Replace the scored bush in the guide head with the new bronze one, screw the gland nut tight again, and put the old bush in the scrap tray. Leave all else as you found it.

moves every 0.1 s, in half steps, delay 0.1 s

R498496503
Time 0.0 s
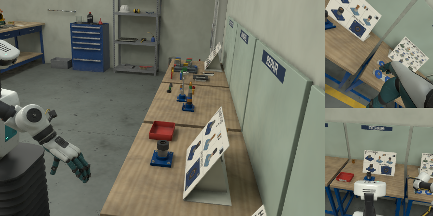C521 R433640461500600500599500487096t515488623i521606624m504606625r487607622l472604602e335558455

R498492503
R498482503e497492493
R496470502499500497500e494482491
R494458501e494470491
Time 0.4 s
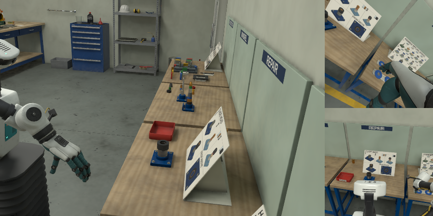C521 R433639461500600500599500487096t515488623i521606624m504606625r487607622l472604602e334557456

R492446502499500497500e489460498
R491424504499500494500e477448507
R488420504499500494500e474450505
R488426504499500494500e475454499
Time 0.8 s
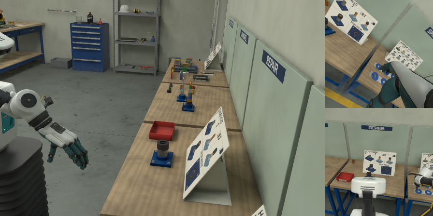C521 R431626461503600500599497487096t515488623i521606624m504606625r487607622l472604602e331548457

R491432504e477456495
R491434504499500497500e480456495
R491434504499500497500e483454494
R491430504499500497500e480454495
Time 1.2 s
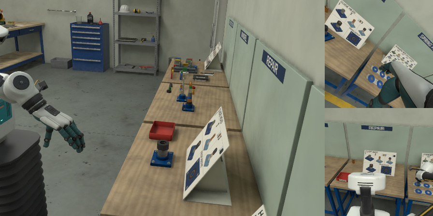C521 R429613461506600499599493487096t515488623i521606624m504606625r487607622l472604602e327538458

R492432505499500497500e482456496
R492436505499500497500e483456494
R492436505499500497500e483456494
R495438504e485456493
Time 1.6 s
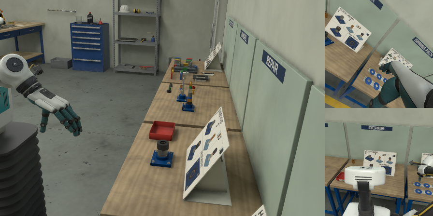C521 R427600461509600499599491487096t515488623i521606624m504606625r487607622l472604602e323527459

R495438504499500497500e487456494
R495442504e488458493
R495442504e488458493
R496442502e491456492
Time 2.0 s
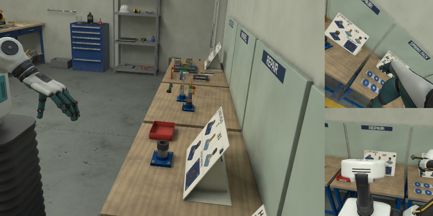C521 R426588461511599499599489487096t515488623i521606624m504606625r487607622l472604602e321517459

R498446503498500499500e494456491
R500454504e495464485
R500468504500500500500e498474480
R501480503e499488483
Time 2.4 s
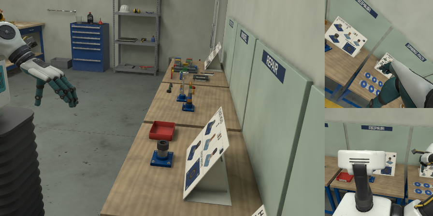C521 R426578461512599498599488487096t515488623i521606624m504606625r487607622l472604602e320507459

Re497500489
hold
hold
hold
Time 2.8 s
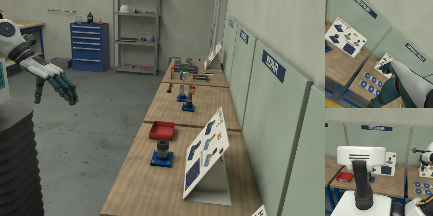C521 R426577461511599499599489487096t515488623i521606624m504606625r487607622l472604602e320505457

hold
hold
hold
R500496500
R501496498501500498500
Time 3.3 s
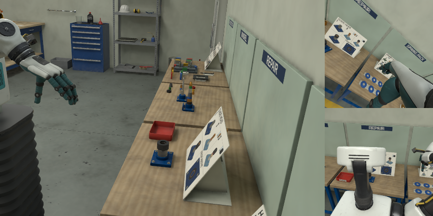C521 R426577461511599499599488487096t515488623i521606624m504606625r487607622l472604602e320505457

R504494498
R503494495502500497500
R504496493502498497500
R504496493503498495500
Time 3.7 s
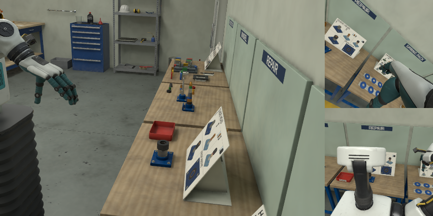C521 R426576460513599500598487487096t515488623i521606624m504606625r487607622l472604602e319507455

R505496489503498495500
R506496487503500495500
R507498485503500495500
R508498484506500494500
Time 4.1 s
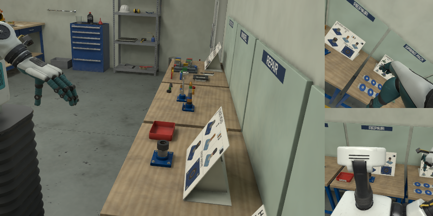C521 R427576457517599502598484488096t515488623i521606624m504606625r487607622l472604602e318512449

R507500481506500494500
R509500477505500491500
R510502476505500491500
R509506475505500491500
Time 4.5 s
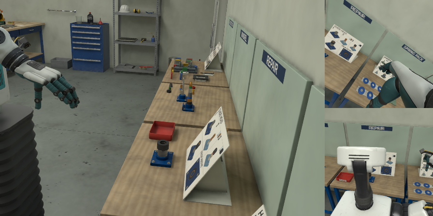C521 R429577453522597507597479487096t515488623i521606624m504606625r487607622l472604602e317519441

R510508473505500491500
R511510471508502491500
R511512471508502491500
R509516470508504491500
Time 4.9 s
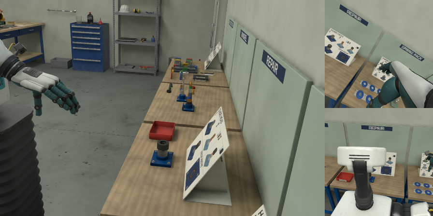C521 R431579446527595511596474485096t515488623i521606624m504606625r487607622l472604602e315531432

R510520469507504488500
R511526467509506489500
R513530468508506491500
R513534471508506491500
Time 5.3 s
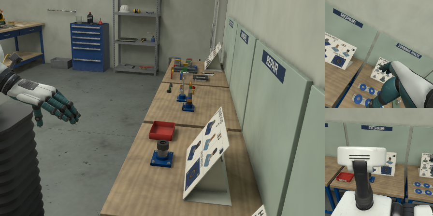C521 R434584439535592516593468481096t515488623i521606624m504606625r487607622l472604602e314550423

R514538473510506492500
R514542473510508492500
R514548473510510492500
R515552479511510493500
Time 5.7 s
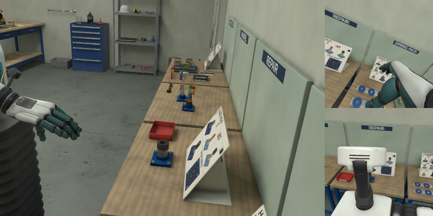C521 R436593433541589520590465474096t515488623i521606624m504606625r487607622l472604602e315569420

R517558484513508494500e514608508
R515562488512510496500
R518566494512510496500
R517566499511510497500
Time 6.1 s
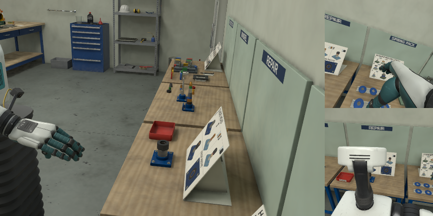C521 R439605430546585526586464465096t515488623i521606624m504606625r487607622l472604602e318592421

R517570506513510498500
R515570509512512500500
R516570512513514501500
R517564518513514501500
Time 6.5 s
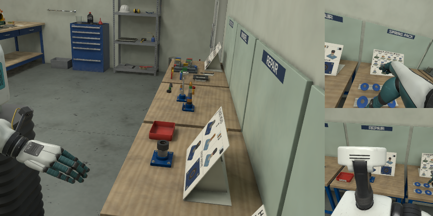C521 R443620431549582529583467455096t515488623i521606624m504606625r487607622l472604602e322613429

R518562520514518504500
R518552520513522506500
R518544520515526507500
R518534520516530508500
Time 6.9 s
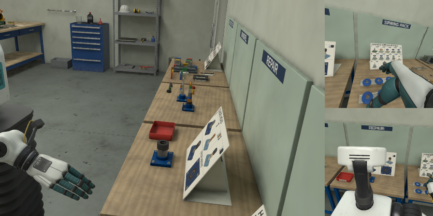C521 R447632434551580531577474441096t515488623i521606624m504606625r487607622l472604602e329631441

R516526519518534509500
R513516517518538509500
R509510515515542509500
R506506513514544511500
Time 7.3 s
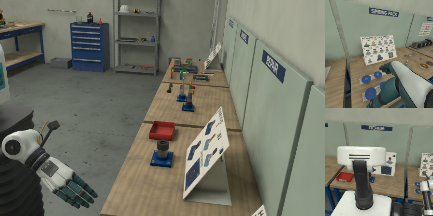C521 R450638437553580529561487422096t515488623i521606624m504606625r487607622l472604602e338641456

R502504513512544512500
R496504510508540514500
R493506507506536518500
R490508508502534523500
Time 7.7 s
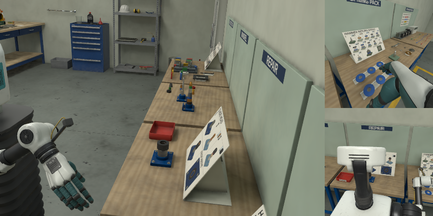C521 R450640439553583519536498407096t515488623i521606624m504606625r487607622l472604602e350645470

R486510508499530525500
R483510508497524528500
R480510509494518532500
R481508512494514532500
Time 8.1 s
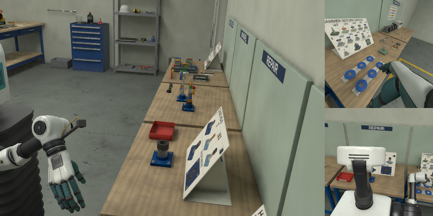C521 R447642440540591509516503401096t515488623i521606624m504606625r487607622l472604602e359644481

R481506512494512532500
R481504512494510532500
R481500512495508530500
R482498515496504526500
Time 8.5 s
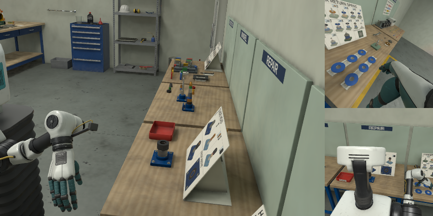C521 R443645442519598503507502400096t515488623i521606624m504606625r487607622l472604602e367641487

R484496514497504524500
R487496513497502520500
R489496510498502515500
R490496508498502511500
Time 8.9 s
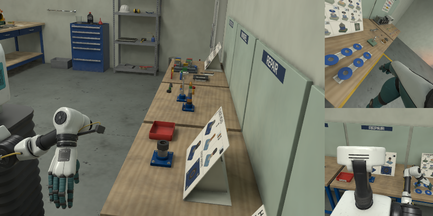C521 R439645444504600501505500400096t515488623i521606624m504606625r487607622l472604602e371638490

hold
R497496505501500503500
hold
hold
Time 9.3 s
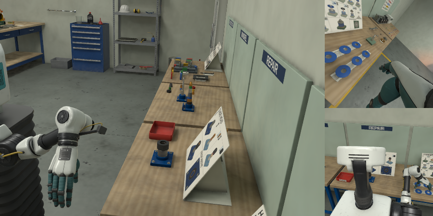C521 R438644444500600500504500400096t515488623i521606624m504606625r487607622l472604602e372637491

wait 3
R496494502
R495492504
hold
R498496503
hold
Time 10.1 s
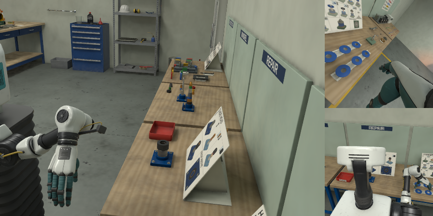C521 R438644445500600501504501400096t515488623i521606624m504606625r487607622l472604602e372637491

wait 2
B502504500
B504511500
B507518500
B510525500
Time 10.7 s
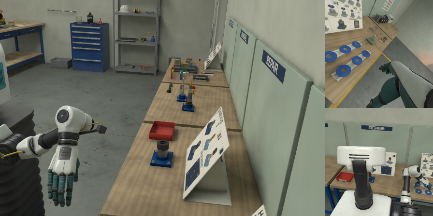C521 R438644445500600501504501400096t515488623i521606624m504606625r487607622l472604602e373637493

B513532500
B516539500
B519545500
B521550501
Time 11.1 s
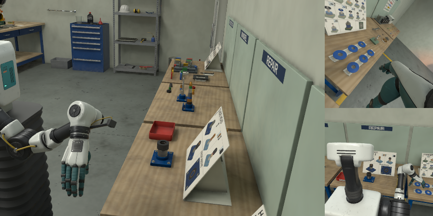C521 R445644458500600501504501400096t515488623i521606624m504606625r487607622l472604602e380637505

B522555501
B523559500
B525563500
B527566500
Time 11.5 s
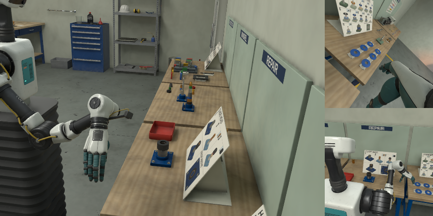C521 R458644479500600501504501400096t515488623i521606624m504606625r487607622l472604602e392637526

B528568501
B528569501
B528569500
B528570500
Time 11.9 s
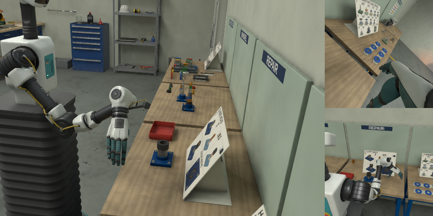C521 R473644506500600501505501400096t515488623i521606624m504606625r487607622l472604602e407637552

B528568500
B527567501
B525563500
B524561500
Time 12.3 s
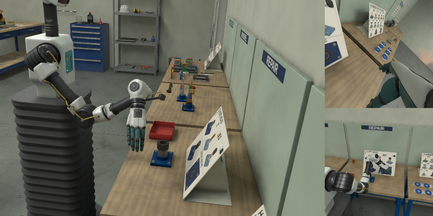C521 R488644533500600500505500400096t515488623i521606624m504606625r487607622l472604602e422637579

B523556500
B521552501
B519546501
B516540500
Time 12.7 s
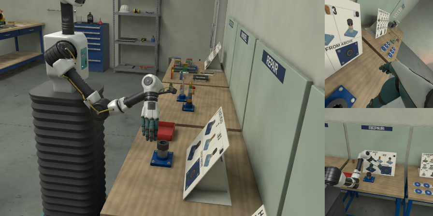C521 R500644556500600501505501400096t515488623i521606624m504606625r487607622l472604602e434637601

B514534500
B511527500
B508521500
B505513500
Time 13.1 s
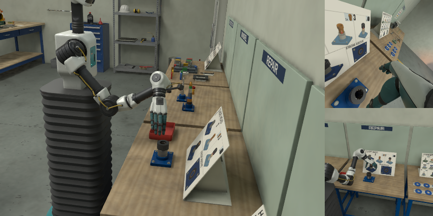C521 R508644570500600500505500400096t515488623i521606624m504606625r487607622l472604602e442637615

hold
hold
hold
hold
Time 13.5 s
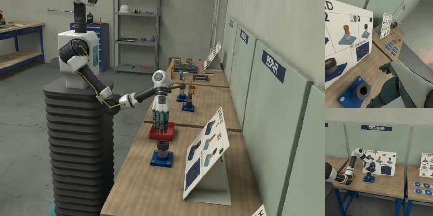C521 R510644573500600500505500400096t515488623i521606624m504606625r487607622l472604602e444637618

Ri501500500r500494501l500499500
Ri502500500m501500500r500467498l502482507
Rm502500500r502439474l505451500
Ri502500500r502446453l507438474
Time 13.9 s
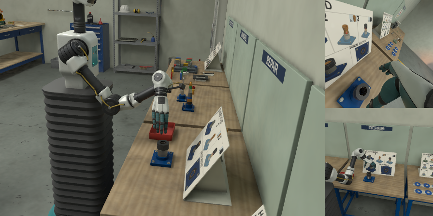C521 R510644573500600501505501400096t515488623i522605624m504606625r487595623l472599605e444637619

Rr504471452l505458454
Rr502495473
Rr500499489l501500481
Rr500500495l501501493
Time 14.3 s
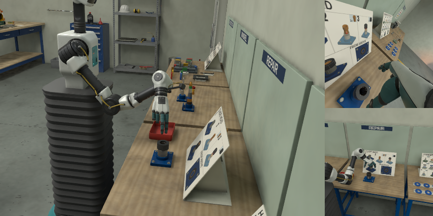C521 R510644572500600501505501400096t515488623i524605624m506606625r490540571l478538566e444637619

R500502504500502500500t500505501i500492501m500495500
R500516507500508500500
R500530507500512500500t500506501i500493500m500495500
R500536507500514500500t500505500i500498500m500495500
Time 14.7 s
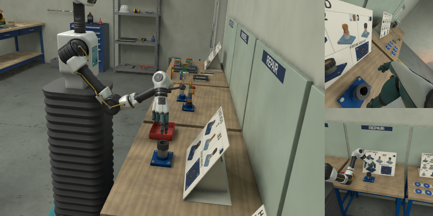C521 R510646573500600501502501400094t515492624i524598625m506602625r490540566l479539560e444637619

R500534507500514500500t500504500m500495500
R500532507498514499500t500508501i500496501r500500499l500500499
R502532508498514499500t500501500i500499500r500501500l500499500
R501532510500514500500i500501500r500500501
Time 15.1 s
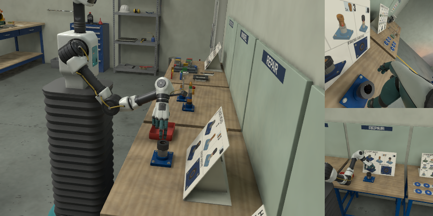C521 R510653574500600501493501400083t515498624i524596626m506597625r490540566l479539559e443639621

R501524510500512500500r500500501
R501512506
hold
hold
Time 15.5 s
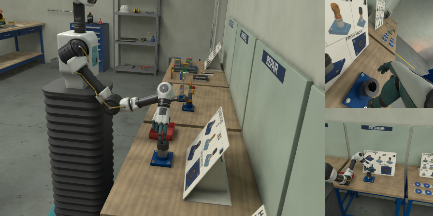C521 R511659575500600500485500401084t515498624i524597626m506597625r490540566l479539560e443639622

hold
R496496502
R498498503
R499510506
R498522511
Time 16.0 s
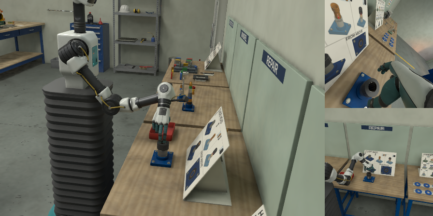C521 R511659575500600500485500401084t515498624i524597626m506597625r490540566l479539560e443639622

R498530511
R497530508
R499530506
R500526504
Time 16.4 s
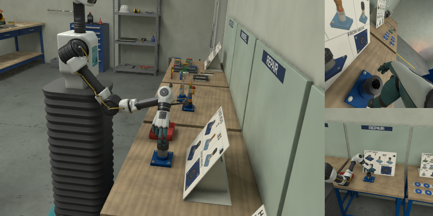C521 R511665576500600500485500401084t515498624i524597626m506597625r490540566l479539560e441640624

R499518502
hold
hold
Rt500506500i500496500m501495500
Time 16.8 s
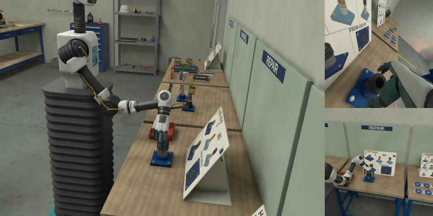C521 R511669576500600500485500401084t515498624i524597626m506597625r490540566l479539560e440641624

Rt500513500i500489500m501488500
Rt500513500i500489500m500488500
Rt500512500i500489500m500488500
Rt499500500i500499500m500497500
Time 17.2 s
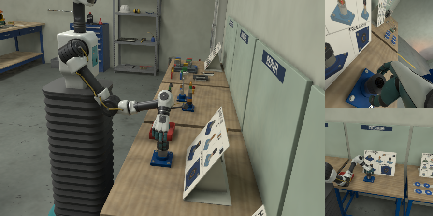C521 R511669576500600500485500401063t515509624i524587626m507586625r490540566l479539560e440641624

Rt500509499i499497499m500496499r500500499l500501499
Rt501524496i499490499m499488497r500500497l501501498
Rt504540489i498480498m499480495l501500497
Rt504542486i499480497m499478494r500500497l501500497
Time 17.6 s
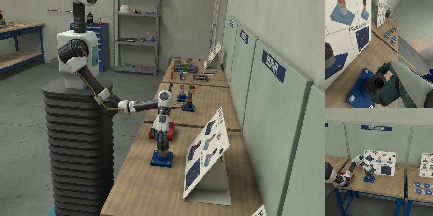C521 R511669576500600500485500401052t515515624i523582625m506583625r490540565l479539559e440641624

Rt505544484i498476495m500474492r500500497
Rt504541486i498478496m500475493r500500497l500500498
Rt503536489i498480497m500478495r500500497l500500498
Rt503530492i498484498m500482496r500500497l500500498
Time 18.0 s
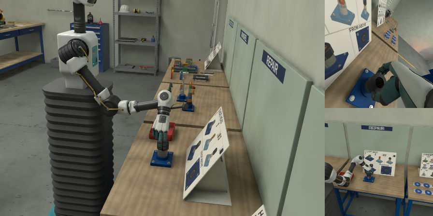C521 R511669576500600500485500401050t515517624i524580625m506582625r490540561l479539556e440641624

Rt502522495i499489498m501486497l500501498
Rt501515497i499492499m501490498r500501497l500501498
Rt501511499i499495500m501492499l500501498
Rt500510499
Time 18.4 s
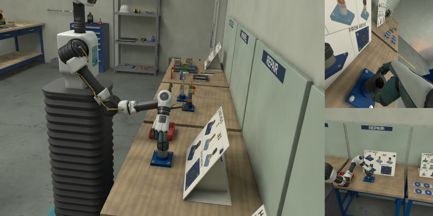C521 R511669576500600500485500401051t515515624i524580625m506582625r490540558l479540552e440641624

R500496504t501515498i499493499m500490498r499501499l500501499
R500496507t502524495i499489498m500486497r499502500
Rt503533491i498484497m500481495
Rt503534491i498483498m500480495r500502499
Rt502532492r500501499
Rt502530492i498484497m500481495
Rt502527494i498486498m500483496
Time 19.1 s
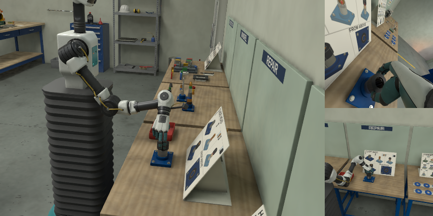C521 R511669576500600500485500401050t515516624i524581625m506582625r490543556l478541551e440641624

R500496504500496500500t503537489i498480497m500478494
R500496504500486500500t504544484i498477495m500474492
R500496504500478500500i498476495
R500496504501476498500t503544484m500474492
R501496506501474498500
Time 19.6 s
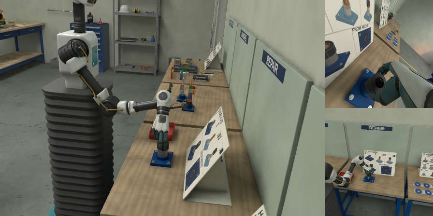C521 R511669576500600500492500400049t517517624i524581625m506582625r490543556l478541551e439642624

R501496506501474498500
R504498505500472500500
R504498505500472500500t497544483
R504496505500472500500
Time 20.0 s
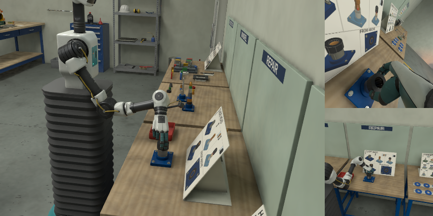C521 R511669576500600500508501400049t520517624i523581625m505581625r490543556l478541551e435644624

R502496504501472498500
R502496504501472498500
R502498504501472498500t497544483
R502498504498472499500
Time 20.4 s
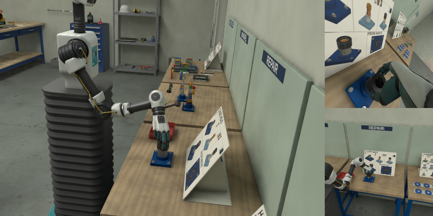C521 R511669576500600501525501403049t518517624i523580625m505581625r490543556l478541551e432646623

R502498504498474499500
R501498503500478500500
Rt507545484i497479496
hold
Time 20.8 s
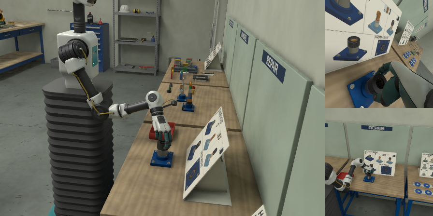C521 R511669577500600500542500409049t509516624i524578625m506582625r490543556l478541551e429648621

hold
R494498501500484500500t509545484
R491500499500468500500
R491500499500460500500
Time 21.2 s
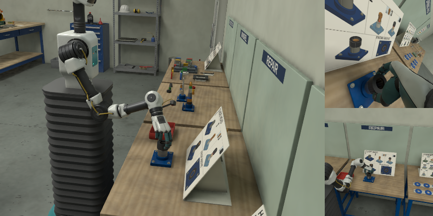C521 R511669577500600500546500411049t510516624i524579625m506581625r490543556l478541551e428649621

R494500499500460500500
R496500500500460500500t505546483i497478495
R496498502500460500500
R496498502500460500500
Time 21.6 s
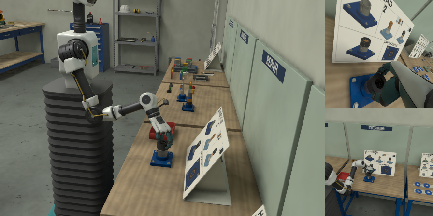C521 R510669576500600500569500428049t514516624i524579625m506581625r490543556l478541551e422650615

R497498501500460500500
R497498501500460500500
R497498501500458500500
R498498499500458500500
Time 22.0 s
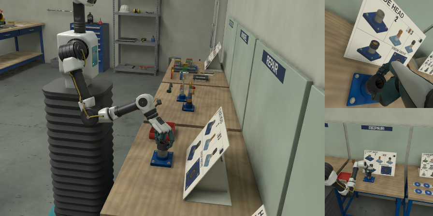C521 R510669576500600501586500450049t514516624i524579625m506581625r490543556l478541551e418650609

R498498499500458500500
R498498499500460500500
R497498501500460500500
R497498501500460500500
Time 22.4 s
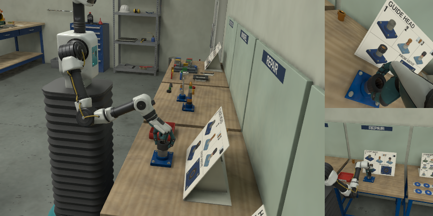C521 R510669576500600501597501477049t515516624i524579625m506581625r490543556l478541551e415649601

R497498501500460500500
R497498501500460500500
R497498501500460500500
R497498501500458500500
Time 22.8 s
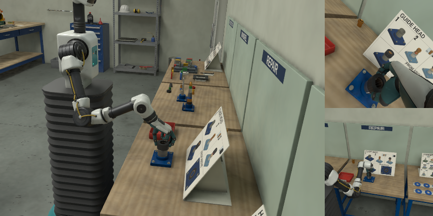C521 R510669576499600500600501504049t515516624i524579625m506581625r490543556l478541551e414646593

R497498501500458500500
R499498502501460498500
R499498502501460498500
R499498502500460500500
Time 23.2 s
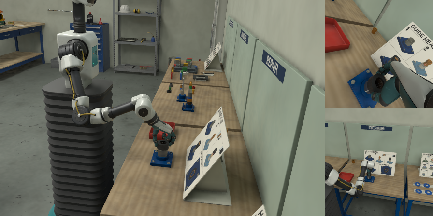C521 R510669576500600500595500532049t515516624i524579625m506581625r490543556l478541551e415642587

R502498501500460500500
R502498501500460500500
R502498501500460500500
R501498503500460500500
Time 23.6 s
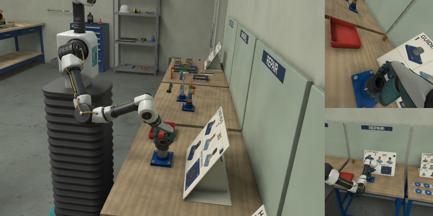C521 R510669575500600500582500558049t515516624i524579625m506581625r490543556l478541551e419638585

R501498503501460498500
R501498503501460498500
R502498504500460500500
R502498504500458500500
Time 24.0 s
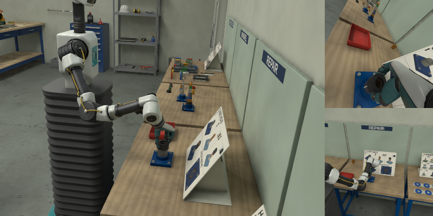C521 R510669575500600500563500578049t515516624i524579625m506580625r490543556l478541551e425635584

R502498504500458500500
R502498504500460500500
R501496506500460500500
R501496506500460500500
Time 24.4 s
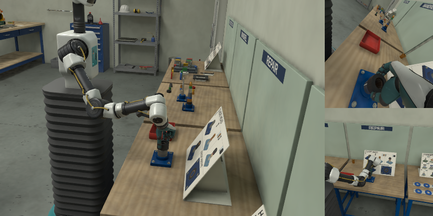C521 R510669575500600500538500593049t515515624i524579625m506580625r490543556l478541551e434630586

R501498506500460500500
R501498506500460500500
R500496507500462500500
R500496507500474500500
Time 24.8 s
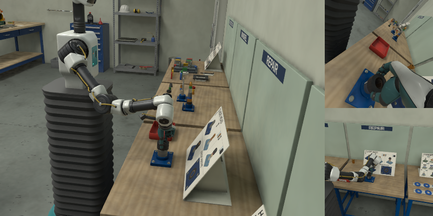C521 R510669575500600500511500599049t515515624i524579625m506580625r490543556l478541551e443625589

hold
hold
hold
Rt501525495i498489498m501488497
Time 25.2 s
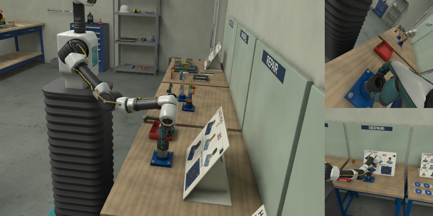C521 R510669575500600500499500600049t515515624i524579625m506580625r490543556l478541551e446622590

Rt501500500i500500501m500499500
Rt500498500i500502500m500502500
Rt500497500i500504500m500504500
Rt499490499i500511499m500511500r500499502l500499501
Rt499485499i500514500m500514500r500500504l501497503
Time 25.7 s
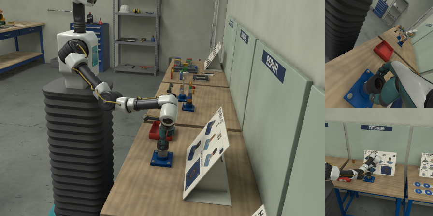C521 R511669575500600500499500600056t516510624i524581625m506582625r490543556l478541551e446622591

Rt499488499i500508500m500507500r500499504l501498505
Rt500497500l500499503
R497498501500508500500t500503501r500497504l500500502
R500498500500520500500r500498505l500500502
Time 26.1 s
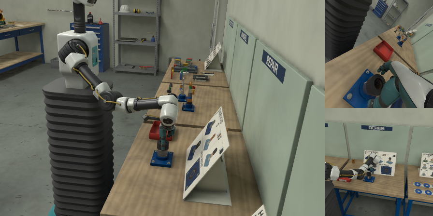C521 R511669576500600500499500600080t515498624i524592625m506593625r490542561l479539555e446622591

R500498500500540500500
R500498500500560500500t500501500l501500502
R497498501500572500500r500500501l501500502
R497496505501578498500
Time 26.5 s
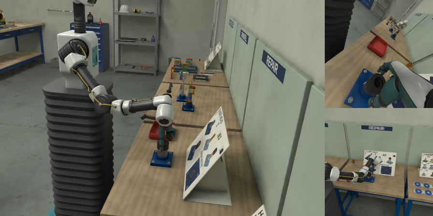C521 R511670575499600500525500597077t515501625i524592625m506592625r490540565l478539557e439627588

R497494505501578498500
R498494503500578500500l500500501
R499496502500578500500
R499498502500578500500
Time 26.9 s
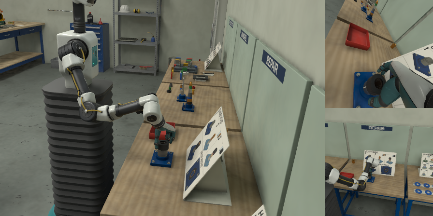C521 R511669575500600500572500570076t515501624i524592625m506592625r490540566l479539559e423636584

R498498503500578500500
R500496504500578500500
R499498506500578500500
R500498504498578499500
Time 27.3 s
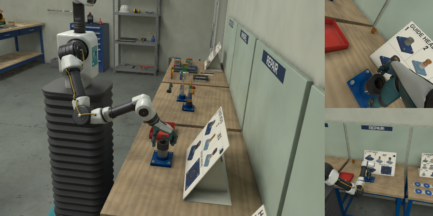C521 R510669575500600501598500522076t515501624i524592625m506592625r490540566l479539559e415643589

R498498503497578501500
R499498502499578502500
R499498502499578502500
R499500502499578502500
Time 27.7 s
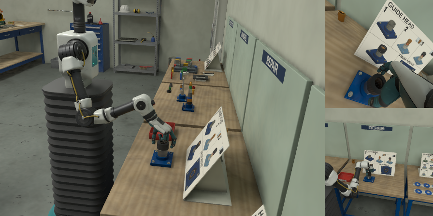C521 R510669576500600501594500467076t515501624i524592625m506592625r490540566l479539559e416649603

R501500503499578502500
R501498503499578502500
R500498504499578502500
R498500503501578503500
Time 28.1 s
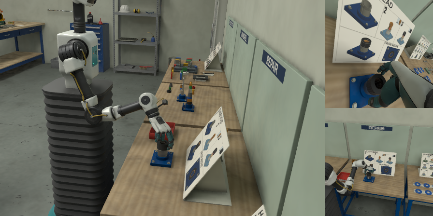C521 R510669576501600501563500423076t515501624i524592625m506592625r490540566l479539559e423650616

R498500503501578503500
R499498502499578502500
R501496503499576502500
R499496502499578502500
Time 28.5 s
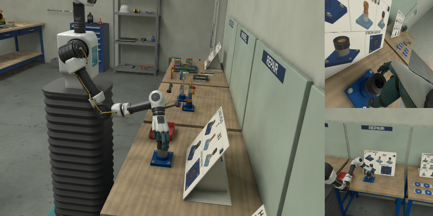C521 R510670576501600501513501401076t515501624i524592625m506592625r490540566l479539560e434646623

R498496503500570500500
R498496503500552500500
R498496503502532501500
hold
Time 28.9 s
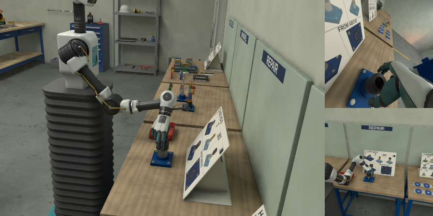C521 R511670576501600500466500406076t515501624i524592625m506592625r490540566l479539560e444638623

hold
R499496502
Rt500511500i500488500m501488500
hold
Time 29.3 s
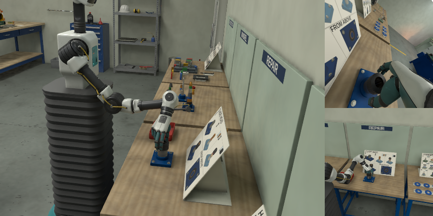C521 R511670576500600501461501408075t515502624i524592625m506592626r490540566l479539560e445637623

Rt500511500i500489500m500488500
Rt500508500i500499500
Rt500503500i500501500m500500499
Rt500507499i499495499m500495498
Rt502524495i499485498m500486496r500501498l500501498
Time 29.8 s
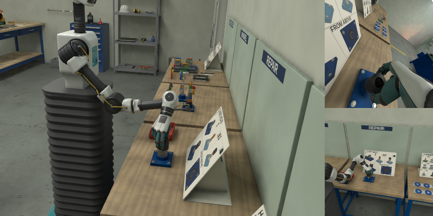C521 R511670576500600501461501408054t515513625i524582625m506582625r490540566l479539560e445637623

Rt503540488i498477496m499478494r500500497l501500497
Rt504543486i498476495m499476493r500500497l501501497
Rt504544485i497474495m499475493r500500497l501501497
Rt504541487i498476495m500477493r500500497
Rt503535490i498480496m500480495r500500497l500500498
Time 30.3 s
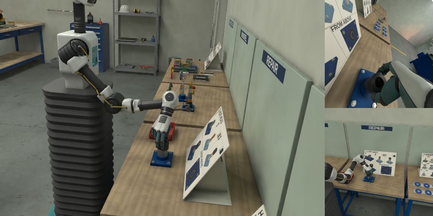C521 R511670576500600501461501408049t515515624i524579625m505579625r490540562l479540556e445637623

Rt502528493i498484497m501484496r500500497l500500498
R498496503498496499500t501519497i498488499m501488498l500500498
R498494503498478499500t500512498i499492499m501491498r500501497l500501498
R498494503500458500500t500509499i499493499m500493499l500501498
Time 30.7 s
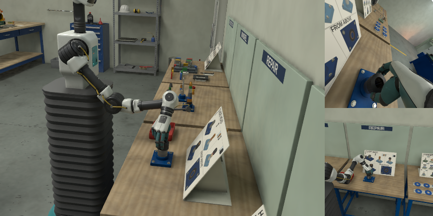C521 R511670576500600501462501408050t515514624i524579625m506579625r490540559l479540553e445637623

R498494503500446500500t500509499i499493499
R500494504500444500500t500515498i499491499m500490498r499502499
R500494504500444500500t501525495i499486498m500486497
R500494504498444499500t502536490i498480496m500480494
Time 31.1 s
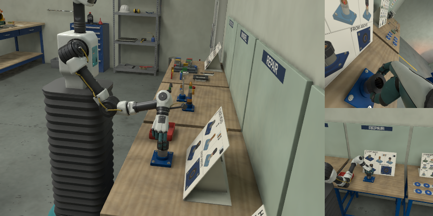C521 R510670576500600501494501400051t516514624i524580625m506580626r490541557l478541551e438643624

R500494504499444497500
R501494503501444498500t502534491
R501494503500442500500t502531492i498481497m500482495
R501494503500444500500t502528494i498484498m500484496r500501499l500501500
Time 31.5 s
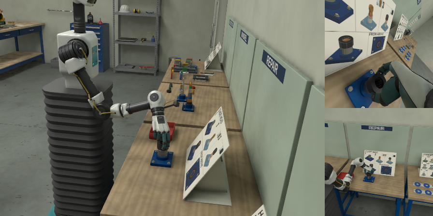C521 R510670576500600501532501405050t515515624i524579625m506579625r490543556l478541551e430647622

R501494503499444497500t502523496i498486498m501486497
R500494504501444498500t501520497i498489499m501488498
R498494503501444498500t501517498i499490499m501490498
R499494502500444500500t502515498i499491499m500491498
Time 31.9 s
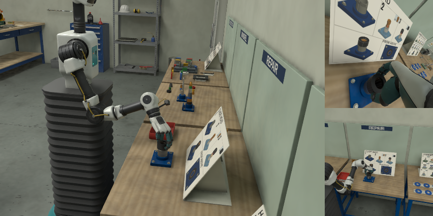C521 R510669576500600500567501426051t514514624i524579626m506580626r490543556l478542551e423650616

R499494502500444500500t502517498m500490498
R498494503500444500500t502522496i498489498m500488497
R498494503501446498500t502527495i498486498m501486497
R501494503501444498500t502528494m501485496
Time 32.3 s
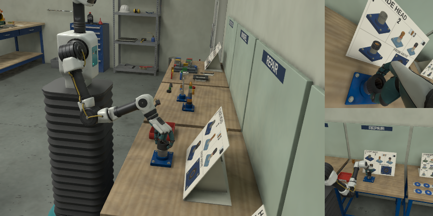C521 R510669576499600500590501457051t515513625i524579626m506579626r490543556l478542551e418650607

R501494503501444498500t503529494i499485498
R501494503501444498500t503528494m500486496
R501494503501446498500i498487497
R500494504500446500500t502526495i498488498m500487497
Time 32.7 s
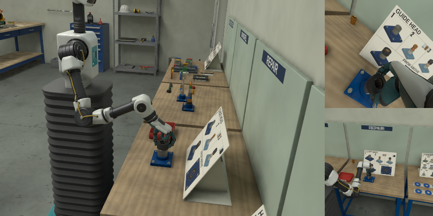C521 R510669575500600500600500495050t515513625i524578626m506578626r490543556l478542551e414647596

R498494503500444500500t501525495m500488497
R499492502501444498500
R499492502501444498500t501524496i499489498m501489497
R499492502500446500500t501523496
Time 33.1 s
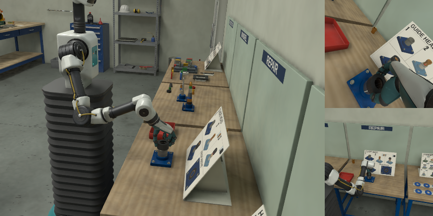C521 R511669575500600500594500534051t515513624i524578625m506578626r490543556l478542551e416642588

R501492503500444500500
R499492502501444498500
R499494502501444498500
R499494502500444500500
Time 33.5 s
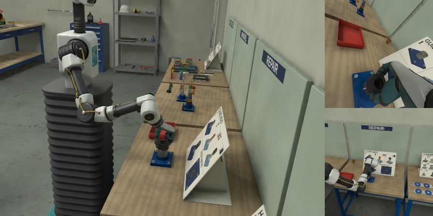C521 R511669575500600500574500567051t516513624i524578625m507578626r490543556l478542551e422637584

R498492503500444500500t500525495i498488498m500488497
R498492503500444500500t499527495i498487498
R499492502500444500500
R499492502500444500500
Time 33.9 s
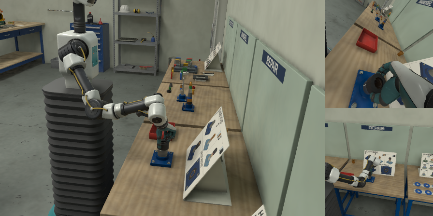C521 R511669575500600500543500590051t516513624i524578625m506578626r490543556l478542551e433631586

R499492502500444500500
R499492502500448500500t499525495
R499492502500466500500
hold
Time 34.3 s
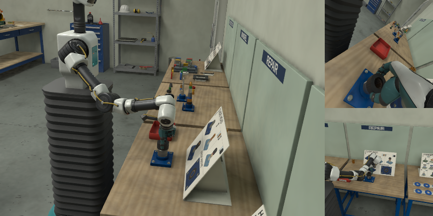C521 R511669575500600501505499600050t516513624i524579625m506579626r490543556l478542551e445623590

hold
hold
Rt499512499i499494500m500494499
Rt500499500i500499500m500499500
Rt500498500i500502500m500502500
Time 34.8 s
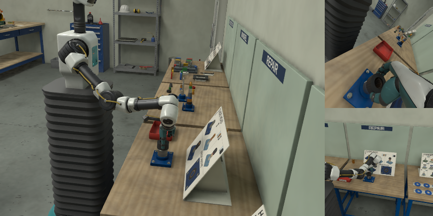C521 R511669575500600501499499600051t516513624i524579626m506579626r490543556l478542551e447621590

Rt500496500i500504500m500504500
Rt499491499i499510499m500510499r500499502l500499501
Rt499488499i499513499m500512499r500500504l501498505
Rt499492500i499508500r500499504l500499503
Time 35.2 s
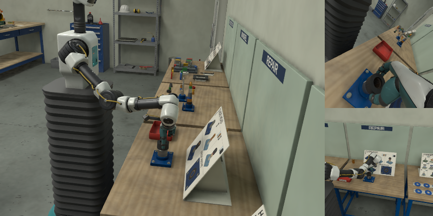C521 R511669575500600501499499600062t516508624i524585626m506584626r490543556l478542551e447621590

Rt499497500m500504500r500497504l501498505
Rr500497504l501499504
Rt500501500r500499504
R497498505498506499500m500499500r500501503
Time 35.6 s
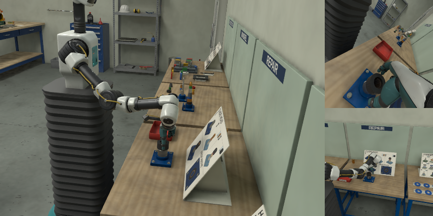C521 R511669575500600500499500600078t515501624i523593626m507593625r490540562l479539557e447621590

R497498505498520499500r500500502l500500501
R496500502500540500500r500500502
R497500501500560500500
R496498502500572500500
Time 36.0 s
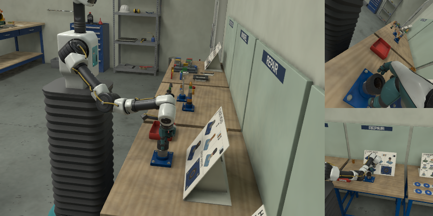C521 R511669575500600500513500599077t515501624i523593626m507592625r490540565l479539559e442625589

R497496505500578500500
R498496503501578498500
R501496503501578498500
R501498503500578500500
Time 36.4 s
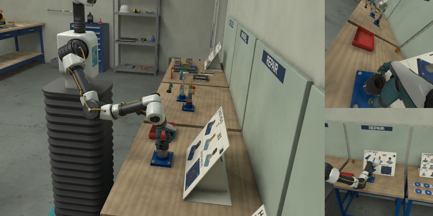C521 R511669575500600500561500579077t515501624i523593626m507592625r490540566l478539559e427634585

R501496503500578500500
R498498503500578500500
R497498505500578500500
R497498505500578500500
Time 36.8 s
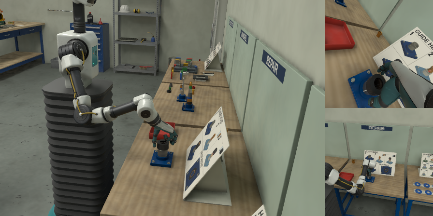C521 R511669575500600500594500535077t515501624i523593626m507592625r490540566l478539559e416641587

R500496504500578500500
R501498503500580500500
R501498503499580502500
R499498502499578502500
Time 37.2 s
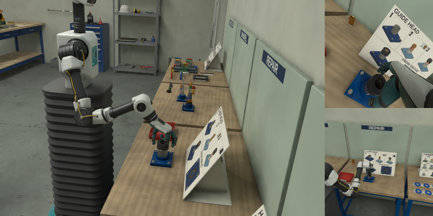C521 R511669576500600501598500481077t515501624i523593626m507592625r490540566l478539559e415648599

R500498500499578502500
R499500502499578502500
R499498502499578502500
R498498503499578502500
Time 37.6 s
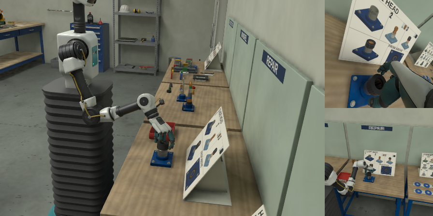C521 R511669576501600501574500432077t515501624i523593626m507592625r490540566l478539559e421650613

R500498504499578502500
R500498504501578503500
R500498504501578503500
R498496503501578503500
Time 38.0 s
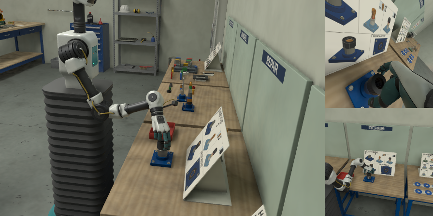C521 R511669576501600501527501404077t515501624i523593626m507592625r490540566l478539559e431647622

R498496503499578502500
R497496501499570502500
R499498502500552500500
R499496502500532500500
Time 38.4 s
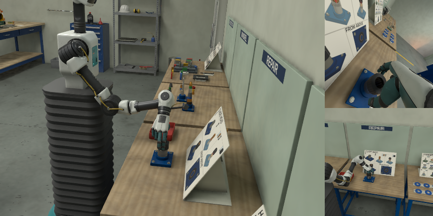C521 R511669576500600500475500403077t515501624i523593626m507592625r490540566l478539559e442639623

R499496502500514500500
hold
hold
Rt500513500i500489500m500488500
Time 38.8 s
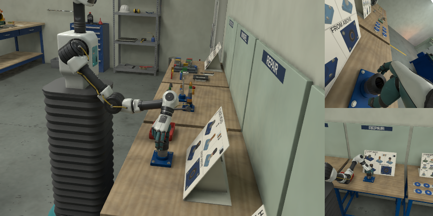C521 R511669576500600500461500408077t515501624i523593626m507592625r490540566l478539559e445637623

hold
Rt500512500i500490500m500488500
Rt500504500m500495500
R498496503t500498500i500496500m500501500
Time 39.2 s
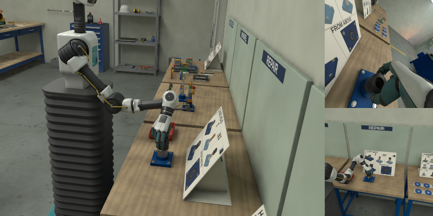C521 R511669576500600500461500408054t515512624i523581626m506581626r490540566l478539559e445637623

Rt500507500m500495499
Rt501526495i499488498m499486496r500500497l500500498
Rt503542488i498479496m499478494l501500497
Rt504544485i498476495m499477493r500500497
Rt504544485i498475494m500475492r500500497l501501498
Rt504540487i498477495m500477493r500500497l501501498
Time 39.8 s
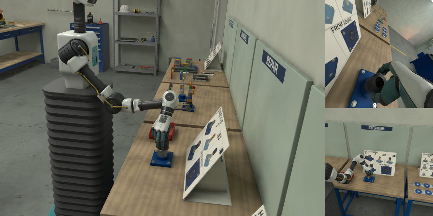C521 R511669576500600500461501408050t515516624i524580625m505580625r490540563l479539557e445637623

Rt503534491i498481497m500480495r500500497l500500498
Rt502527494i498485498m500484497r500500497l500500498
R499496502500496500500t501519497i498489499m500488498l500500498
R496496502500478500500t500512498i499492499m501491498r500501497l500501498
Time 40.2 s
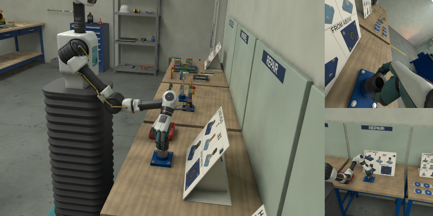C521 R511669576500600501461501408050t515515624i524580626m506580625r490540560l479540554e445637623

R496496502500458500500t500509499i499494499m501493499l500501498
R498494503500448500500t500511499i499493499m501492499
R500494504500446500500t500518498i499490499m500489498r500502499
R500494504498444499500t501529494i498485498m500484496
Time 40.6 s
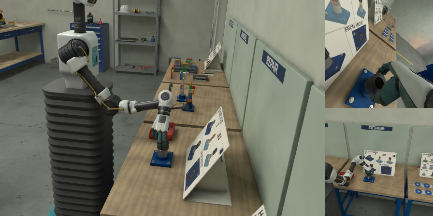C521 R511669576500600501484501401052t516514625i524580625m506580626r490541557l478541552e440641623

R498494503498442499500t502536490i498480496m500480494
R498494503498444499500t502535490i498481496
R498494503500446500500t502533492i498482497m500481495l500501500
R498492503501444498500t501530492i498483497m500482495
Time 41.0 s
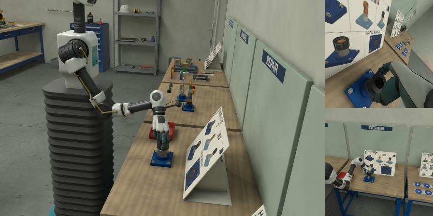C521 R510669576500600500523501403050t516515625i524579625m506580626r490543556l478541551e432646623

R499492502501444498500t501527494i498485498m500484496
R499492502498444499500t501523496i498488499m500487497
R499492502498444499500t501520497i498490499m500488498r499501499
R498492503501444498500t500517497i499491499m500490498
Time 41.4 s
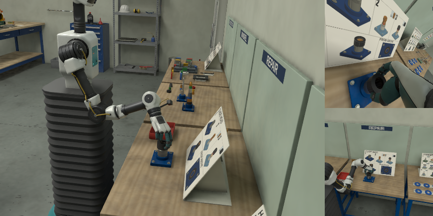C521 R510669576499600501559501419050t515514625i524579626m506580626r490543556l478542551e425650618

R496492502501444498500t500516498
R497492501500444500500t500518497i499490498m501489497
R499492502500446500500t501523496i498488498m500487497
R498492503501446498500t501526495i498487498m500486497
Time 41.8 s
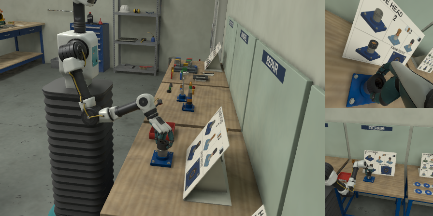C521 R510669576499600500586501449051t515514625i524579626m506580626r489543556l478542551e419650609

R498492503501446498500t501527494m500486496
R499492502501444498500
R499492502500444500500
R499492502498444499500
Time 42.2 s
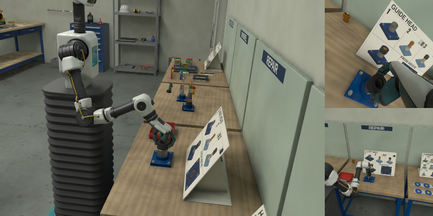C521 R510669576499600500599501485051t515514625i523579625m506579626r489543556l478542551e415648598

R501492503501446498500
R501492503501444498500t500525495m501487497
R501492503501444498500
R501492503501444498500
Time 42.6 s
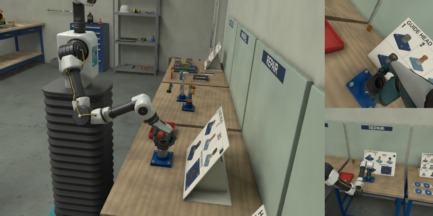C521 R510669575499600500597501524051t515513624i523578625m506579626r489543556l478542551e415643589

R501492503500444500500
R501492503500444500500t500524495i499489498m500489497
R501492503500444500500
R501492503501444498500t500523496i499490499
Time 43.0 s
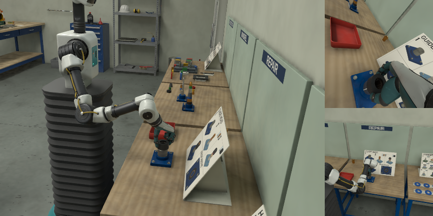C521 R510669575500600500580501560051t515513624i524578625m506579626r489543556l478542551e420638585

R501492503501444498500
R499492502500444500500t500524496
R499492502500444500500i498490498
R500492504500444500500
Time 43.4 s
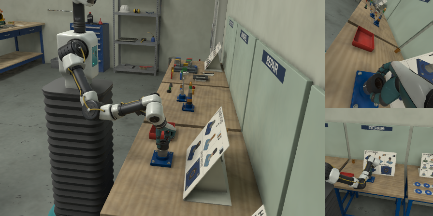C521 R511669575500600500551500586051t516513624i524578626m506579626r489543556l478542551e430633585

R501492503500446500500
R501492503499444502500t498525495i498489498
R499492502499448502500t498526495i498488498m500488497
R500492504500464500500t498527494i498486498m500487497
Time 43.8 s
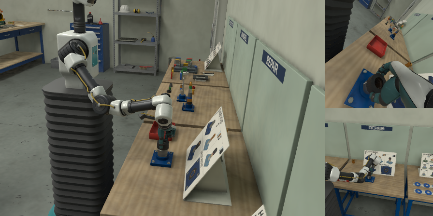C521 R511669575500600500515500599051t517514624i524579625m506579626r489543556l478542551e442625588

Rt498529494i498485498m500486497
Rm500486496
hold
R500492504t497527494
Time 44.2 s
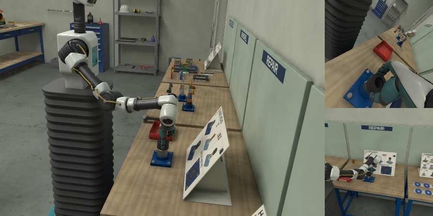C521 R511669575501600500499500600050t517514624i524579626m506579626r489543556l478542551e446622590

Rt498514498i499493499m500493498
Rt501500500i499500500m500500501
Rt500498500i500502500m500502500
Rt500496500i500504500m500504500
Rt499491500i500510500m500510499r500499502l500499501
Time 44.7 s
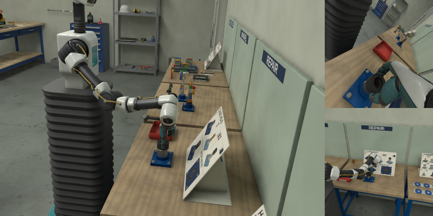C521 R511668575501600500499500600055t517511625i524581626m506581626r489543556l478542551e447621590

Rt498487499i500513499m500511499r500498506l501498505
Rt498491500i500508500r500499504l500499503
Rt499497500i500502500r501497504l501498503
Rr500498504l501498503
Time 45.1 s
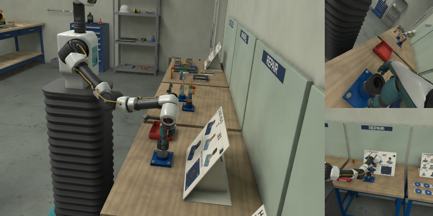C521 R511668575501600500499500600078t516500624i524593625m506592625r490542560l478540555e447621590

Rr500499505l501499504
R496498502500508500500t500501500
R496500502500520500500
R497500501499540502500l500500501
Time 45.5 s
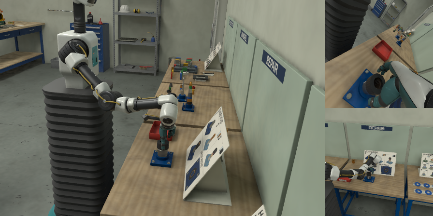C521 R511669575500600500503500600077t515501624i524592626m506593625r490540565l479539559e446622590

R499498502500560500500
R496496502500572500500
R495496504500576500500
R497496505500578500500
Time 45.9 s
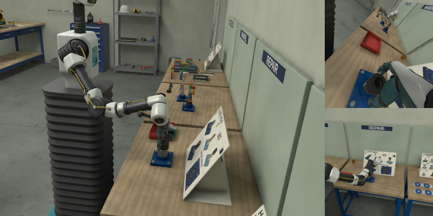C521 R511669575499600500544500590077t515501624i524592626m506593625r490540566l478539559e434630586

R498496503501578498500
R501496503501578498500
R499496502500578500500
R500498504500580500500
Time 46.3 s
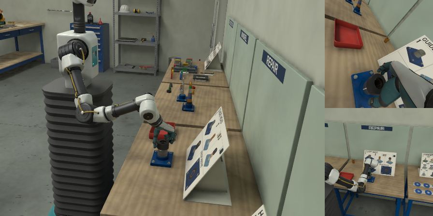C521 R511669575500600500584500554077t515501624i524592626m506593625r490540566l478539559e420638584

R501498503500578500500
R501498503500578500500
R499496502499578502500
R499496502499578502500
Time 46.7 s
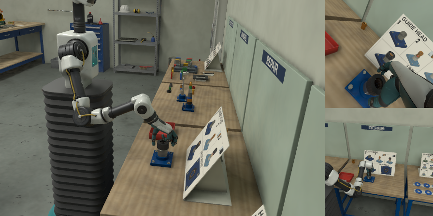C521 R511669575500600501600500502077t515501624i524592626m506593625r490540566l478539559e414645592

R499498502499578502500
R499498502497578501500
R498498503499580502500
R500498504499580502500
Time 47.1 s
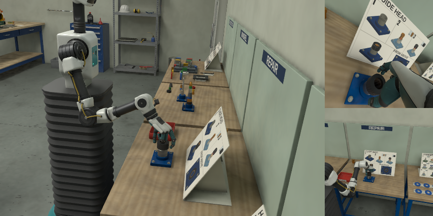C521 R510668575501600501586500449077t515501624i524592626m506593625r490540566l478539559e417650606

R500500504499578502500
R500500504499578502500
R498498503501578503500
R498498503501578503500
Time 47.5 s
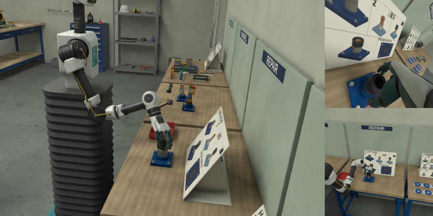C521 R510669576501600501546500411077t515501624i524592626m506593625r490540566l478539559e426649619

R498498503501578503500
R499498502499578502500
R499496502499578502500
R498496503499568502500
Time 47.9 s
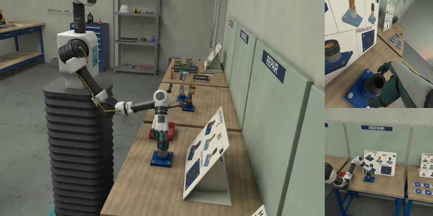C521 R511669576501600501493501400077t515501624i524592626m506593625r490540566l478539559e437644623

R498496503499552502500
R498496503500532500500
hold
hold
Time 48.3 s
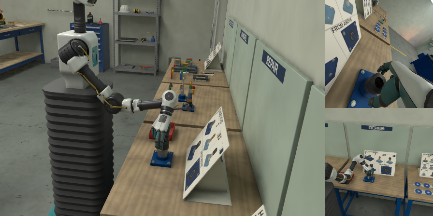C521 R511669576500600500461500408077t515501624i524592626m506593625r490540566l478539559e445637623

hold
Rt500511500i500489500m500488500
R499496502500500500500
Rt500511500i500490500m500488500
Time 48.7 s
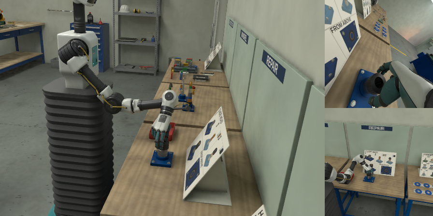C521 R511669576500600500461500408065t515507625i524586626m506586625r490540566l478539559e445637623

Rt500508500m500495500
Rt499503500i500495500m500501500
Rt500507499i499496499m500496499
Rt501525495i499487498m500487497r500500498l501501498
Rt503541488i498479496m499478494r500500497
Rt504544485i498477495m499477493l501500497
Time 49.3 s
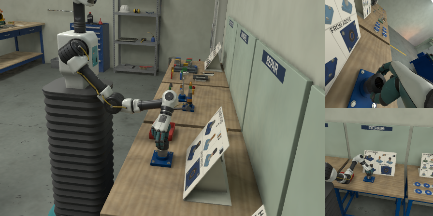C521 R511669576500600500461501408051t515514624i524580625m506580625r490540565l479539558e445637623

Rt504544485i497475495m499475493r500500497l500500498
Rt504541487i497477495m500477493r500500497l500500498
Rt503535491i498480497m501481495r500500497l500500498
Rt502527494i498484498m501484497r500500497l501501498
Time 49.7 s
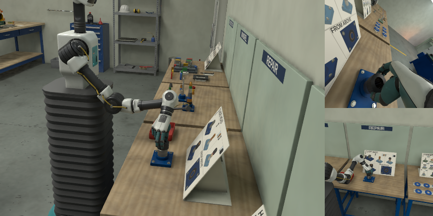C521 R511669576500600500461501408050t515515625i524579625m505579625r490540561l479540556e445637623

R498496503500496500500t501519497i499489499m501489498l501501498
R499496502500478500500t500512498i499492499m500492498r500501497l500501498
R499496502500458500500t499509499i499493499m500493499l500500498
R498496503500446500500t500509499i499494499m500494499l500501498
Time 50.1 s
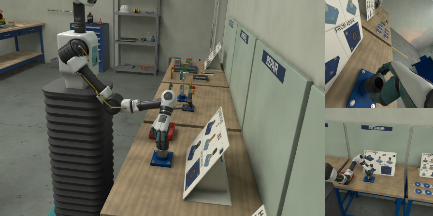C521 R511669576500600501470501405051t516513624i524579626m506579625r490541558l479541553e444638623

R500496504500444500500t500515498i499492499m500491498r500502499
R500496504500444500500t501525495i498487498m500487496
R500496504500444500500t502536491i498481497m500481495
R498496503499444497500t502536490i498480496
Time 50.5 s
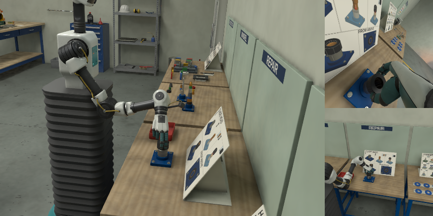C521 R510669576499600501509501400051t516514624i524579625m506579625r490542557l478542551e436644623

R498496503499444497500t502535491i498481497m500481495
R499496502500444500500t502532492i498482497m500482495r499501499
R501496503500444500500t501529494i498484498m500484496
R501494503500444500500t501524495i498486498m501486497
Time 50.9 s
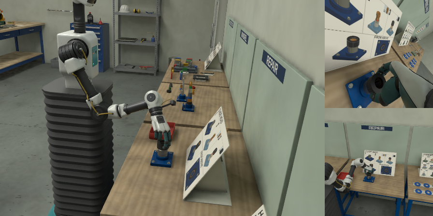C521 R510669576499600500546501411050t515514624i524579626m505579625r490543556l478542551e428648620

R501494503501444498500t501520496i498489498m501488497
R501494503501444498500t501516498i499491499m501490498
R498492503501444498500t501515498i499492499m501491498
R498494503500444500500t501517498i499491499
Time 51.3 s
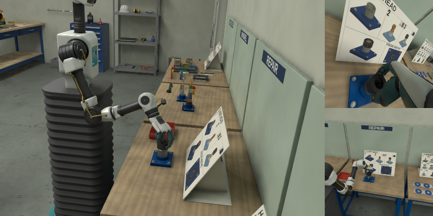C521 R510669576500600500577500436051t515513624i524579626m506579626r490543556l478542551e422650614

R498494503500446500500t502522496i499489498m500488497
R498494503500446500500t502527495i498487498m500486496
R498496503501444498500t502528494i498486498
R498494503501444498500t502529494m500485496
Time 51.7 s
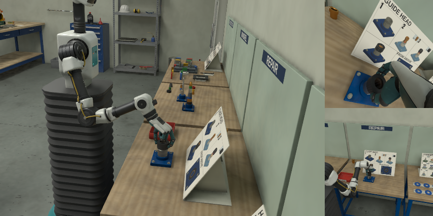C521 R510669575499600500596501471051t515513624i524578625m506579625r490543556l478542551e417649604

R497494505501446498500
R500494504500446500500
R500494504500444500500t502527495
R500494504500444500500t502526495i499487498m501487497
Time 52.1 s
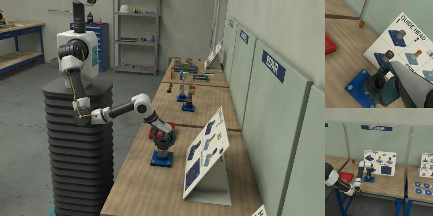C521 R510669575500600500600500509050t515513624i524578626m505578625r490543556l478542551e414646593

R500494504501444498500t502525496i499488498
R499494502503444499500t502524496i499489498m501488497
R499494502502444501500t502523496m501489497
R498494503500444500500t502522496i498490498
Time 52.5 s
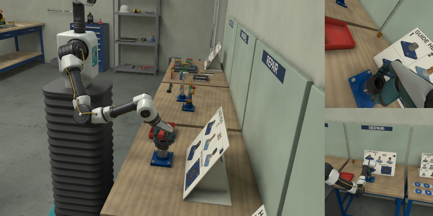C521 R511669575500600500588500547051t515513624i524578625m506578625r490543556l478542551e417640586

R498494503501446498500
R496494502501444498500t502525495i498489498m500488497
R497492501500444500500t502528495i499488499m500487497
R498492503500444500500t502530494i499486498m500486496
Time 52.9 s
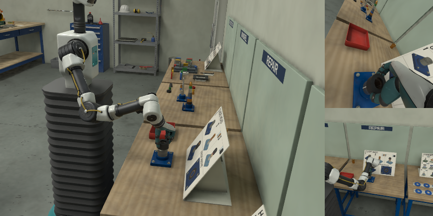C521 R511669575500600500563500578051t516513624i524578625m506578625r490543556l478542551e424635584

R498492503500444500500
R498492503500444500500t501528494
R498492503500444500500t501526495i498487498m500487496
R498492503498446499500
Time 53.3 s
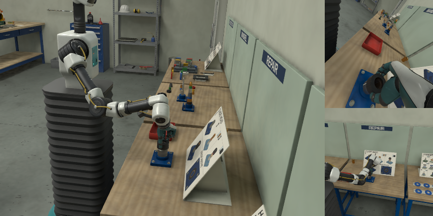C521 R511668575500600500529500596050t516513624i524578626m506578625r490543556l478542551e436629586

R498492503498448499500t500524496i498488498m500488497
R498492503500466500500
Rt500523496
R498492503
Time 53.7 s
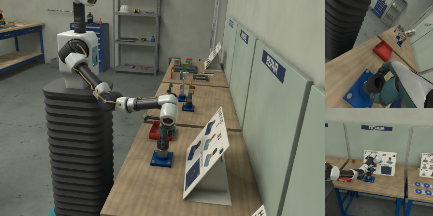C521 R511668575500600500499500600051t516513624i524578626m506578625r490543556l478542551e446622590

hold
Rt499524496m501488497
Rt499513499i499494500m501494499
Rt501500500i500500501m499500500
Rt500498500i500502500m499502500
Rt500496500i500504500m500504500
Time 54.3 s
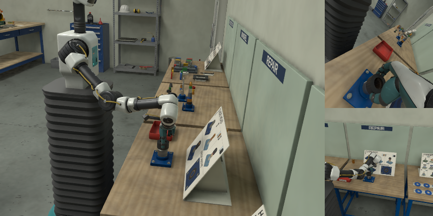C521 R511668575500600500500500600053t517511625i524579626m505579626r490543556l478542551e446622590

Rt499491500i500510499m501510500r500499502l500499501
Rt499489499i500512499m501512499r500500504l500499503
Rt499493499r500499504l500499503
Rt499498500m500504500r501497504l501498506
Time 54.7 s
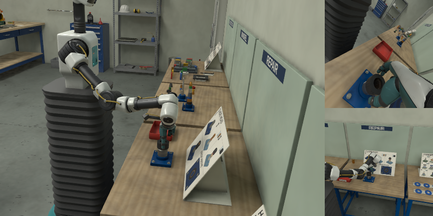C521 R511668575500600500500500600074t516501624i524590625m506590625r490543559l478541553e447621590

Ri500501500r500498504
Rr500499505l501499504
R498498503500506500500
R498500503500520500500l500500501
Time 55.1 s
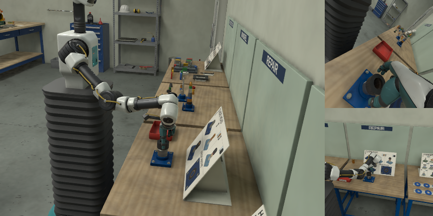C521 R511668575500600500500500600077t515501624i524593625m506592625r490540564l479539559e447621590

R497502501498540499500r500500501
R497500501498560499500
R497496501500572500500
R496494502503578499500
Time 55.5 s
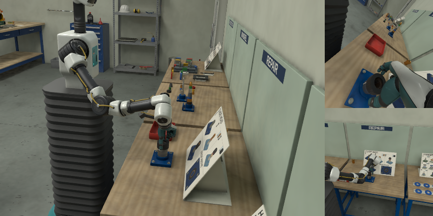C521 R511669575500600499531501595077t515501624i524593625m506592625r490540566l479539559e439628587

R498496503501578498500
R498498503500578500500
R501498503500578500500
R499496502500578500500
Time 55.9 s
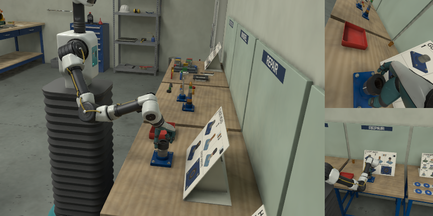C521 R511669575500600500576500564077t515501624i524593625m506592625r490540566l479539559e423636584

R501496503500578500500
R501498503500578500500
R500498504500576500500
R498498503500578500500
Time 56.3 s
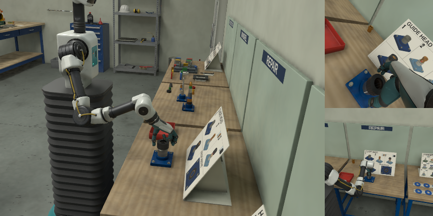C521 R511668575500600501599500515077t515501624i524593625m506592625r490540566l479539559e415643589

R498496503500578500500
R498498503499578502500
R498498503499578502500
R498498503499578502500
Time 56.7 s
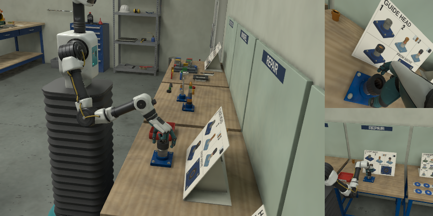C521 R510668576501600501592500461077t515501624i524593625m506592625r490540566l479539559e416649602

R498498503499578502500
R499498502498578503500
R499498502498578503500
R500498504499578502500
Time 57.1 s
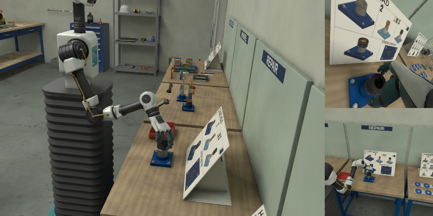C521 R510668576501600501558500419077t515501624i524593625m506592625r490540566l479539559e423650616

R500498504501580503500
R500498504501578503500
R501496503499578502500
R499498502499578502500
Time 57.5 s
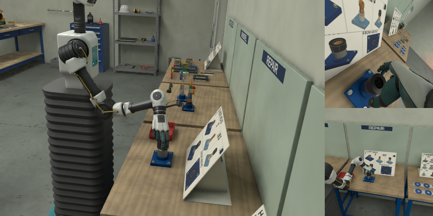C521 R511668576500600501507501400077t515501624i524593625m506592625r490540566l479539559e434645623

R499496502500570500500
R498496503500552500500
R498496503500532500500
hold
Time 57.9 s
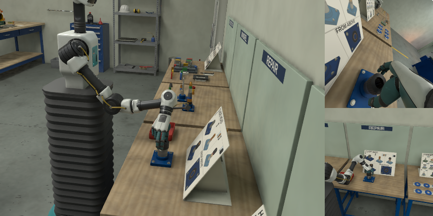C521 R511669576500600500464500407077t515501624i524593625m506592625r490540566l479539559e444638623

hold
hold
Rt500511500i500487500m500488500
hold
Rt500511500i500488500m500488500
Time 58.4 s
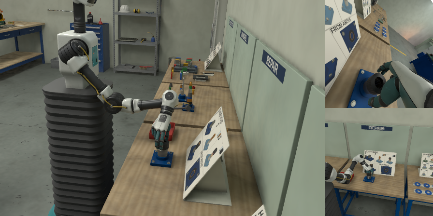C521 R511669576500600500461500408071t515503625i524589625m506589626r490540566l479539559e445637623

Rt500508500
Rt500502500i499498500m500498499
Rt501519497i499490499m500490497r500500498l500501498
Rt503536491i498481497m500482495r500500497l501500497
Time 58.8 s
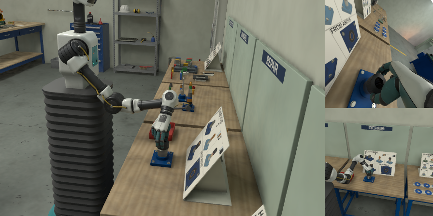C521 R511669576500600500461500408053t515512625i524580625m506581625r490540566l479539559e445637623

Rt504543486i498477495m500478493r500500497l501501497
Rt504541487r500500497l501501498
Rt504541487i497475495m500476493r500500497l501500498
Rt503536490i497478496m500478494l500500498
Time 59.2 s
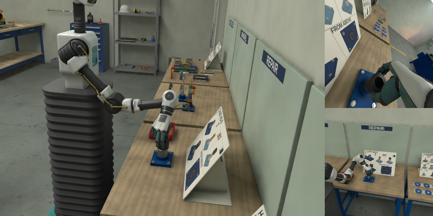C521 R511669576500600500461500408050t515515624i524579625m506580625r490540562l479540556e445637623

Rt502530493i498481497m500482496r500500497l500500498
Rt501522496i498486498m500486497l500500498
R498496503500496500500t501514498i499490499m500490498r500501497l500501498
R499496502500478500500t500509499i499492499m500492499l500501498
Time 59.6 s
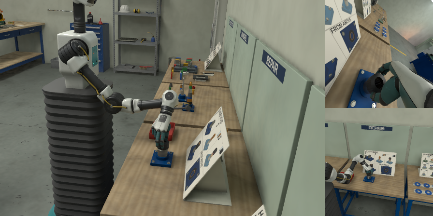C521 R511669576500600500461501408050t515514625i524579626m506580625r490540559l479540553e445637623

R499496502500458500500t500508499i499493499m500493499
R498496503500446500500t500513498i499491499m500491498r500501499l500501499
R498496503500444500500t501523496i498487498m500487497r500502500
R500496504500444500500t502534492i498481497m500482495
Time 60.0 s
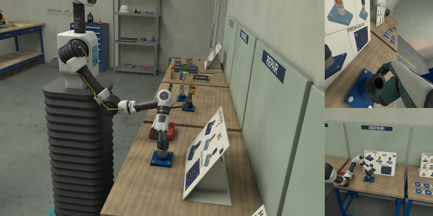C521 R511669576500600501489501401051t515513624i524579625m506579626r490541557l478541551e440641623

R500494504498444499500t502535491i498480496m500481495r499501499
R500494504498444499500t502534491i498481496m500482495
R500496504501444498500t503531492i498482496
R501494503501444498500t502528494i498484497m500484496
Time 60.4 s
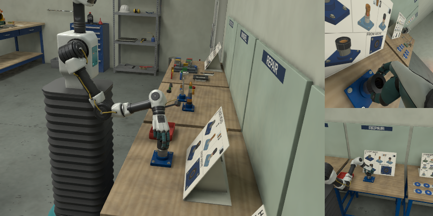C521 R510668576499600500528500404050t514514624i525578625m506579625r490543556l478542551e432646623

R500494504500444500500t502524496i498486498m501486497
R498494503500444500500t502521496i498488498m501488497
R499494502501444498500t502518498i498489499m501489498
R498494503501444498500t502515498i499491499m500491498
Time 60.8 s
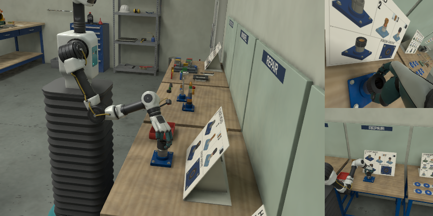C521 R510668576499600500563501422051t514514624i524579625m506579626r489543556l478542551e425649618

R498494503500444500500t502516498i499490499m500490498
R498494503500444500500t502520497i499489498m500489497
R498494503501444498500t502524496i498487498m500487497
R498494503501444498500t502525495i498486498
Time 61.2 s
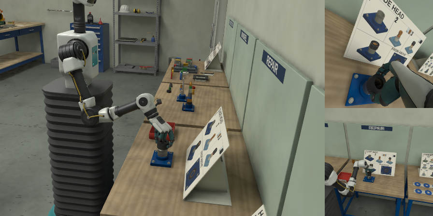C521 R510668575499600500588501453051t515513624i524578625m506579626r489543556l478542551e419650609

R498494503501446498500t502526495
R498494503500444500500
R500494504500444500500
R498494503500444500500t502524496m501487497
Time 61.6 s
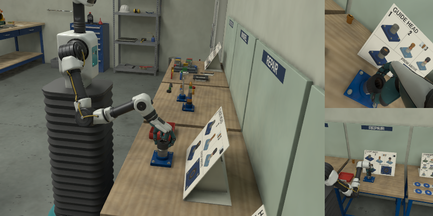C521 R510668575499600500600501490050t515513624i524578626m505579626r489543556l478542551e415648598

R498494503501446498500
R496494502501446498500t502523496i499488498m501488497
R496494502501444498500
R498494503500444500500t501522496m501489497
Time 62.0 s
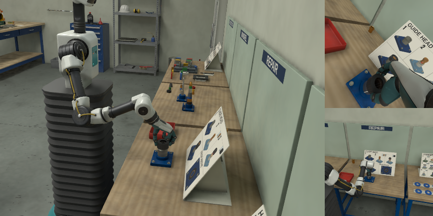C521 R510668575500600500596500528051t515513624i524578626m506579626r489543556l478542551e415643589

R498492503500444500500
R498494503502444501500
R499494502500444500500
R499494502500444500500
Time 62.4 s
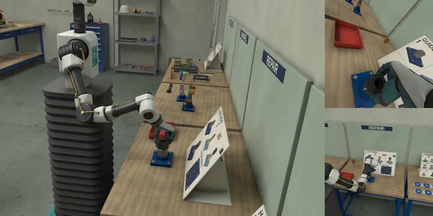C521 R511668575500600500577500564051t515513624i524578626m506578626r489543556l478542551e420638584

R498492503500444500500t502524496m500488497
R499492502500444500500
R499492502500446500500
R498492503500444500500
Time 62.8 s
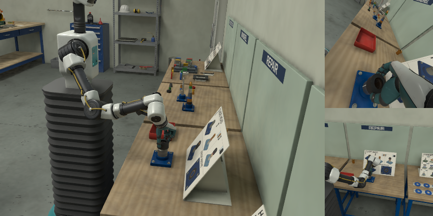C521 R511668575500600500547500588051t516513624i525578626m506578626r489543556l478542551e430632585

R498492503500444500500
R498492503500444500500
R498492503498448499500
R498492503498466499500
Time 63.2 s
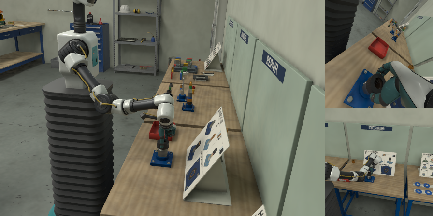C521 R511668575500600500510500600051t516513624i525578626m506578626r489543556l478542551e442625588

hold
Rt499524496m500489497
R498492503
hold
Rt500512499i499494499m500494499
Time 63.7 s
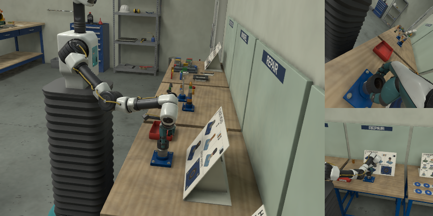C521 R511668575500600500499500600051t516513624i525578626m506578626r489543556l478542551e446622590

Rt501500500i500501500m500499500
Rt500498500i500502500m500502500
Rt500496500i500504500m500504500
Rt499491500i500511500m500511500r500499502l500499501
Rt499488500i499513500m500513500r500499504l500500503
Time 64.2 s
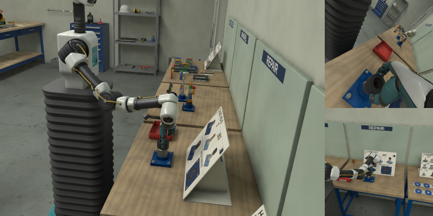C521 R511667575500600500499500600056t516509625i525580626m506580626r489543556l478542551e446622590

Rt499493500i499509500l500499503
Rt499498499m500504499r500499506l501498505
R499498502500506500500t500502500l501498504
R499500502500520500500r500499505l500500503
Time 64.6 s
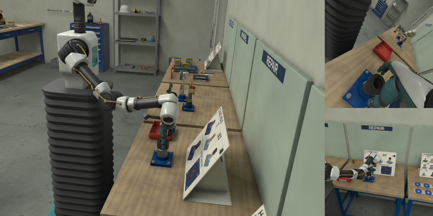C521 R511668575500600500499500600078t515500625i524593626m506593626r490541561l478540555e446622590

R497502501500540500500r500500502l500500502
R494500501500560500500r500500502
R494498501500572500500l501500501
R495496504501576498500l501500501
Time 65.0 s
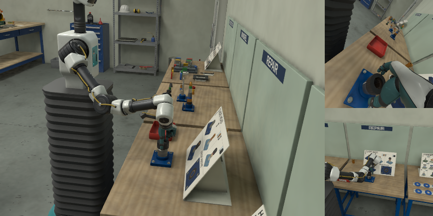C521 R511668575500600499525501597077t515501625i524593626m506593625r490540565l478539558e439627587

R498496503501578498500
R498496503500578500500
R500496504500578500500
R500496504500578500500
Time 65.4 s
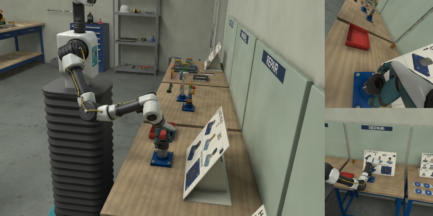C521 R510668575500600500572500570077t515501625i524593626m506593625r490540566l479539559e423636584

R500496504501578498500
R499498502500578500500
R501498503500578500500
R501498503500578500500
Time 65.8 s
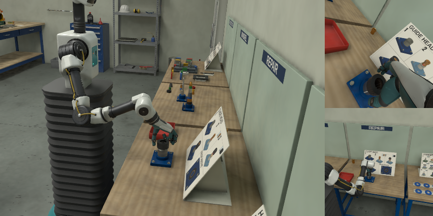C521 R510668575500600500598500522077t515501625i524593626m506593625r490540566l479539559e415643589

R500498504500578500500
R498498503499578502500
R499496502499578502500
R499496502499578502500
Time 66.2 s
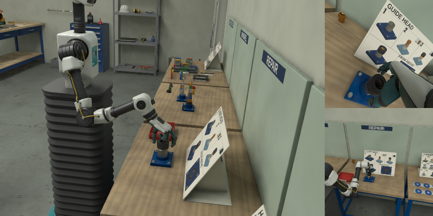C521 R510668576501600501595500468077t515501625i524593626m506593625r490540566l479539559e416649603

R501498503499578502500
R501500503498578503500
R498500503500580504500
R498498503501580503500
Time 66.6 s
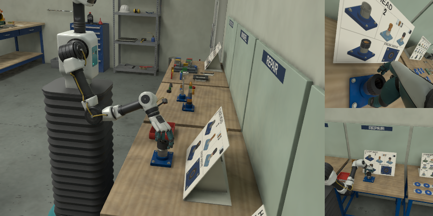C521 R511668576501600501564500423077t515501625i524593626m506593625r490540566l479539559e424650616

R498498503499578502500
R499498502499578502500
R499498502499578502500
R501496503500578500500
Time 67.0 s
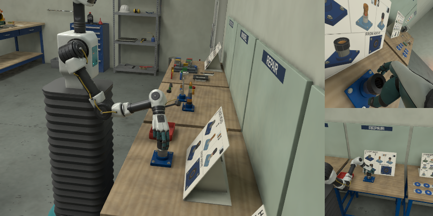C521 R510668576500600501514501401077t515501625i524593626m506593625r490540566l479539559e434645623

R499496502500570500500
R498496503500552500500
R496496502499530502500
R498496503502514501500
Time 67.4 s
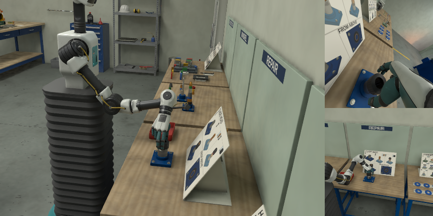C521 R511668576501600500466500406077t515501625i524593626m506593625r490540566l479539559e444638623

hold
R499496502500500500500
Rt500511500i500490500m500488500
hold
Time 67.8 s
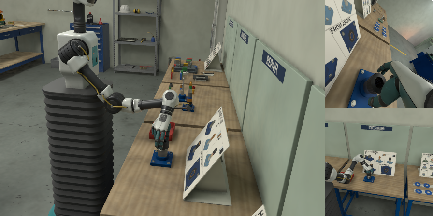C521 R511668576500600501460501408077t515501625i524593626m506593625r490540566l479539559e446636623

Rt500510499i500490499m500488500
Rt500508500m500495500
Rt500503500i500495500m500501500
Rt500506499m500496499r500500499
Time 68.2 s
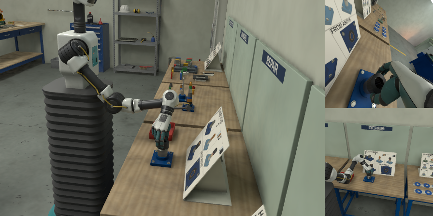C521 R511668576500600500461500408054t515513625i524581625m506581625r490540566l479539559e446636623

Rt501524495i499488499m500487497r500500497l500500498
R498496503t503540488i498479496m500478494
Rt504544486i498477495m500477493r500500497l501500497
Rt504544485i497475495m500475493r500500497
Rt503541486i497477495m499477493l501501498
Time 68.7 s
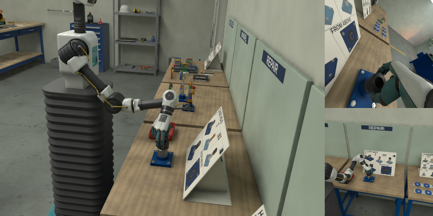C521 R511668576500600500461500408050t516515624i524580625m506580625r490540563l479539557e446637623

Rt502535490i498480496m500480495r500500497l500500498
Rt502529493i498484497m500484496l500500498
R498496503500496500500t501521496i498488498m500488497r500501497l500500498
R499496502500478500500t500514498i498491499m500491498r500501497l500501498
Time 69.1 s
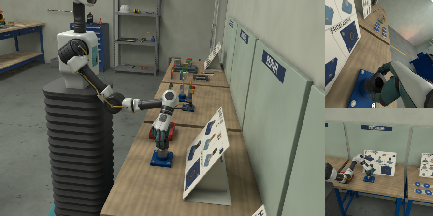C521 R511668576500600501461501408050t516515624i524580625m506580625r490540560l479540554e446637623

R499496502500458500500t500511499i499492500m500492499l500501498
R499496502498446499500m501492499r500501498l500501498
R499496502498444499500t500518497i499490499m501489498l500501499
R500496504500444500500t501529494i499485497m500485496r500502499
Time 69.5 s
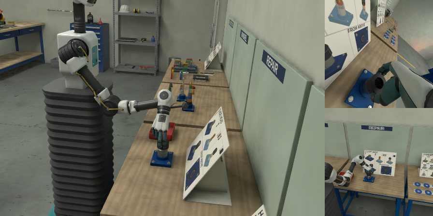C521 R511668576500600500489500401051t516513625i524579626m506580625r490542557l478541551e440641623

R501496503500444500500t502534492i498483497m500483496
R499496502501444498500m500482495
R496496502501446498500t503533492m500483495
R496496502498444499500t503531493i498485498m500484496
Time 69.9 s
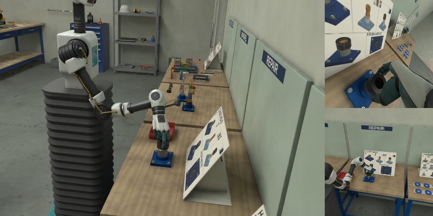C521 R511668576500600501528501404050t515514625i524579626m505579625r490543556l478542551e432646622

R498496503498444499500t502529493m501485496
R499494502500444500500t501527495i499487498m501486497
R499494502500444500500t500525495m501487497
R501494503500446500500t500523495i499488498m501488497
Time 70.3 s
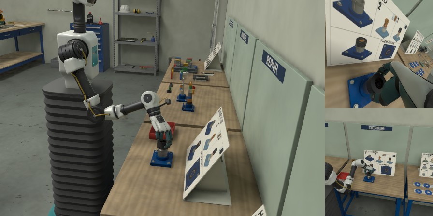C521 R510668576499600500563501423050t516514625i524579626m506579625r490543556l478542551e425649617

R500494504501446498500t500521496i498489498m500489497
R501494503501444498500t501520497i498490499
R499494502501444498500t502521497
R499494502500444500500t502524495i499489498m501488497
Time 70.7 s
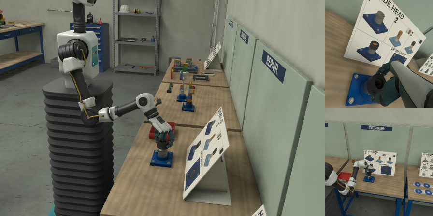C521 R510668576499600500588501452051t515513624i523579626m505579625r490543556l478542551e419650609

R499494502500444500500t502527495i499488498m501487497
R499494502501444498500
R498494503501444498500t502529494i498487498m500486497
R498494503500446500500t502528494
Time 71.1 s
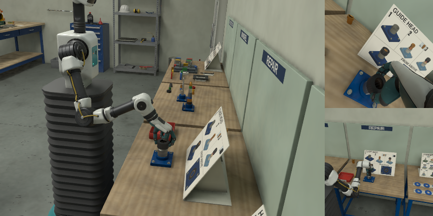C521 R510668575500600500600500490050t515513624i524578625m506579625r490543556l478542551e415648598

R501494503500446500500m500487497
R499494502501446498500t502527495i499488498
R498494503501444498500
R498494503500444500500t502526495
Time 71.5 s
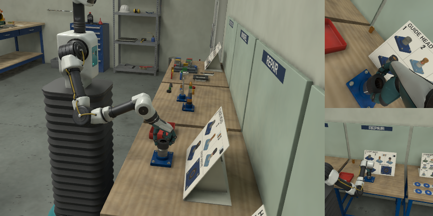C521 R510668575500600500596500529050t515514624i524578625m506579625r490543556l478542551e415643589

R499494502500444500500t502525495i498489498m500488497
R499494502500446500500t502524495
R499494502500446500500
R499494502500444500500
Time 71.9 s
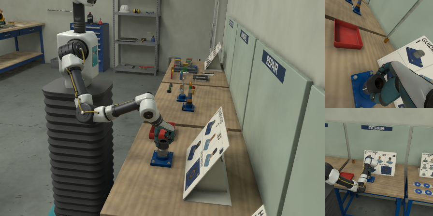C521 R511668575500600500577500563051t515513624i524578625m506579625r490543556l478542551e420638584

R499494502500444500500t502526495m501488497
R499494502500444500500
R498496503500444500500
R498494503500444500500
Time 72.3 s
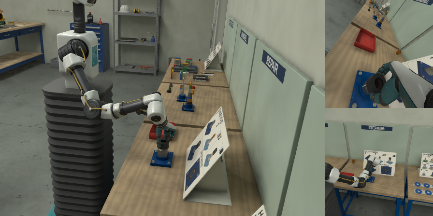C521 R511668575500600500547500588051t516514624i524579625m506579625r490543556l478542551e430632585

R498494503500446500500
R499494502500446500500
R499496502500448500500t500525495
R498494503498466499500
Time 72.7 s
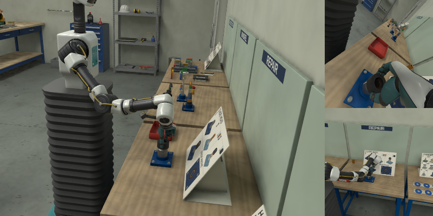C521 R511668575500600501510499599051t516514624i524579625m506579625r490543556l478542551e442625588

R498494503498486499500
hold
hold
R498490503499502502500
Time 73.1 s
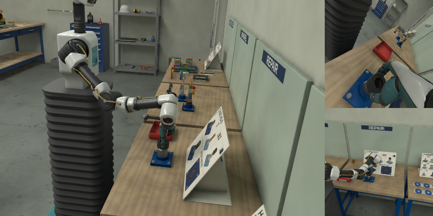C521 R511668575501600500499500600051t516514624i524579625m506579625r490543556l478542551e446622590

R500486504
R498484503500506500500
R497484501500508500500
R496482500500510500500
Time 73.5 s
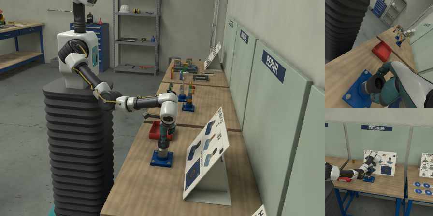C521 R511666575500600500502500600051t515514624i524579625m506579625r490543556l478542551e446622590

R496482502500510500500
R496488502
R498490503
hold
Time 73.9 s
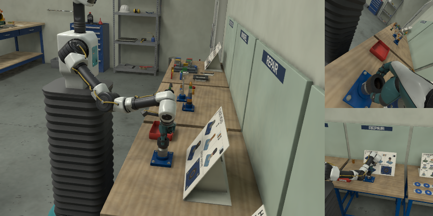C521 R511664575500600500507500600051t515514624i524579625m506579625r490543556l478542551e444623589

R498494503
hold
hold
Rt502526495i498487498
R496496500
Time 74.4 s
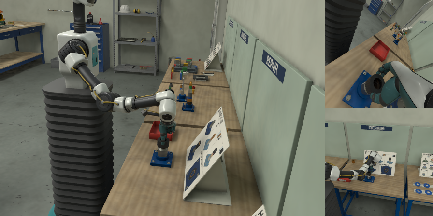C521 R511664575500600500507500600051t515514624i524579625m506579625r490543556l478542551e444623589

hold
hold
hold
R498486503498506499500
R498478503498512499500
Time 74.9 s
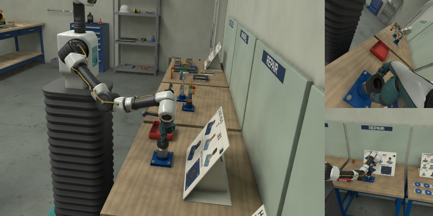C521 R511664575500600500507500600051t515514624i524579625m506579625r490543556l478542551e444623588

R499476502500514500500
R497476501500516500500
R496472495500520500500
R492470486500524500500
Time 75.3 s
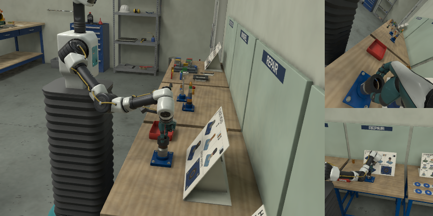C521 R511661575500600500516500599051t515514624i524579625m506579625r490543556l478542551e441624587

R487478471500528500500
R481492458500530500500
R480498452500530500500
R481500451500530500500t503525495
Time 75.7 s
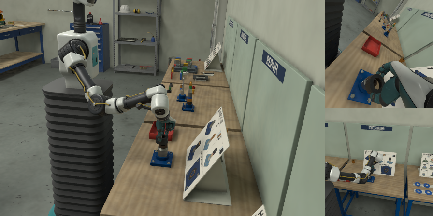C521 R509657569500600500534500594051t515514624i524579625m506579625r490543556l478542551e435625581

R482498453501530498500
R480498452500530500500
R479504454500530500500
R480512457498528499500
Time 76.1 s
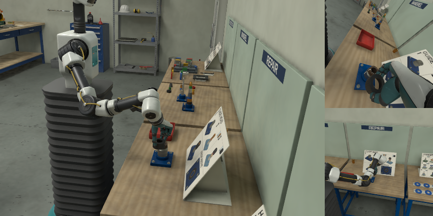C521 R505658558500600500554500584051t516514624i524579625m506579625r490543556l478542551e426624573

R481518458498528499500
R480518457498528499500
R478518456500528500500
R479520459500526500500
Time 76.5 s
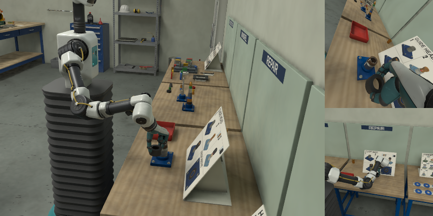C521 R501662549500600500570500572051t516514624i524579625m506579625r490543556l478542551e418624569

R482524468500524500500
R486530477500522500500
R492532483498520499500t501526495
R493534484498518499500
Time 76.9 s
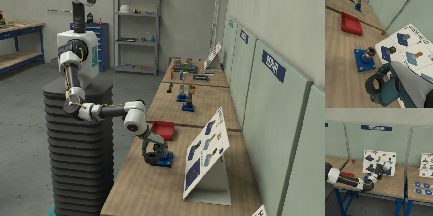C521 R498668542500600501581500559051t516514624i524579625m506579625r490543556l478542551e412624566

R492532486500518500500
R490532486500518500500
R493530493
R497530498
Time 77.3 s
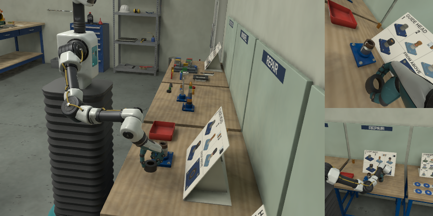C521 R497676538500600501588500547051t516514624i524579625m506579625r490543556l478542551e410625567

R499530502
R499528502
R500518504
R498508503
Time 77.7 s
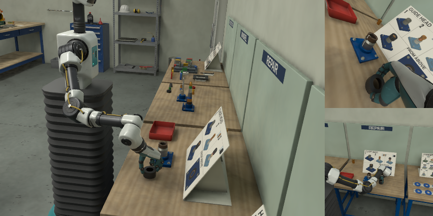C521 R496683537500600500589500546051t516514624i524579625m506579625r490543556l478542551e411628569

R496502502
R494504501
R494506501
R494508501
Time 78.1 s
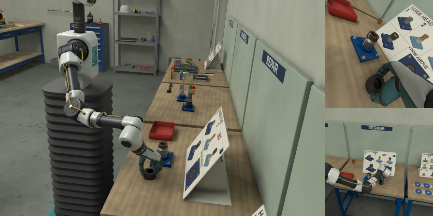C521 R497685538500600500589500546050t516514624i524579625m506579625r490543556l478542551e412628569

hold
R494508501t501528494m500487496
Ri498486498m500486496
Rt501529494
Rt501530494i498485498m500485497
R494506501
R494502501
Rt500515498i499492499m500492498
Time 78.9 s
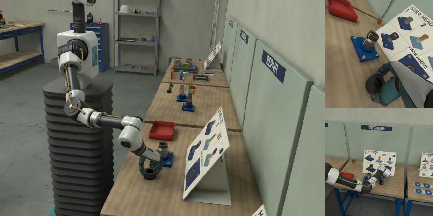C521 R496685537500600500589500546050t516515624i524580625m506579625r490543556l478542551e412628569

R496502502t500499500i500499500m500499500
Rt500497500i500502500m500502500
Rt500496500i500504500m500503500
Rt500490500i500510500m500510500r500499502l500499501
Rt500490500i499511500m500511500r500500504l500499504
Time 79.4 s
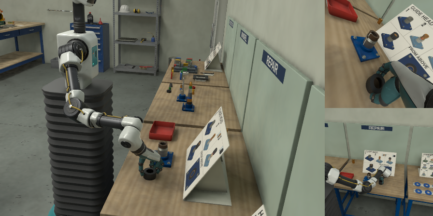C521 R496685537500600500589500546056t516512624i524583625m506582625r490543556l478542551e411628569

Rt499494500i500505500m500507500r500499504l500499503
Rm500501500l501499505
R499488502r500497504
R497476501i500499500r500498504l501499504
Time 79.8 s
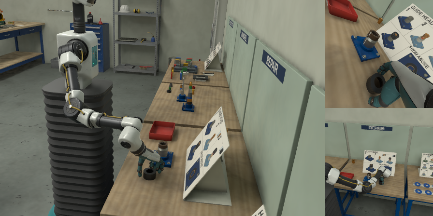C521 R496686537500600500589500546074t515503624i524591625m506592625r490542561l478540555e411628569

R497456501r500499504l500500502
R498438503
R499440506l500500501
R497464505r500500501
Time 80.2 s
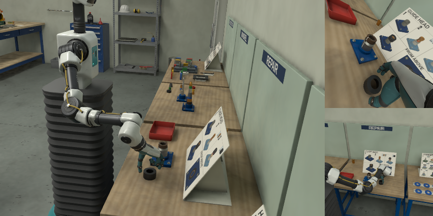C521 R496678537500600500589500546073t515503624i524590625m506591625r490540565l478539559e409626567

hold
hold
hold
hold
hold
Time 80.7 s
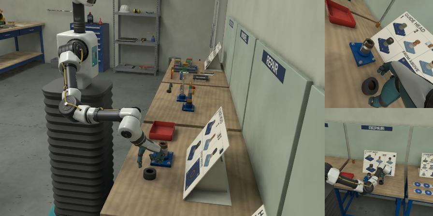C521 R496674538500600500589500546073t515503624i524590625m506591625r490540566l478539560e408625566

R501496503
hold
hold
hold
R503478514t500505500i500498500m500498500
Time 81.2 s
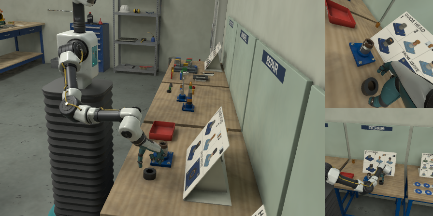C521 R496674538500600500589500546073t515503624i524590625m506591625r490540566l478539560e408625566

R508458526t501519499i499491500m500491499r500501498l500500498
R511448532500498500500t500508500i499496500m500496499r500500499l500500499
R512452533500496500500t500497500i500501500m501500500r500500501l501500500
R516462538500496500500i500503500
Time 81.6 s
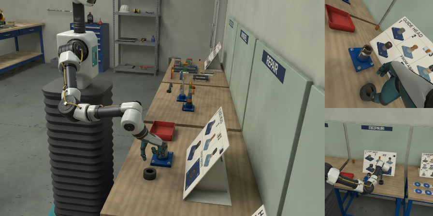C521 R498667542500600500588500547056t515514624i523585625m506585625r490540565l478539559e407624565

R518472544500496500500l500500501
R518478547500496500500
R517476546
R514476546500496500500
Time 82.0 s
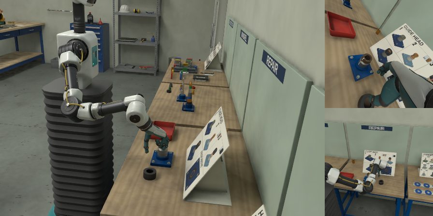C521 R502662550500600500587500549066t515507624i523587625m507587625r490540566l478539560e409626567

R514478546
R514484549500496500500
R516492550500496500500
R517498553500496500500
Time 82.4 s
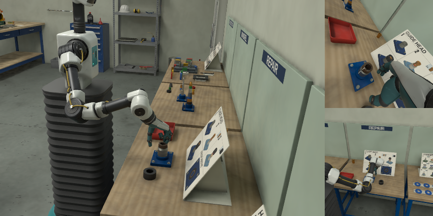C521 R505659559500600500586500552066t515507624i523587625m507587625r490540566l478539560e412629570

R520498552500496500500
R518496551500496500500
R518496551500496500500
R514510542
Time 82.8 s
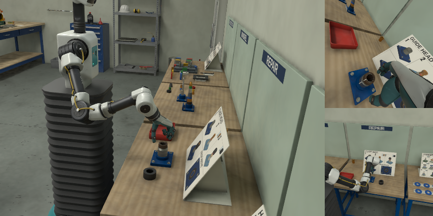C521 R509659570500600500584500554066t515507624i523587625m507587625r490540566l478539560e417633577

R511524532
R505528519
R501522510
R498516503
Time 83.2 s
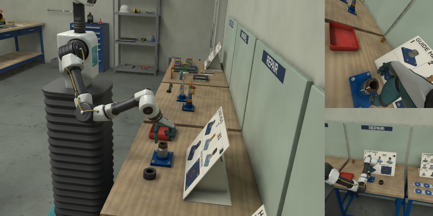C521 R511664575499600500584500554066t515507624i523587625m507587625r490540566l478539560e420637583

R496516502
R496516502
R499516502
R499508502
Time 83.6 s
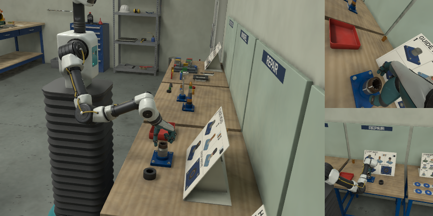C521 R510668575499600500584500555066t515507624i523587625m507587625r490540566l478539560e419638584

hold
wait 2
R499500502
R499502502t500506500i500494500m500494500
R499502502t500512500i500488500m500488500
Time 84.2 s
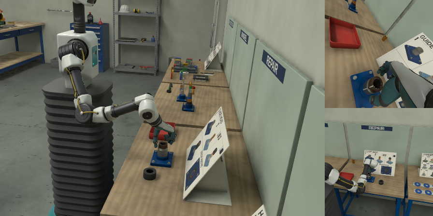C521 R511669575500600500584500555066t515507624i523587625m507587625r490540566l478539560e419639585

Rt500512500i500489500m500488500
Rt500510500i500488500m500488500
Rt500508500i500495500m500495500
Rt500498500i500499500
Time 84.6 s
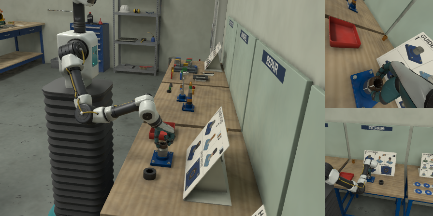C521 R511670575500600500584500555041t515519625i523574626m507574625r490540566l478539560e419639585

Rt501515496i499492498m499493497r500500498l501500499
Rt503532489i498483495m499485494r500500497l501500497
Rt505544482i498477493m499479491
Rr500500497l501500497
Rt505543482i497475493m499478492r500500497
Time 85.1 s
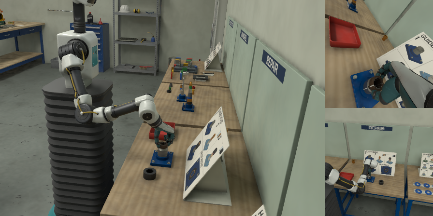C521 R511670575500600500584500555036t515521624i524572625m506572625r490540564l479539557e419639585

Rt504541483i497476493m499479492r500500497l500500498
Rt504536486i497479494m500481493r500500497l500500498
Rt503531490i498483495m501485495r500500497l500500498
Rt502526492i498485496m501487496l500501498
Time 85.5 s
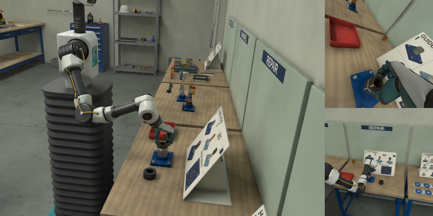C521 R511670575500600500584500555035t515521624i524572625m505571625r491540560l479539555e419639585

R497492501t501525493r499501498l500501498
R496490502i499485497m500487496
R498488503t502527493r500501498l500501499
R500488504t502529491i498484496m499486495r500501499l500501499
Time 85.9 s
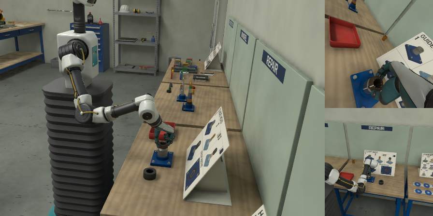C521 R510669575500600500584500554036t515521624i524572625m507571625r490541558l479540552e419639585

R501486503t503530491m499485495
R499486502m499486495r500501499l500501499
R498486503t503531490i498483495m500485495r500501499
R498484503
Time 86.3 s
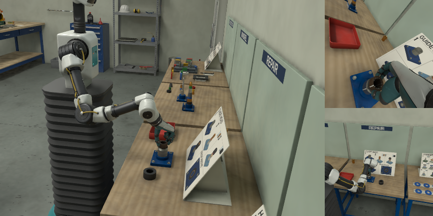C521 R511668575500600500584500555036t515521624i524572626m506571625r490541557l478542551e419638584

R498484503t503532490r499501500
hold
hold
hold
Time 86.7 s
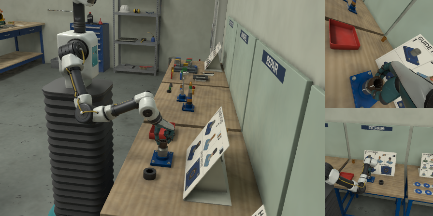C521 R510666575500600500584500555036t515520624i524571625m507571625r490542556l478542551e419638584

R498490503
R498484503
R498480503
R498480503t503531490m499486495
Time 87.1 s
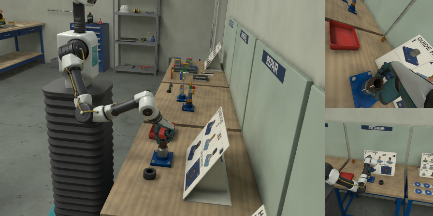C521 R510665575500600500584500554036t515520624i524571625m507571625r489543556l478542551e419638584

R498482503
R496482502
R497484501
R499484502
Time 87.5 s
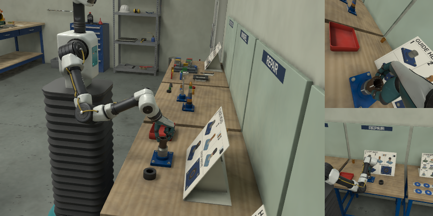C521 R510662575500600500584500555036t515521624i524571625m506571625r489543556l478542551e419637583

R501484503
R500482504
R499482506500496500500
R500480507500494500500
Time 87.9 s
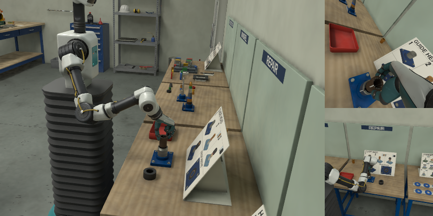C521 R511660575500600500584500555036t515521624i524571625m506571625r489543556l478542551e420636582

R500480507500494500500
R500480512500494500500
R499486528500490500500
R499488547500486500500
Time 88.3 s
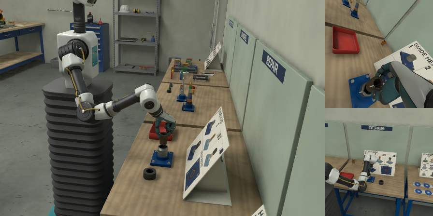C521 R511657577499600500581500559036t515521624i524571625m506571625r489543556l478542551e422635582

R500492557500486500500
R501492559500486500500
R500498568500482500500
R499504574500478500500
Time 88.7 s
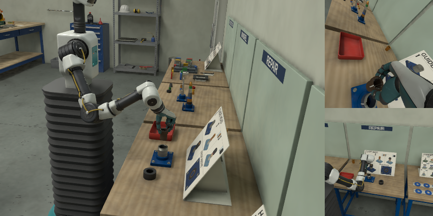C521 R511656588499600500575500567036t515521624i524571625m506571625r489543556l478542551e425638588

R498508576501476498500
R497506573501478498500
R497506573500478500500
R498506576500478500500
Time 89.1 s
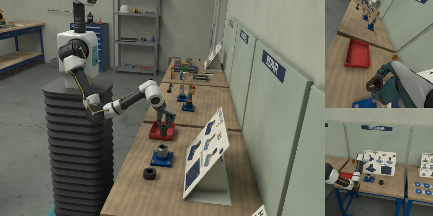C521 R511659603500600500563500578036t515521624i524572625m506571625r489543556l478542551e428642599

R502506581500476500500
R504504580500476500500
R503504579500476500500
R499504577500478500500
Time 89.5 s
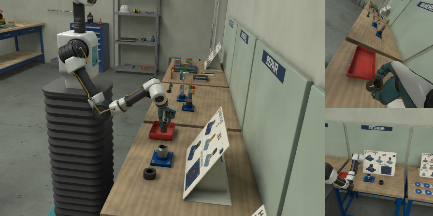C521 R512661618500600500549500587036t515521624i524572625m506571625r489543556l478542551e433644613

R498506564500482500500
R500508554500488500500
R499512547500490500500
R499514547500492500500
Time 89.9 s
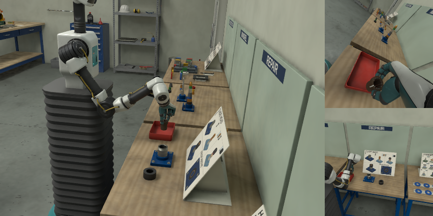C521 R512663631500600500539500592036t515521624i524572625m506571625r489543556l478542551e436644626

R501514548500492500500
R502514546498492499500t504531490i497482495m500485495
R501518536498494499500
R499526528
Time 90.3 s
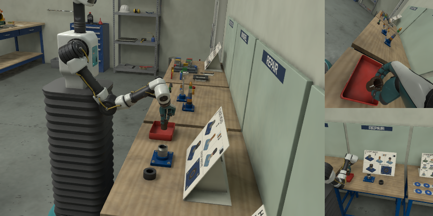C521 R513667639500600500533500594036t515520624i524572625m506571625r489543556l478542551e436644634

R499528521
R499528521
R499524513
R499520506
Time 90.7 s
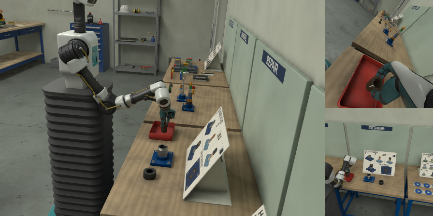C521 R513674644500600500533500594036t516520624i523572625m506570625r489543556l478542551e435644638

R500514500
R500510500t501531490i498483495m500487495
R499508502
R499504502
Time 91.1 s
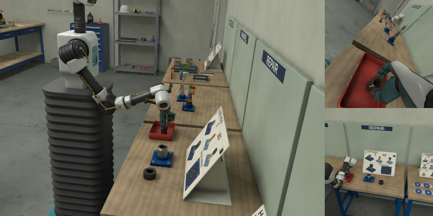C521 R513677643500600500533500594036t516520624i523572625m506571625r489543556l478542551e434645638

hold
hold
Rt503532490i498482495m500486495
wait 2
R498498503
R496500502t502531490
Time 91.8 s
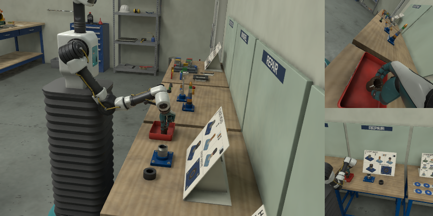C521 R513678643500600500533500594036t515520624i524571625m506571625r489543556l478542551e434645638

R496502502
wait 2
R496502502t501516497i499491498m500493498
Rt501500500i500499500m500499500
Rt500498500i500502500m500502500
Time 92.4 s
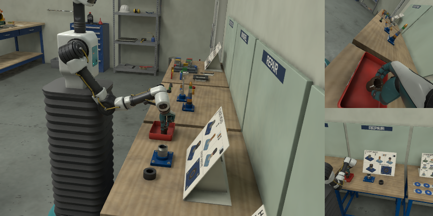C521 R513679644500600500533500594037t515520624i524572625m506571625r489543556l478542551e434645638

Rt500496500i500504500m500504500
R497502501t500491500i500510500m500510500r500499502l500499501
Rt500486500i500515500m500517500r500499504l501497503
Rt500490500i500511500m500512500l500499504
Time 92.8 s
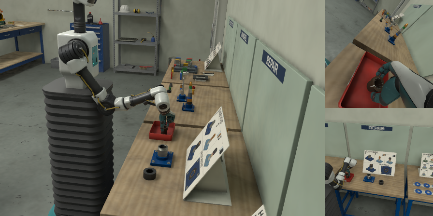C521 R513679643500600500533500594052t515513624i524579626m506579625r490542557l478541551e433645638

Rt500496500i500505500m500505500r500499506l500499503
Rl501499505
Rr500499505
R498490503r500500502l501500504
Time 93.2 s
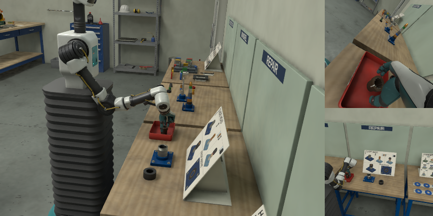C521 R513679643500600500533500594067t514506624i524588626m506587625r490541564l478539557e433645638

R498476503r500500502
R499458502l500500501
R502444501
R502448501
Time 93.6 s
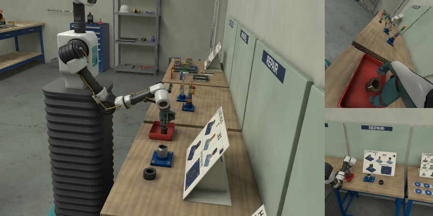C521 R513674643500600500533500594067t515506624i524587626m506587625r490540566l479539560e434645639

R501470503
hold
hold
hold
R522484499500506500500t500498500i500502500m500502500
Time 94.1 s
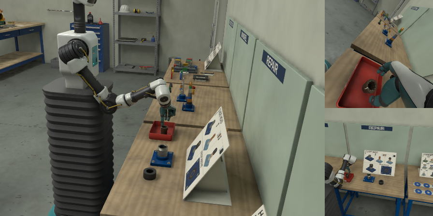C521 R513669644500600500533500594067t515506624i524587626m506587625r490540566l479539560e436644639

R545472495500512500500
R558466494500514500500
R558470494500516500500
R554476496500524500500
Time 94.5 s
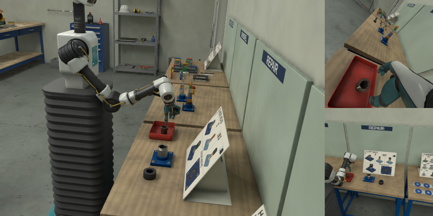C521 R521665642499600500539500592070t514504624i524589626m506589625r490540566l479539560e442640637

R549484500499532497500
R547490503499536497500
R547492503498536499500
R548492502500536500500
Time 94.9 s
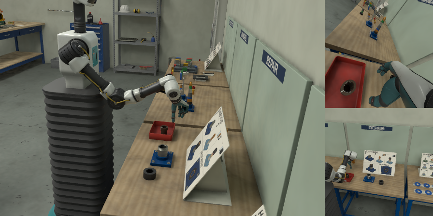C521 R532662642500600500557500582070t514504624i524589626m506589625r490540566l479539560e447635637

R546494502501536498500
R546490502499536497500
R546490502498536499500
R547488501498536499500
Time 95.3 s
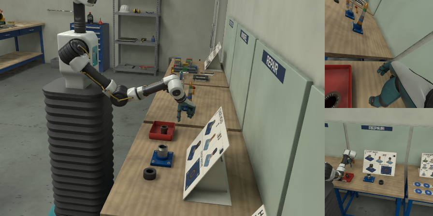C521 R541662642500600501576500566070t514504624i524589626m506589625r490540566l479539560e450631639

R545492500498536499500
R544490501498536499500
R545490504500536500500
R546490502499536497500
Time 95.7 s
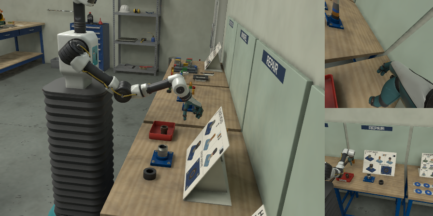C521 R551660641499600500590501544070t514504624i524589626m506589625r490540566l479539560e455626642

R541492502499534497500
R524494503498522499500
R508494503498510499500
hold
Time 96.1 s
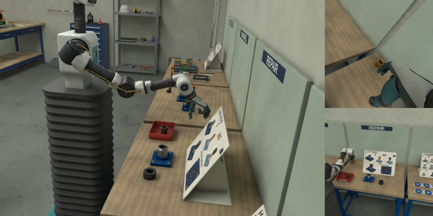C521 R559659642499600500597500524070t514504624i524589626m506589625r490540566l479539560e459620643

hold
hold
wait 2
R498500503
hold
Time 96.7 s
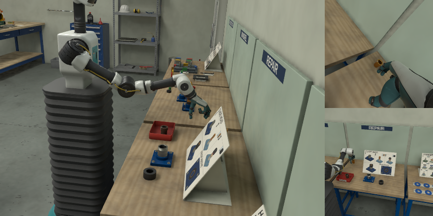C521 R559659641500600500597500523070t514504624i524589626m506589625r490540566l479539560e458620644

hold
R497496501
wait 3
R498496499 B500501501
R496496495500502500500 B500501502
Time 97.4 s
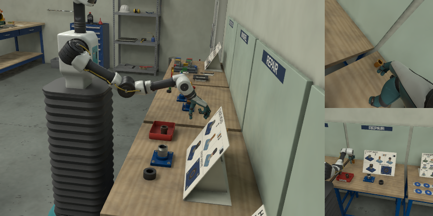C521 R559659641500600500597500523070t514504624i524589626m506589625r490540566l479539560e458620643

R495496492 B501500504
R495498490500502500500 B501500505
R497496486500502500500 B500500506
R493496484500504500500 B500500507
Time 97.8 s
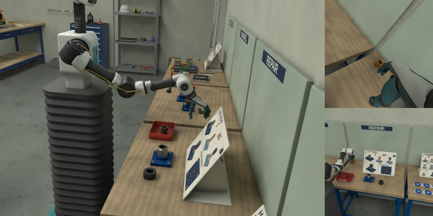C521 R559659641500600500597500523070t514504624i524589626m506589625r490540566l479539560e459621643

R491494485500504500500 B500499509
R491496480500504500500 B501500510
R491498476500504500500 B501500511
R492498471500506500500 B501500512
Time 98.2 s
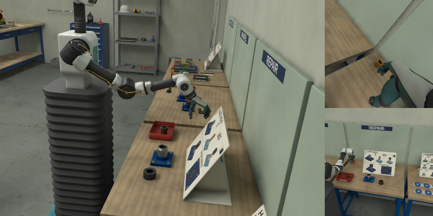C521 R559659641500600500597500522070t514504624i524589626m506589625r490540566l479539560e459622643

R490498470500506500500 B500499514
R489494468500506500500 B501499515
R486496466500506500500 B501500516
R487498464500506500500 B501500516
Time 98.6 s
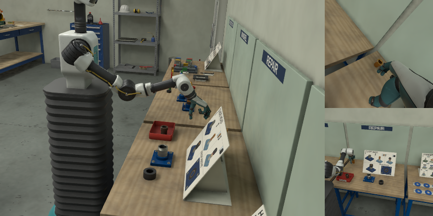C521 R559659641500600500598500522070t514504624i524589626m506589625r490540566l479539560e459625643

R487498464500508500500 B501500517
R488494459500508500500 B501499518
R485496456500508500500 B501499519
R485498453500508500500 B501500521
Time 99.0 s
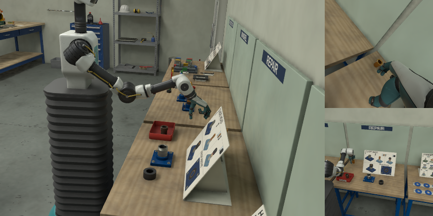C521 R559659641500600501598500522070t514504624i524589626m506589625r490540566l479539560e460628642

R486498451498508499500 B501500521
R485496453497508501500 B501500522
R483496452499510502500 B501499522
R483496447500510500500 B501499523
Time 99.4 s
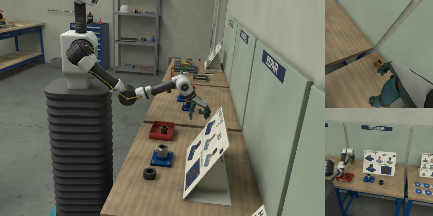C521 R559659641500600500597500522070t514504624i524589626m506589625r490540566l479539560e460631640

R483498445500510500500 B501499523
R483496445500510500500 B502500524
R482496446500510500500 B502500525
R482498446500510500500 B501500525
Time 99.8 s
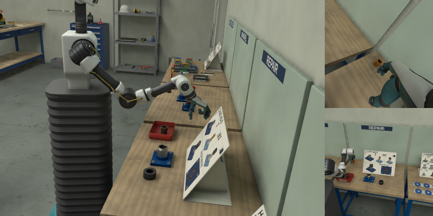C521 R559659640500600500598500522070t514504624i524589626m506589625r490540566l479539560e461635637

R481496443500510500500 B501499526
R480496441500510500500 B501499526
R480496441500512500500 B502499526
R480498441500512500500 B502500526
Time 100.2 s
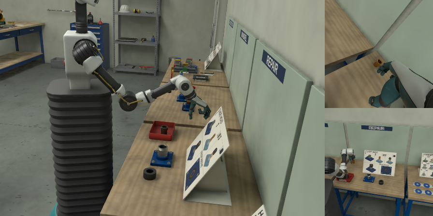C521 R559659640500600500598500522070t514504624i524589626m506589625r490540566l479539560e462638634

R482496442500512500500 B502500526
R482496442499510502500 B501500525
R480496441500510500500 B501499526
R479496440500510500500 B501499526
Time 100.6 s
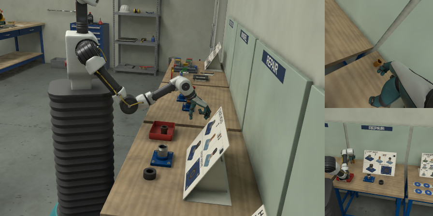C521 R559659640500600500598500521070t514504624i524589626m506589625r490540566l479539560e463640629

R480496441500510500500 B501499526
R482496442500512500500 B502500526
R481496443500512500500 B502500526
R481498443498510499500 B501499525
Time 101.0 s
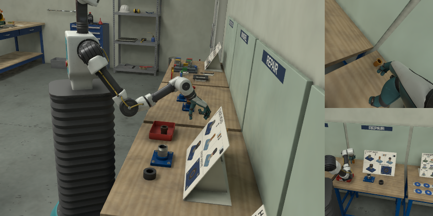C521 R559659640500600501598500521070t514504624i524589626m506589625r490540566l479539560e464642623

R482496446500510500500 B501499524
R479496442500510500500 B501500524
R483496445500510500500 B501500524
R482498449500510500500 B501499523
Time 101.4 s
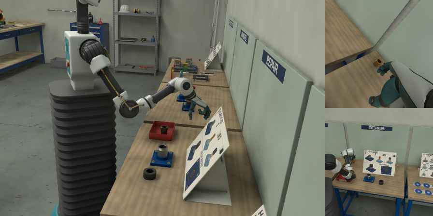C521 R559659640500600501598500521070t514504624i524589626m506589625r490540566l479539560e464642615

R484496450500508500500 B502499523
R484496450500508500500 B502500522
R486496451499508502500 B501500521
R485496456500508500500 B501499520
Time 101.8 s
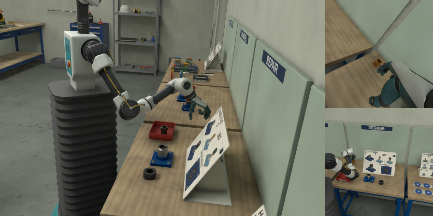C521 R559659640500600500598500521070t514504624i524589626m506589625r490540566l479539560e466639607

R484496457500508500500 B501499519
R484496457500508500500 B501500519
R488498459500508500500 B501500518
R487496464500508500500 B501500516
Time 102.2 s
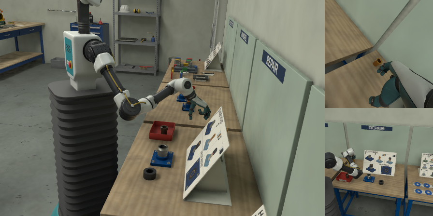C521 R559659639500600500598500521070t514504624i524589626m506589625r490540566l479539560e467634598

R489496465500506500500 B501500515
R488496469500506500500 B501500514
R490496470500506500500 B501499514
R491498473500506500500 B500499513
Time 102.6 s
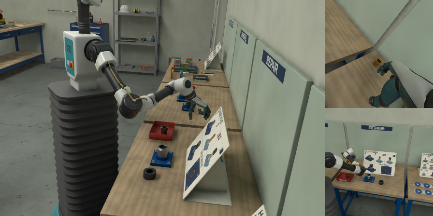C521 R559659639500600500598500521070t514504624i524589626m506589625r490540566l479539560e469627590

R491498476500504500500 B500500511
R490498478500504500500 B501500510
R493496481 B501500509
R495496485500502500500 B500500508
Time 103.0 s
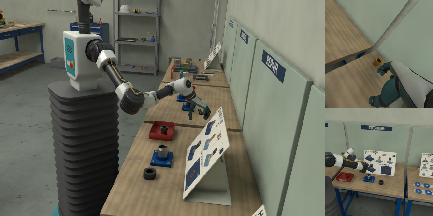C521 R559659639500600500598500521070t514504624i524589626m506589625r490540566l479539560e472618583

R496496488500502500500 B500500506
R494496491500502500500 B500500505
R497498493 B500500504
R498498496499502502500
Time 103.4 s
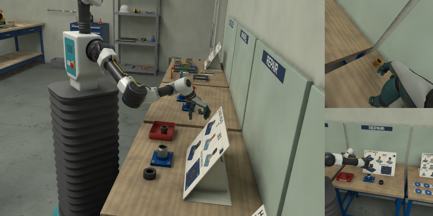C521 R559659639500600501598500521070t514504624i524589626m506589625r490540566l479539560e475609579

hold
hold
R520500505500506500500t501502500i500498500m500498500
R539506510500512500500t501504500r500500499
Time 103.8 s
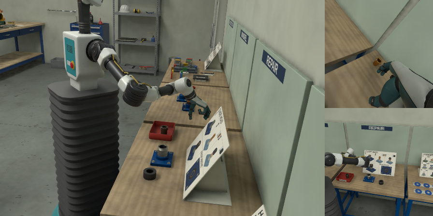C521 R559659639499600500598501521070t514504624i524589626m506589625r490540566l479539560e475607579

R549510519500514500500t500502500r501500500
R554510519498516499500t500508500i500496500m500496500r500500499l500500499
R558510520498516499500t500499500i500499500m500500499r500500501l501500500
R561512519498518499500t500498500i500501500m500501500r499500500
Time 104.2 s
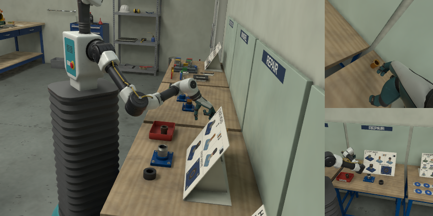C521 R568661641499600501599501512064t515508625i524587626m506587625r490540566l479539559e476627597

R565512517498518499500i500502500r500500501
R565512517498520499500
R564512518498518499500
R563512516499518497500
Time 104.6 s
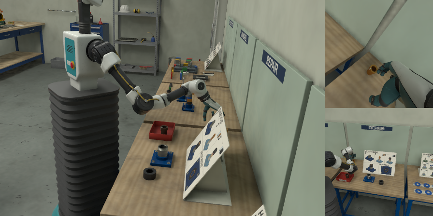C521 R581664645499600500600501499066t515506625i524587626m506588625r490540567l479539560e484634618

R557512514499518497500
R542514507498514499500r500500499
R528514503498508499500
R522514499499506497500
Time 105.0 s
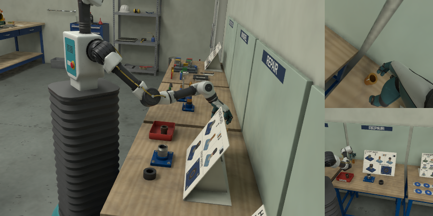C521 R593668648499600501599501488067t515506625i524587626m506588625r490540566l479539560e491630634

R521514501499508497500
R523516500501508498500
R521512501500506500500
R512506500
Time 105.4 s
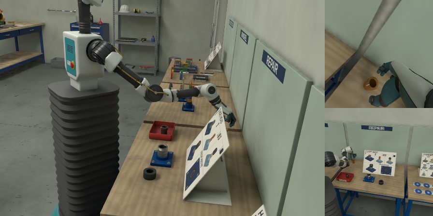C521 R598671648499600501599501483067t515506625i524587626m506588625r490540566l479539560e495626640

hold
hold
hold
R496494500
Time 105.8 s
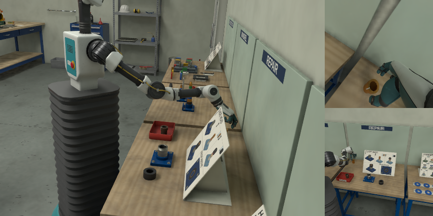C521 R600673648499600500598501482067t515506625i524587626m506588625r490540566l479539560e496623643

Rt500503500i500497500m500496500
R494500501t500508500l500500499
R494506501t500502500i500499500m500498500l499500500
R494512501t501511499i499494500m500494499l500500499
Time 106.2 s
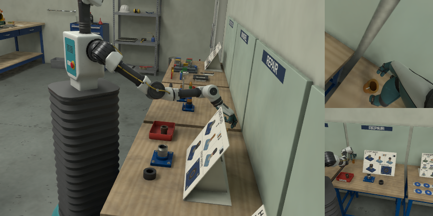C521 R600673648499600500598501482061t515509625i524585626m506585625r490540566l479539559e496623643

R497512501499500497500t500499500i500498500m500499500l500500501
R494512501
R494510501
R496510502i500501500
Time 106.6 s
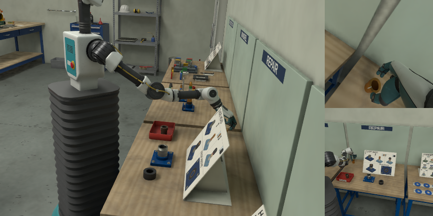C521 R600676648500600500598500482055t515512624i524582626m506582625r490540566l479539560e496624643

R496510502
R496506502
hold
R496496500
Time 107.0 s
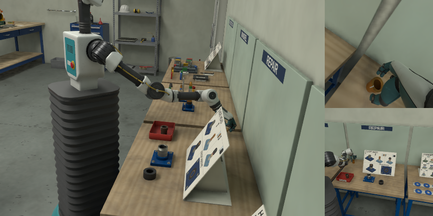C521 R600679648500600500598500482058t515510625i524583626m506583625r490540566l479539560e496624644

hold
hold
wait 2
R496492500
hold
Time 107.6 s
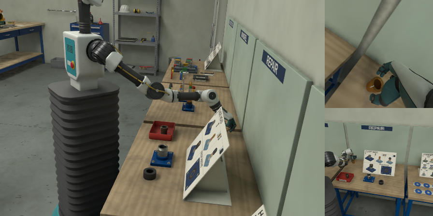C521 R600679648500600500598500482058t515510625i524583626m506583625r490540566l479539560e496624644

hold
hold
R496498500
R496500500t500506500i500494500m500494500
R496500500t500512500i500488500m500488500
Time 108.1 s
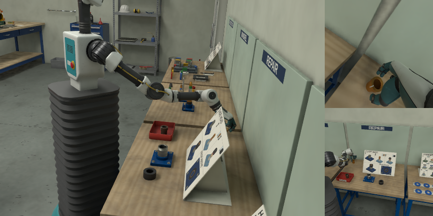C521 R600679648500600500598500482058t515510625i524583626m506583625r490540566l479539560e496624644

Ri500488500m500488500
Rt500500499i500499500m500499500
Rt501512497i499495498m500495498r500500499l500500499
Rt503530491i498486496m499487495r500500497l501500497
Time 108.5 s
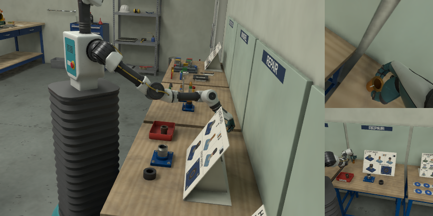C521 R600679648500600500598500482040t515518625i524573626m506573626r490540566l479539560e496624644

Rt505544483i498478493m499479491
Ri498478494r500500497l501501497
Rt504542483i497476493m500478492r500500497l501501497
Ri497476493
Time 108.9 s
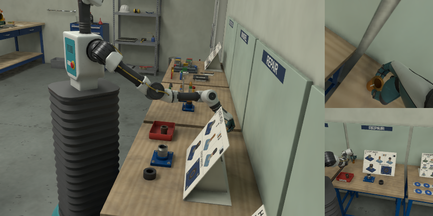C521 R600680648500600500598500482035t516522624i524572625m506572624r490540563l479539557e496624644

Rt504541483i497477493m500479492r500500497l500500498
Rt503538485i498480494m499481493l500500498
Rt503533489i498483496m499484495r500501497l500500498
Rt502530491i498484496m500485495l500501498
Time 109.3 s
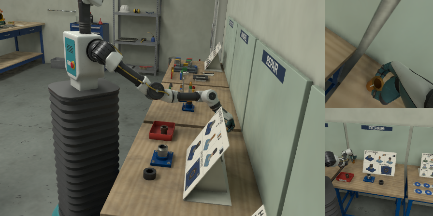C521 R600680648500600500598500482035t515522624i524572625m505572625r490540559l479540553e496624644

R496492500t502526493i498486497m501487496
R496488500t502524493i498487497m500488496r499501499l500501499
R496484500t501523494l500501499
R497480501i498488497m500489496r500501499
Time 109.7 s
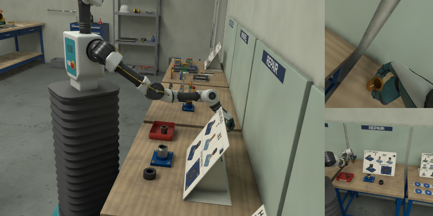C521 R600679648500600500598500482036t515521624i524572625m506572625r490541557l478541552e495625643

R497480501t502527492i498486496m500487495r500501499
R494480501t503529491i498485496m500486495
R490474501500498500500t503532490i498484496m500485495r500501499
R480464497502496501500t503534488i498483495m500484494
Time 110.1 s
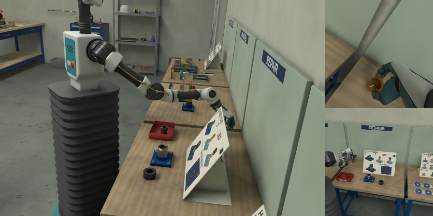C521 R599676648500600500598500482036t515521624i524571625m506572625r490542556l478542551e495625643

R474454496500494500500
R469452493500494500500
R459460494500490500500t503533489
R444468491500486500500
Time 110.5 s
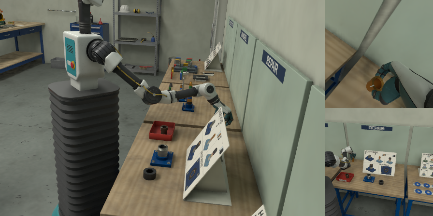C521 R595668647500600500599500486036t515521624i524571625m506572625r490543556l478542551e492629636

R431476490500482500500t503531490i498484496m499485495
R428476486502480501500
R428476484501480503500t503529491i498485496m500486495
R430476485501480503500t503528492i498486497m500487496
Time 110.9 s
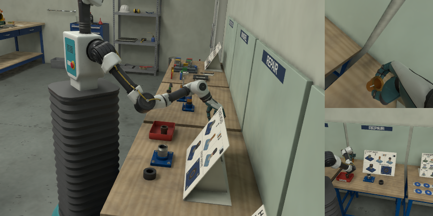C521 R582664645500600500600500498036t515521624i524571625m506572625r490543556l478542551e484634620

R430478485500480500500t503527492
R432476484500480500500
R438476485502482501500t503526493m500487496
R446478488502484501500
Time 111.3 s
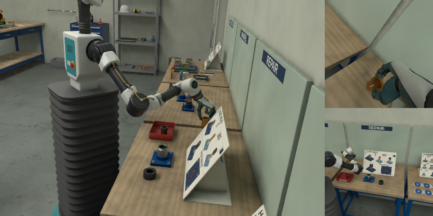C521 R568660641500600499599500512036t515521624i524572625m506572625r490543556l478542551e477629599

R451482488502486501500t502525493i498486497
R461486495501488503500m500488496
hold
R495494504
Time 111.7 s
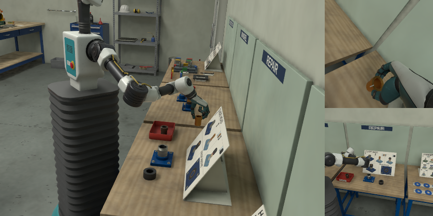C521 R559658639500600500598500522036t515521624i524572626m507572625r490543556l478542551e475608580

hold
hold
hold
hold
R502496501
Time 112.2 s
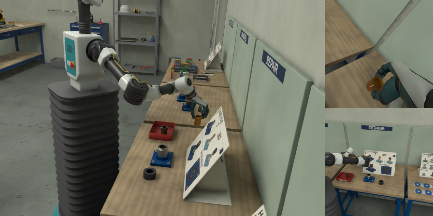C521 R559658640499600500598501522036t515521624i524572626m507572625r490543556l478542551e476605579

hold
hold
R499496502
hold
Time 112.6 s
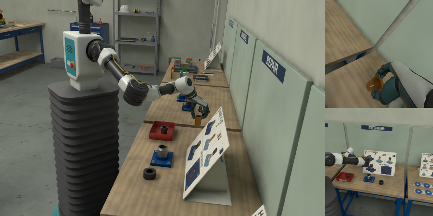C521 R559658639499600500598501522036t515521624i524572626m507572625r490543556l478542551e476607579

hold
R498496503
R500496504 B500500499
R502496508 B500500498
R503496511 B500500496
R502494515500498500500 B500500495
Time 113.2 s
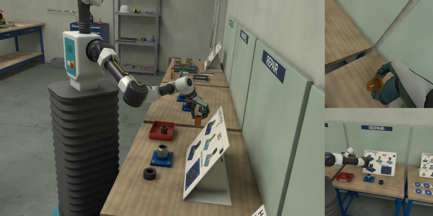C521 R560658639499600500598501521036t515521624i524572626m507572625r490543556l478542551e475609580

R501494517500496500500 B499500494
R502496520 B499500493
R502496523499496497500 B499500491
R505496526499496497500 B500500490
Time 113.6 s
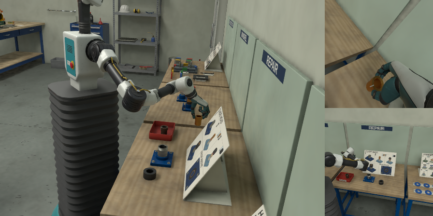C521 R560658640499600500598501521036t515521624i524572626m507572625r490543556l478542551e473617584

R505496529500494500500 B500501489
R508496533500494500500 B499501487
R507494537500494500500 B499500486
R505494538500494500500t503525493i497487496 B499500486
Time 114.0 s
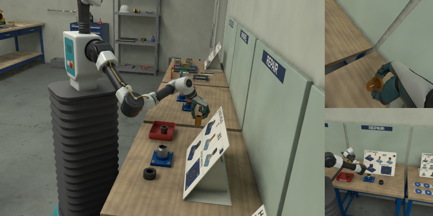C521 R560658640499600500598501522036t515521624i524572626m507572625r490543556l478542551e471626590

R507496537500494500500 B499500485
R508496540498494499500 B499501483
R508494545498492499500t503528492i498485497m499487496 B499501482
R507494549500492500500t503531490i498484496m499486495 B499500481
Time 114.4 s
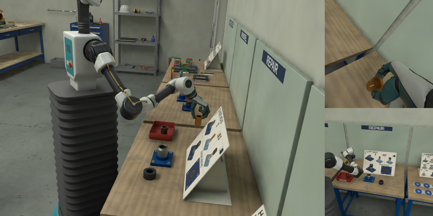C521 R560658640499600500598501522036t516521624i523572625m507572625r490543556l478542551e469634599

R509494550500492500500t503532490i498483496m500485495 B499500480
R510496549501492498500t502531490m500486495 B499500480
R511496551501490498500 B499501479
R510494556500490500500t502530491i498484496 B499501478
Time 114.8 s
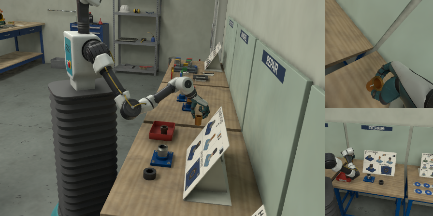C521 R560658640499600500598501522036t516521624i523572625m506572625r490543556l478542551e467639608

R509494557500490500500 B499501477
R510494560500490500500t502529492m500487496 B499500477
R511496558500490500500 B498500476
R511494558501490498500t501528492i499485496 B498500476
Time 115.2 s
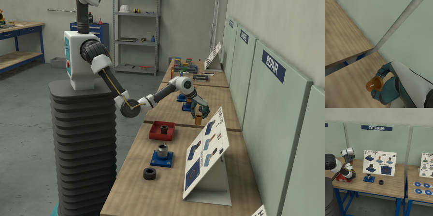C521 R560658641499600500597501523036t516521624i523572625m506572625r490543556l478542551e466641617

R510494560499490497500t501527492 B499501475
R510492563498490499500m500488496 B499501475
R512494564500490500500i498486497 B498501475
R512494564500490500500 B498500474
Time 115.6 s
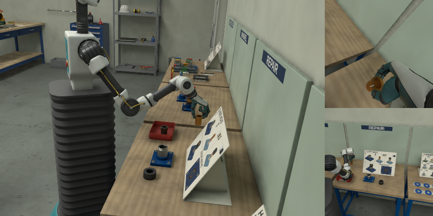C521 R560658641499600500597501523036t515521624i524572625m506572625r490543556l478542551e465641625

R509496562500488500500t502526493 B499500474
R510494563501488498500 B499501474
R512496564501490498500t502525493 B498501474
R510494567500490500500t502524493i498487496m500489496 B498501474
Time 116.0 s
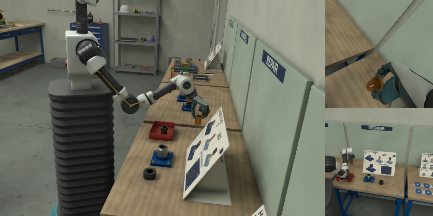C521 R560658642499600500597501523036t515521624i524572626m506572625r490543556l478542551e464639630

R510492567500490500500 B499500474
R512494564498488499500 B499500474
R513494562499488497500t502529491i498485496m500487495 B499500474
R510496563500488500500t503532490i498483496m500485495 B498501474
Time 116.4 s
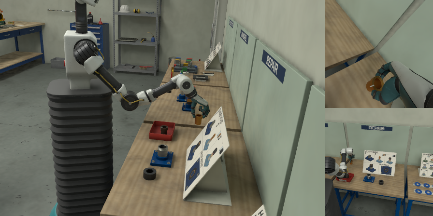C521 R560658643499600500597501523036t515521624i523572625m506572625r490543556l478542551e463636635

R509494565500490500500t503533489 B498501474
R509494562500490500500 B498501475
R510494560501490498500 B499501476
R511494558501490498500t502531490 B499500477
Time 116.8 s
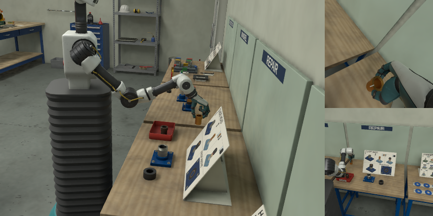C521 R560658643499600500597501523036t515521624i524572625m506572625r490543556l478542551e462633639

R511494558500490500500t502529491i498484496m500486495 B499500477
R509496555500490500500 B499500477
R509494555500490500500t502527492i498485496m500487496 B499501478
R507494554500492500500i498486496 B499501479
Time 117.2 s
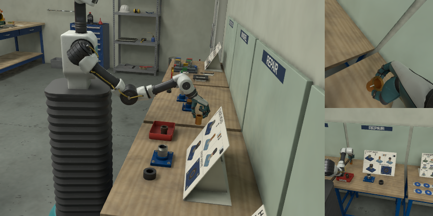C521 R561658643499600500597501524036t515521624i524572625m506572625r490543556l478542551e462630641

R507492554498492499500m500488496 B498501480
R507494549499492497500t502526493 B498500480
R508494547501492498500 B499500481
R507494542500492500500t502527492m500487496 B500500482
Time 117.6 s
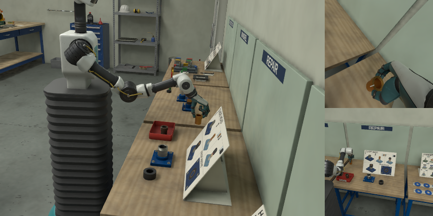C521 R560658644500600500597500524036t515521624i523572625m506572625r490543556l478542551e460626643

R509496543500492500500 B499501483
R508496540500494500500 B499501484
R504494540500494500500t502529491i498485496m500487495 B499500485
R503494537500494500500 B499500487
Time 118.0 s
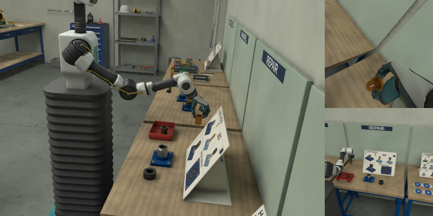C521 R561658644499600500597501524036t515521624i523572625m506572625r490543556l478542551e460623644

R503496530 B499500488
R504494528501496498500 B500500489
R505494526500496500500 B500500489
R504496524500496500500 B499501491
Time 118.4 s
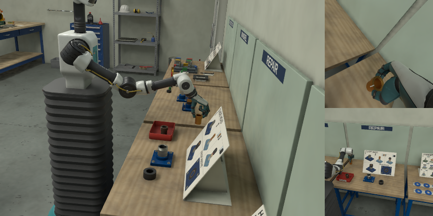C521 R560658644500600500597500524036t514521624i523572625m506572625r490543556l478542551e460621644

R502494520498496499500 B499500492
R498494518 B500500494
R500494514500498500500 B500500495
R501496510 B500500496
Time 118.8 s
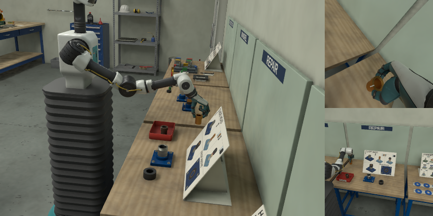C521 R560658644500600500597500524036t514521624i523572625m506572625r490543556l478542551e460619644

R499494509
hold
hold
hold
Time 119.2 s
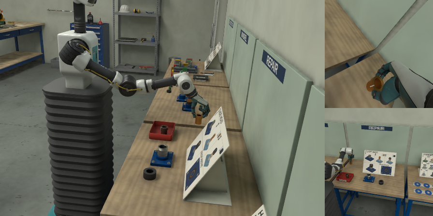C521 R561658644499600500597501524036t514521624i523572625m506572625r490543556l478542551e460619644

R479494485500496500500
R463492465500494500500
R453494454500492500500
R454494457500490500500
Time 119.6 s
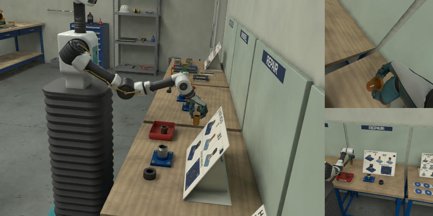C521 R556658640499600500597501526036t514521624i523572625m506572625r490543556l478542551e457623643

R454494457500490500500
R454492457500492500500
R454490457500492500500
R455490458500492500500t503530490m500486495
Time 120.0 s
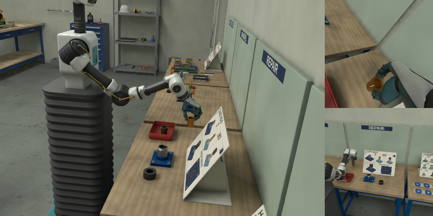C521 R547657630500600500595500532036t514521624i523572625m506572625r490543556l478542551e452630638

R454490457499490502500
R453490459499490502500i498484496
R454490460500492500500t503530491
R457492459502492501500
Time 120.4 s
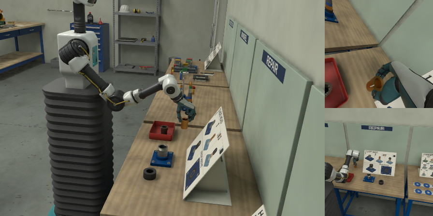C521 R538656621500600500592500539036t514521624i523572625m506572625r490543556l478542551e447636631

R463494454502492501500
R465494446500492500500
R465496443500492500500
R464496445500490500500t503529491i498485496
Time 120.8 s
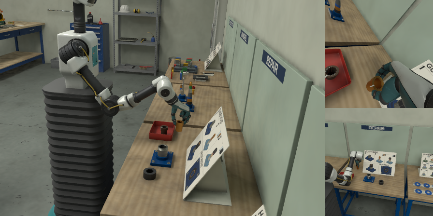C521 R530656611500600500590500544036t514521624i523572625m506572625r490543556l478542551e442640621

R465496446500490500500
R464498445499492502500
R466496444500492500500
R465498446500492500500
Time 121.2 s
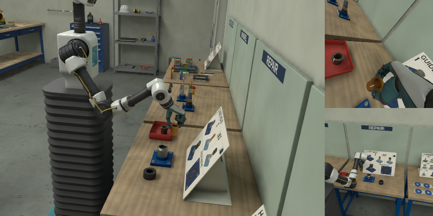C521 R523656599499600500587501549036t515521624i523572625m506572625r490543556l478542551e436641608

R465494446500492500500
R464492445500492500500
R465492443500492500500
R468494445500492500500
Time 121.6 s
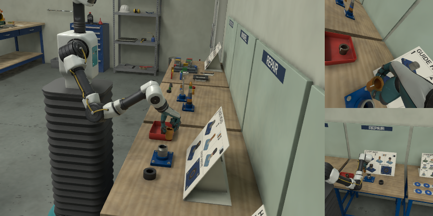C521 R517656587500600500584500554036t515521624i523572625m506572625r490543556l478542551e429639594

R476498459500494500500
R484500473
R489500484500498500500
R489498484
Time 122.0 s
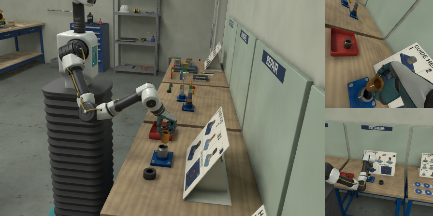C521 R512657579500600500582500557036t515521624i523572625m506572625r490543556l478542551e423636584

R489500484500498500500
R489502484
hold
R497496498
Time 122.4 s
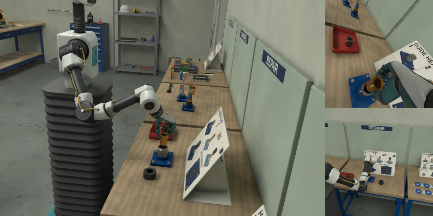C521 R511658575499600500581500558036t515521624i523572625m506572625r490543556l478542551e421635581

hold
hold
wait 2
R495494504
hold
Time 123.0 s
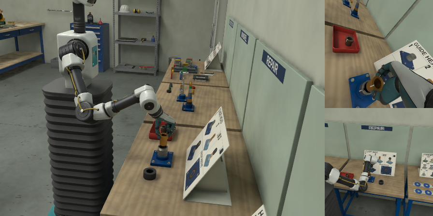C521 R511658575500600500581500558036t515521624i523572625m506572625r490543556l478542551e421635580

hold
hold
R499500502498498499500
R499504502498496499500
R498506503
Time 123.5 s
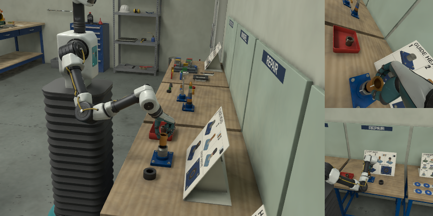C521 R510658575500600500581500559036t515521624i523572625m506572625r490543556l478542551e420635580

R498504503
R498504503
R498502503
R498502503
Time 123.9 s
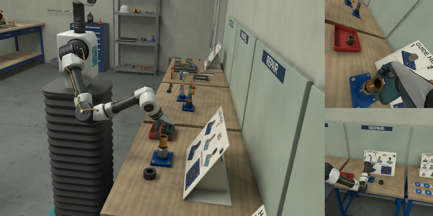C521 R510660575500600500580500560036t515521624i523572625m506572625r490543556l478542551e420635581

R498502503
R498502503
R499502502
R500500504
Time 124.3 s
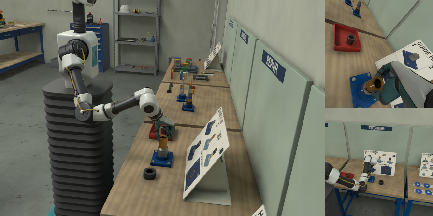C521 R510661575500600499580500560036t515521624i523572625m506572625r490543556l478542551e420636581

R500500504
R497502505
R497504505
R498506503
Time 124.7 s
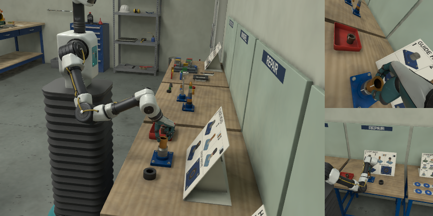C521 R510663575500600499580501560036t515521624i523572625m506572625r490543556l478542551e420636582

R501504503
R500502504
hold
R498494503
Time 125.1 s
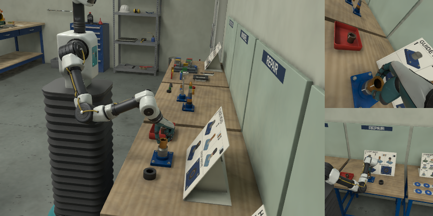C521 R510665576500600499580501560036t515521624i523572625m506572625r490543556l478542551e420637582

hold
hold
R499498502
R499502502500498500500
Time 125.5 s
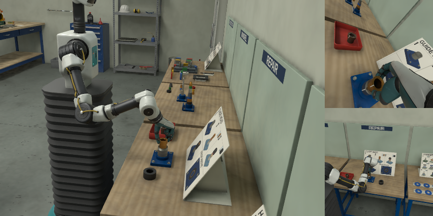C521 R510665576500600499580501560036t515521624i523572625m506572625r490543556l478542551e420637582

R499506502t502530491
R497506501
R497506501
R499504502
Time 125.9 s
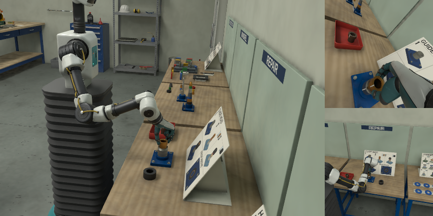C521 R510666575500600499580501560036t514521624i523572625m506572625r490543556l478542551e420637583

R499504502
R499502502
R498502503
R498500503
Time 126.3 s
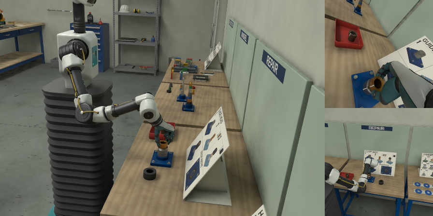C521 R510668575500600500580501560036t514521624i523572625m506572625r490543556l478542551e420638583

R498500503
R496500502
R498502503
R499502502
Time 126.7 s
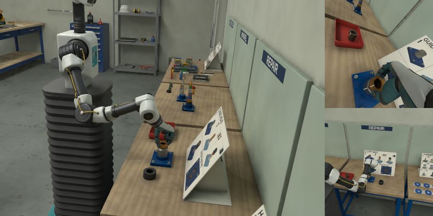C521 R510669575500600500580501560036t514521624i523572625m506572625r490543556l478542551e419638583

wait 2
R499500502t502523494i499489498m500490497
Rt500508498i500496499m500496499
Rt500499500i500501500m500501500
Rt500497500i500503500m500503500
Rt500495500i499505500m500505500
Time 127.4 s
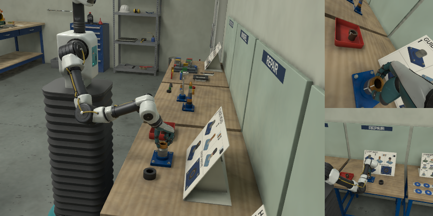C521 R510670575500600500580500560038t514519624i523573625m506573625r490543556l478542551e419638584

Rt501487500i500515500m500514500r500498504l500500503
Rt501489500i500511500m500511500r500499504l500499503
Rt501494500i501506500m500506500r500498507l501498506
Rl500499503
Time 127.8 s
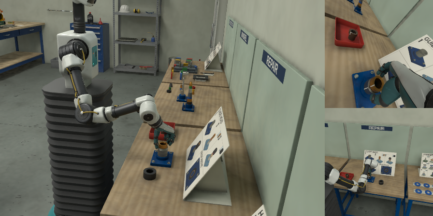C521 R510670575500600499580501560062t515509624i523585625m506585625r490541559l478541553e419638584

Rt500501500r500500504l500500503
R499494502t500497500i500504500m500504500r500500502l500500502
R499480502r500500502
R500464500502500501500t500495500i500505500m500505500
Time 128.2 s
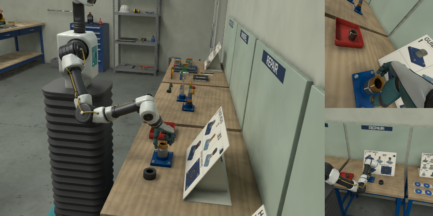C521 R510670575500600499580501560064t515507624i524586625m506586625r490541564l478540558e419638584

R499452497t500496500i500504500m500504500r500500501l500500501
R499452494
R497468498t500498500i500501500l501499501
R497486501
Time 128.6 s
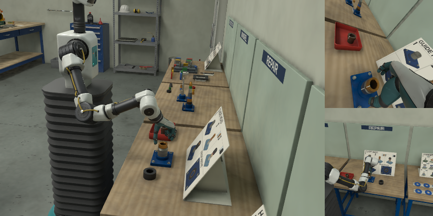C521 R510663574499600500580500560075t515502624i524592625m506592625r490540566l478540559e420635581

hold
hold
hold
R491494480t500499500i500501500m500501500
R481492458500498500500
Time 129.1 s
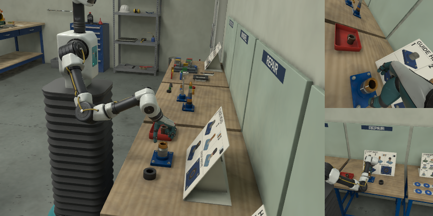C521 R510661574499600500580500560076t515501624i524592625m506592625r490540566l479539560e421635580

R476490443
R479490447500496500500
R478490449
R477490450
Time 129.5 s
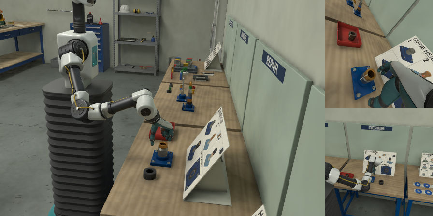C521 R507660564499600500579501561078t515500624i524593625m506593625r490540566l479539560e417630573

R477500453498498499500
R478512456
R481522458
R482524456
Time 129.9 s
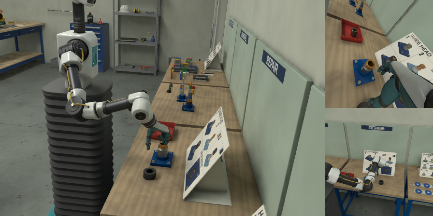C521 R502661554499600500578501563078t515500624i524593625m506593625r490540566l479539560e414625568

R482522453
R482522456
R485528467
R488532478
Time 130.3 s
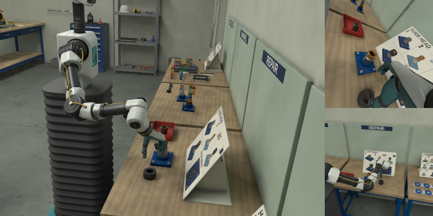C521 R499666544499600500578501563078t515500624i524593625m506593625r490540566l479539560e413623566

R490532486
R490528486
R491528488
R491526488
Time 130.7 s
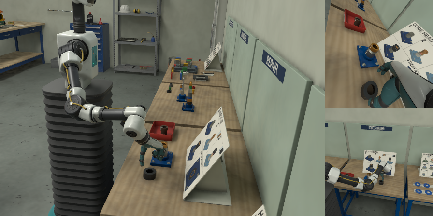C521 R497674540499600500578501563078t515500624i524593625m506593625r490540566l479539560e414624566

R494516494500500500500
R497504498
hold
hold
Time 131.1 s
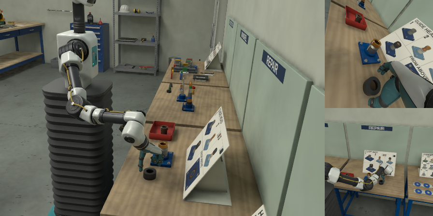C521 R496678538499600500578500563078t515500624i524593625m506593625r490540566l479539560e415624567

R498496503
R498504503t500501500i500499500
R498514503
R498522503
R498524503
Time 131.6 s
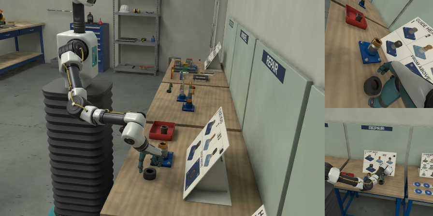C521 R496680538499600500578500563077t515501624i524592625m506593625r490540566l479539560e416624568

R499526502
R499524502
R499518502
R498508503
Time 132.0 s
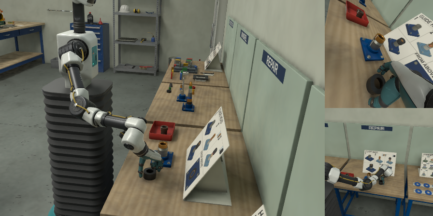C521 R496686538499600500578500563077t515501624i524592625m506593625r490540566l479539560e418625570

hold
hold
Rt500513500i500488500m500488500
hold
Rt500512500i500489500m500488500
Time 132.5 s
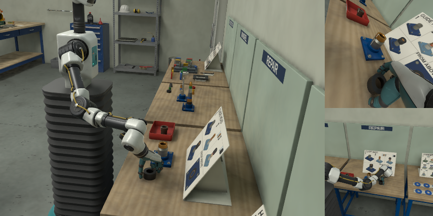C521 R496687538499600500578500563071t515504624i524589626m506590625r490540566l479539560e419626570

Rt500504500i500498500m500498500
Rt501519498i499492499m500492498r500500498l500501498
Rt503536491i498484497m500484495r500500497l500500497
Rt504545485i498478495m500479493
Rm500479494r500500497l501500498
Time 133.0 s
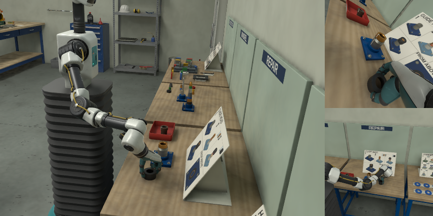C521 R496687538499600500578501563050t515515624i524580625m506581625r490540563l479539557e419626570

Rt504544485i498475495m500476493r500500497l501501498
Rt503540487i498478496m500478494l501501498
Rt502534491i498482497m500482496r500500497l500500498
Rt501526494i498486498m499486497l500500498
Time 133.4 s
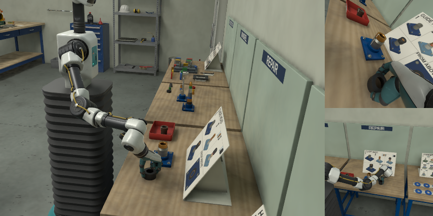C521 R496687538499600500578501563050t515515625i524580625m507580625r490540560l479540555e419626570

Rt501519497i498490499m499490498r500501497l500500498
Rt500511498i499493499m500493499l500501498
R500490504t501510499i499494500m500494499
R500484504t501514498i499492499m500492499r499501499l500501499
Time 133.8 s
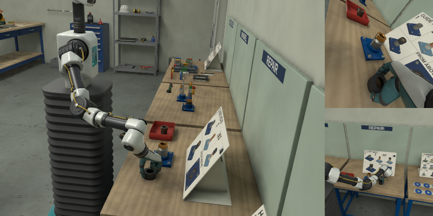C521 R496687538499600500578501563052t515514624i524580625m506581625r491541557l479540552e419626570

R501478503t502523496i499488499m500488498
R499474502t503535491i499483497m500483496r499501500
R498462503500494500500t503539489i498481497m500481495r500501499
R497452505500490500500t503538489
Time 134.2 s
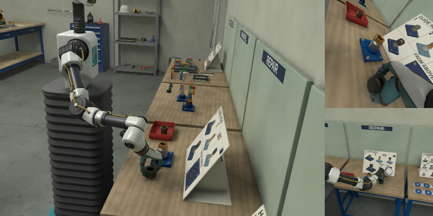C521 R497683538499600500578501563050t515514624i524579625m506580625r490542557l478541552e418625569

R500446507501486498500t503535491i498482497m500482495r500501499l500501499
R499448509500486500500t503532492i498484497m500484496
R503448518500484500500t502527494i498486498m500486497
R506446528500480500500t502523496i499489498m500488497
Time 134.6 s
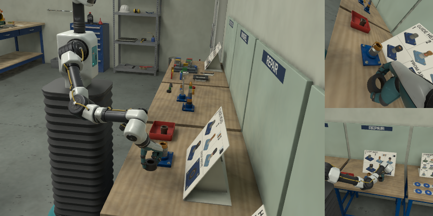C521 R497674539499600500571501570050t515514624i524579626m506580625r490543556l478542551e418623567

R509446534500478500500t502519497i499491499m500490498
R508448536500478500500t501517498i499492499m500491498
R511458540500480500500t501516498m500492498
R512472541500482500500t501520497i499491499m500490498
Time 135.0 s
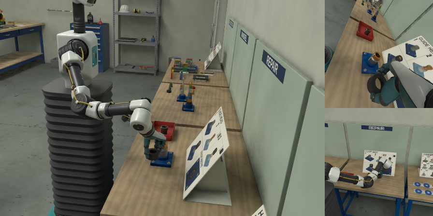C521 R499664545500600500560501580051t515513625i524579625m506580626r490543556l478542551e421621567

R515478544500482500500t502527494i498487498m500487497
R515476544500482500500t502531493i498485498m499485496
R514476546502480501500t503532493
R512476545502482501500m500484496
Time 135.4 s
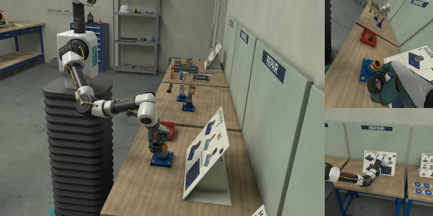C521 R502660553499600500549501587050t515514624i524579626m506580625r490543556l478542551e425622571

R513482548500482500500t502530493m500485496
R516488550500484500500t502528494i499486498
R516494550500484500500t502527494i499487498m500486497
R516496550500484500500t502526495m500487497
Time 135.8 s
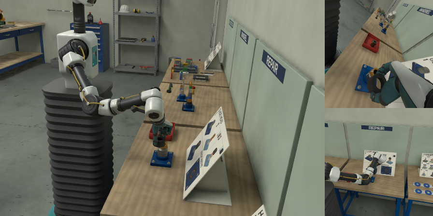C521 R506658563499600500538500592050t515514625i524579626m506580625r490543556l478542551e431624575

R514498549500484500500t502525495i499488498
R515498544500484500500t502524495m500488497
R511502532501486498500
R505504522501488498500
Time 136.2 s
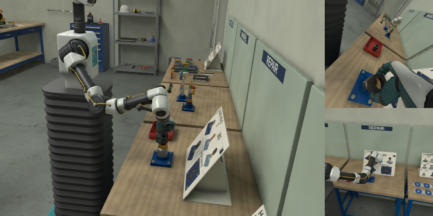C521 R509659572499600500527500596051t515514625i524579625m506580626r490543556l478542551e436625582

R501508517500488500500
R502506515500490500500
R502500513500494500500
R499496506
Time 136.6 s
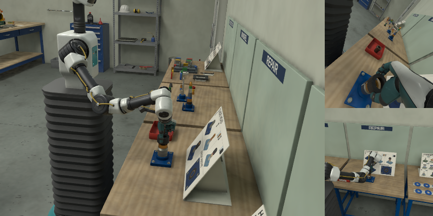C521 R510661575499600501520499598051t515514624i524579625m506580626r490543556l478542551e439625585

hold
hold
hold
R498500503498500499500
R498504503497500498500
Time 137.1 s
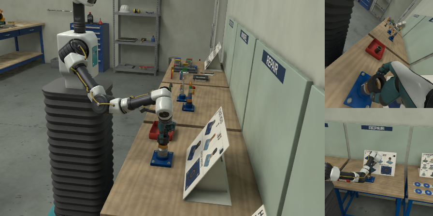C521 R510661575499600501519500598051t515514624i524579625m506580626r490543556l478542551e440625585

R498508503
R497506501
R499506502
R500504500
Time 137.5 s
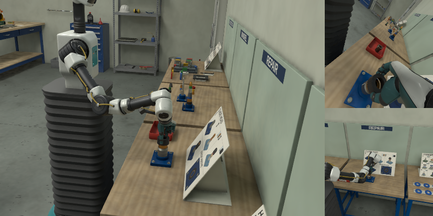C521 R510663575500600499519501598051t515514624i524579625m506580626r490543556l478542551e439626586

R502504501
R499504502
R498504503
R495506504
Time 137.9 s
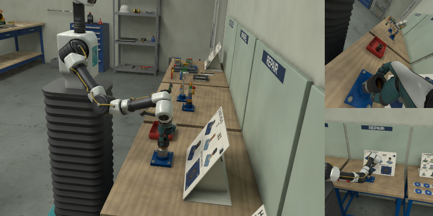C521 R511665574500600499520501598051t515514624i525579625m506580626r490543556l478542551e440626586

R495504504
R496502502
R499500502
R499500502
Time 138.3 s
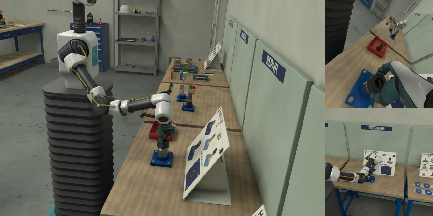C521 R510667575500600499519501598051t515514624i525579625m506580626r490543556l478542551e439627586

R498500503
hold
R498498503
Rt501526495i498486498m500486497
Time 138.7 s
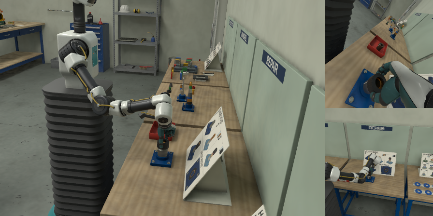C521 R510668575500600499519501598051t516515624i525579625m506580626r490543556l478542551e439627587

R499496502
R499496502
hold
hold
R499496502500508500500
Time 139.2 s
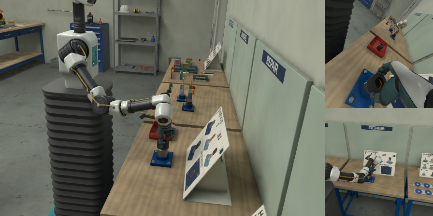C521 R510668575500600499519500598051t516514624i524579625m506580626r490543556l478542551e439627587

R499498502500518500500
R499498502500528500500
R499496502500534500500
R499498502500540500500
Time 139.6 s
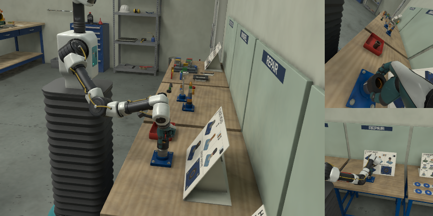C521 R510668575500600500533500594051t516514624i525579625m506580626r490543556l478542551e436629586

R499498502500546500500
R499498502500548500500
R499498502500550500500
R500498500500550500500
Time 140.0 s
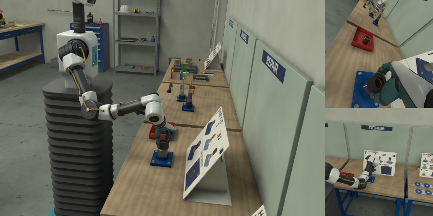C521 R510668575500600500561500580051t516514624i525579625m506580626r490543556l478542551e427633583

R500498500500550500500t501525495i498487498m500487497
R500498500500548500500
R500498500497550501500
R500498500497550501500
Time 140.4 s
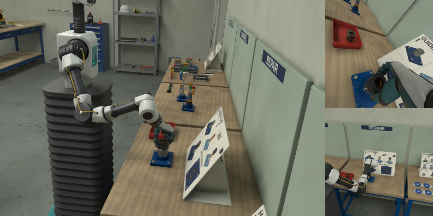C521 R510669575499600501584500554051t516514624i525579625m507580626r490543556l478542551e419638583

R500498500498550499500
R498498499500548500500
R498498499499550502500
R498498499499550502500
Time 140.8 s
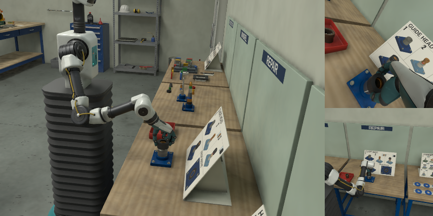C521 R510669575500600501598500522051t516514624i525579625m507580626r490543556l478542551e414642586

R497498501497550501500
R497498501497550501500
R497498501499550502500
R497498501499550502500
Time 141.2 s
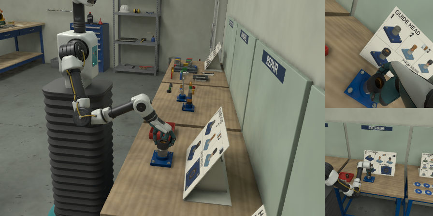C521 R510669575500600501599500487051t516514624i525579625m507580626r490543556l478542551e413647594

R500498500499550502500
R497498501499550502500
R497498501499548502500
R497498501499548502500
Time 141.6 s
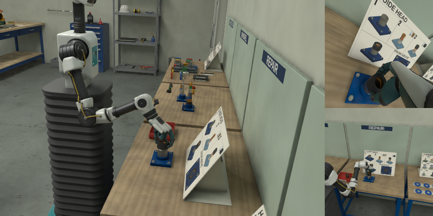C521 R510669576500600501588500453051t516514624i525579625m507580625r490543556l478542551e417650604

R497498501499550502500
R496498502499550502500
R496500502499550502500
R496500502499550502500t499526495
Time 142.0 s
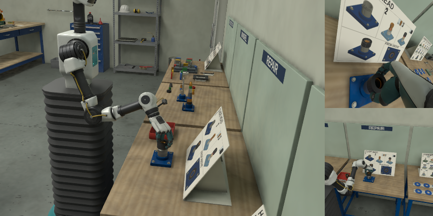C521 R510669576500600501567501426051t516514625i525579625m507580625r490543556l478542551e422650613

R494498501499550502500
R494498501499548502500
R494498501501548503500
R494498501501550503500
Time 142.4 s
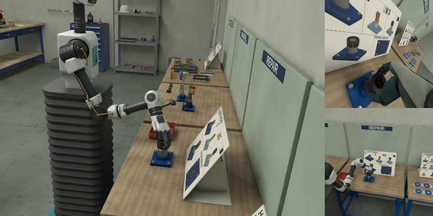C521 R510669576500600500538500407051t516514625i525579625m507580625r490543556l478542551e428649619

R496498502499550502500
R494498501499550502500
R494498501502550501500
R494498501502550501500
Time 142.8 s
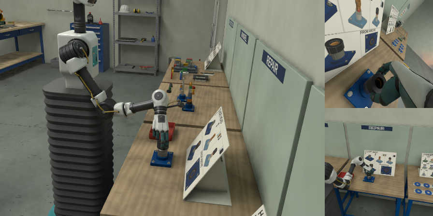C521 R511669576500600500504500400051t516514625i525579625m507580625r490543556l478542551e435645622

R494498501501550503500
R494498501499550502500
R494498501500546500500
R493498503502530501500
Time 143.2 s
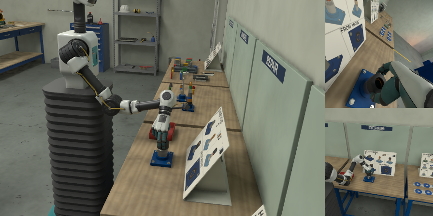C521 R511669576500600500469500405051t516514625i525579625m507579625r490543556l478542551e442640623

hold
hold
Rt500521497i498491499m499490498
Rt500507500i499497500m500497500
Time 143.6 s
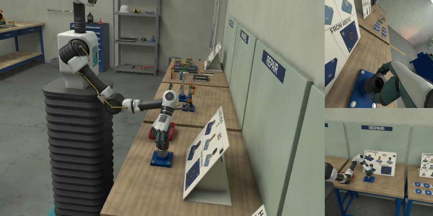C521 R511669576500600500461500408051t515514625i525579625m507579625r490543556l478542551e445637622

Rt500499500i500501500m500501500
Rt500497500i500503500m500503500
Rt499496500i500505500m500505500
Rt498488499i500513500m500512500r500498504l500498503
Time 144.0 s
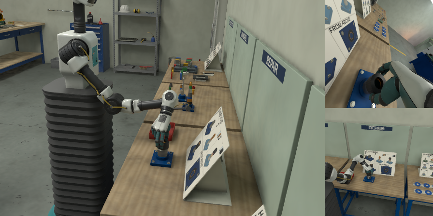C521 R510669576500600500461500408056t516510625i525581625m507582626r490543556l478542551e445637622

R499498502500500500500i499511500r500499504l500499503
Rt499494500i499506500r500498507l501498506
Rt500499500l500499504
Rr500500503l500500503
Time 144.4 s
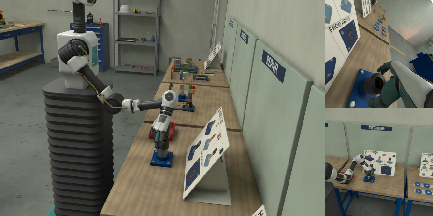C521 R510669576500600501460500408078t515500624i524592626m507593626r490541562l478540556e445637622

R499496502500498500500r500500502l500500502
R499492502500486500500t500501500r500500502
R499490502500472500500
R498492503500450500500r500500501l501500501
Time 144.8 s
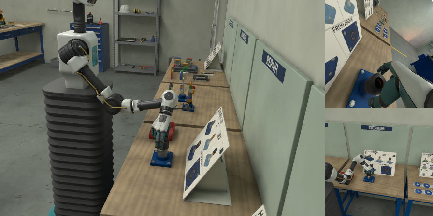C521 R510668576499600501466500406077t515501624i524592626m507593626r490540565l478540558e445638622

R499494502501432498500r500500501
R499496502501422498500
R497496501498422499500l500499501
R498498503498424499500
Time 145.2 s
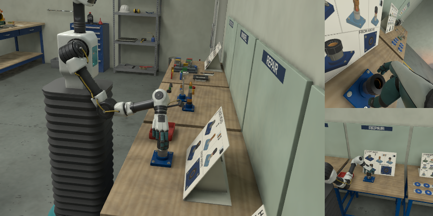C521 R510668576499600501513501401076t515501624i524592626m507593626r490540566l479540559e436644622

R498498503500422500500
R501496503501422498500
R498496503501422498500
R498496503500424500500
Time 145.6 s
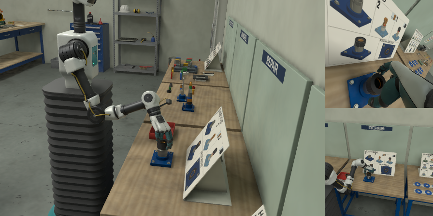C521 R510668576499600501563501422076t515501624i524592626m507593626r490540566l479539560e425649617

R497496501500422500500
R500496500501422498500
R497496501503422499500
R497498501502424501500
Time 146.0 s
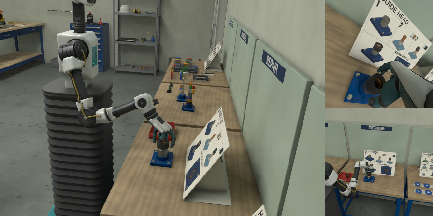C521 R510668575499600500594501466076t515501624i524592626m507593626r490540566l479539560e417649604

R499498502500422500500
R499498502503422499500
R499496502503422499500
R498494499503422499500
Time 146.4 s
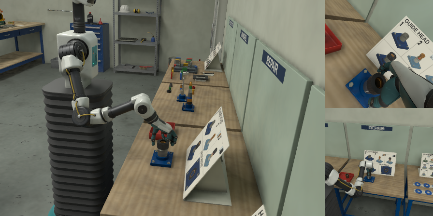C521 R510668575499600500598501521076t515501624i524592626m507593626r490540566l479539560e414644589

R499496502503422499500
R499496502502422501500
R499496502500424500500
R499494502500422500500
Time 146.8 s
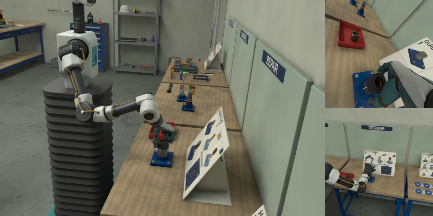C521 R510668575499600500572501569076t515501624i524592626m507593626r490540566l479539560e420637583

R499496502500422500500
R499496502500422500500
R499498502500426500500
R498496503500438500500
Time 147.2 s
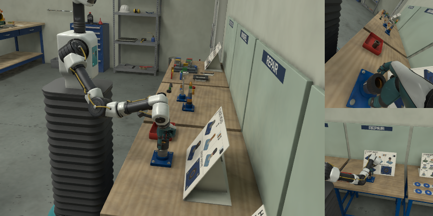C521 R511668575500600500526500597076t515501624i524592626m507593626r490540566l479539560e435629585

R498496503500456500500
R496496502500478500500
hold
hold
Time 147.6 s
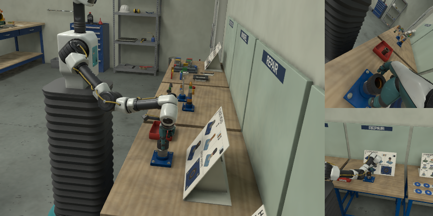C521 R511668575500600501499499600076t515501624i524592626m507593626r490540566l479539560e446622589

Rt500506500i500495500m499494500
Rt500512500i500489500m499488500
Rt500512500i500489500m500488500
Rt500510500i500490500m500490500
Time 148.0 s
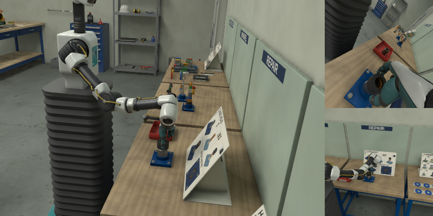C521 R511668575500600500500500600060t515509624i524584626m506584626r490540566l479539560e446622589

Rt501510500i500496500m500495499r500500499l500500499
Rt502527495i499489498m500488496r500500497l501500498
Rt503543487i498481496m499480493l501500497
Rt504545485i498479496m499479493r500500497
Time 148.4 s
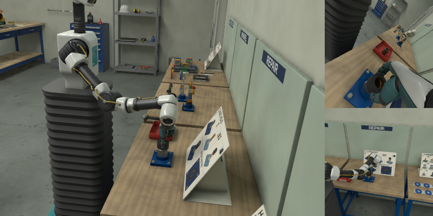C521 R511668575500600500500500600051t516514625i524580625m506580625r490540564l479539558e446622589

Rt504546484i498476495m499475493r500500497l501500497
Rt503542486i498477495m500477493r500500497
Rt502536489i498481497m500480495r500500497l501501498
Rt501529493i499485498m501484496r500500497l500500498
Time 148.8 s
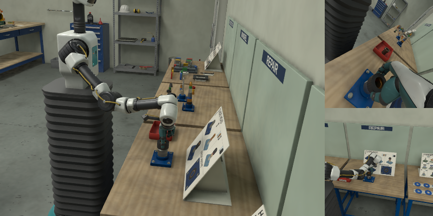C521 R511668575500600500500500600050t516515625i524580625m506580625r490540560l480539555e446622589

Rt500520496i499490499m501488498l500500498
Rt500515497i499492499m500491498r500501497l500500498
R499496502500512500500t499510499i499495500m500494499l500501498
R499496502499532502500t499512499m500493499
R499494502497548501500t500519497i499491499m500490498r499502499l500501500
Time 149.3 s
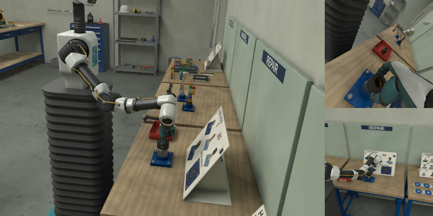C521 R511668575500600500505500600052t515513624i524580626m507580625r490541557l479540552e445623589

R499494502498556499500t501529494i498486498m499485496r499502500l500501500
R498494503501556498500t503536491i498482497m499481495
R498494503501556498500r500501499l500501499
R499494502500556500500
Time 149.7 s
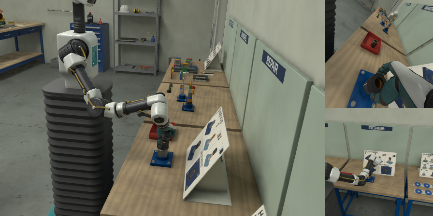C521 R510668575499600500542500591050t515514624i524579626m506580625r490543557l478541552e434630585

R499494502500556500500t502533491i498484497m500483495
R499496502498556499500t502530493i498486497m500485496
R497496501498556499500t502526495i498488498m500487497
R497496501500556500500t501523496i499489499m500488498
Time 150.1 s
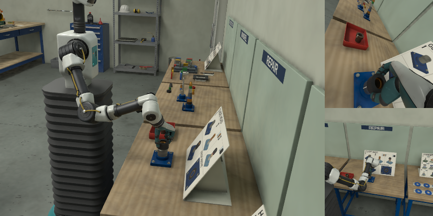C521 R510668575499600500574500568050t515514625i524579625m507580625r490543556l478542551e423636583

R497496501500556500500t501521497i499490499m500489498
R499496502500556500500t501519497i499490499
R499496502499556502500t501518497i498491499
R499496502499556502500t502520496i498490498m499488497
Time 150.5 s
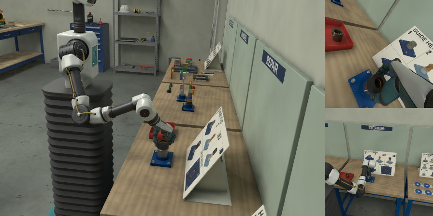C521 R510668575500600501594500534051t515514625i525579626m507580626r490543556l478542551e415640584

R499496502497556501500t502524495i498488498m499486496
R497496501498556499500t502527494i498487498m499485496
R497494501500556500500t502531493i498485498m499484496
R497496501499554502500t502532493i498484498m499483496
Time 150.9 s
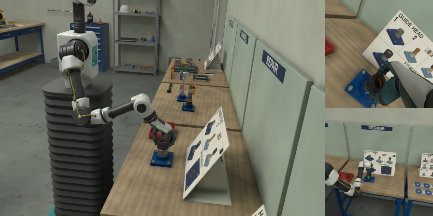C521 R510668575500600501600500495051t516514624i524579625m506580625r490543556l478542551e413646592

R497496501499556502500
R497496501497556501500t501530493i498485498m500484496
R496496502497556501500t501528494i498486498m500485497
R496496502499554502500t500525495i499487498m500486497
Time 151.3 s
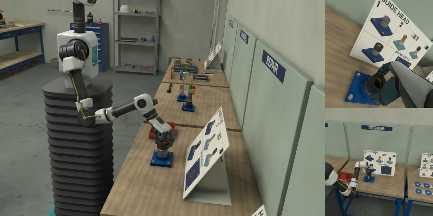C521 R510668576500600501590500457050t516514625i524579626m506580625r490543556l478542551e416649603

R497496501499556502500t500524495i499488498m500487497
R497496501499556502500t500522496m500487497
R497496501499556502500i498489498m500488497
R497496501499556502500t500522496
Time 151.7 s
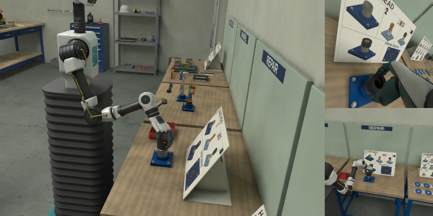C521 R510668576500600501567501426051t516514625i524579625m507580626r490543556l478542551e422650613

R496496502499556502500
R496496502499556502500t500524495m499487497
R496494502499556502500t500526495i498488499m499486497
R496494502500556500500t500527494i498486498
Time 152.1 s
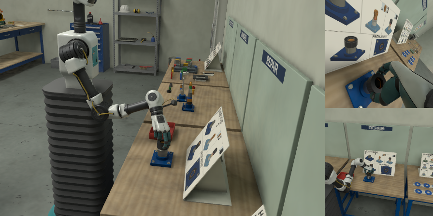C521 R510669576500600501533501406051t516514625i524579625m506580626r490543556l478542551e429648620

R494494501500556500500t500528493m500485496
R493494503500554500500t500528494
R493494503499554502500
R494494501499556502500
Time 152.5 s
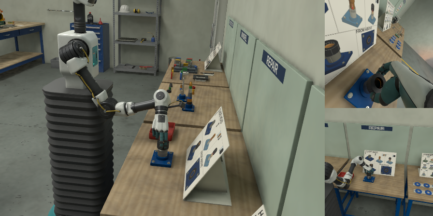C521 R510669576500600500495500400051t516514625i524579625m507580626r490543556l478542551e436644623

R494496501502556501500t500526494i498487498
R494496501502544501500t500525495i498488498m499487497
hold
R494496501500508500500
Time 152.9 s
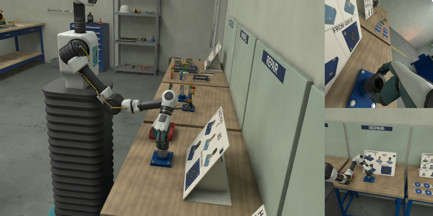C521 R511669576500600500462500408051t516514625i524579625m507580625r490543556l478542551e444638622

Rt499525495
hold
Rt499519497i499492499m500491498
Rt500506500i500497500m500497500
Rt500499500i500501500m500501500
R493496503t500497500i500503500m500503500
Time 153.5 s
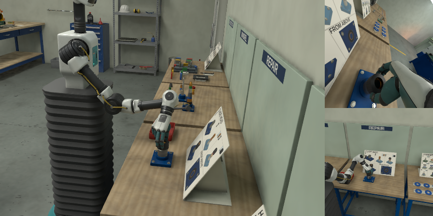C521 R511669576500600500460500408053t516512625i525579625m507580626r490543556l478542551e445637622

Rt499496500i500505500m500505500
Rt499487499i499514500m500512500r500498504l500499504
Rt499489499i499510500r500499504l500499503
Rt499494500r500498507l501498506
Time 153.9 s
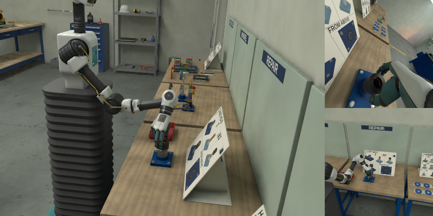C521 R510668576500600500460500408072t516503624i524590626m507589626r490542558l478541553e445637622

R499496502500496500500r500500504l500500503
R499496502500486500500t500502500r500500503l500500503
R499496502500472500500r500500502l500500502
R498496503500450500500r500500502
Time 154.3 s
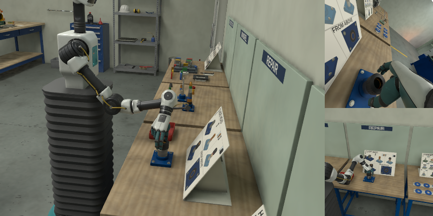C521 R510668576500600501466501406077t515501624i524592625m507593626r490541563l478540557e444638622

R498496503500432500500
R498496503500424500500r500499501l501500501
R499496502500422500500r500499501
R499498502501422498500
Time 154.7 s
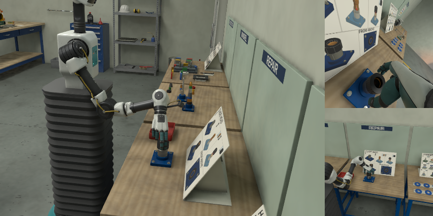C521 R510668576499600501513501401076t515502624i524592625m507593626r490541565l479540559e435645622

R499498502501422498500l500499501
R499496502501422498500
R499494502498422499500
R499496502498422499500
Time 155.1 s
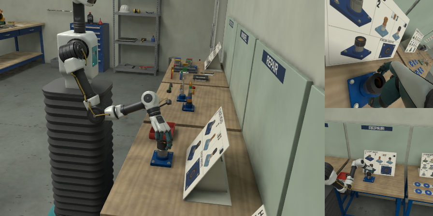C521 R510668576499600501563501422076t515502624i524592625m507593626r490540566l479539560e425650617

R499496502501422498500
R499498502503422499500
R499498502503424499500
R499498502500422500500
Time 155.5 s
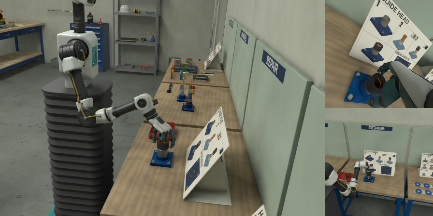C521 R510669575499600500594501467076t515502624i524592625m507593626r490540566l478539560e417650604

R499496502500422500500
R499496502503422499500
R500496500503422499500
R498496499503422499500
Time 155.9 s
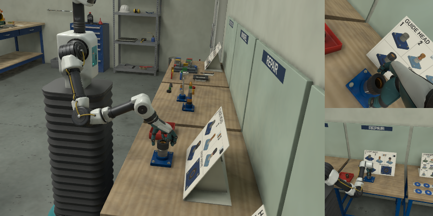C521 R510668575499600500598501521076t515502624i524592625m507593626r490540566l478539560e414644589

R497498501502422501500
R499498502502422501500
R499496502502422501500
R499496502500424500500
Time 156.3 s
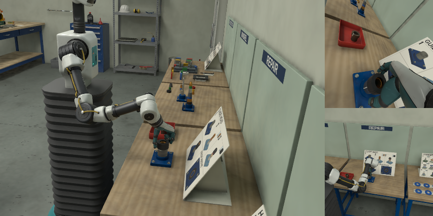C521 R510669575499600500572501569076t515502624i524592625m507593626r490540566l478539560e421637583

R499496502500424500500
R499496502500422500500
R499494502500424500500
R497494505500440500500
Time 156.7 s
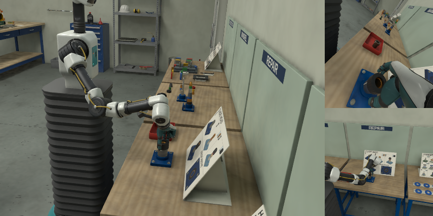C521 R511669575500600500526500597076t515502624i524592625m507593626r490540566l478539560e436629585

R497494505500458500500
R496494502500476500500
hold
hold
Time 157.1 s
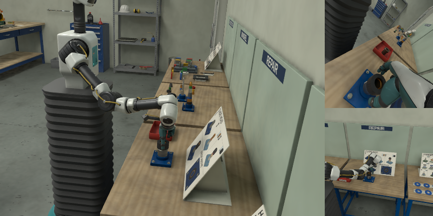C521 R511668575500600501499499600076t515502624i524592625m507593626r490540566l478539560e446622589

Rt500507500i500494500m500494500
Rt500513500i500488500m500488500
Rt500513500i500488500m500488500
Rt500501500i500499500m500496500
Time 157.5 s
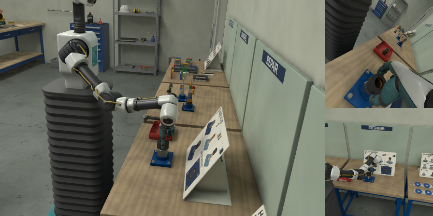C521 R511668575500600500499500600059t515510624i524583625m507584626r490540566l478539560e446622589

Rt500511500i500497500m499496499r500500499l500501499
Rt502528495i499488499m499489497r500500497l501500497
R496496502t504544487i498479496m499480494l501500497
Rt504544485i498479496m500480494r500500497l501501497
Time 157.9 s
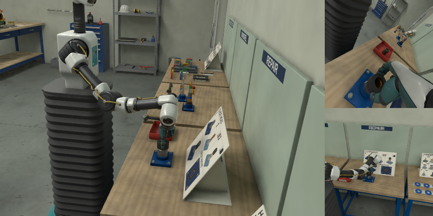C521 R511668575500600500499500600051t516515624i523580626m506581625r490540564l479539558e446622589

Rt504546484i498475495m500476493r500500497l501501497
Rt503543485i499477495m500477493
Rt502537489i499481496m500481495r500500497l500500498
Rt501530493i499485498m500485497l500500498
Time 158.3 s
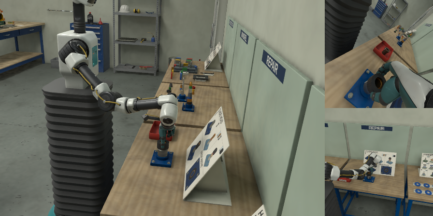C521 R511668575500600500500500600050t516515625i524579625m506580625r490540561l479540555e446622589

Rt501522496i498490499m500489498r500501497l500500498
Rt500516497i499493499m500492498l500501498
R498496503500512500500t500511498i499495499m500495499
R499498502500534500500m500494499r499501499l500501499
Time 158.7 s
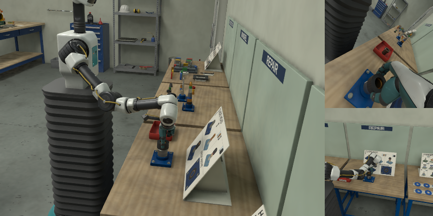C521 R511668575500600500500500600051t515514624i524579625m506580625r490541557l479541552e446622589

R499496502500550500500t501518498i499493500m500492499r499502499
R498496503500554500500t502528494i498487498m499486497
R498498503500556500500t504540488i498480496m499480494r500501500
R499498502500556500500i498480496
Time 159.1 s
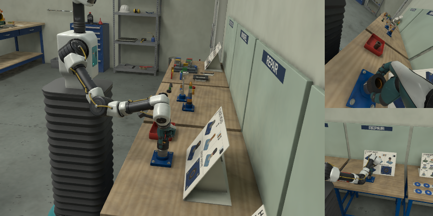C521 R510668575499600500533500594051t515514624i524579625m506580625r490542556l478541552e437628586

R499496502498556499500t504538489i498481497m500481495r500501499
R499496502498556499500t503536490i498482497m500482495
R499496502500556500500t502531493i498485498m500485497l500501499
R498496499500556500500t502525495i498488499m500488498
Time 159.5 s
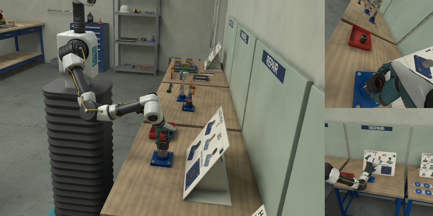C521 R510668575499600500567500574050t515515624i524579625m507580625r490543556l478541551e425634583

R498496499500556500500t502520496i499490499m500490498
R498496499498556499500t501516497i499491499m499491498
R498496499497556501500t500514498i499492499m499492498
R498498499499556502500t500518498i498490499m499489498
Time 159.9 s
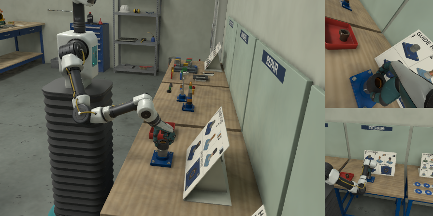C521 R510668575500600501590500543051t516515624i524580626m507581626r490543556l478542551e416639583

R500498500499556502500t501525495i498486498m500486497
R500498500497556501500t501532492i498483497m500483496
R497498501497556501500t501533491i498482497
R497498501499554502500i498483497
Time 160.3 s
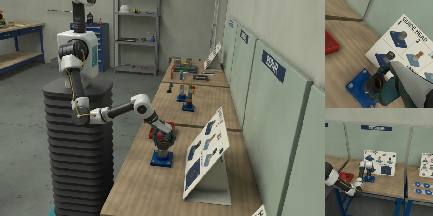C521 R510669575500600501600500505050t516515624i524580625m507580625r490543556l478542551e413644590

R497498501499556502500t501531492i498484497
R497496501499556502500t500529493m499485496
R499496502499556502500t500526494i498486498m499487497
R497498501499556502500t500523495i498488498m499488497
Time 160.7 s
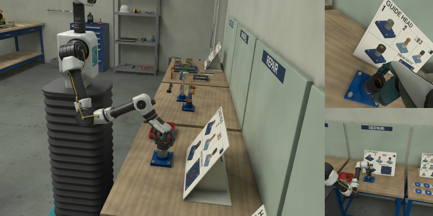C521 R510669575500600501594501466050t516515624i525580625m507580625r490543556l478542551e415649600

R497498501499556502500t500521496i498489499m500489498
R497496501499556502500t500520497i498490499
R496496500499556502500m500490498
R496496500499556502500t499521497i498489499m499489498
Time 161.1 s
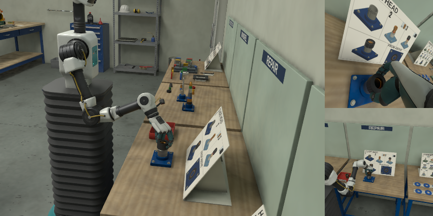C521 R510669576500600501574501433051t516514625i524580625m507580625r490543556l478542551e420650611

R494496501499556502500t500525495i498488498m499488497
R497496501499556502500t500528494i498486498m499487497
R497496501499556502500m500486497
R497496501499556502500t500530493i498486498
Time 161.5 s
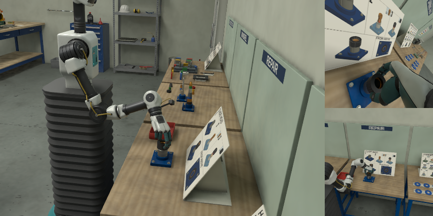C521 R510669576500600501542501409051t516514625i524579625m506580625r490543556l478542551e427649618

R496498500499556502500
R496498500499554502500
R496498500499556502500
R494498501499556502500t500529493
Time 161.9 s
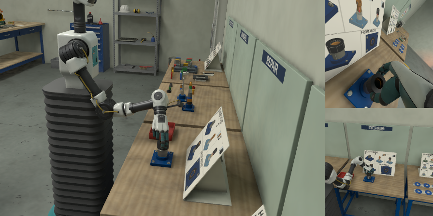C521 R511669576500600500505500400051t516514625i524579625m507580625r490543556l478542551e435645622

R494498501502556501500
R494498501502556501500t499527494i498487498m499487497
R494498501501546503500
Rt499526494i498488498m499488497
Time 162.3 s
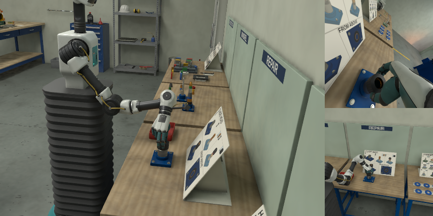C521 R511669576500600500466500406051t516514625i524579625m507580625r490543556l478542551e443639622

Rt499525495
R494496501500500500500t500525495
Ri499489498m500489497
hold
Rt500519497i499492499m500492498
Rt500507500i499497500m500497500
Rt500499500i500501500m500501500
Rt500497500i500503500m500503500
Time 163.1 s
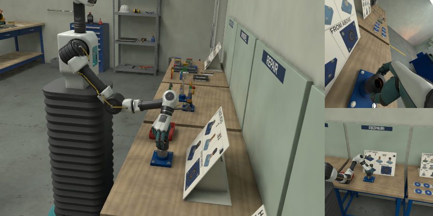C521 R511669576500600500460500408052t516513625i524579625m507580625r490543556l478542551e445637622

R496498502t500496500i500505500m500505500
Rt499487499i499513500m500512500r500498504l500498503
Rt499488499i500510500r500499503l501497505
Rt499494500i500506500r500498507l501498506
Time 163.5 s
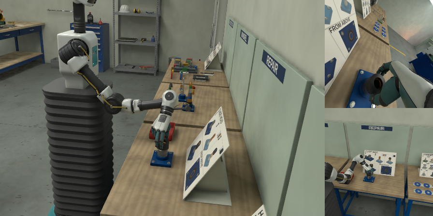C521 R510669576500600500460500408065t516506625i524586625m507586626r490543557l478542551e445637622

Rm499501500r500499504
Rt500502500r500500504l500500504
R498496503500498500500r500500502l500500502
R498496503500486500500r500500502
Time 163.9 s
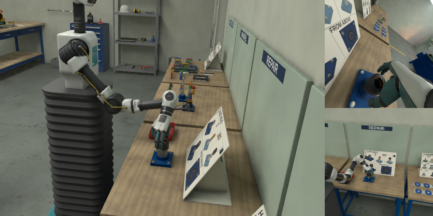C521 R510669576500600500461500408077t515500624i524592625m506592626r490541563l478539558e445637622

R498496503500472500500l501500501
R498498503501450498500r500500502
R499496502501434498500r500499501
R497498501500424500500r500499501
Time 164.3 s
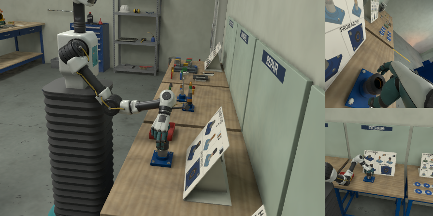C521 R510669576500600501479501402076t515501624i524592625m506592626r490541565l479539559e441641623

R497496501500422500500
R498496503500422500500
R498494503500422500500
R498496503501422498500
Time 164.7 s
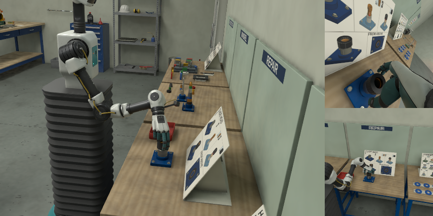C521 R510669576499600501533501406076t515501624i524592625m506592626r490540566l479539560e430648620

R498496503501422498500
R499496502501422498500
R499496502501422498500
R497498501501422498500
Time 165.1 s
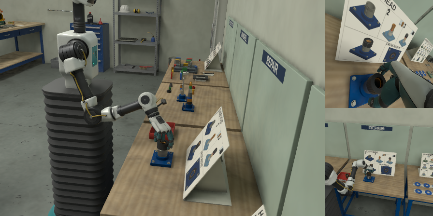C521 R510669576499600500577501437076t515501624i524592625m506592626r490540566l479539560e420650611

R497498501500422500500
R497498501500422500500
R499498502503424499500
R499498502503422499500
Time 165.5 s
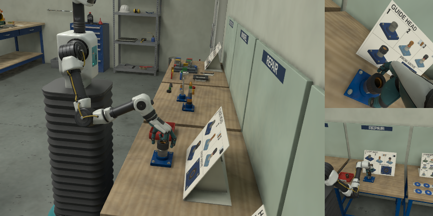C521 R510669575499600499599501487076t515501624i524592625m506592626r490540566l479539560e414647596

R499496502503422499500
R500496500502422501500
R500496500502422501500
R500496500500422500500
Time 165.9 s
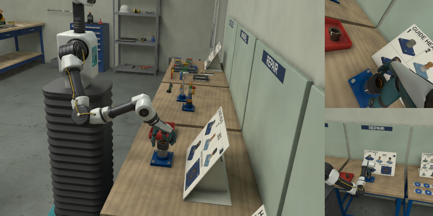C521 R510669575499600500591501541076t515501624i524592625m506592626r490540566l479539560e416640585

R500494500501422498500
R499494502503422499500
R498496503502422501500
R498498503500422500500
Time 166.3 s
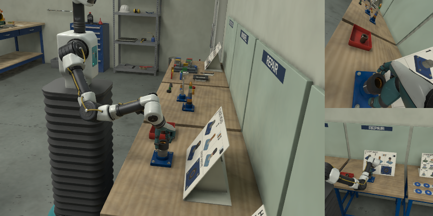C521 R510669575500600500557500582076t515501624i524592625m506592626r490540566l479539560e427633583

R498496503498426499500
R498494503500440500500
R498494503500456500500
R497496501500478500500
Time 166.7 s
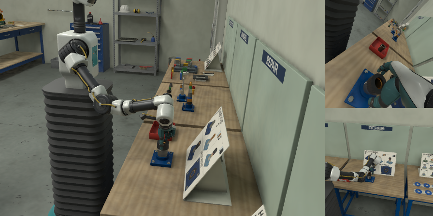C521 R511669575500600501510499600076t515501624i524592625m506592626r490540566l479539560e443625588

hold
R496496502497500501500
Rt500508501i500494500m500494500
Rt500514501i500488500m500488500
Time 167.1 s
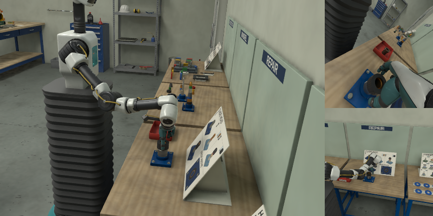C521 R511669575500600500500500600076t515501624i524592625m506592626r490540566l479539560e446622589

R499496502500500500500t500513500i500488500m500488500
Rt500509500i500490500m500494500
Rt500495500i500495500m500495500
Rt500506499m500495498
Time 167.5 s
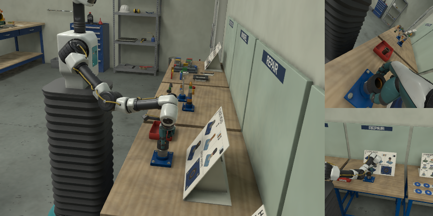C521 R511669575499600500500500600054t515512625i524580626m506581626r490540566l479539560e446622590

Rt501526495i498488498m500487496r500500497l500500498
Rt503542488i498480496m500480494
Rt504544486i498477495m500478493r500500497l501500497
Rt503544485i498475494m500475492r500500497
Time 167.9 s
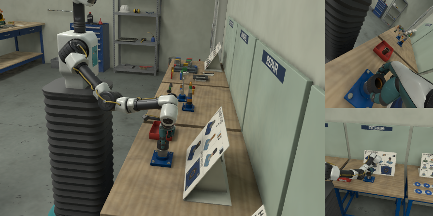C521 R511669575499600500500500600050t516514624i524579625m506579625r490540564l479539558e446622590

Rt502540488i497477495m499477493r500500497l501500498
Rt501534491i497481496m499481495r500500497l500500498
Rt501526495i498485498m500485497r500500497l500500498
Rt500518497i499489499m500489498l500500498
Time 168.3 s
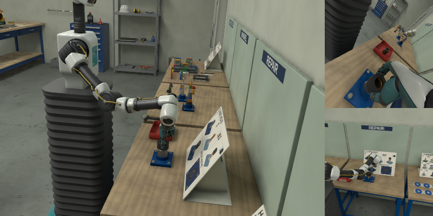C521 R511669575499600500500500600050t515514625i524578625m506579625r490540561l479539555e446622590

R499496502500512500500t500511499i499492499m500492499r500501497l500501498
R497496501500532500500t500508499i499494499m500493499l500501498
R497498501500550500500i499493499m500492499
R497498501500556500500t500515498i499490499m500490498r499502499l500501499
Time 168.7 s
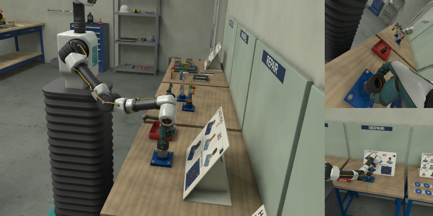C521 R511669575499600500509500600052t515513625i524579626m506579626r490540557l479540552e443624588

R497498501500558500500t501526495i498485497m500485496
R497498501500556500500t502535491i498481496m499481494
R497498501498556499500t503534492
R497496501498558499500t503532493i498483497m499482495
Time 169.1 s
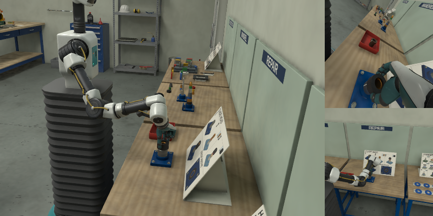C521 R510669575499600500546500589050t515513624i524578625m506579625r490542556l478541552e431632584

R497496501500558500500t503530493i498484497m500483495r500501499
R497496501500556500500t502527495i498486498m500485497
R496496500500556500500t502523496i498488498m500487497l500501499
R496496500500558500500t502521497i498489499m500488498
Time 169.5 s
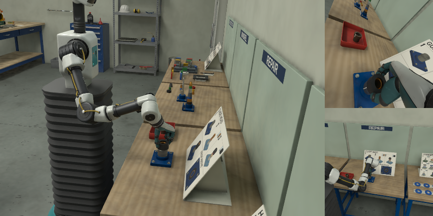C521 R510669575499600501577500564050t515513624i525578625m506579625r490543556l478541551e420637583

R497496501499558502500t502518497i498489498m500489497
R497496501497558501500t502517497m500488497
R497496501497558501500
R497496501499556502500t501522497i499487498m500486497
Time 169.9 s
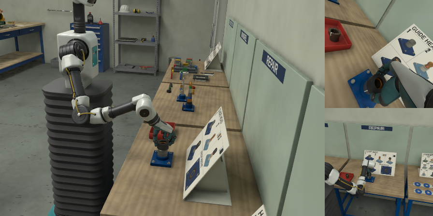C521 R510669575499600501596500530051t516513624i524578625m506579625r490543556l478542551e414642586

R497496501499556502500t501527495i498484498m500484496
R496496500499556502500t501529494i498484497
R496496500499556502500m499484496
R496498502499556502500t501527495
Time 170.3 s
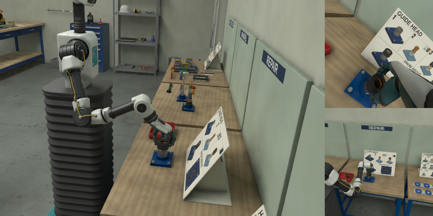C521 R510669575500600501600501490050t516513624i525578626m507579625r490543556l478542551e414647595

R496496502497556501500
R496496502499558502500t501526495i498486497m500486496
R496496502499556502500t501524496i498487498m500486497
R496496502499556502500t501523496m500487497
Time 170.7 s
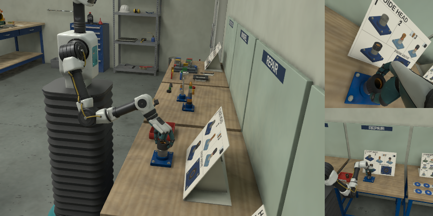C521 R510669575500600501588500453050t516513624i524578625m506579625r490543556l478542551e417650606

R494496501499556502500
R494496501499556502500t500522496i498488498
R494496501499556502500
R494496501499556502500
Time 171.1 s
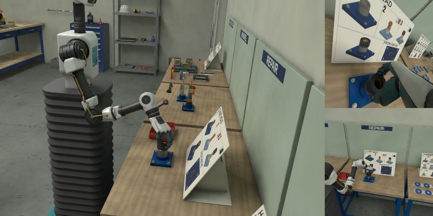C521 R510669576500600501563500423051t517513624i524578625m507579626r490543556l478542551e423650615

R494496501499556502500t500523496i498487498
R496496502501556503500t499524496i498486498m499486497
R496498502501556503500
R496498502501556503500
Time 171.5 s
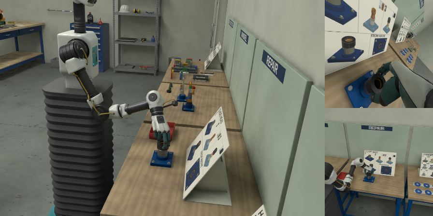C521 R510669576500600500529500404051t517513624i524578625m506578626r490543556l478542551e430647621

R495498504499556502500
R495498504500556500500
R495498504502556501500
R495498504502558501500
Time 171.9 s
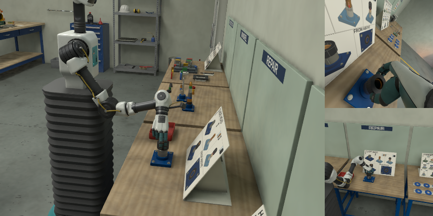C521 R511669576500600500490500400051t516512625i524578625m506578626r490543556l478542551e438643623

R495498504501546503500
hold
R495498504502506501500
hold
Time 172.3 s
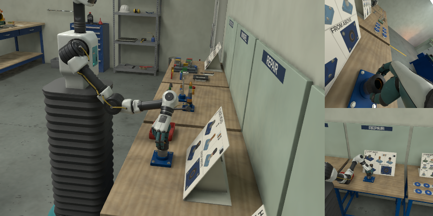C521 R511669576500600500461500408051t515512625i524577625m506578626r490543556l478542551e445637622

Ri499488498m500487497
Rt500519498i499491499m500490498
Rt500506500i500497500m500497500
Rt500499500i500501500m500501500
Rt500497500i500503500m500503500
Rt500496500i499505500m500505500
Rt499487499i499515499m500514499r500498504l501498503
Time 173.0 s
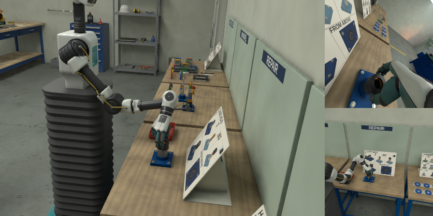C521 R510669576500600500461500408056t516510625i525580626m506581626r490543556l478542551e445637622

Rt499491499i499512499m500512499r500499504l501497505
Rt499495500i500507500m500507500r500498507l501497505
Rm500501500l500499504
Rt500501500r500500503l500500504
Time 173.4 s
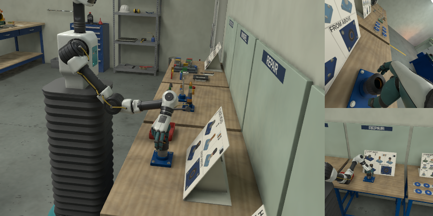C521 R510669576500600501461500408078t515500624i524593625m506593626r490541562l479539556e445637622

R498496503500498500500r500500502
R498496503500488500500r500500502
R498496503500472500500r500500502
R499496502500450500500
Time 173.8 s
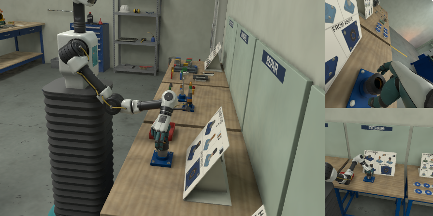C521 R510669576499600501466501406076t515501624i524592626m506592625r490540565l478539559e444638622

R499496502500432500500r500500501
R497496501500424500500
R498496503501422498500
R498496503501422498500
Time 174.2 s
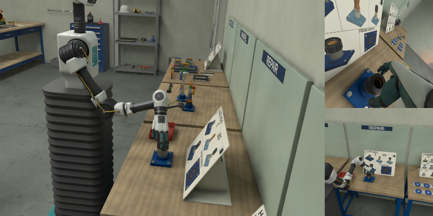C521 R510669576499600501512501401076t515501624i524592626m506592625r490540566l478539559e436644622

R498496503498422499500
R499496502498422499500
R499496502501422498500
R499496502501422498500
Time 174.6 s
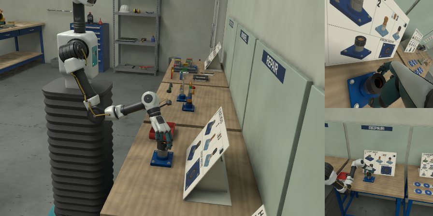C521 R510669576499600500563501422076t515501624i524592626m506592625r490540566l478539559e425650617

R499496502501422498500
R498498503500422500500
R498496503502422501500
R499496502503422499500
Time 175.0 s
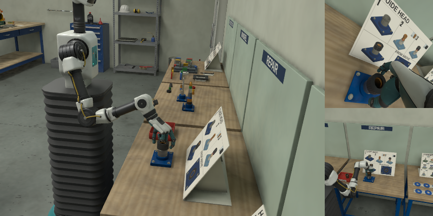C521 R510669576499600500594501466076t515501624i524592626m506592625r490540566l478539559e416650604

R498496499503422499500
R498498499503422499500
R497496501503424499500
R499496502500422500500
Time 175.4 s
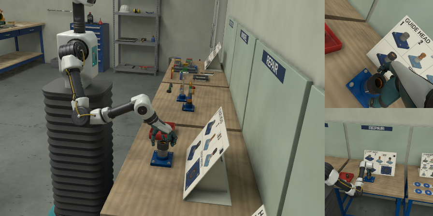C521 R510669575499600500598501521076t515501624i524592626m506592625r490540566l478539559e413644589

R499496502500422500500
R500496500502422501500
R500496500502422501500
R499494502503422499500
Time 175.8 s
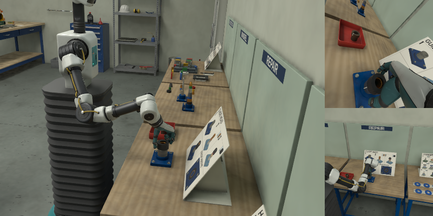C521 R510669575499600500572501569076t515501624i524592626m506592625r490540566l478539559e420637583

R498494503501422498500
R499496502500424500500
R499496502500426500500
R500496504500440500500
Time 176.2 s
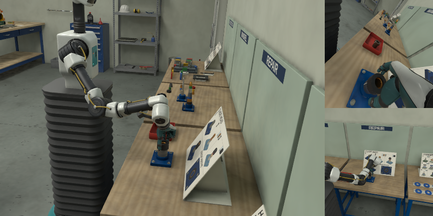C521 R511669575500600500526500597076t515501624i524592626m506592625r490540566l478539559e435629585

R498496503500456500500
R496496502497476501500
hold
hold
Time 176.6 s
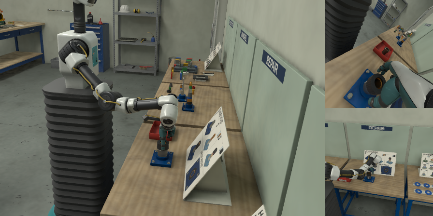C521 R511669575500600500499500600076t515501624i524592626m506592625r490540566l478539559e446622590

Rt500507500i500495500m500494500
Rt500513500i500489500m500488500
Rt500513500i500489500m500488500
Rt500510500i500489500m500494500
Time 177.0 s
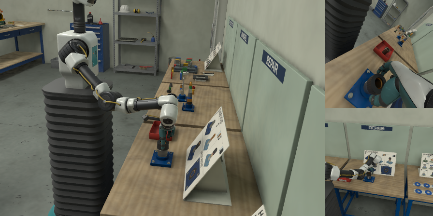C521 R511669575499600500499500600059t515510624i524585626m506584625r490540566l478539559e446622590

Rt500498500i500495500m500495500
Rt500499500i499500500m500499500
Rt501518498i499492499m500491498r500500499l501500499
Rt502537492i498484497m500484495r500500497l501500497
R499496502t504547485i498477495m499478493
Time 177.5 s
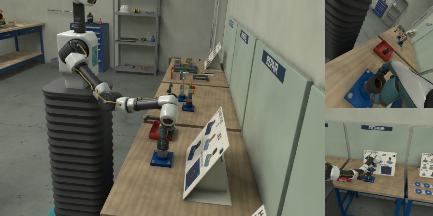C521 R511669575499600500500500600052t515513624i524579626m506580625r490540565l479539559e446622590

Rt504545485r500500497l501500497
Ri498476495m499477493r500500497
Rt502539488i498479496m500479494l500500498
Rt501532492i498482497m500482496r500500497l500500498
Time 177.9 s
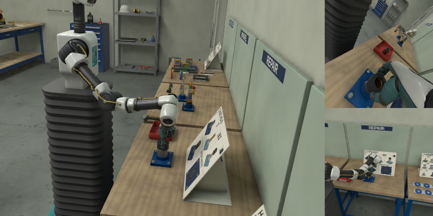C521 R511669575499600500500500600050t516515624i524579625m505580625r490540561l479539555e446622590

Rt500524495i499487498m500486497l500500498
R499496502501512498500t499516498i499491499m500491498r500501497l500501498
R499496502500532500500t499511498i499493499m500493498r500501497l500501498
R499496502500550500500t499509499i499495500m500494499
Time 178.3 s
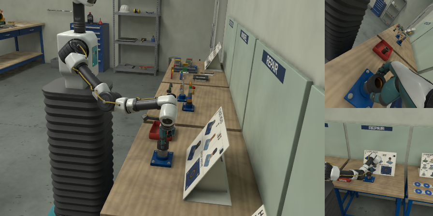C521 R511669575500600500505500600051t515513625i524579626m506580625r490541558l479540553e445623589

R499496502500556500500t499513498i499493499m500492498r500501499l500501499
R497496501501556498500t500522497i499489499m500489498r499502500
R497496501500556500500t502533492i498483497m500483496l500501500
R499498502500556500500t503538490i498481497m499481495
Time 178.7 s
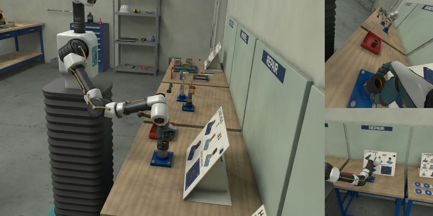C521 R510669575499600500542500591051t515514624i524579626m507580625r490542557l478541551e434630585

R499498502500558500500t503536490i498481496m499480494r500501499
R499496502498558499500t503534491i498483497m499482495
R500498500498556499500t502531493i498485497m499484496
R500498500500556500500t502526495i498487498m500486497l500500499
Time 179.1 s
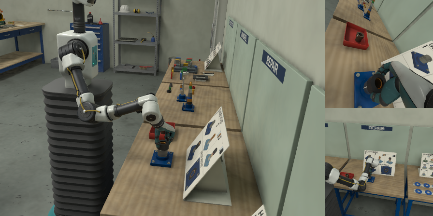C521 R510669575499600500574501567050t515514624i524578626m506579625r490543556l478542551e423636583

R498498499500556500500t501521496i498489498m500488497
R500498500500556500500t501517498i499491499m500490498
R499498502498556499500t501515498i499492499m499491498
R497498501498554499500t500517498i499491499m499490498
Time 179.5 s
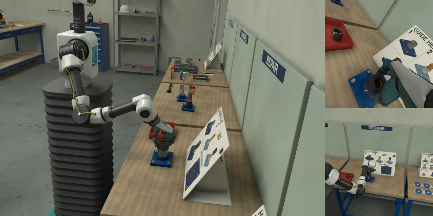C521 R510669575499600501594500534051t515513624i525579626m507580626r490543556l478542551e415641585

R497498501499554502500t501523496i498489498m499488497
R497498501499556502500t502528494i498486498m500485496
R499498502499556502500t502530493i498484497m500484496
R499496502499556502500
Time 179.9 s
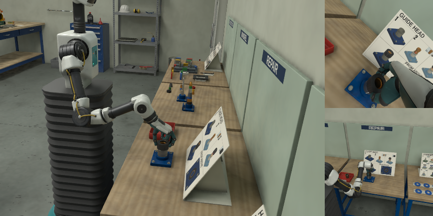C521 R510669575500600501600501495051t515514624i524579625m507579625r490543556l478542551e413646592

R497496501499556502500
R497496501498556499500
R497496501497554501500t501527494i498486498m499485496
R497496501499554502500t501525495i498487498m499486497
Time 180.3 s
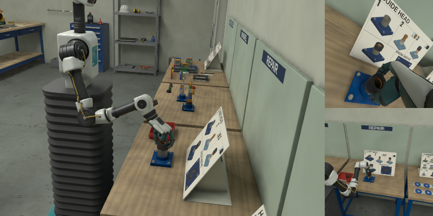C521 R510669576500600501590500457050t516514624i525579625m507580625r490543556l478542551e416650603

R497496501499556502500t501523496i498488498m499487497
R496496502497556501500t501522496
R496496502497556501500m500488497
R496498502499556502500t500522496
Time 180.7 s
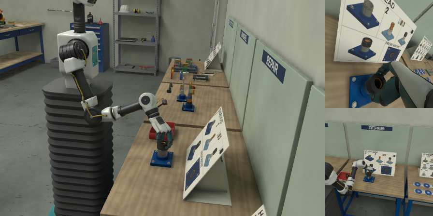C521 R510669576500600500567501426051t516514624i524579625m506580625r490543556l478542551e422650613

R496496502500556500500t500523496m500487497
R494496501500556500500t500525495i498487498m499486497
R494498501499556502500t500527495i498486498
R494498501499556502500
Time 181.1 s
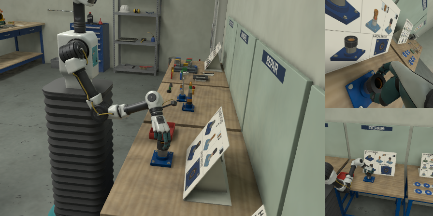C521 R510669576500600501533501406051t516514624i524579625m507579625r490543556l478542551e428648620

R494498501499556502500
R494498501500556500500
R494498501502554501500
R494498501501556503500
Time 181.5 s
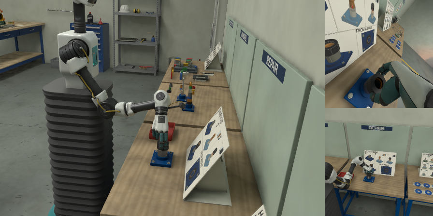C521 R511669576501600500494500400051t516514624i524579625m506579626r490543556l478542551e436644623

R494498501501556503500
R494498501499544502500
R494498501500522500500
hold
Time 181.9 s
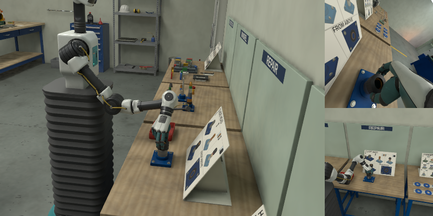C521 R511669576500600500462500408051t516513625i524578625m506579626r490543556l478542551e444638622

hold
Rt500520497i499491499m500490498
Rt500507500i500497500m500497500
Rt500499500i500501500m500501500
Rt500497500i500503500m500503500
Rt500496500i500505500m500505500
R496498502t499488500i499513500m500513500r500498503l501499504
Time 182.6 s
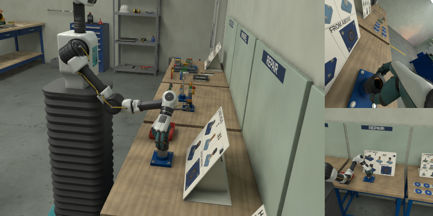C521 R510669576500600500461500408055t517510625i525580626m506580626r490543556l478542551e445637622

Ri499511500m500511500r500499503l500499503
Rt499494499r500498506l501498505
R499496502500498500500t499500499m500501499r500499503l500499503
R499496502500488500500
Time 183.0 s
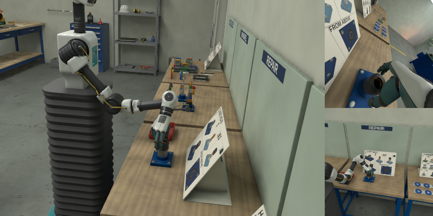C521 R510670576500600500461500408078t515500625i524592626m507592626r490542560l478540554e445638622

R499496502500472500500t500501500r500500502l500500502
R499496502500450500500r500500503
R498496503500432500500r500500502l501500502
R498496503500424500500r500500502l501500502
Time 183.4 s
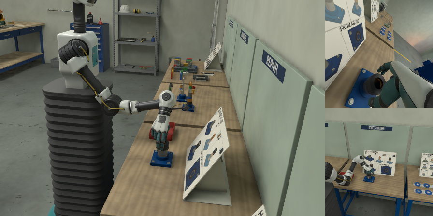C521 R510669576499600501479501402076t515501624i524592626m507592625r490541563l478539557e441641622

R498496503501422498500
R499496502501422498500
R499498502500422500500r500499501
R499496502498422499500
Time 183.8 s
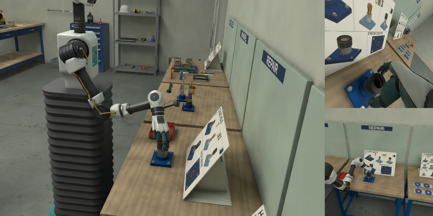C521 R510669576499600501533501406076t515501624i524592626m507592625r490541565l479539559e430648620

R499496502501422498500
R499496502501422498500
R499496502501424498500
R498496503501422498500
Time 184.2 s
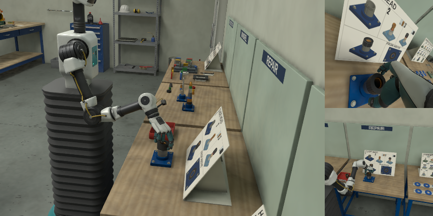C521 R510669575499600500577501437076t515501624i524592626m507592625r490540566l479539559e420650611

R498496503500422500500
R499496502500422500500
R498498499503424499500
R498498499503424499500
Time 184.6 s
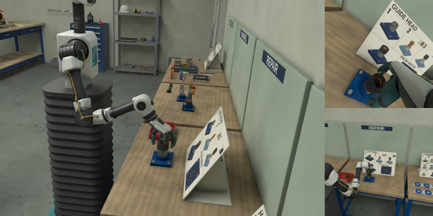C521 R510669575499600499599501487076t515501624i524592626m507592625r490540566l479539559e414648596

R497496501502422501500
R499494502502422501500
R499496502502422501500
R499496502503422499500
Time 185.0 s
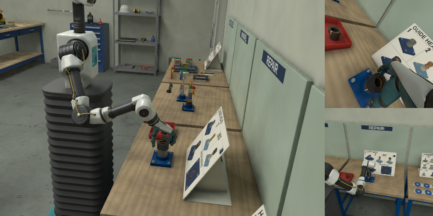C521 R510669575499600499592501540076t515501624i524592626m507592625r490540566l479539559e415641585

R499496502503422499500
R500494500500422500500
R501496503500422500500
R501496503500422500500
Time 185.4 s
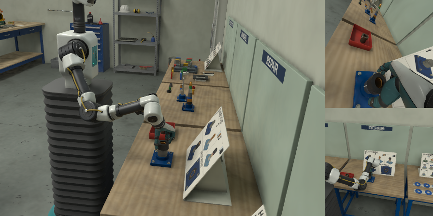C521 R510669575500600500557500582076t515501624i524592626m507592625r490540566l479539559e427634583

R499496502500426500500
R498494503500440500500
R497494505500456500500
hold
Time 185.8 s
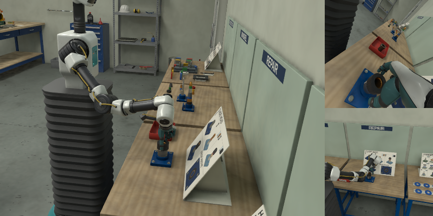C521 R511669575500600501510500600076t515501624i524592626m507592625r490540566l479539559e443624588

R497496501497492501500
R497496501
R499496502500500500500t500507500i500495500m500494500
Rt500513500i500489500m500488500
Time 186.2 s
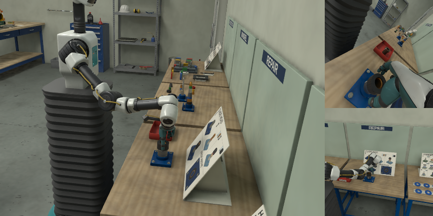C521 R511669575500600500499500600076t515501624i524592626m507592625r490540566l479539559e446622590

R498496503t500513500i500489500m500488500
Rt500510500i500489500m500494500
Rt500498500i500495500m500499500
Rt500499500i500500499
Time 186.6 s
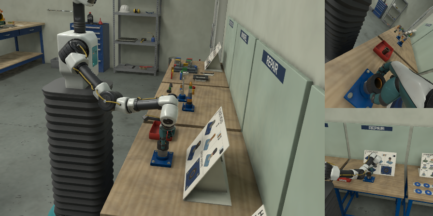C521 R511669575500600500499500600054t515512624i524581626m507581625r490540566l479539559e446622590

Rt501518498i499493499m500491498r500500499l500500499
Rt502536492i498483497m499483496r500500497l500500497
Rt504546485i498476495m499478493l501500497
Rm499478493r500500497
Ri498475495m500476493r500500497l501501498
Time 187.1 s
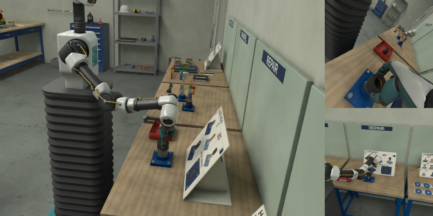C521 R511669575499600500500500600050t515514624i523579625m506580625r490540563l479539557e446622590

Rt503540488i498477496m500478494l500500498
Rt502534491i498481497m500482496r500500497l500500498
Rt501526494i499486498m500486497l500500498
R498496503500510500500t502538489i498480496m499480494r500501497l500501498
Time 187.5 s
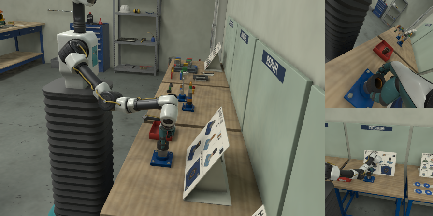C521 R511669575499600500500500600050t516514625i524579625m506579625r490540560l479540554e446622590

R498496503500528500500t503545484i498476494m499476492l500501498
R499498502500544500500t504548482i497473493m499473491r500501498
R499498502498550499500r500501499l500501499
R499496502498550499500t504548482r500501499l500501499
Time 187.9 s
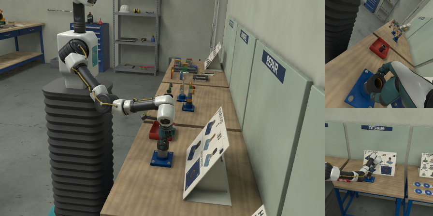C521 R511669575499600500517500599050t515514624i524578625m506579625r490541557l478541552e441626587

R499496502500550500500
R499496502500550500500
R497496501500550500500r499501499
R497498501498550499500
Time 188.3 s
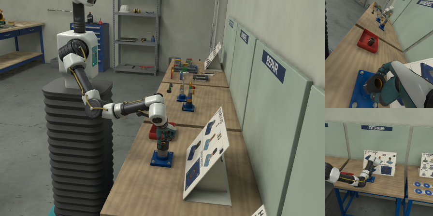C521 R510669575499600500550500587049t515514624i524578625m506579625r490542557l478542551e430632584

R498498499498548499500
R498498499500550500500
R498498499500550500500
R497498501499550502500
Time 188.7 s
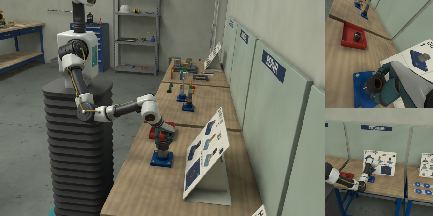C521 R510669575500600501576500565049t515514624i524578625m506579625r490542556l478542551e421637583

R497496501497548501500
R497496501497548501500
R497496501500550500500
R497496501500546500500
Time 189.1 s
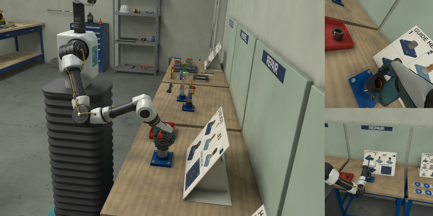C521 R510669575500600500594500535049t515514624i524578625m506579625r490542556l478542551e415641585

R497498501499536502500
R497498501497528501500
R497498501499524502500
R496498500499524502500
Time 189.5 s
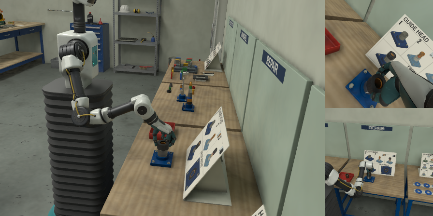C521 R510669575500600501600500509049t515514624i524578625m506579625r490542556l478542551e413645590

R496498500499524502500
R496498500499524502500
R496498500499526502500
R496498500499520502500
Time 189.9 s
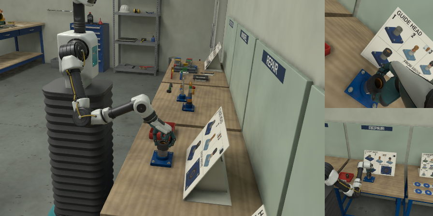C521 R510669575500600501600500492049t514514624i524578625m506579625r490542556l478542551e413647594

hold
R494498499499504502500t507548482i497473493r500501500
hold
hold
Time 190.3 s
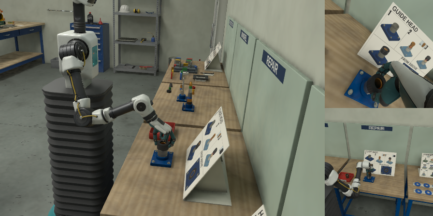C521 R510669576500600501599500483049t514515624i524578625m506579625r490542556l478542551e413648597

R496498500499506502500
R496498500499514502500
R496498500499518502500
R496498500499518502500
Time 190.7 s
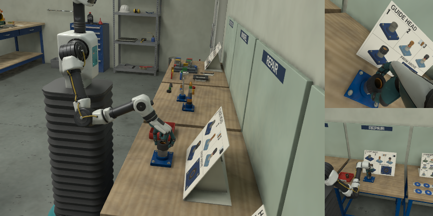C521 R510669576500600501598500479049t514515624i525578625m507579625r490543556l478542551e414648598

R496498500499518502500
R497498498499518502500t509548482
R497498498499518502500
R496498500499520502500
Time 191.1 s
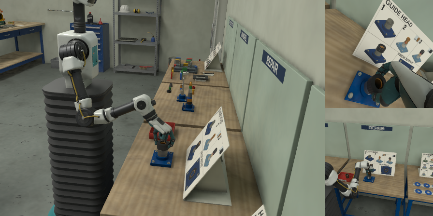C521 R510669576500600501595500468049t511514624i525577625m507579625r490543556l478542551e415649601

R496498500499520502500t512549482
R494498499498518503500
R494498499498514503500t515549481
hold
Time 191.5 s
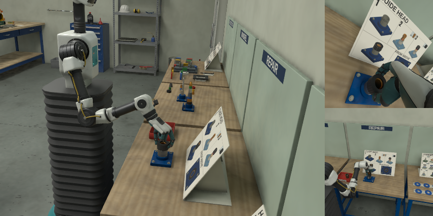C521 R510669576500600501591500458049t510515624i526577625m508580626r490543556l478542551e416650605

hold
R495498497501508503500t516549481i495474493m498472490
R495498497501514503500
R494498499501516503500t517549481m497472490
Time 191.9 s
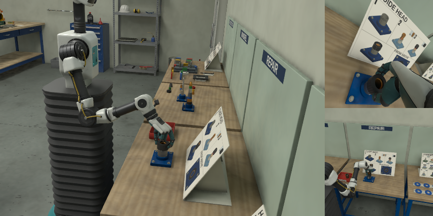C521 R510669576500600500589500455049t510515624i526577625m508580626r490543556l478542551e417650605

R496500502499516502500
R496500502499516502500
R496500502499516502500
R496500502501514503500
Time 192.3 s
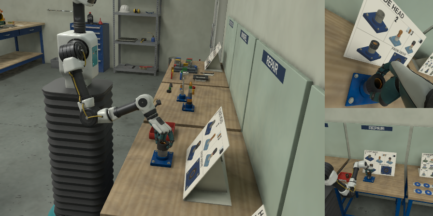C521 R510669575500600500585500447049t517514625i525578625m507578625r490543556l478542551e418650608

R496498502502514501500
hold
hold
R496498502499504502500
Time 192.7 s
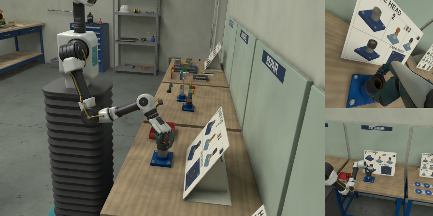C521 R510669576500600501581500442049t516514625i525577625m507578625r490543556l478542551e419650609

hold
hold
R494498501499510502500
R494498501499514502500
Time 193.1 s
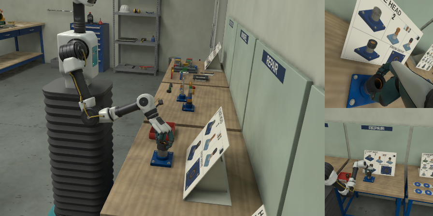C521 R510669576500600500581500442049t516514625i525577625m507579625r490543556l478542551e419651610

R494498501501516503500
R494498501502518501500
R494498501500518500500
R494498501499518502500
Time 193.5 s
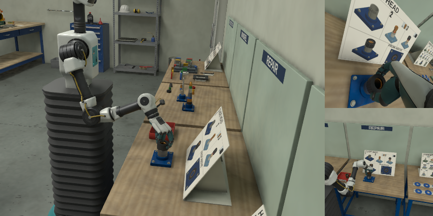C521 R510669576500600501576500436049t515514625i525577625m507579625r490543556l478542551e420651611

R494498501501518503500
R494498501501518503500
hold
hold
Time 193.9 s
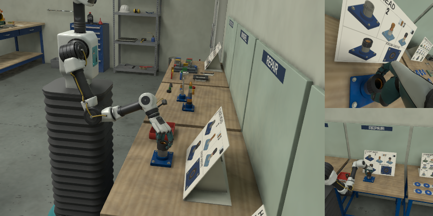C521 R511669576500600501571500429049t513514624i525577625m507579625r490543556l478542551e422650613

hold
Rt508527495i497486498m499485497
Rt499500500i500499500m500499500
Rt500498500i500502500m500502500
Rt501496500i500504500m499503500
Rt501489499i499509500m499509500r500499502l500499501
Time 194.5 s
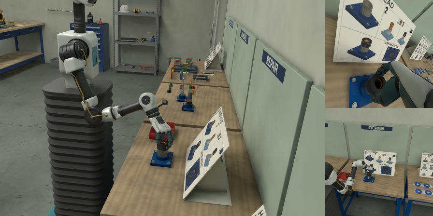C521 R510669576500600500569500428053t513512625i526579626m508581626r490543556l478542551e422650614

Rt501482499i499520499m499519499r500500504l500500503
Rt501488499i498516499m499512499r500499504l500499504
Rt501496500i499505499m499503499r500497504l501497504
R499496502t501502500i499497500r500498504l501498505
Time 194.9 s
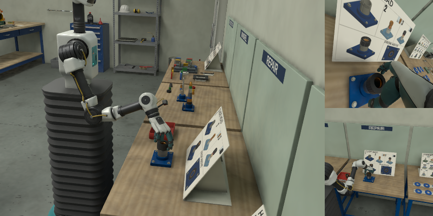C521 R510669576499600501568501427086t514497624i525597625m507597625r490542560l478541554e422650614

Rr500499505
R497490501t500497500i500504500m500504500r500501503
R498480499r500500502l500500501
R500470500
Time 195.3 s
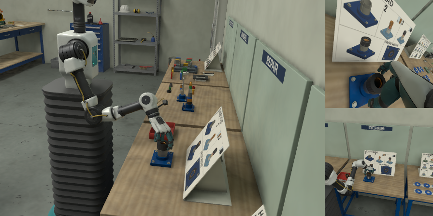C521 R510669576499600501568501427083t515498624i524596625m506595625r490540565l478539559e422650614

R502466501
R502466504
R501466503
R496462500500498500500
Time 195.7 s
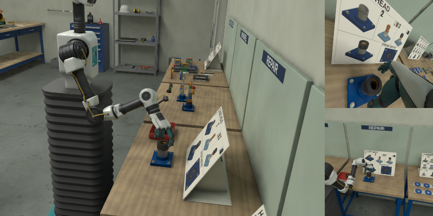C521 R510663575499600501568501427090t514495624i524599625m506599625r490540566l478539559e425649613

R490456489500494500500
R486450484500490500500
R483448482500488500500
R479452477500486500500
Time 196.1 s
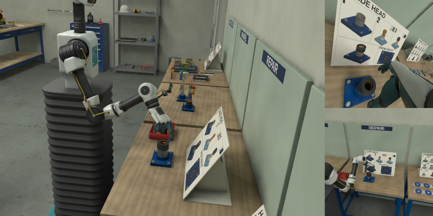C521 R509655573499600501571501429090t514495624i524599625m506599625r490540566l478539559e426647609

R472460469500484500500
R469466462500482500500
R468468461500480500500
R469466462500478500500
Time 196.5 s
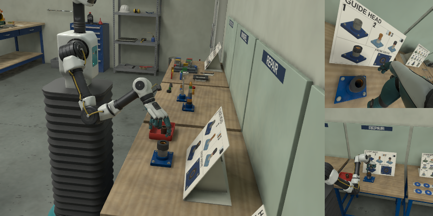C521 R504648567499600501578501437090t514495624i524599625m506599625r490540566l478539559e421644595

R471466463500478500500
R479474473501484498500
R488486488
R497494501
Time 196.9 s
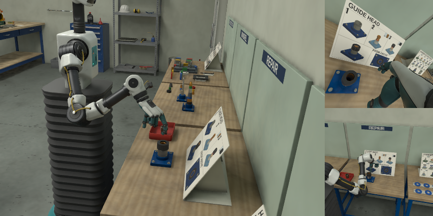C521 R498642559499600500586501449090t514495624i524599625m506599625r490540566l478539559e410636577

R502496504500500500500
hold
hold
hold
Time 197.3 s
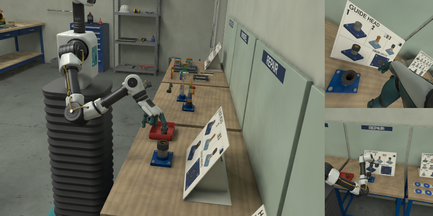C521 R498642559499600501587501450090t514495624i524599625m506599625r490540566l478539559e409635575

hold
hold
hold
hold
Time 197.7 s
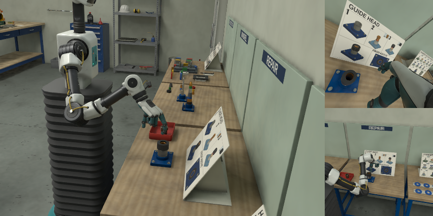C521 R498642559499600501587501450090t514495624i524599625m506599625r490540566l478539559e409635575

hold
hold
hold
hold
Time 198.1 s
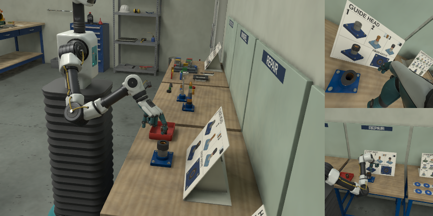C521 R498642559499600501587501450090t514495624i524599625m506599625r490540566l478539559e409635575

hold
hold
hold
hold
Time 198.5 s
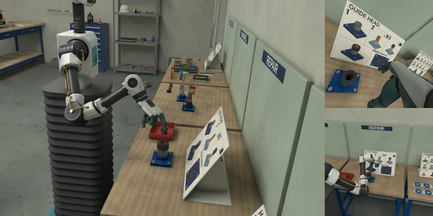C521 R498642559499600501587501450090t514495624i524599625m506599625r490540566l478539559e409635575

done
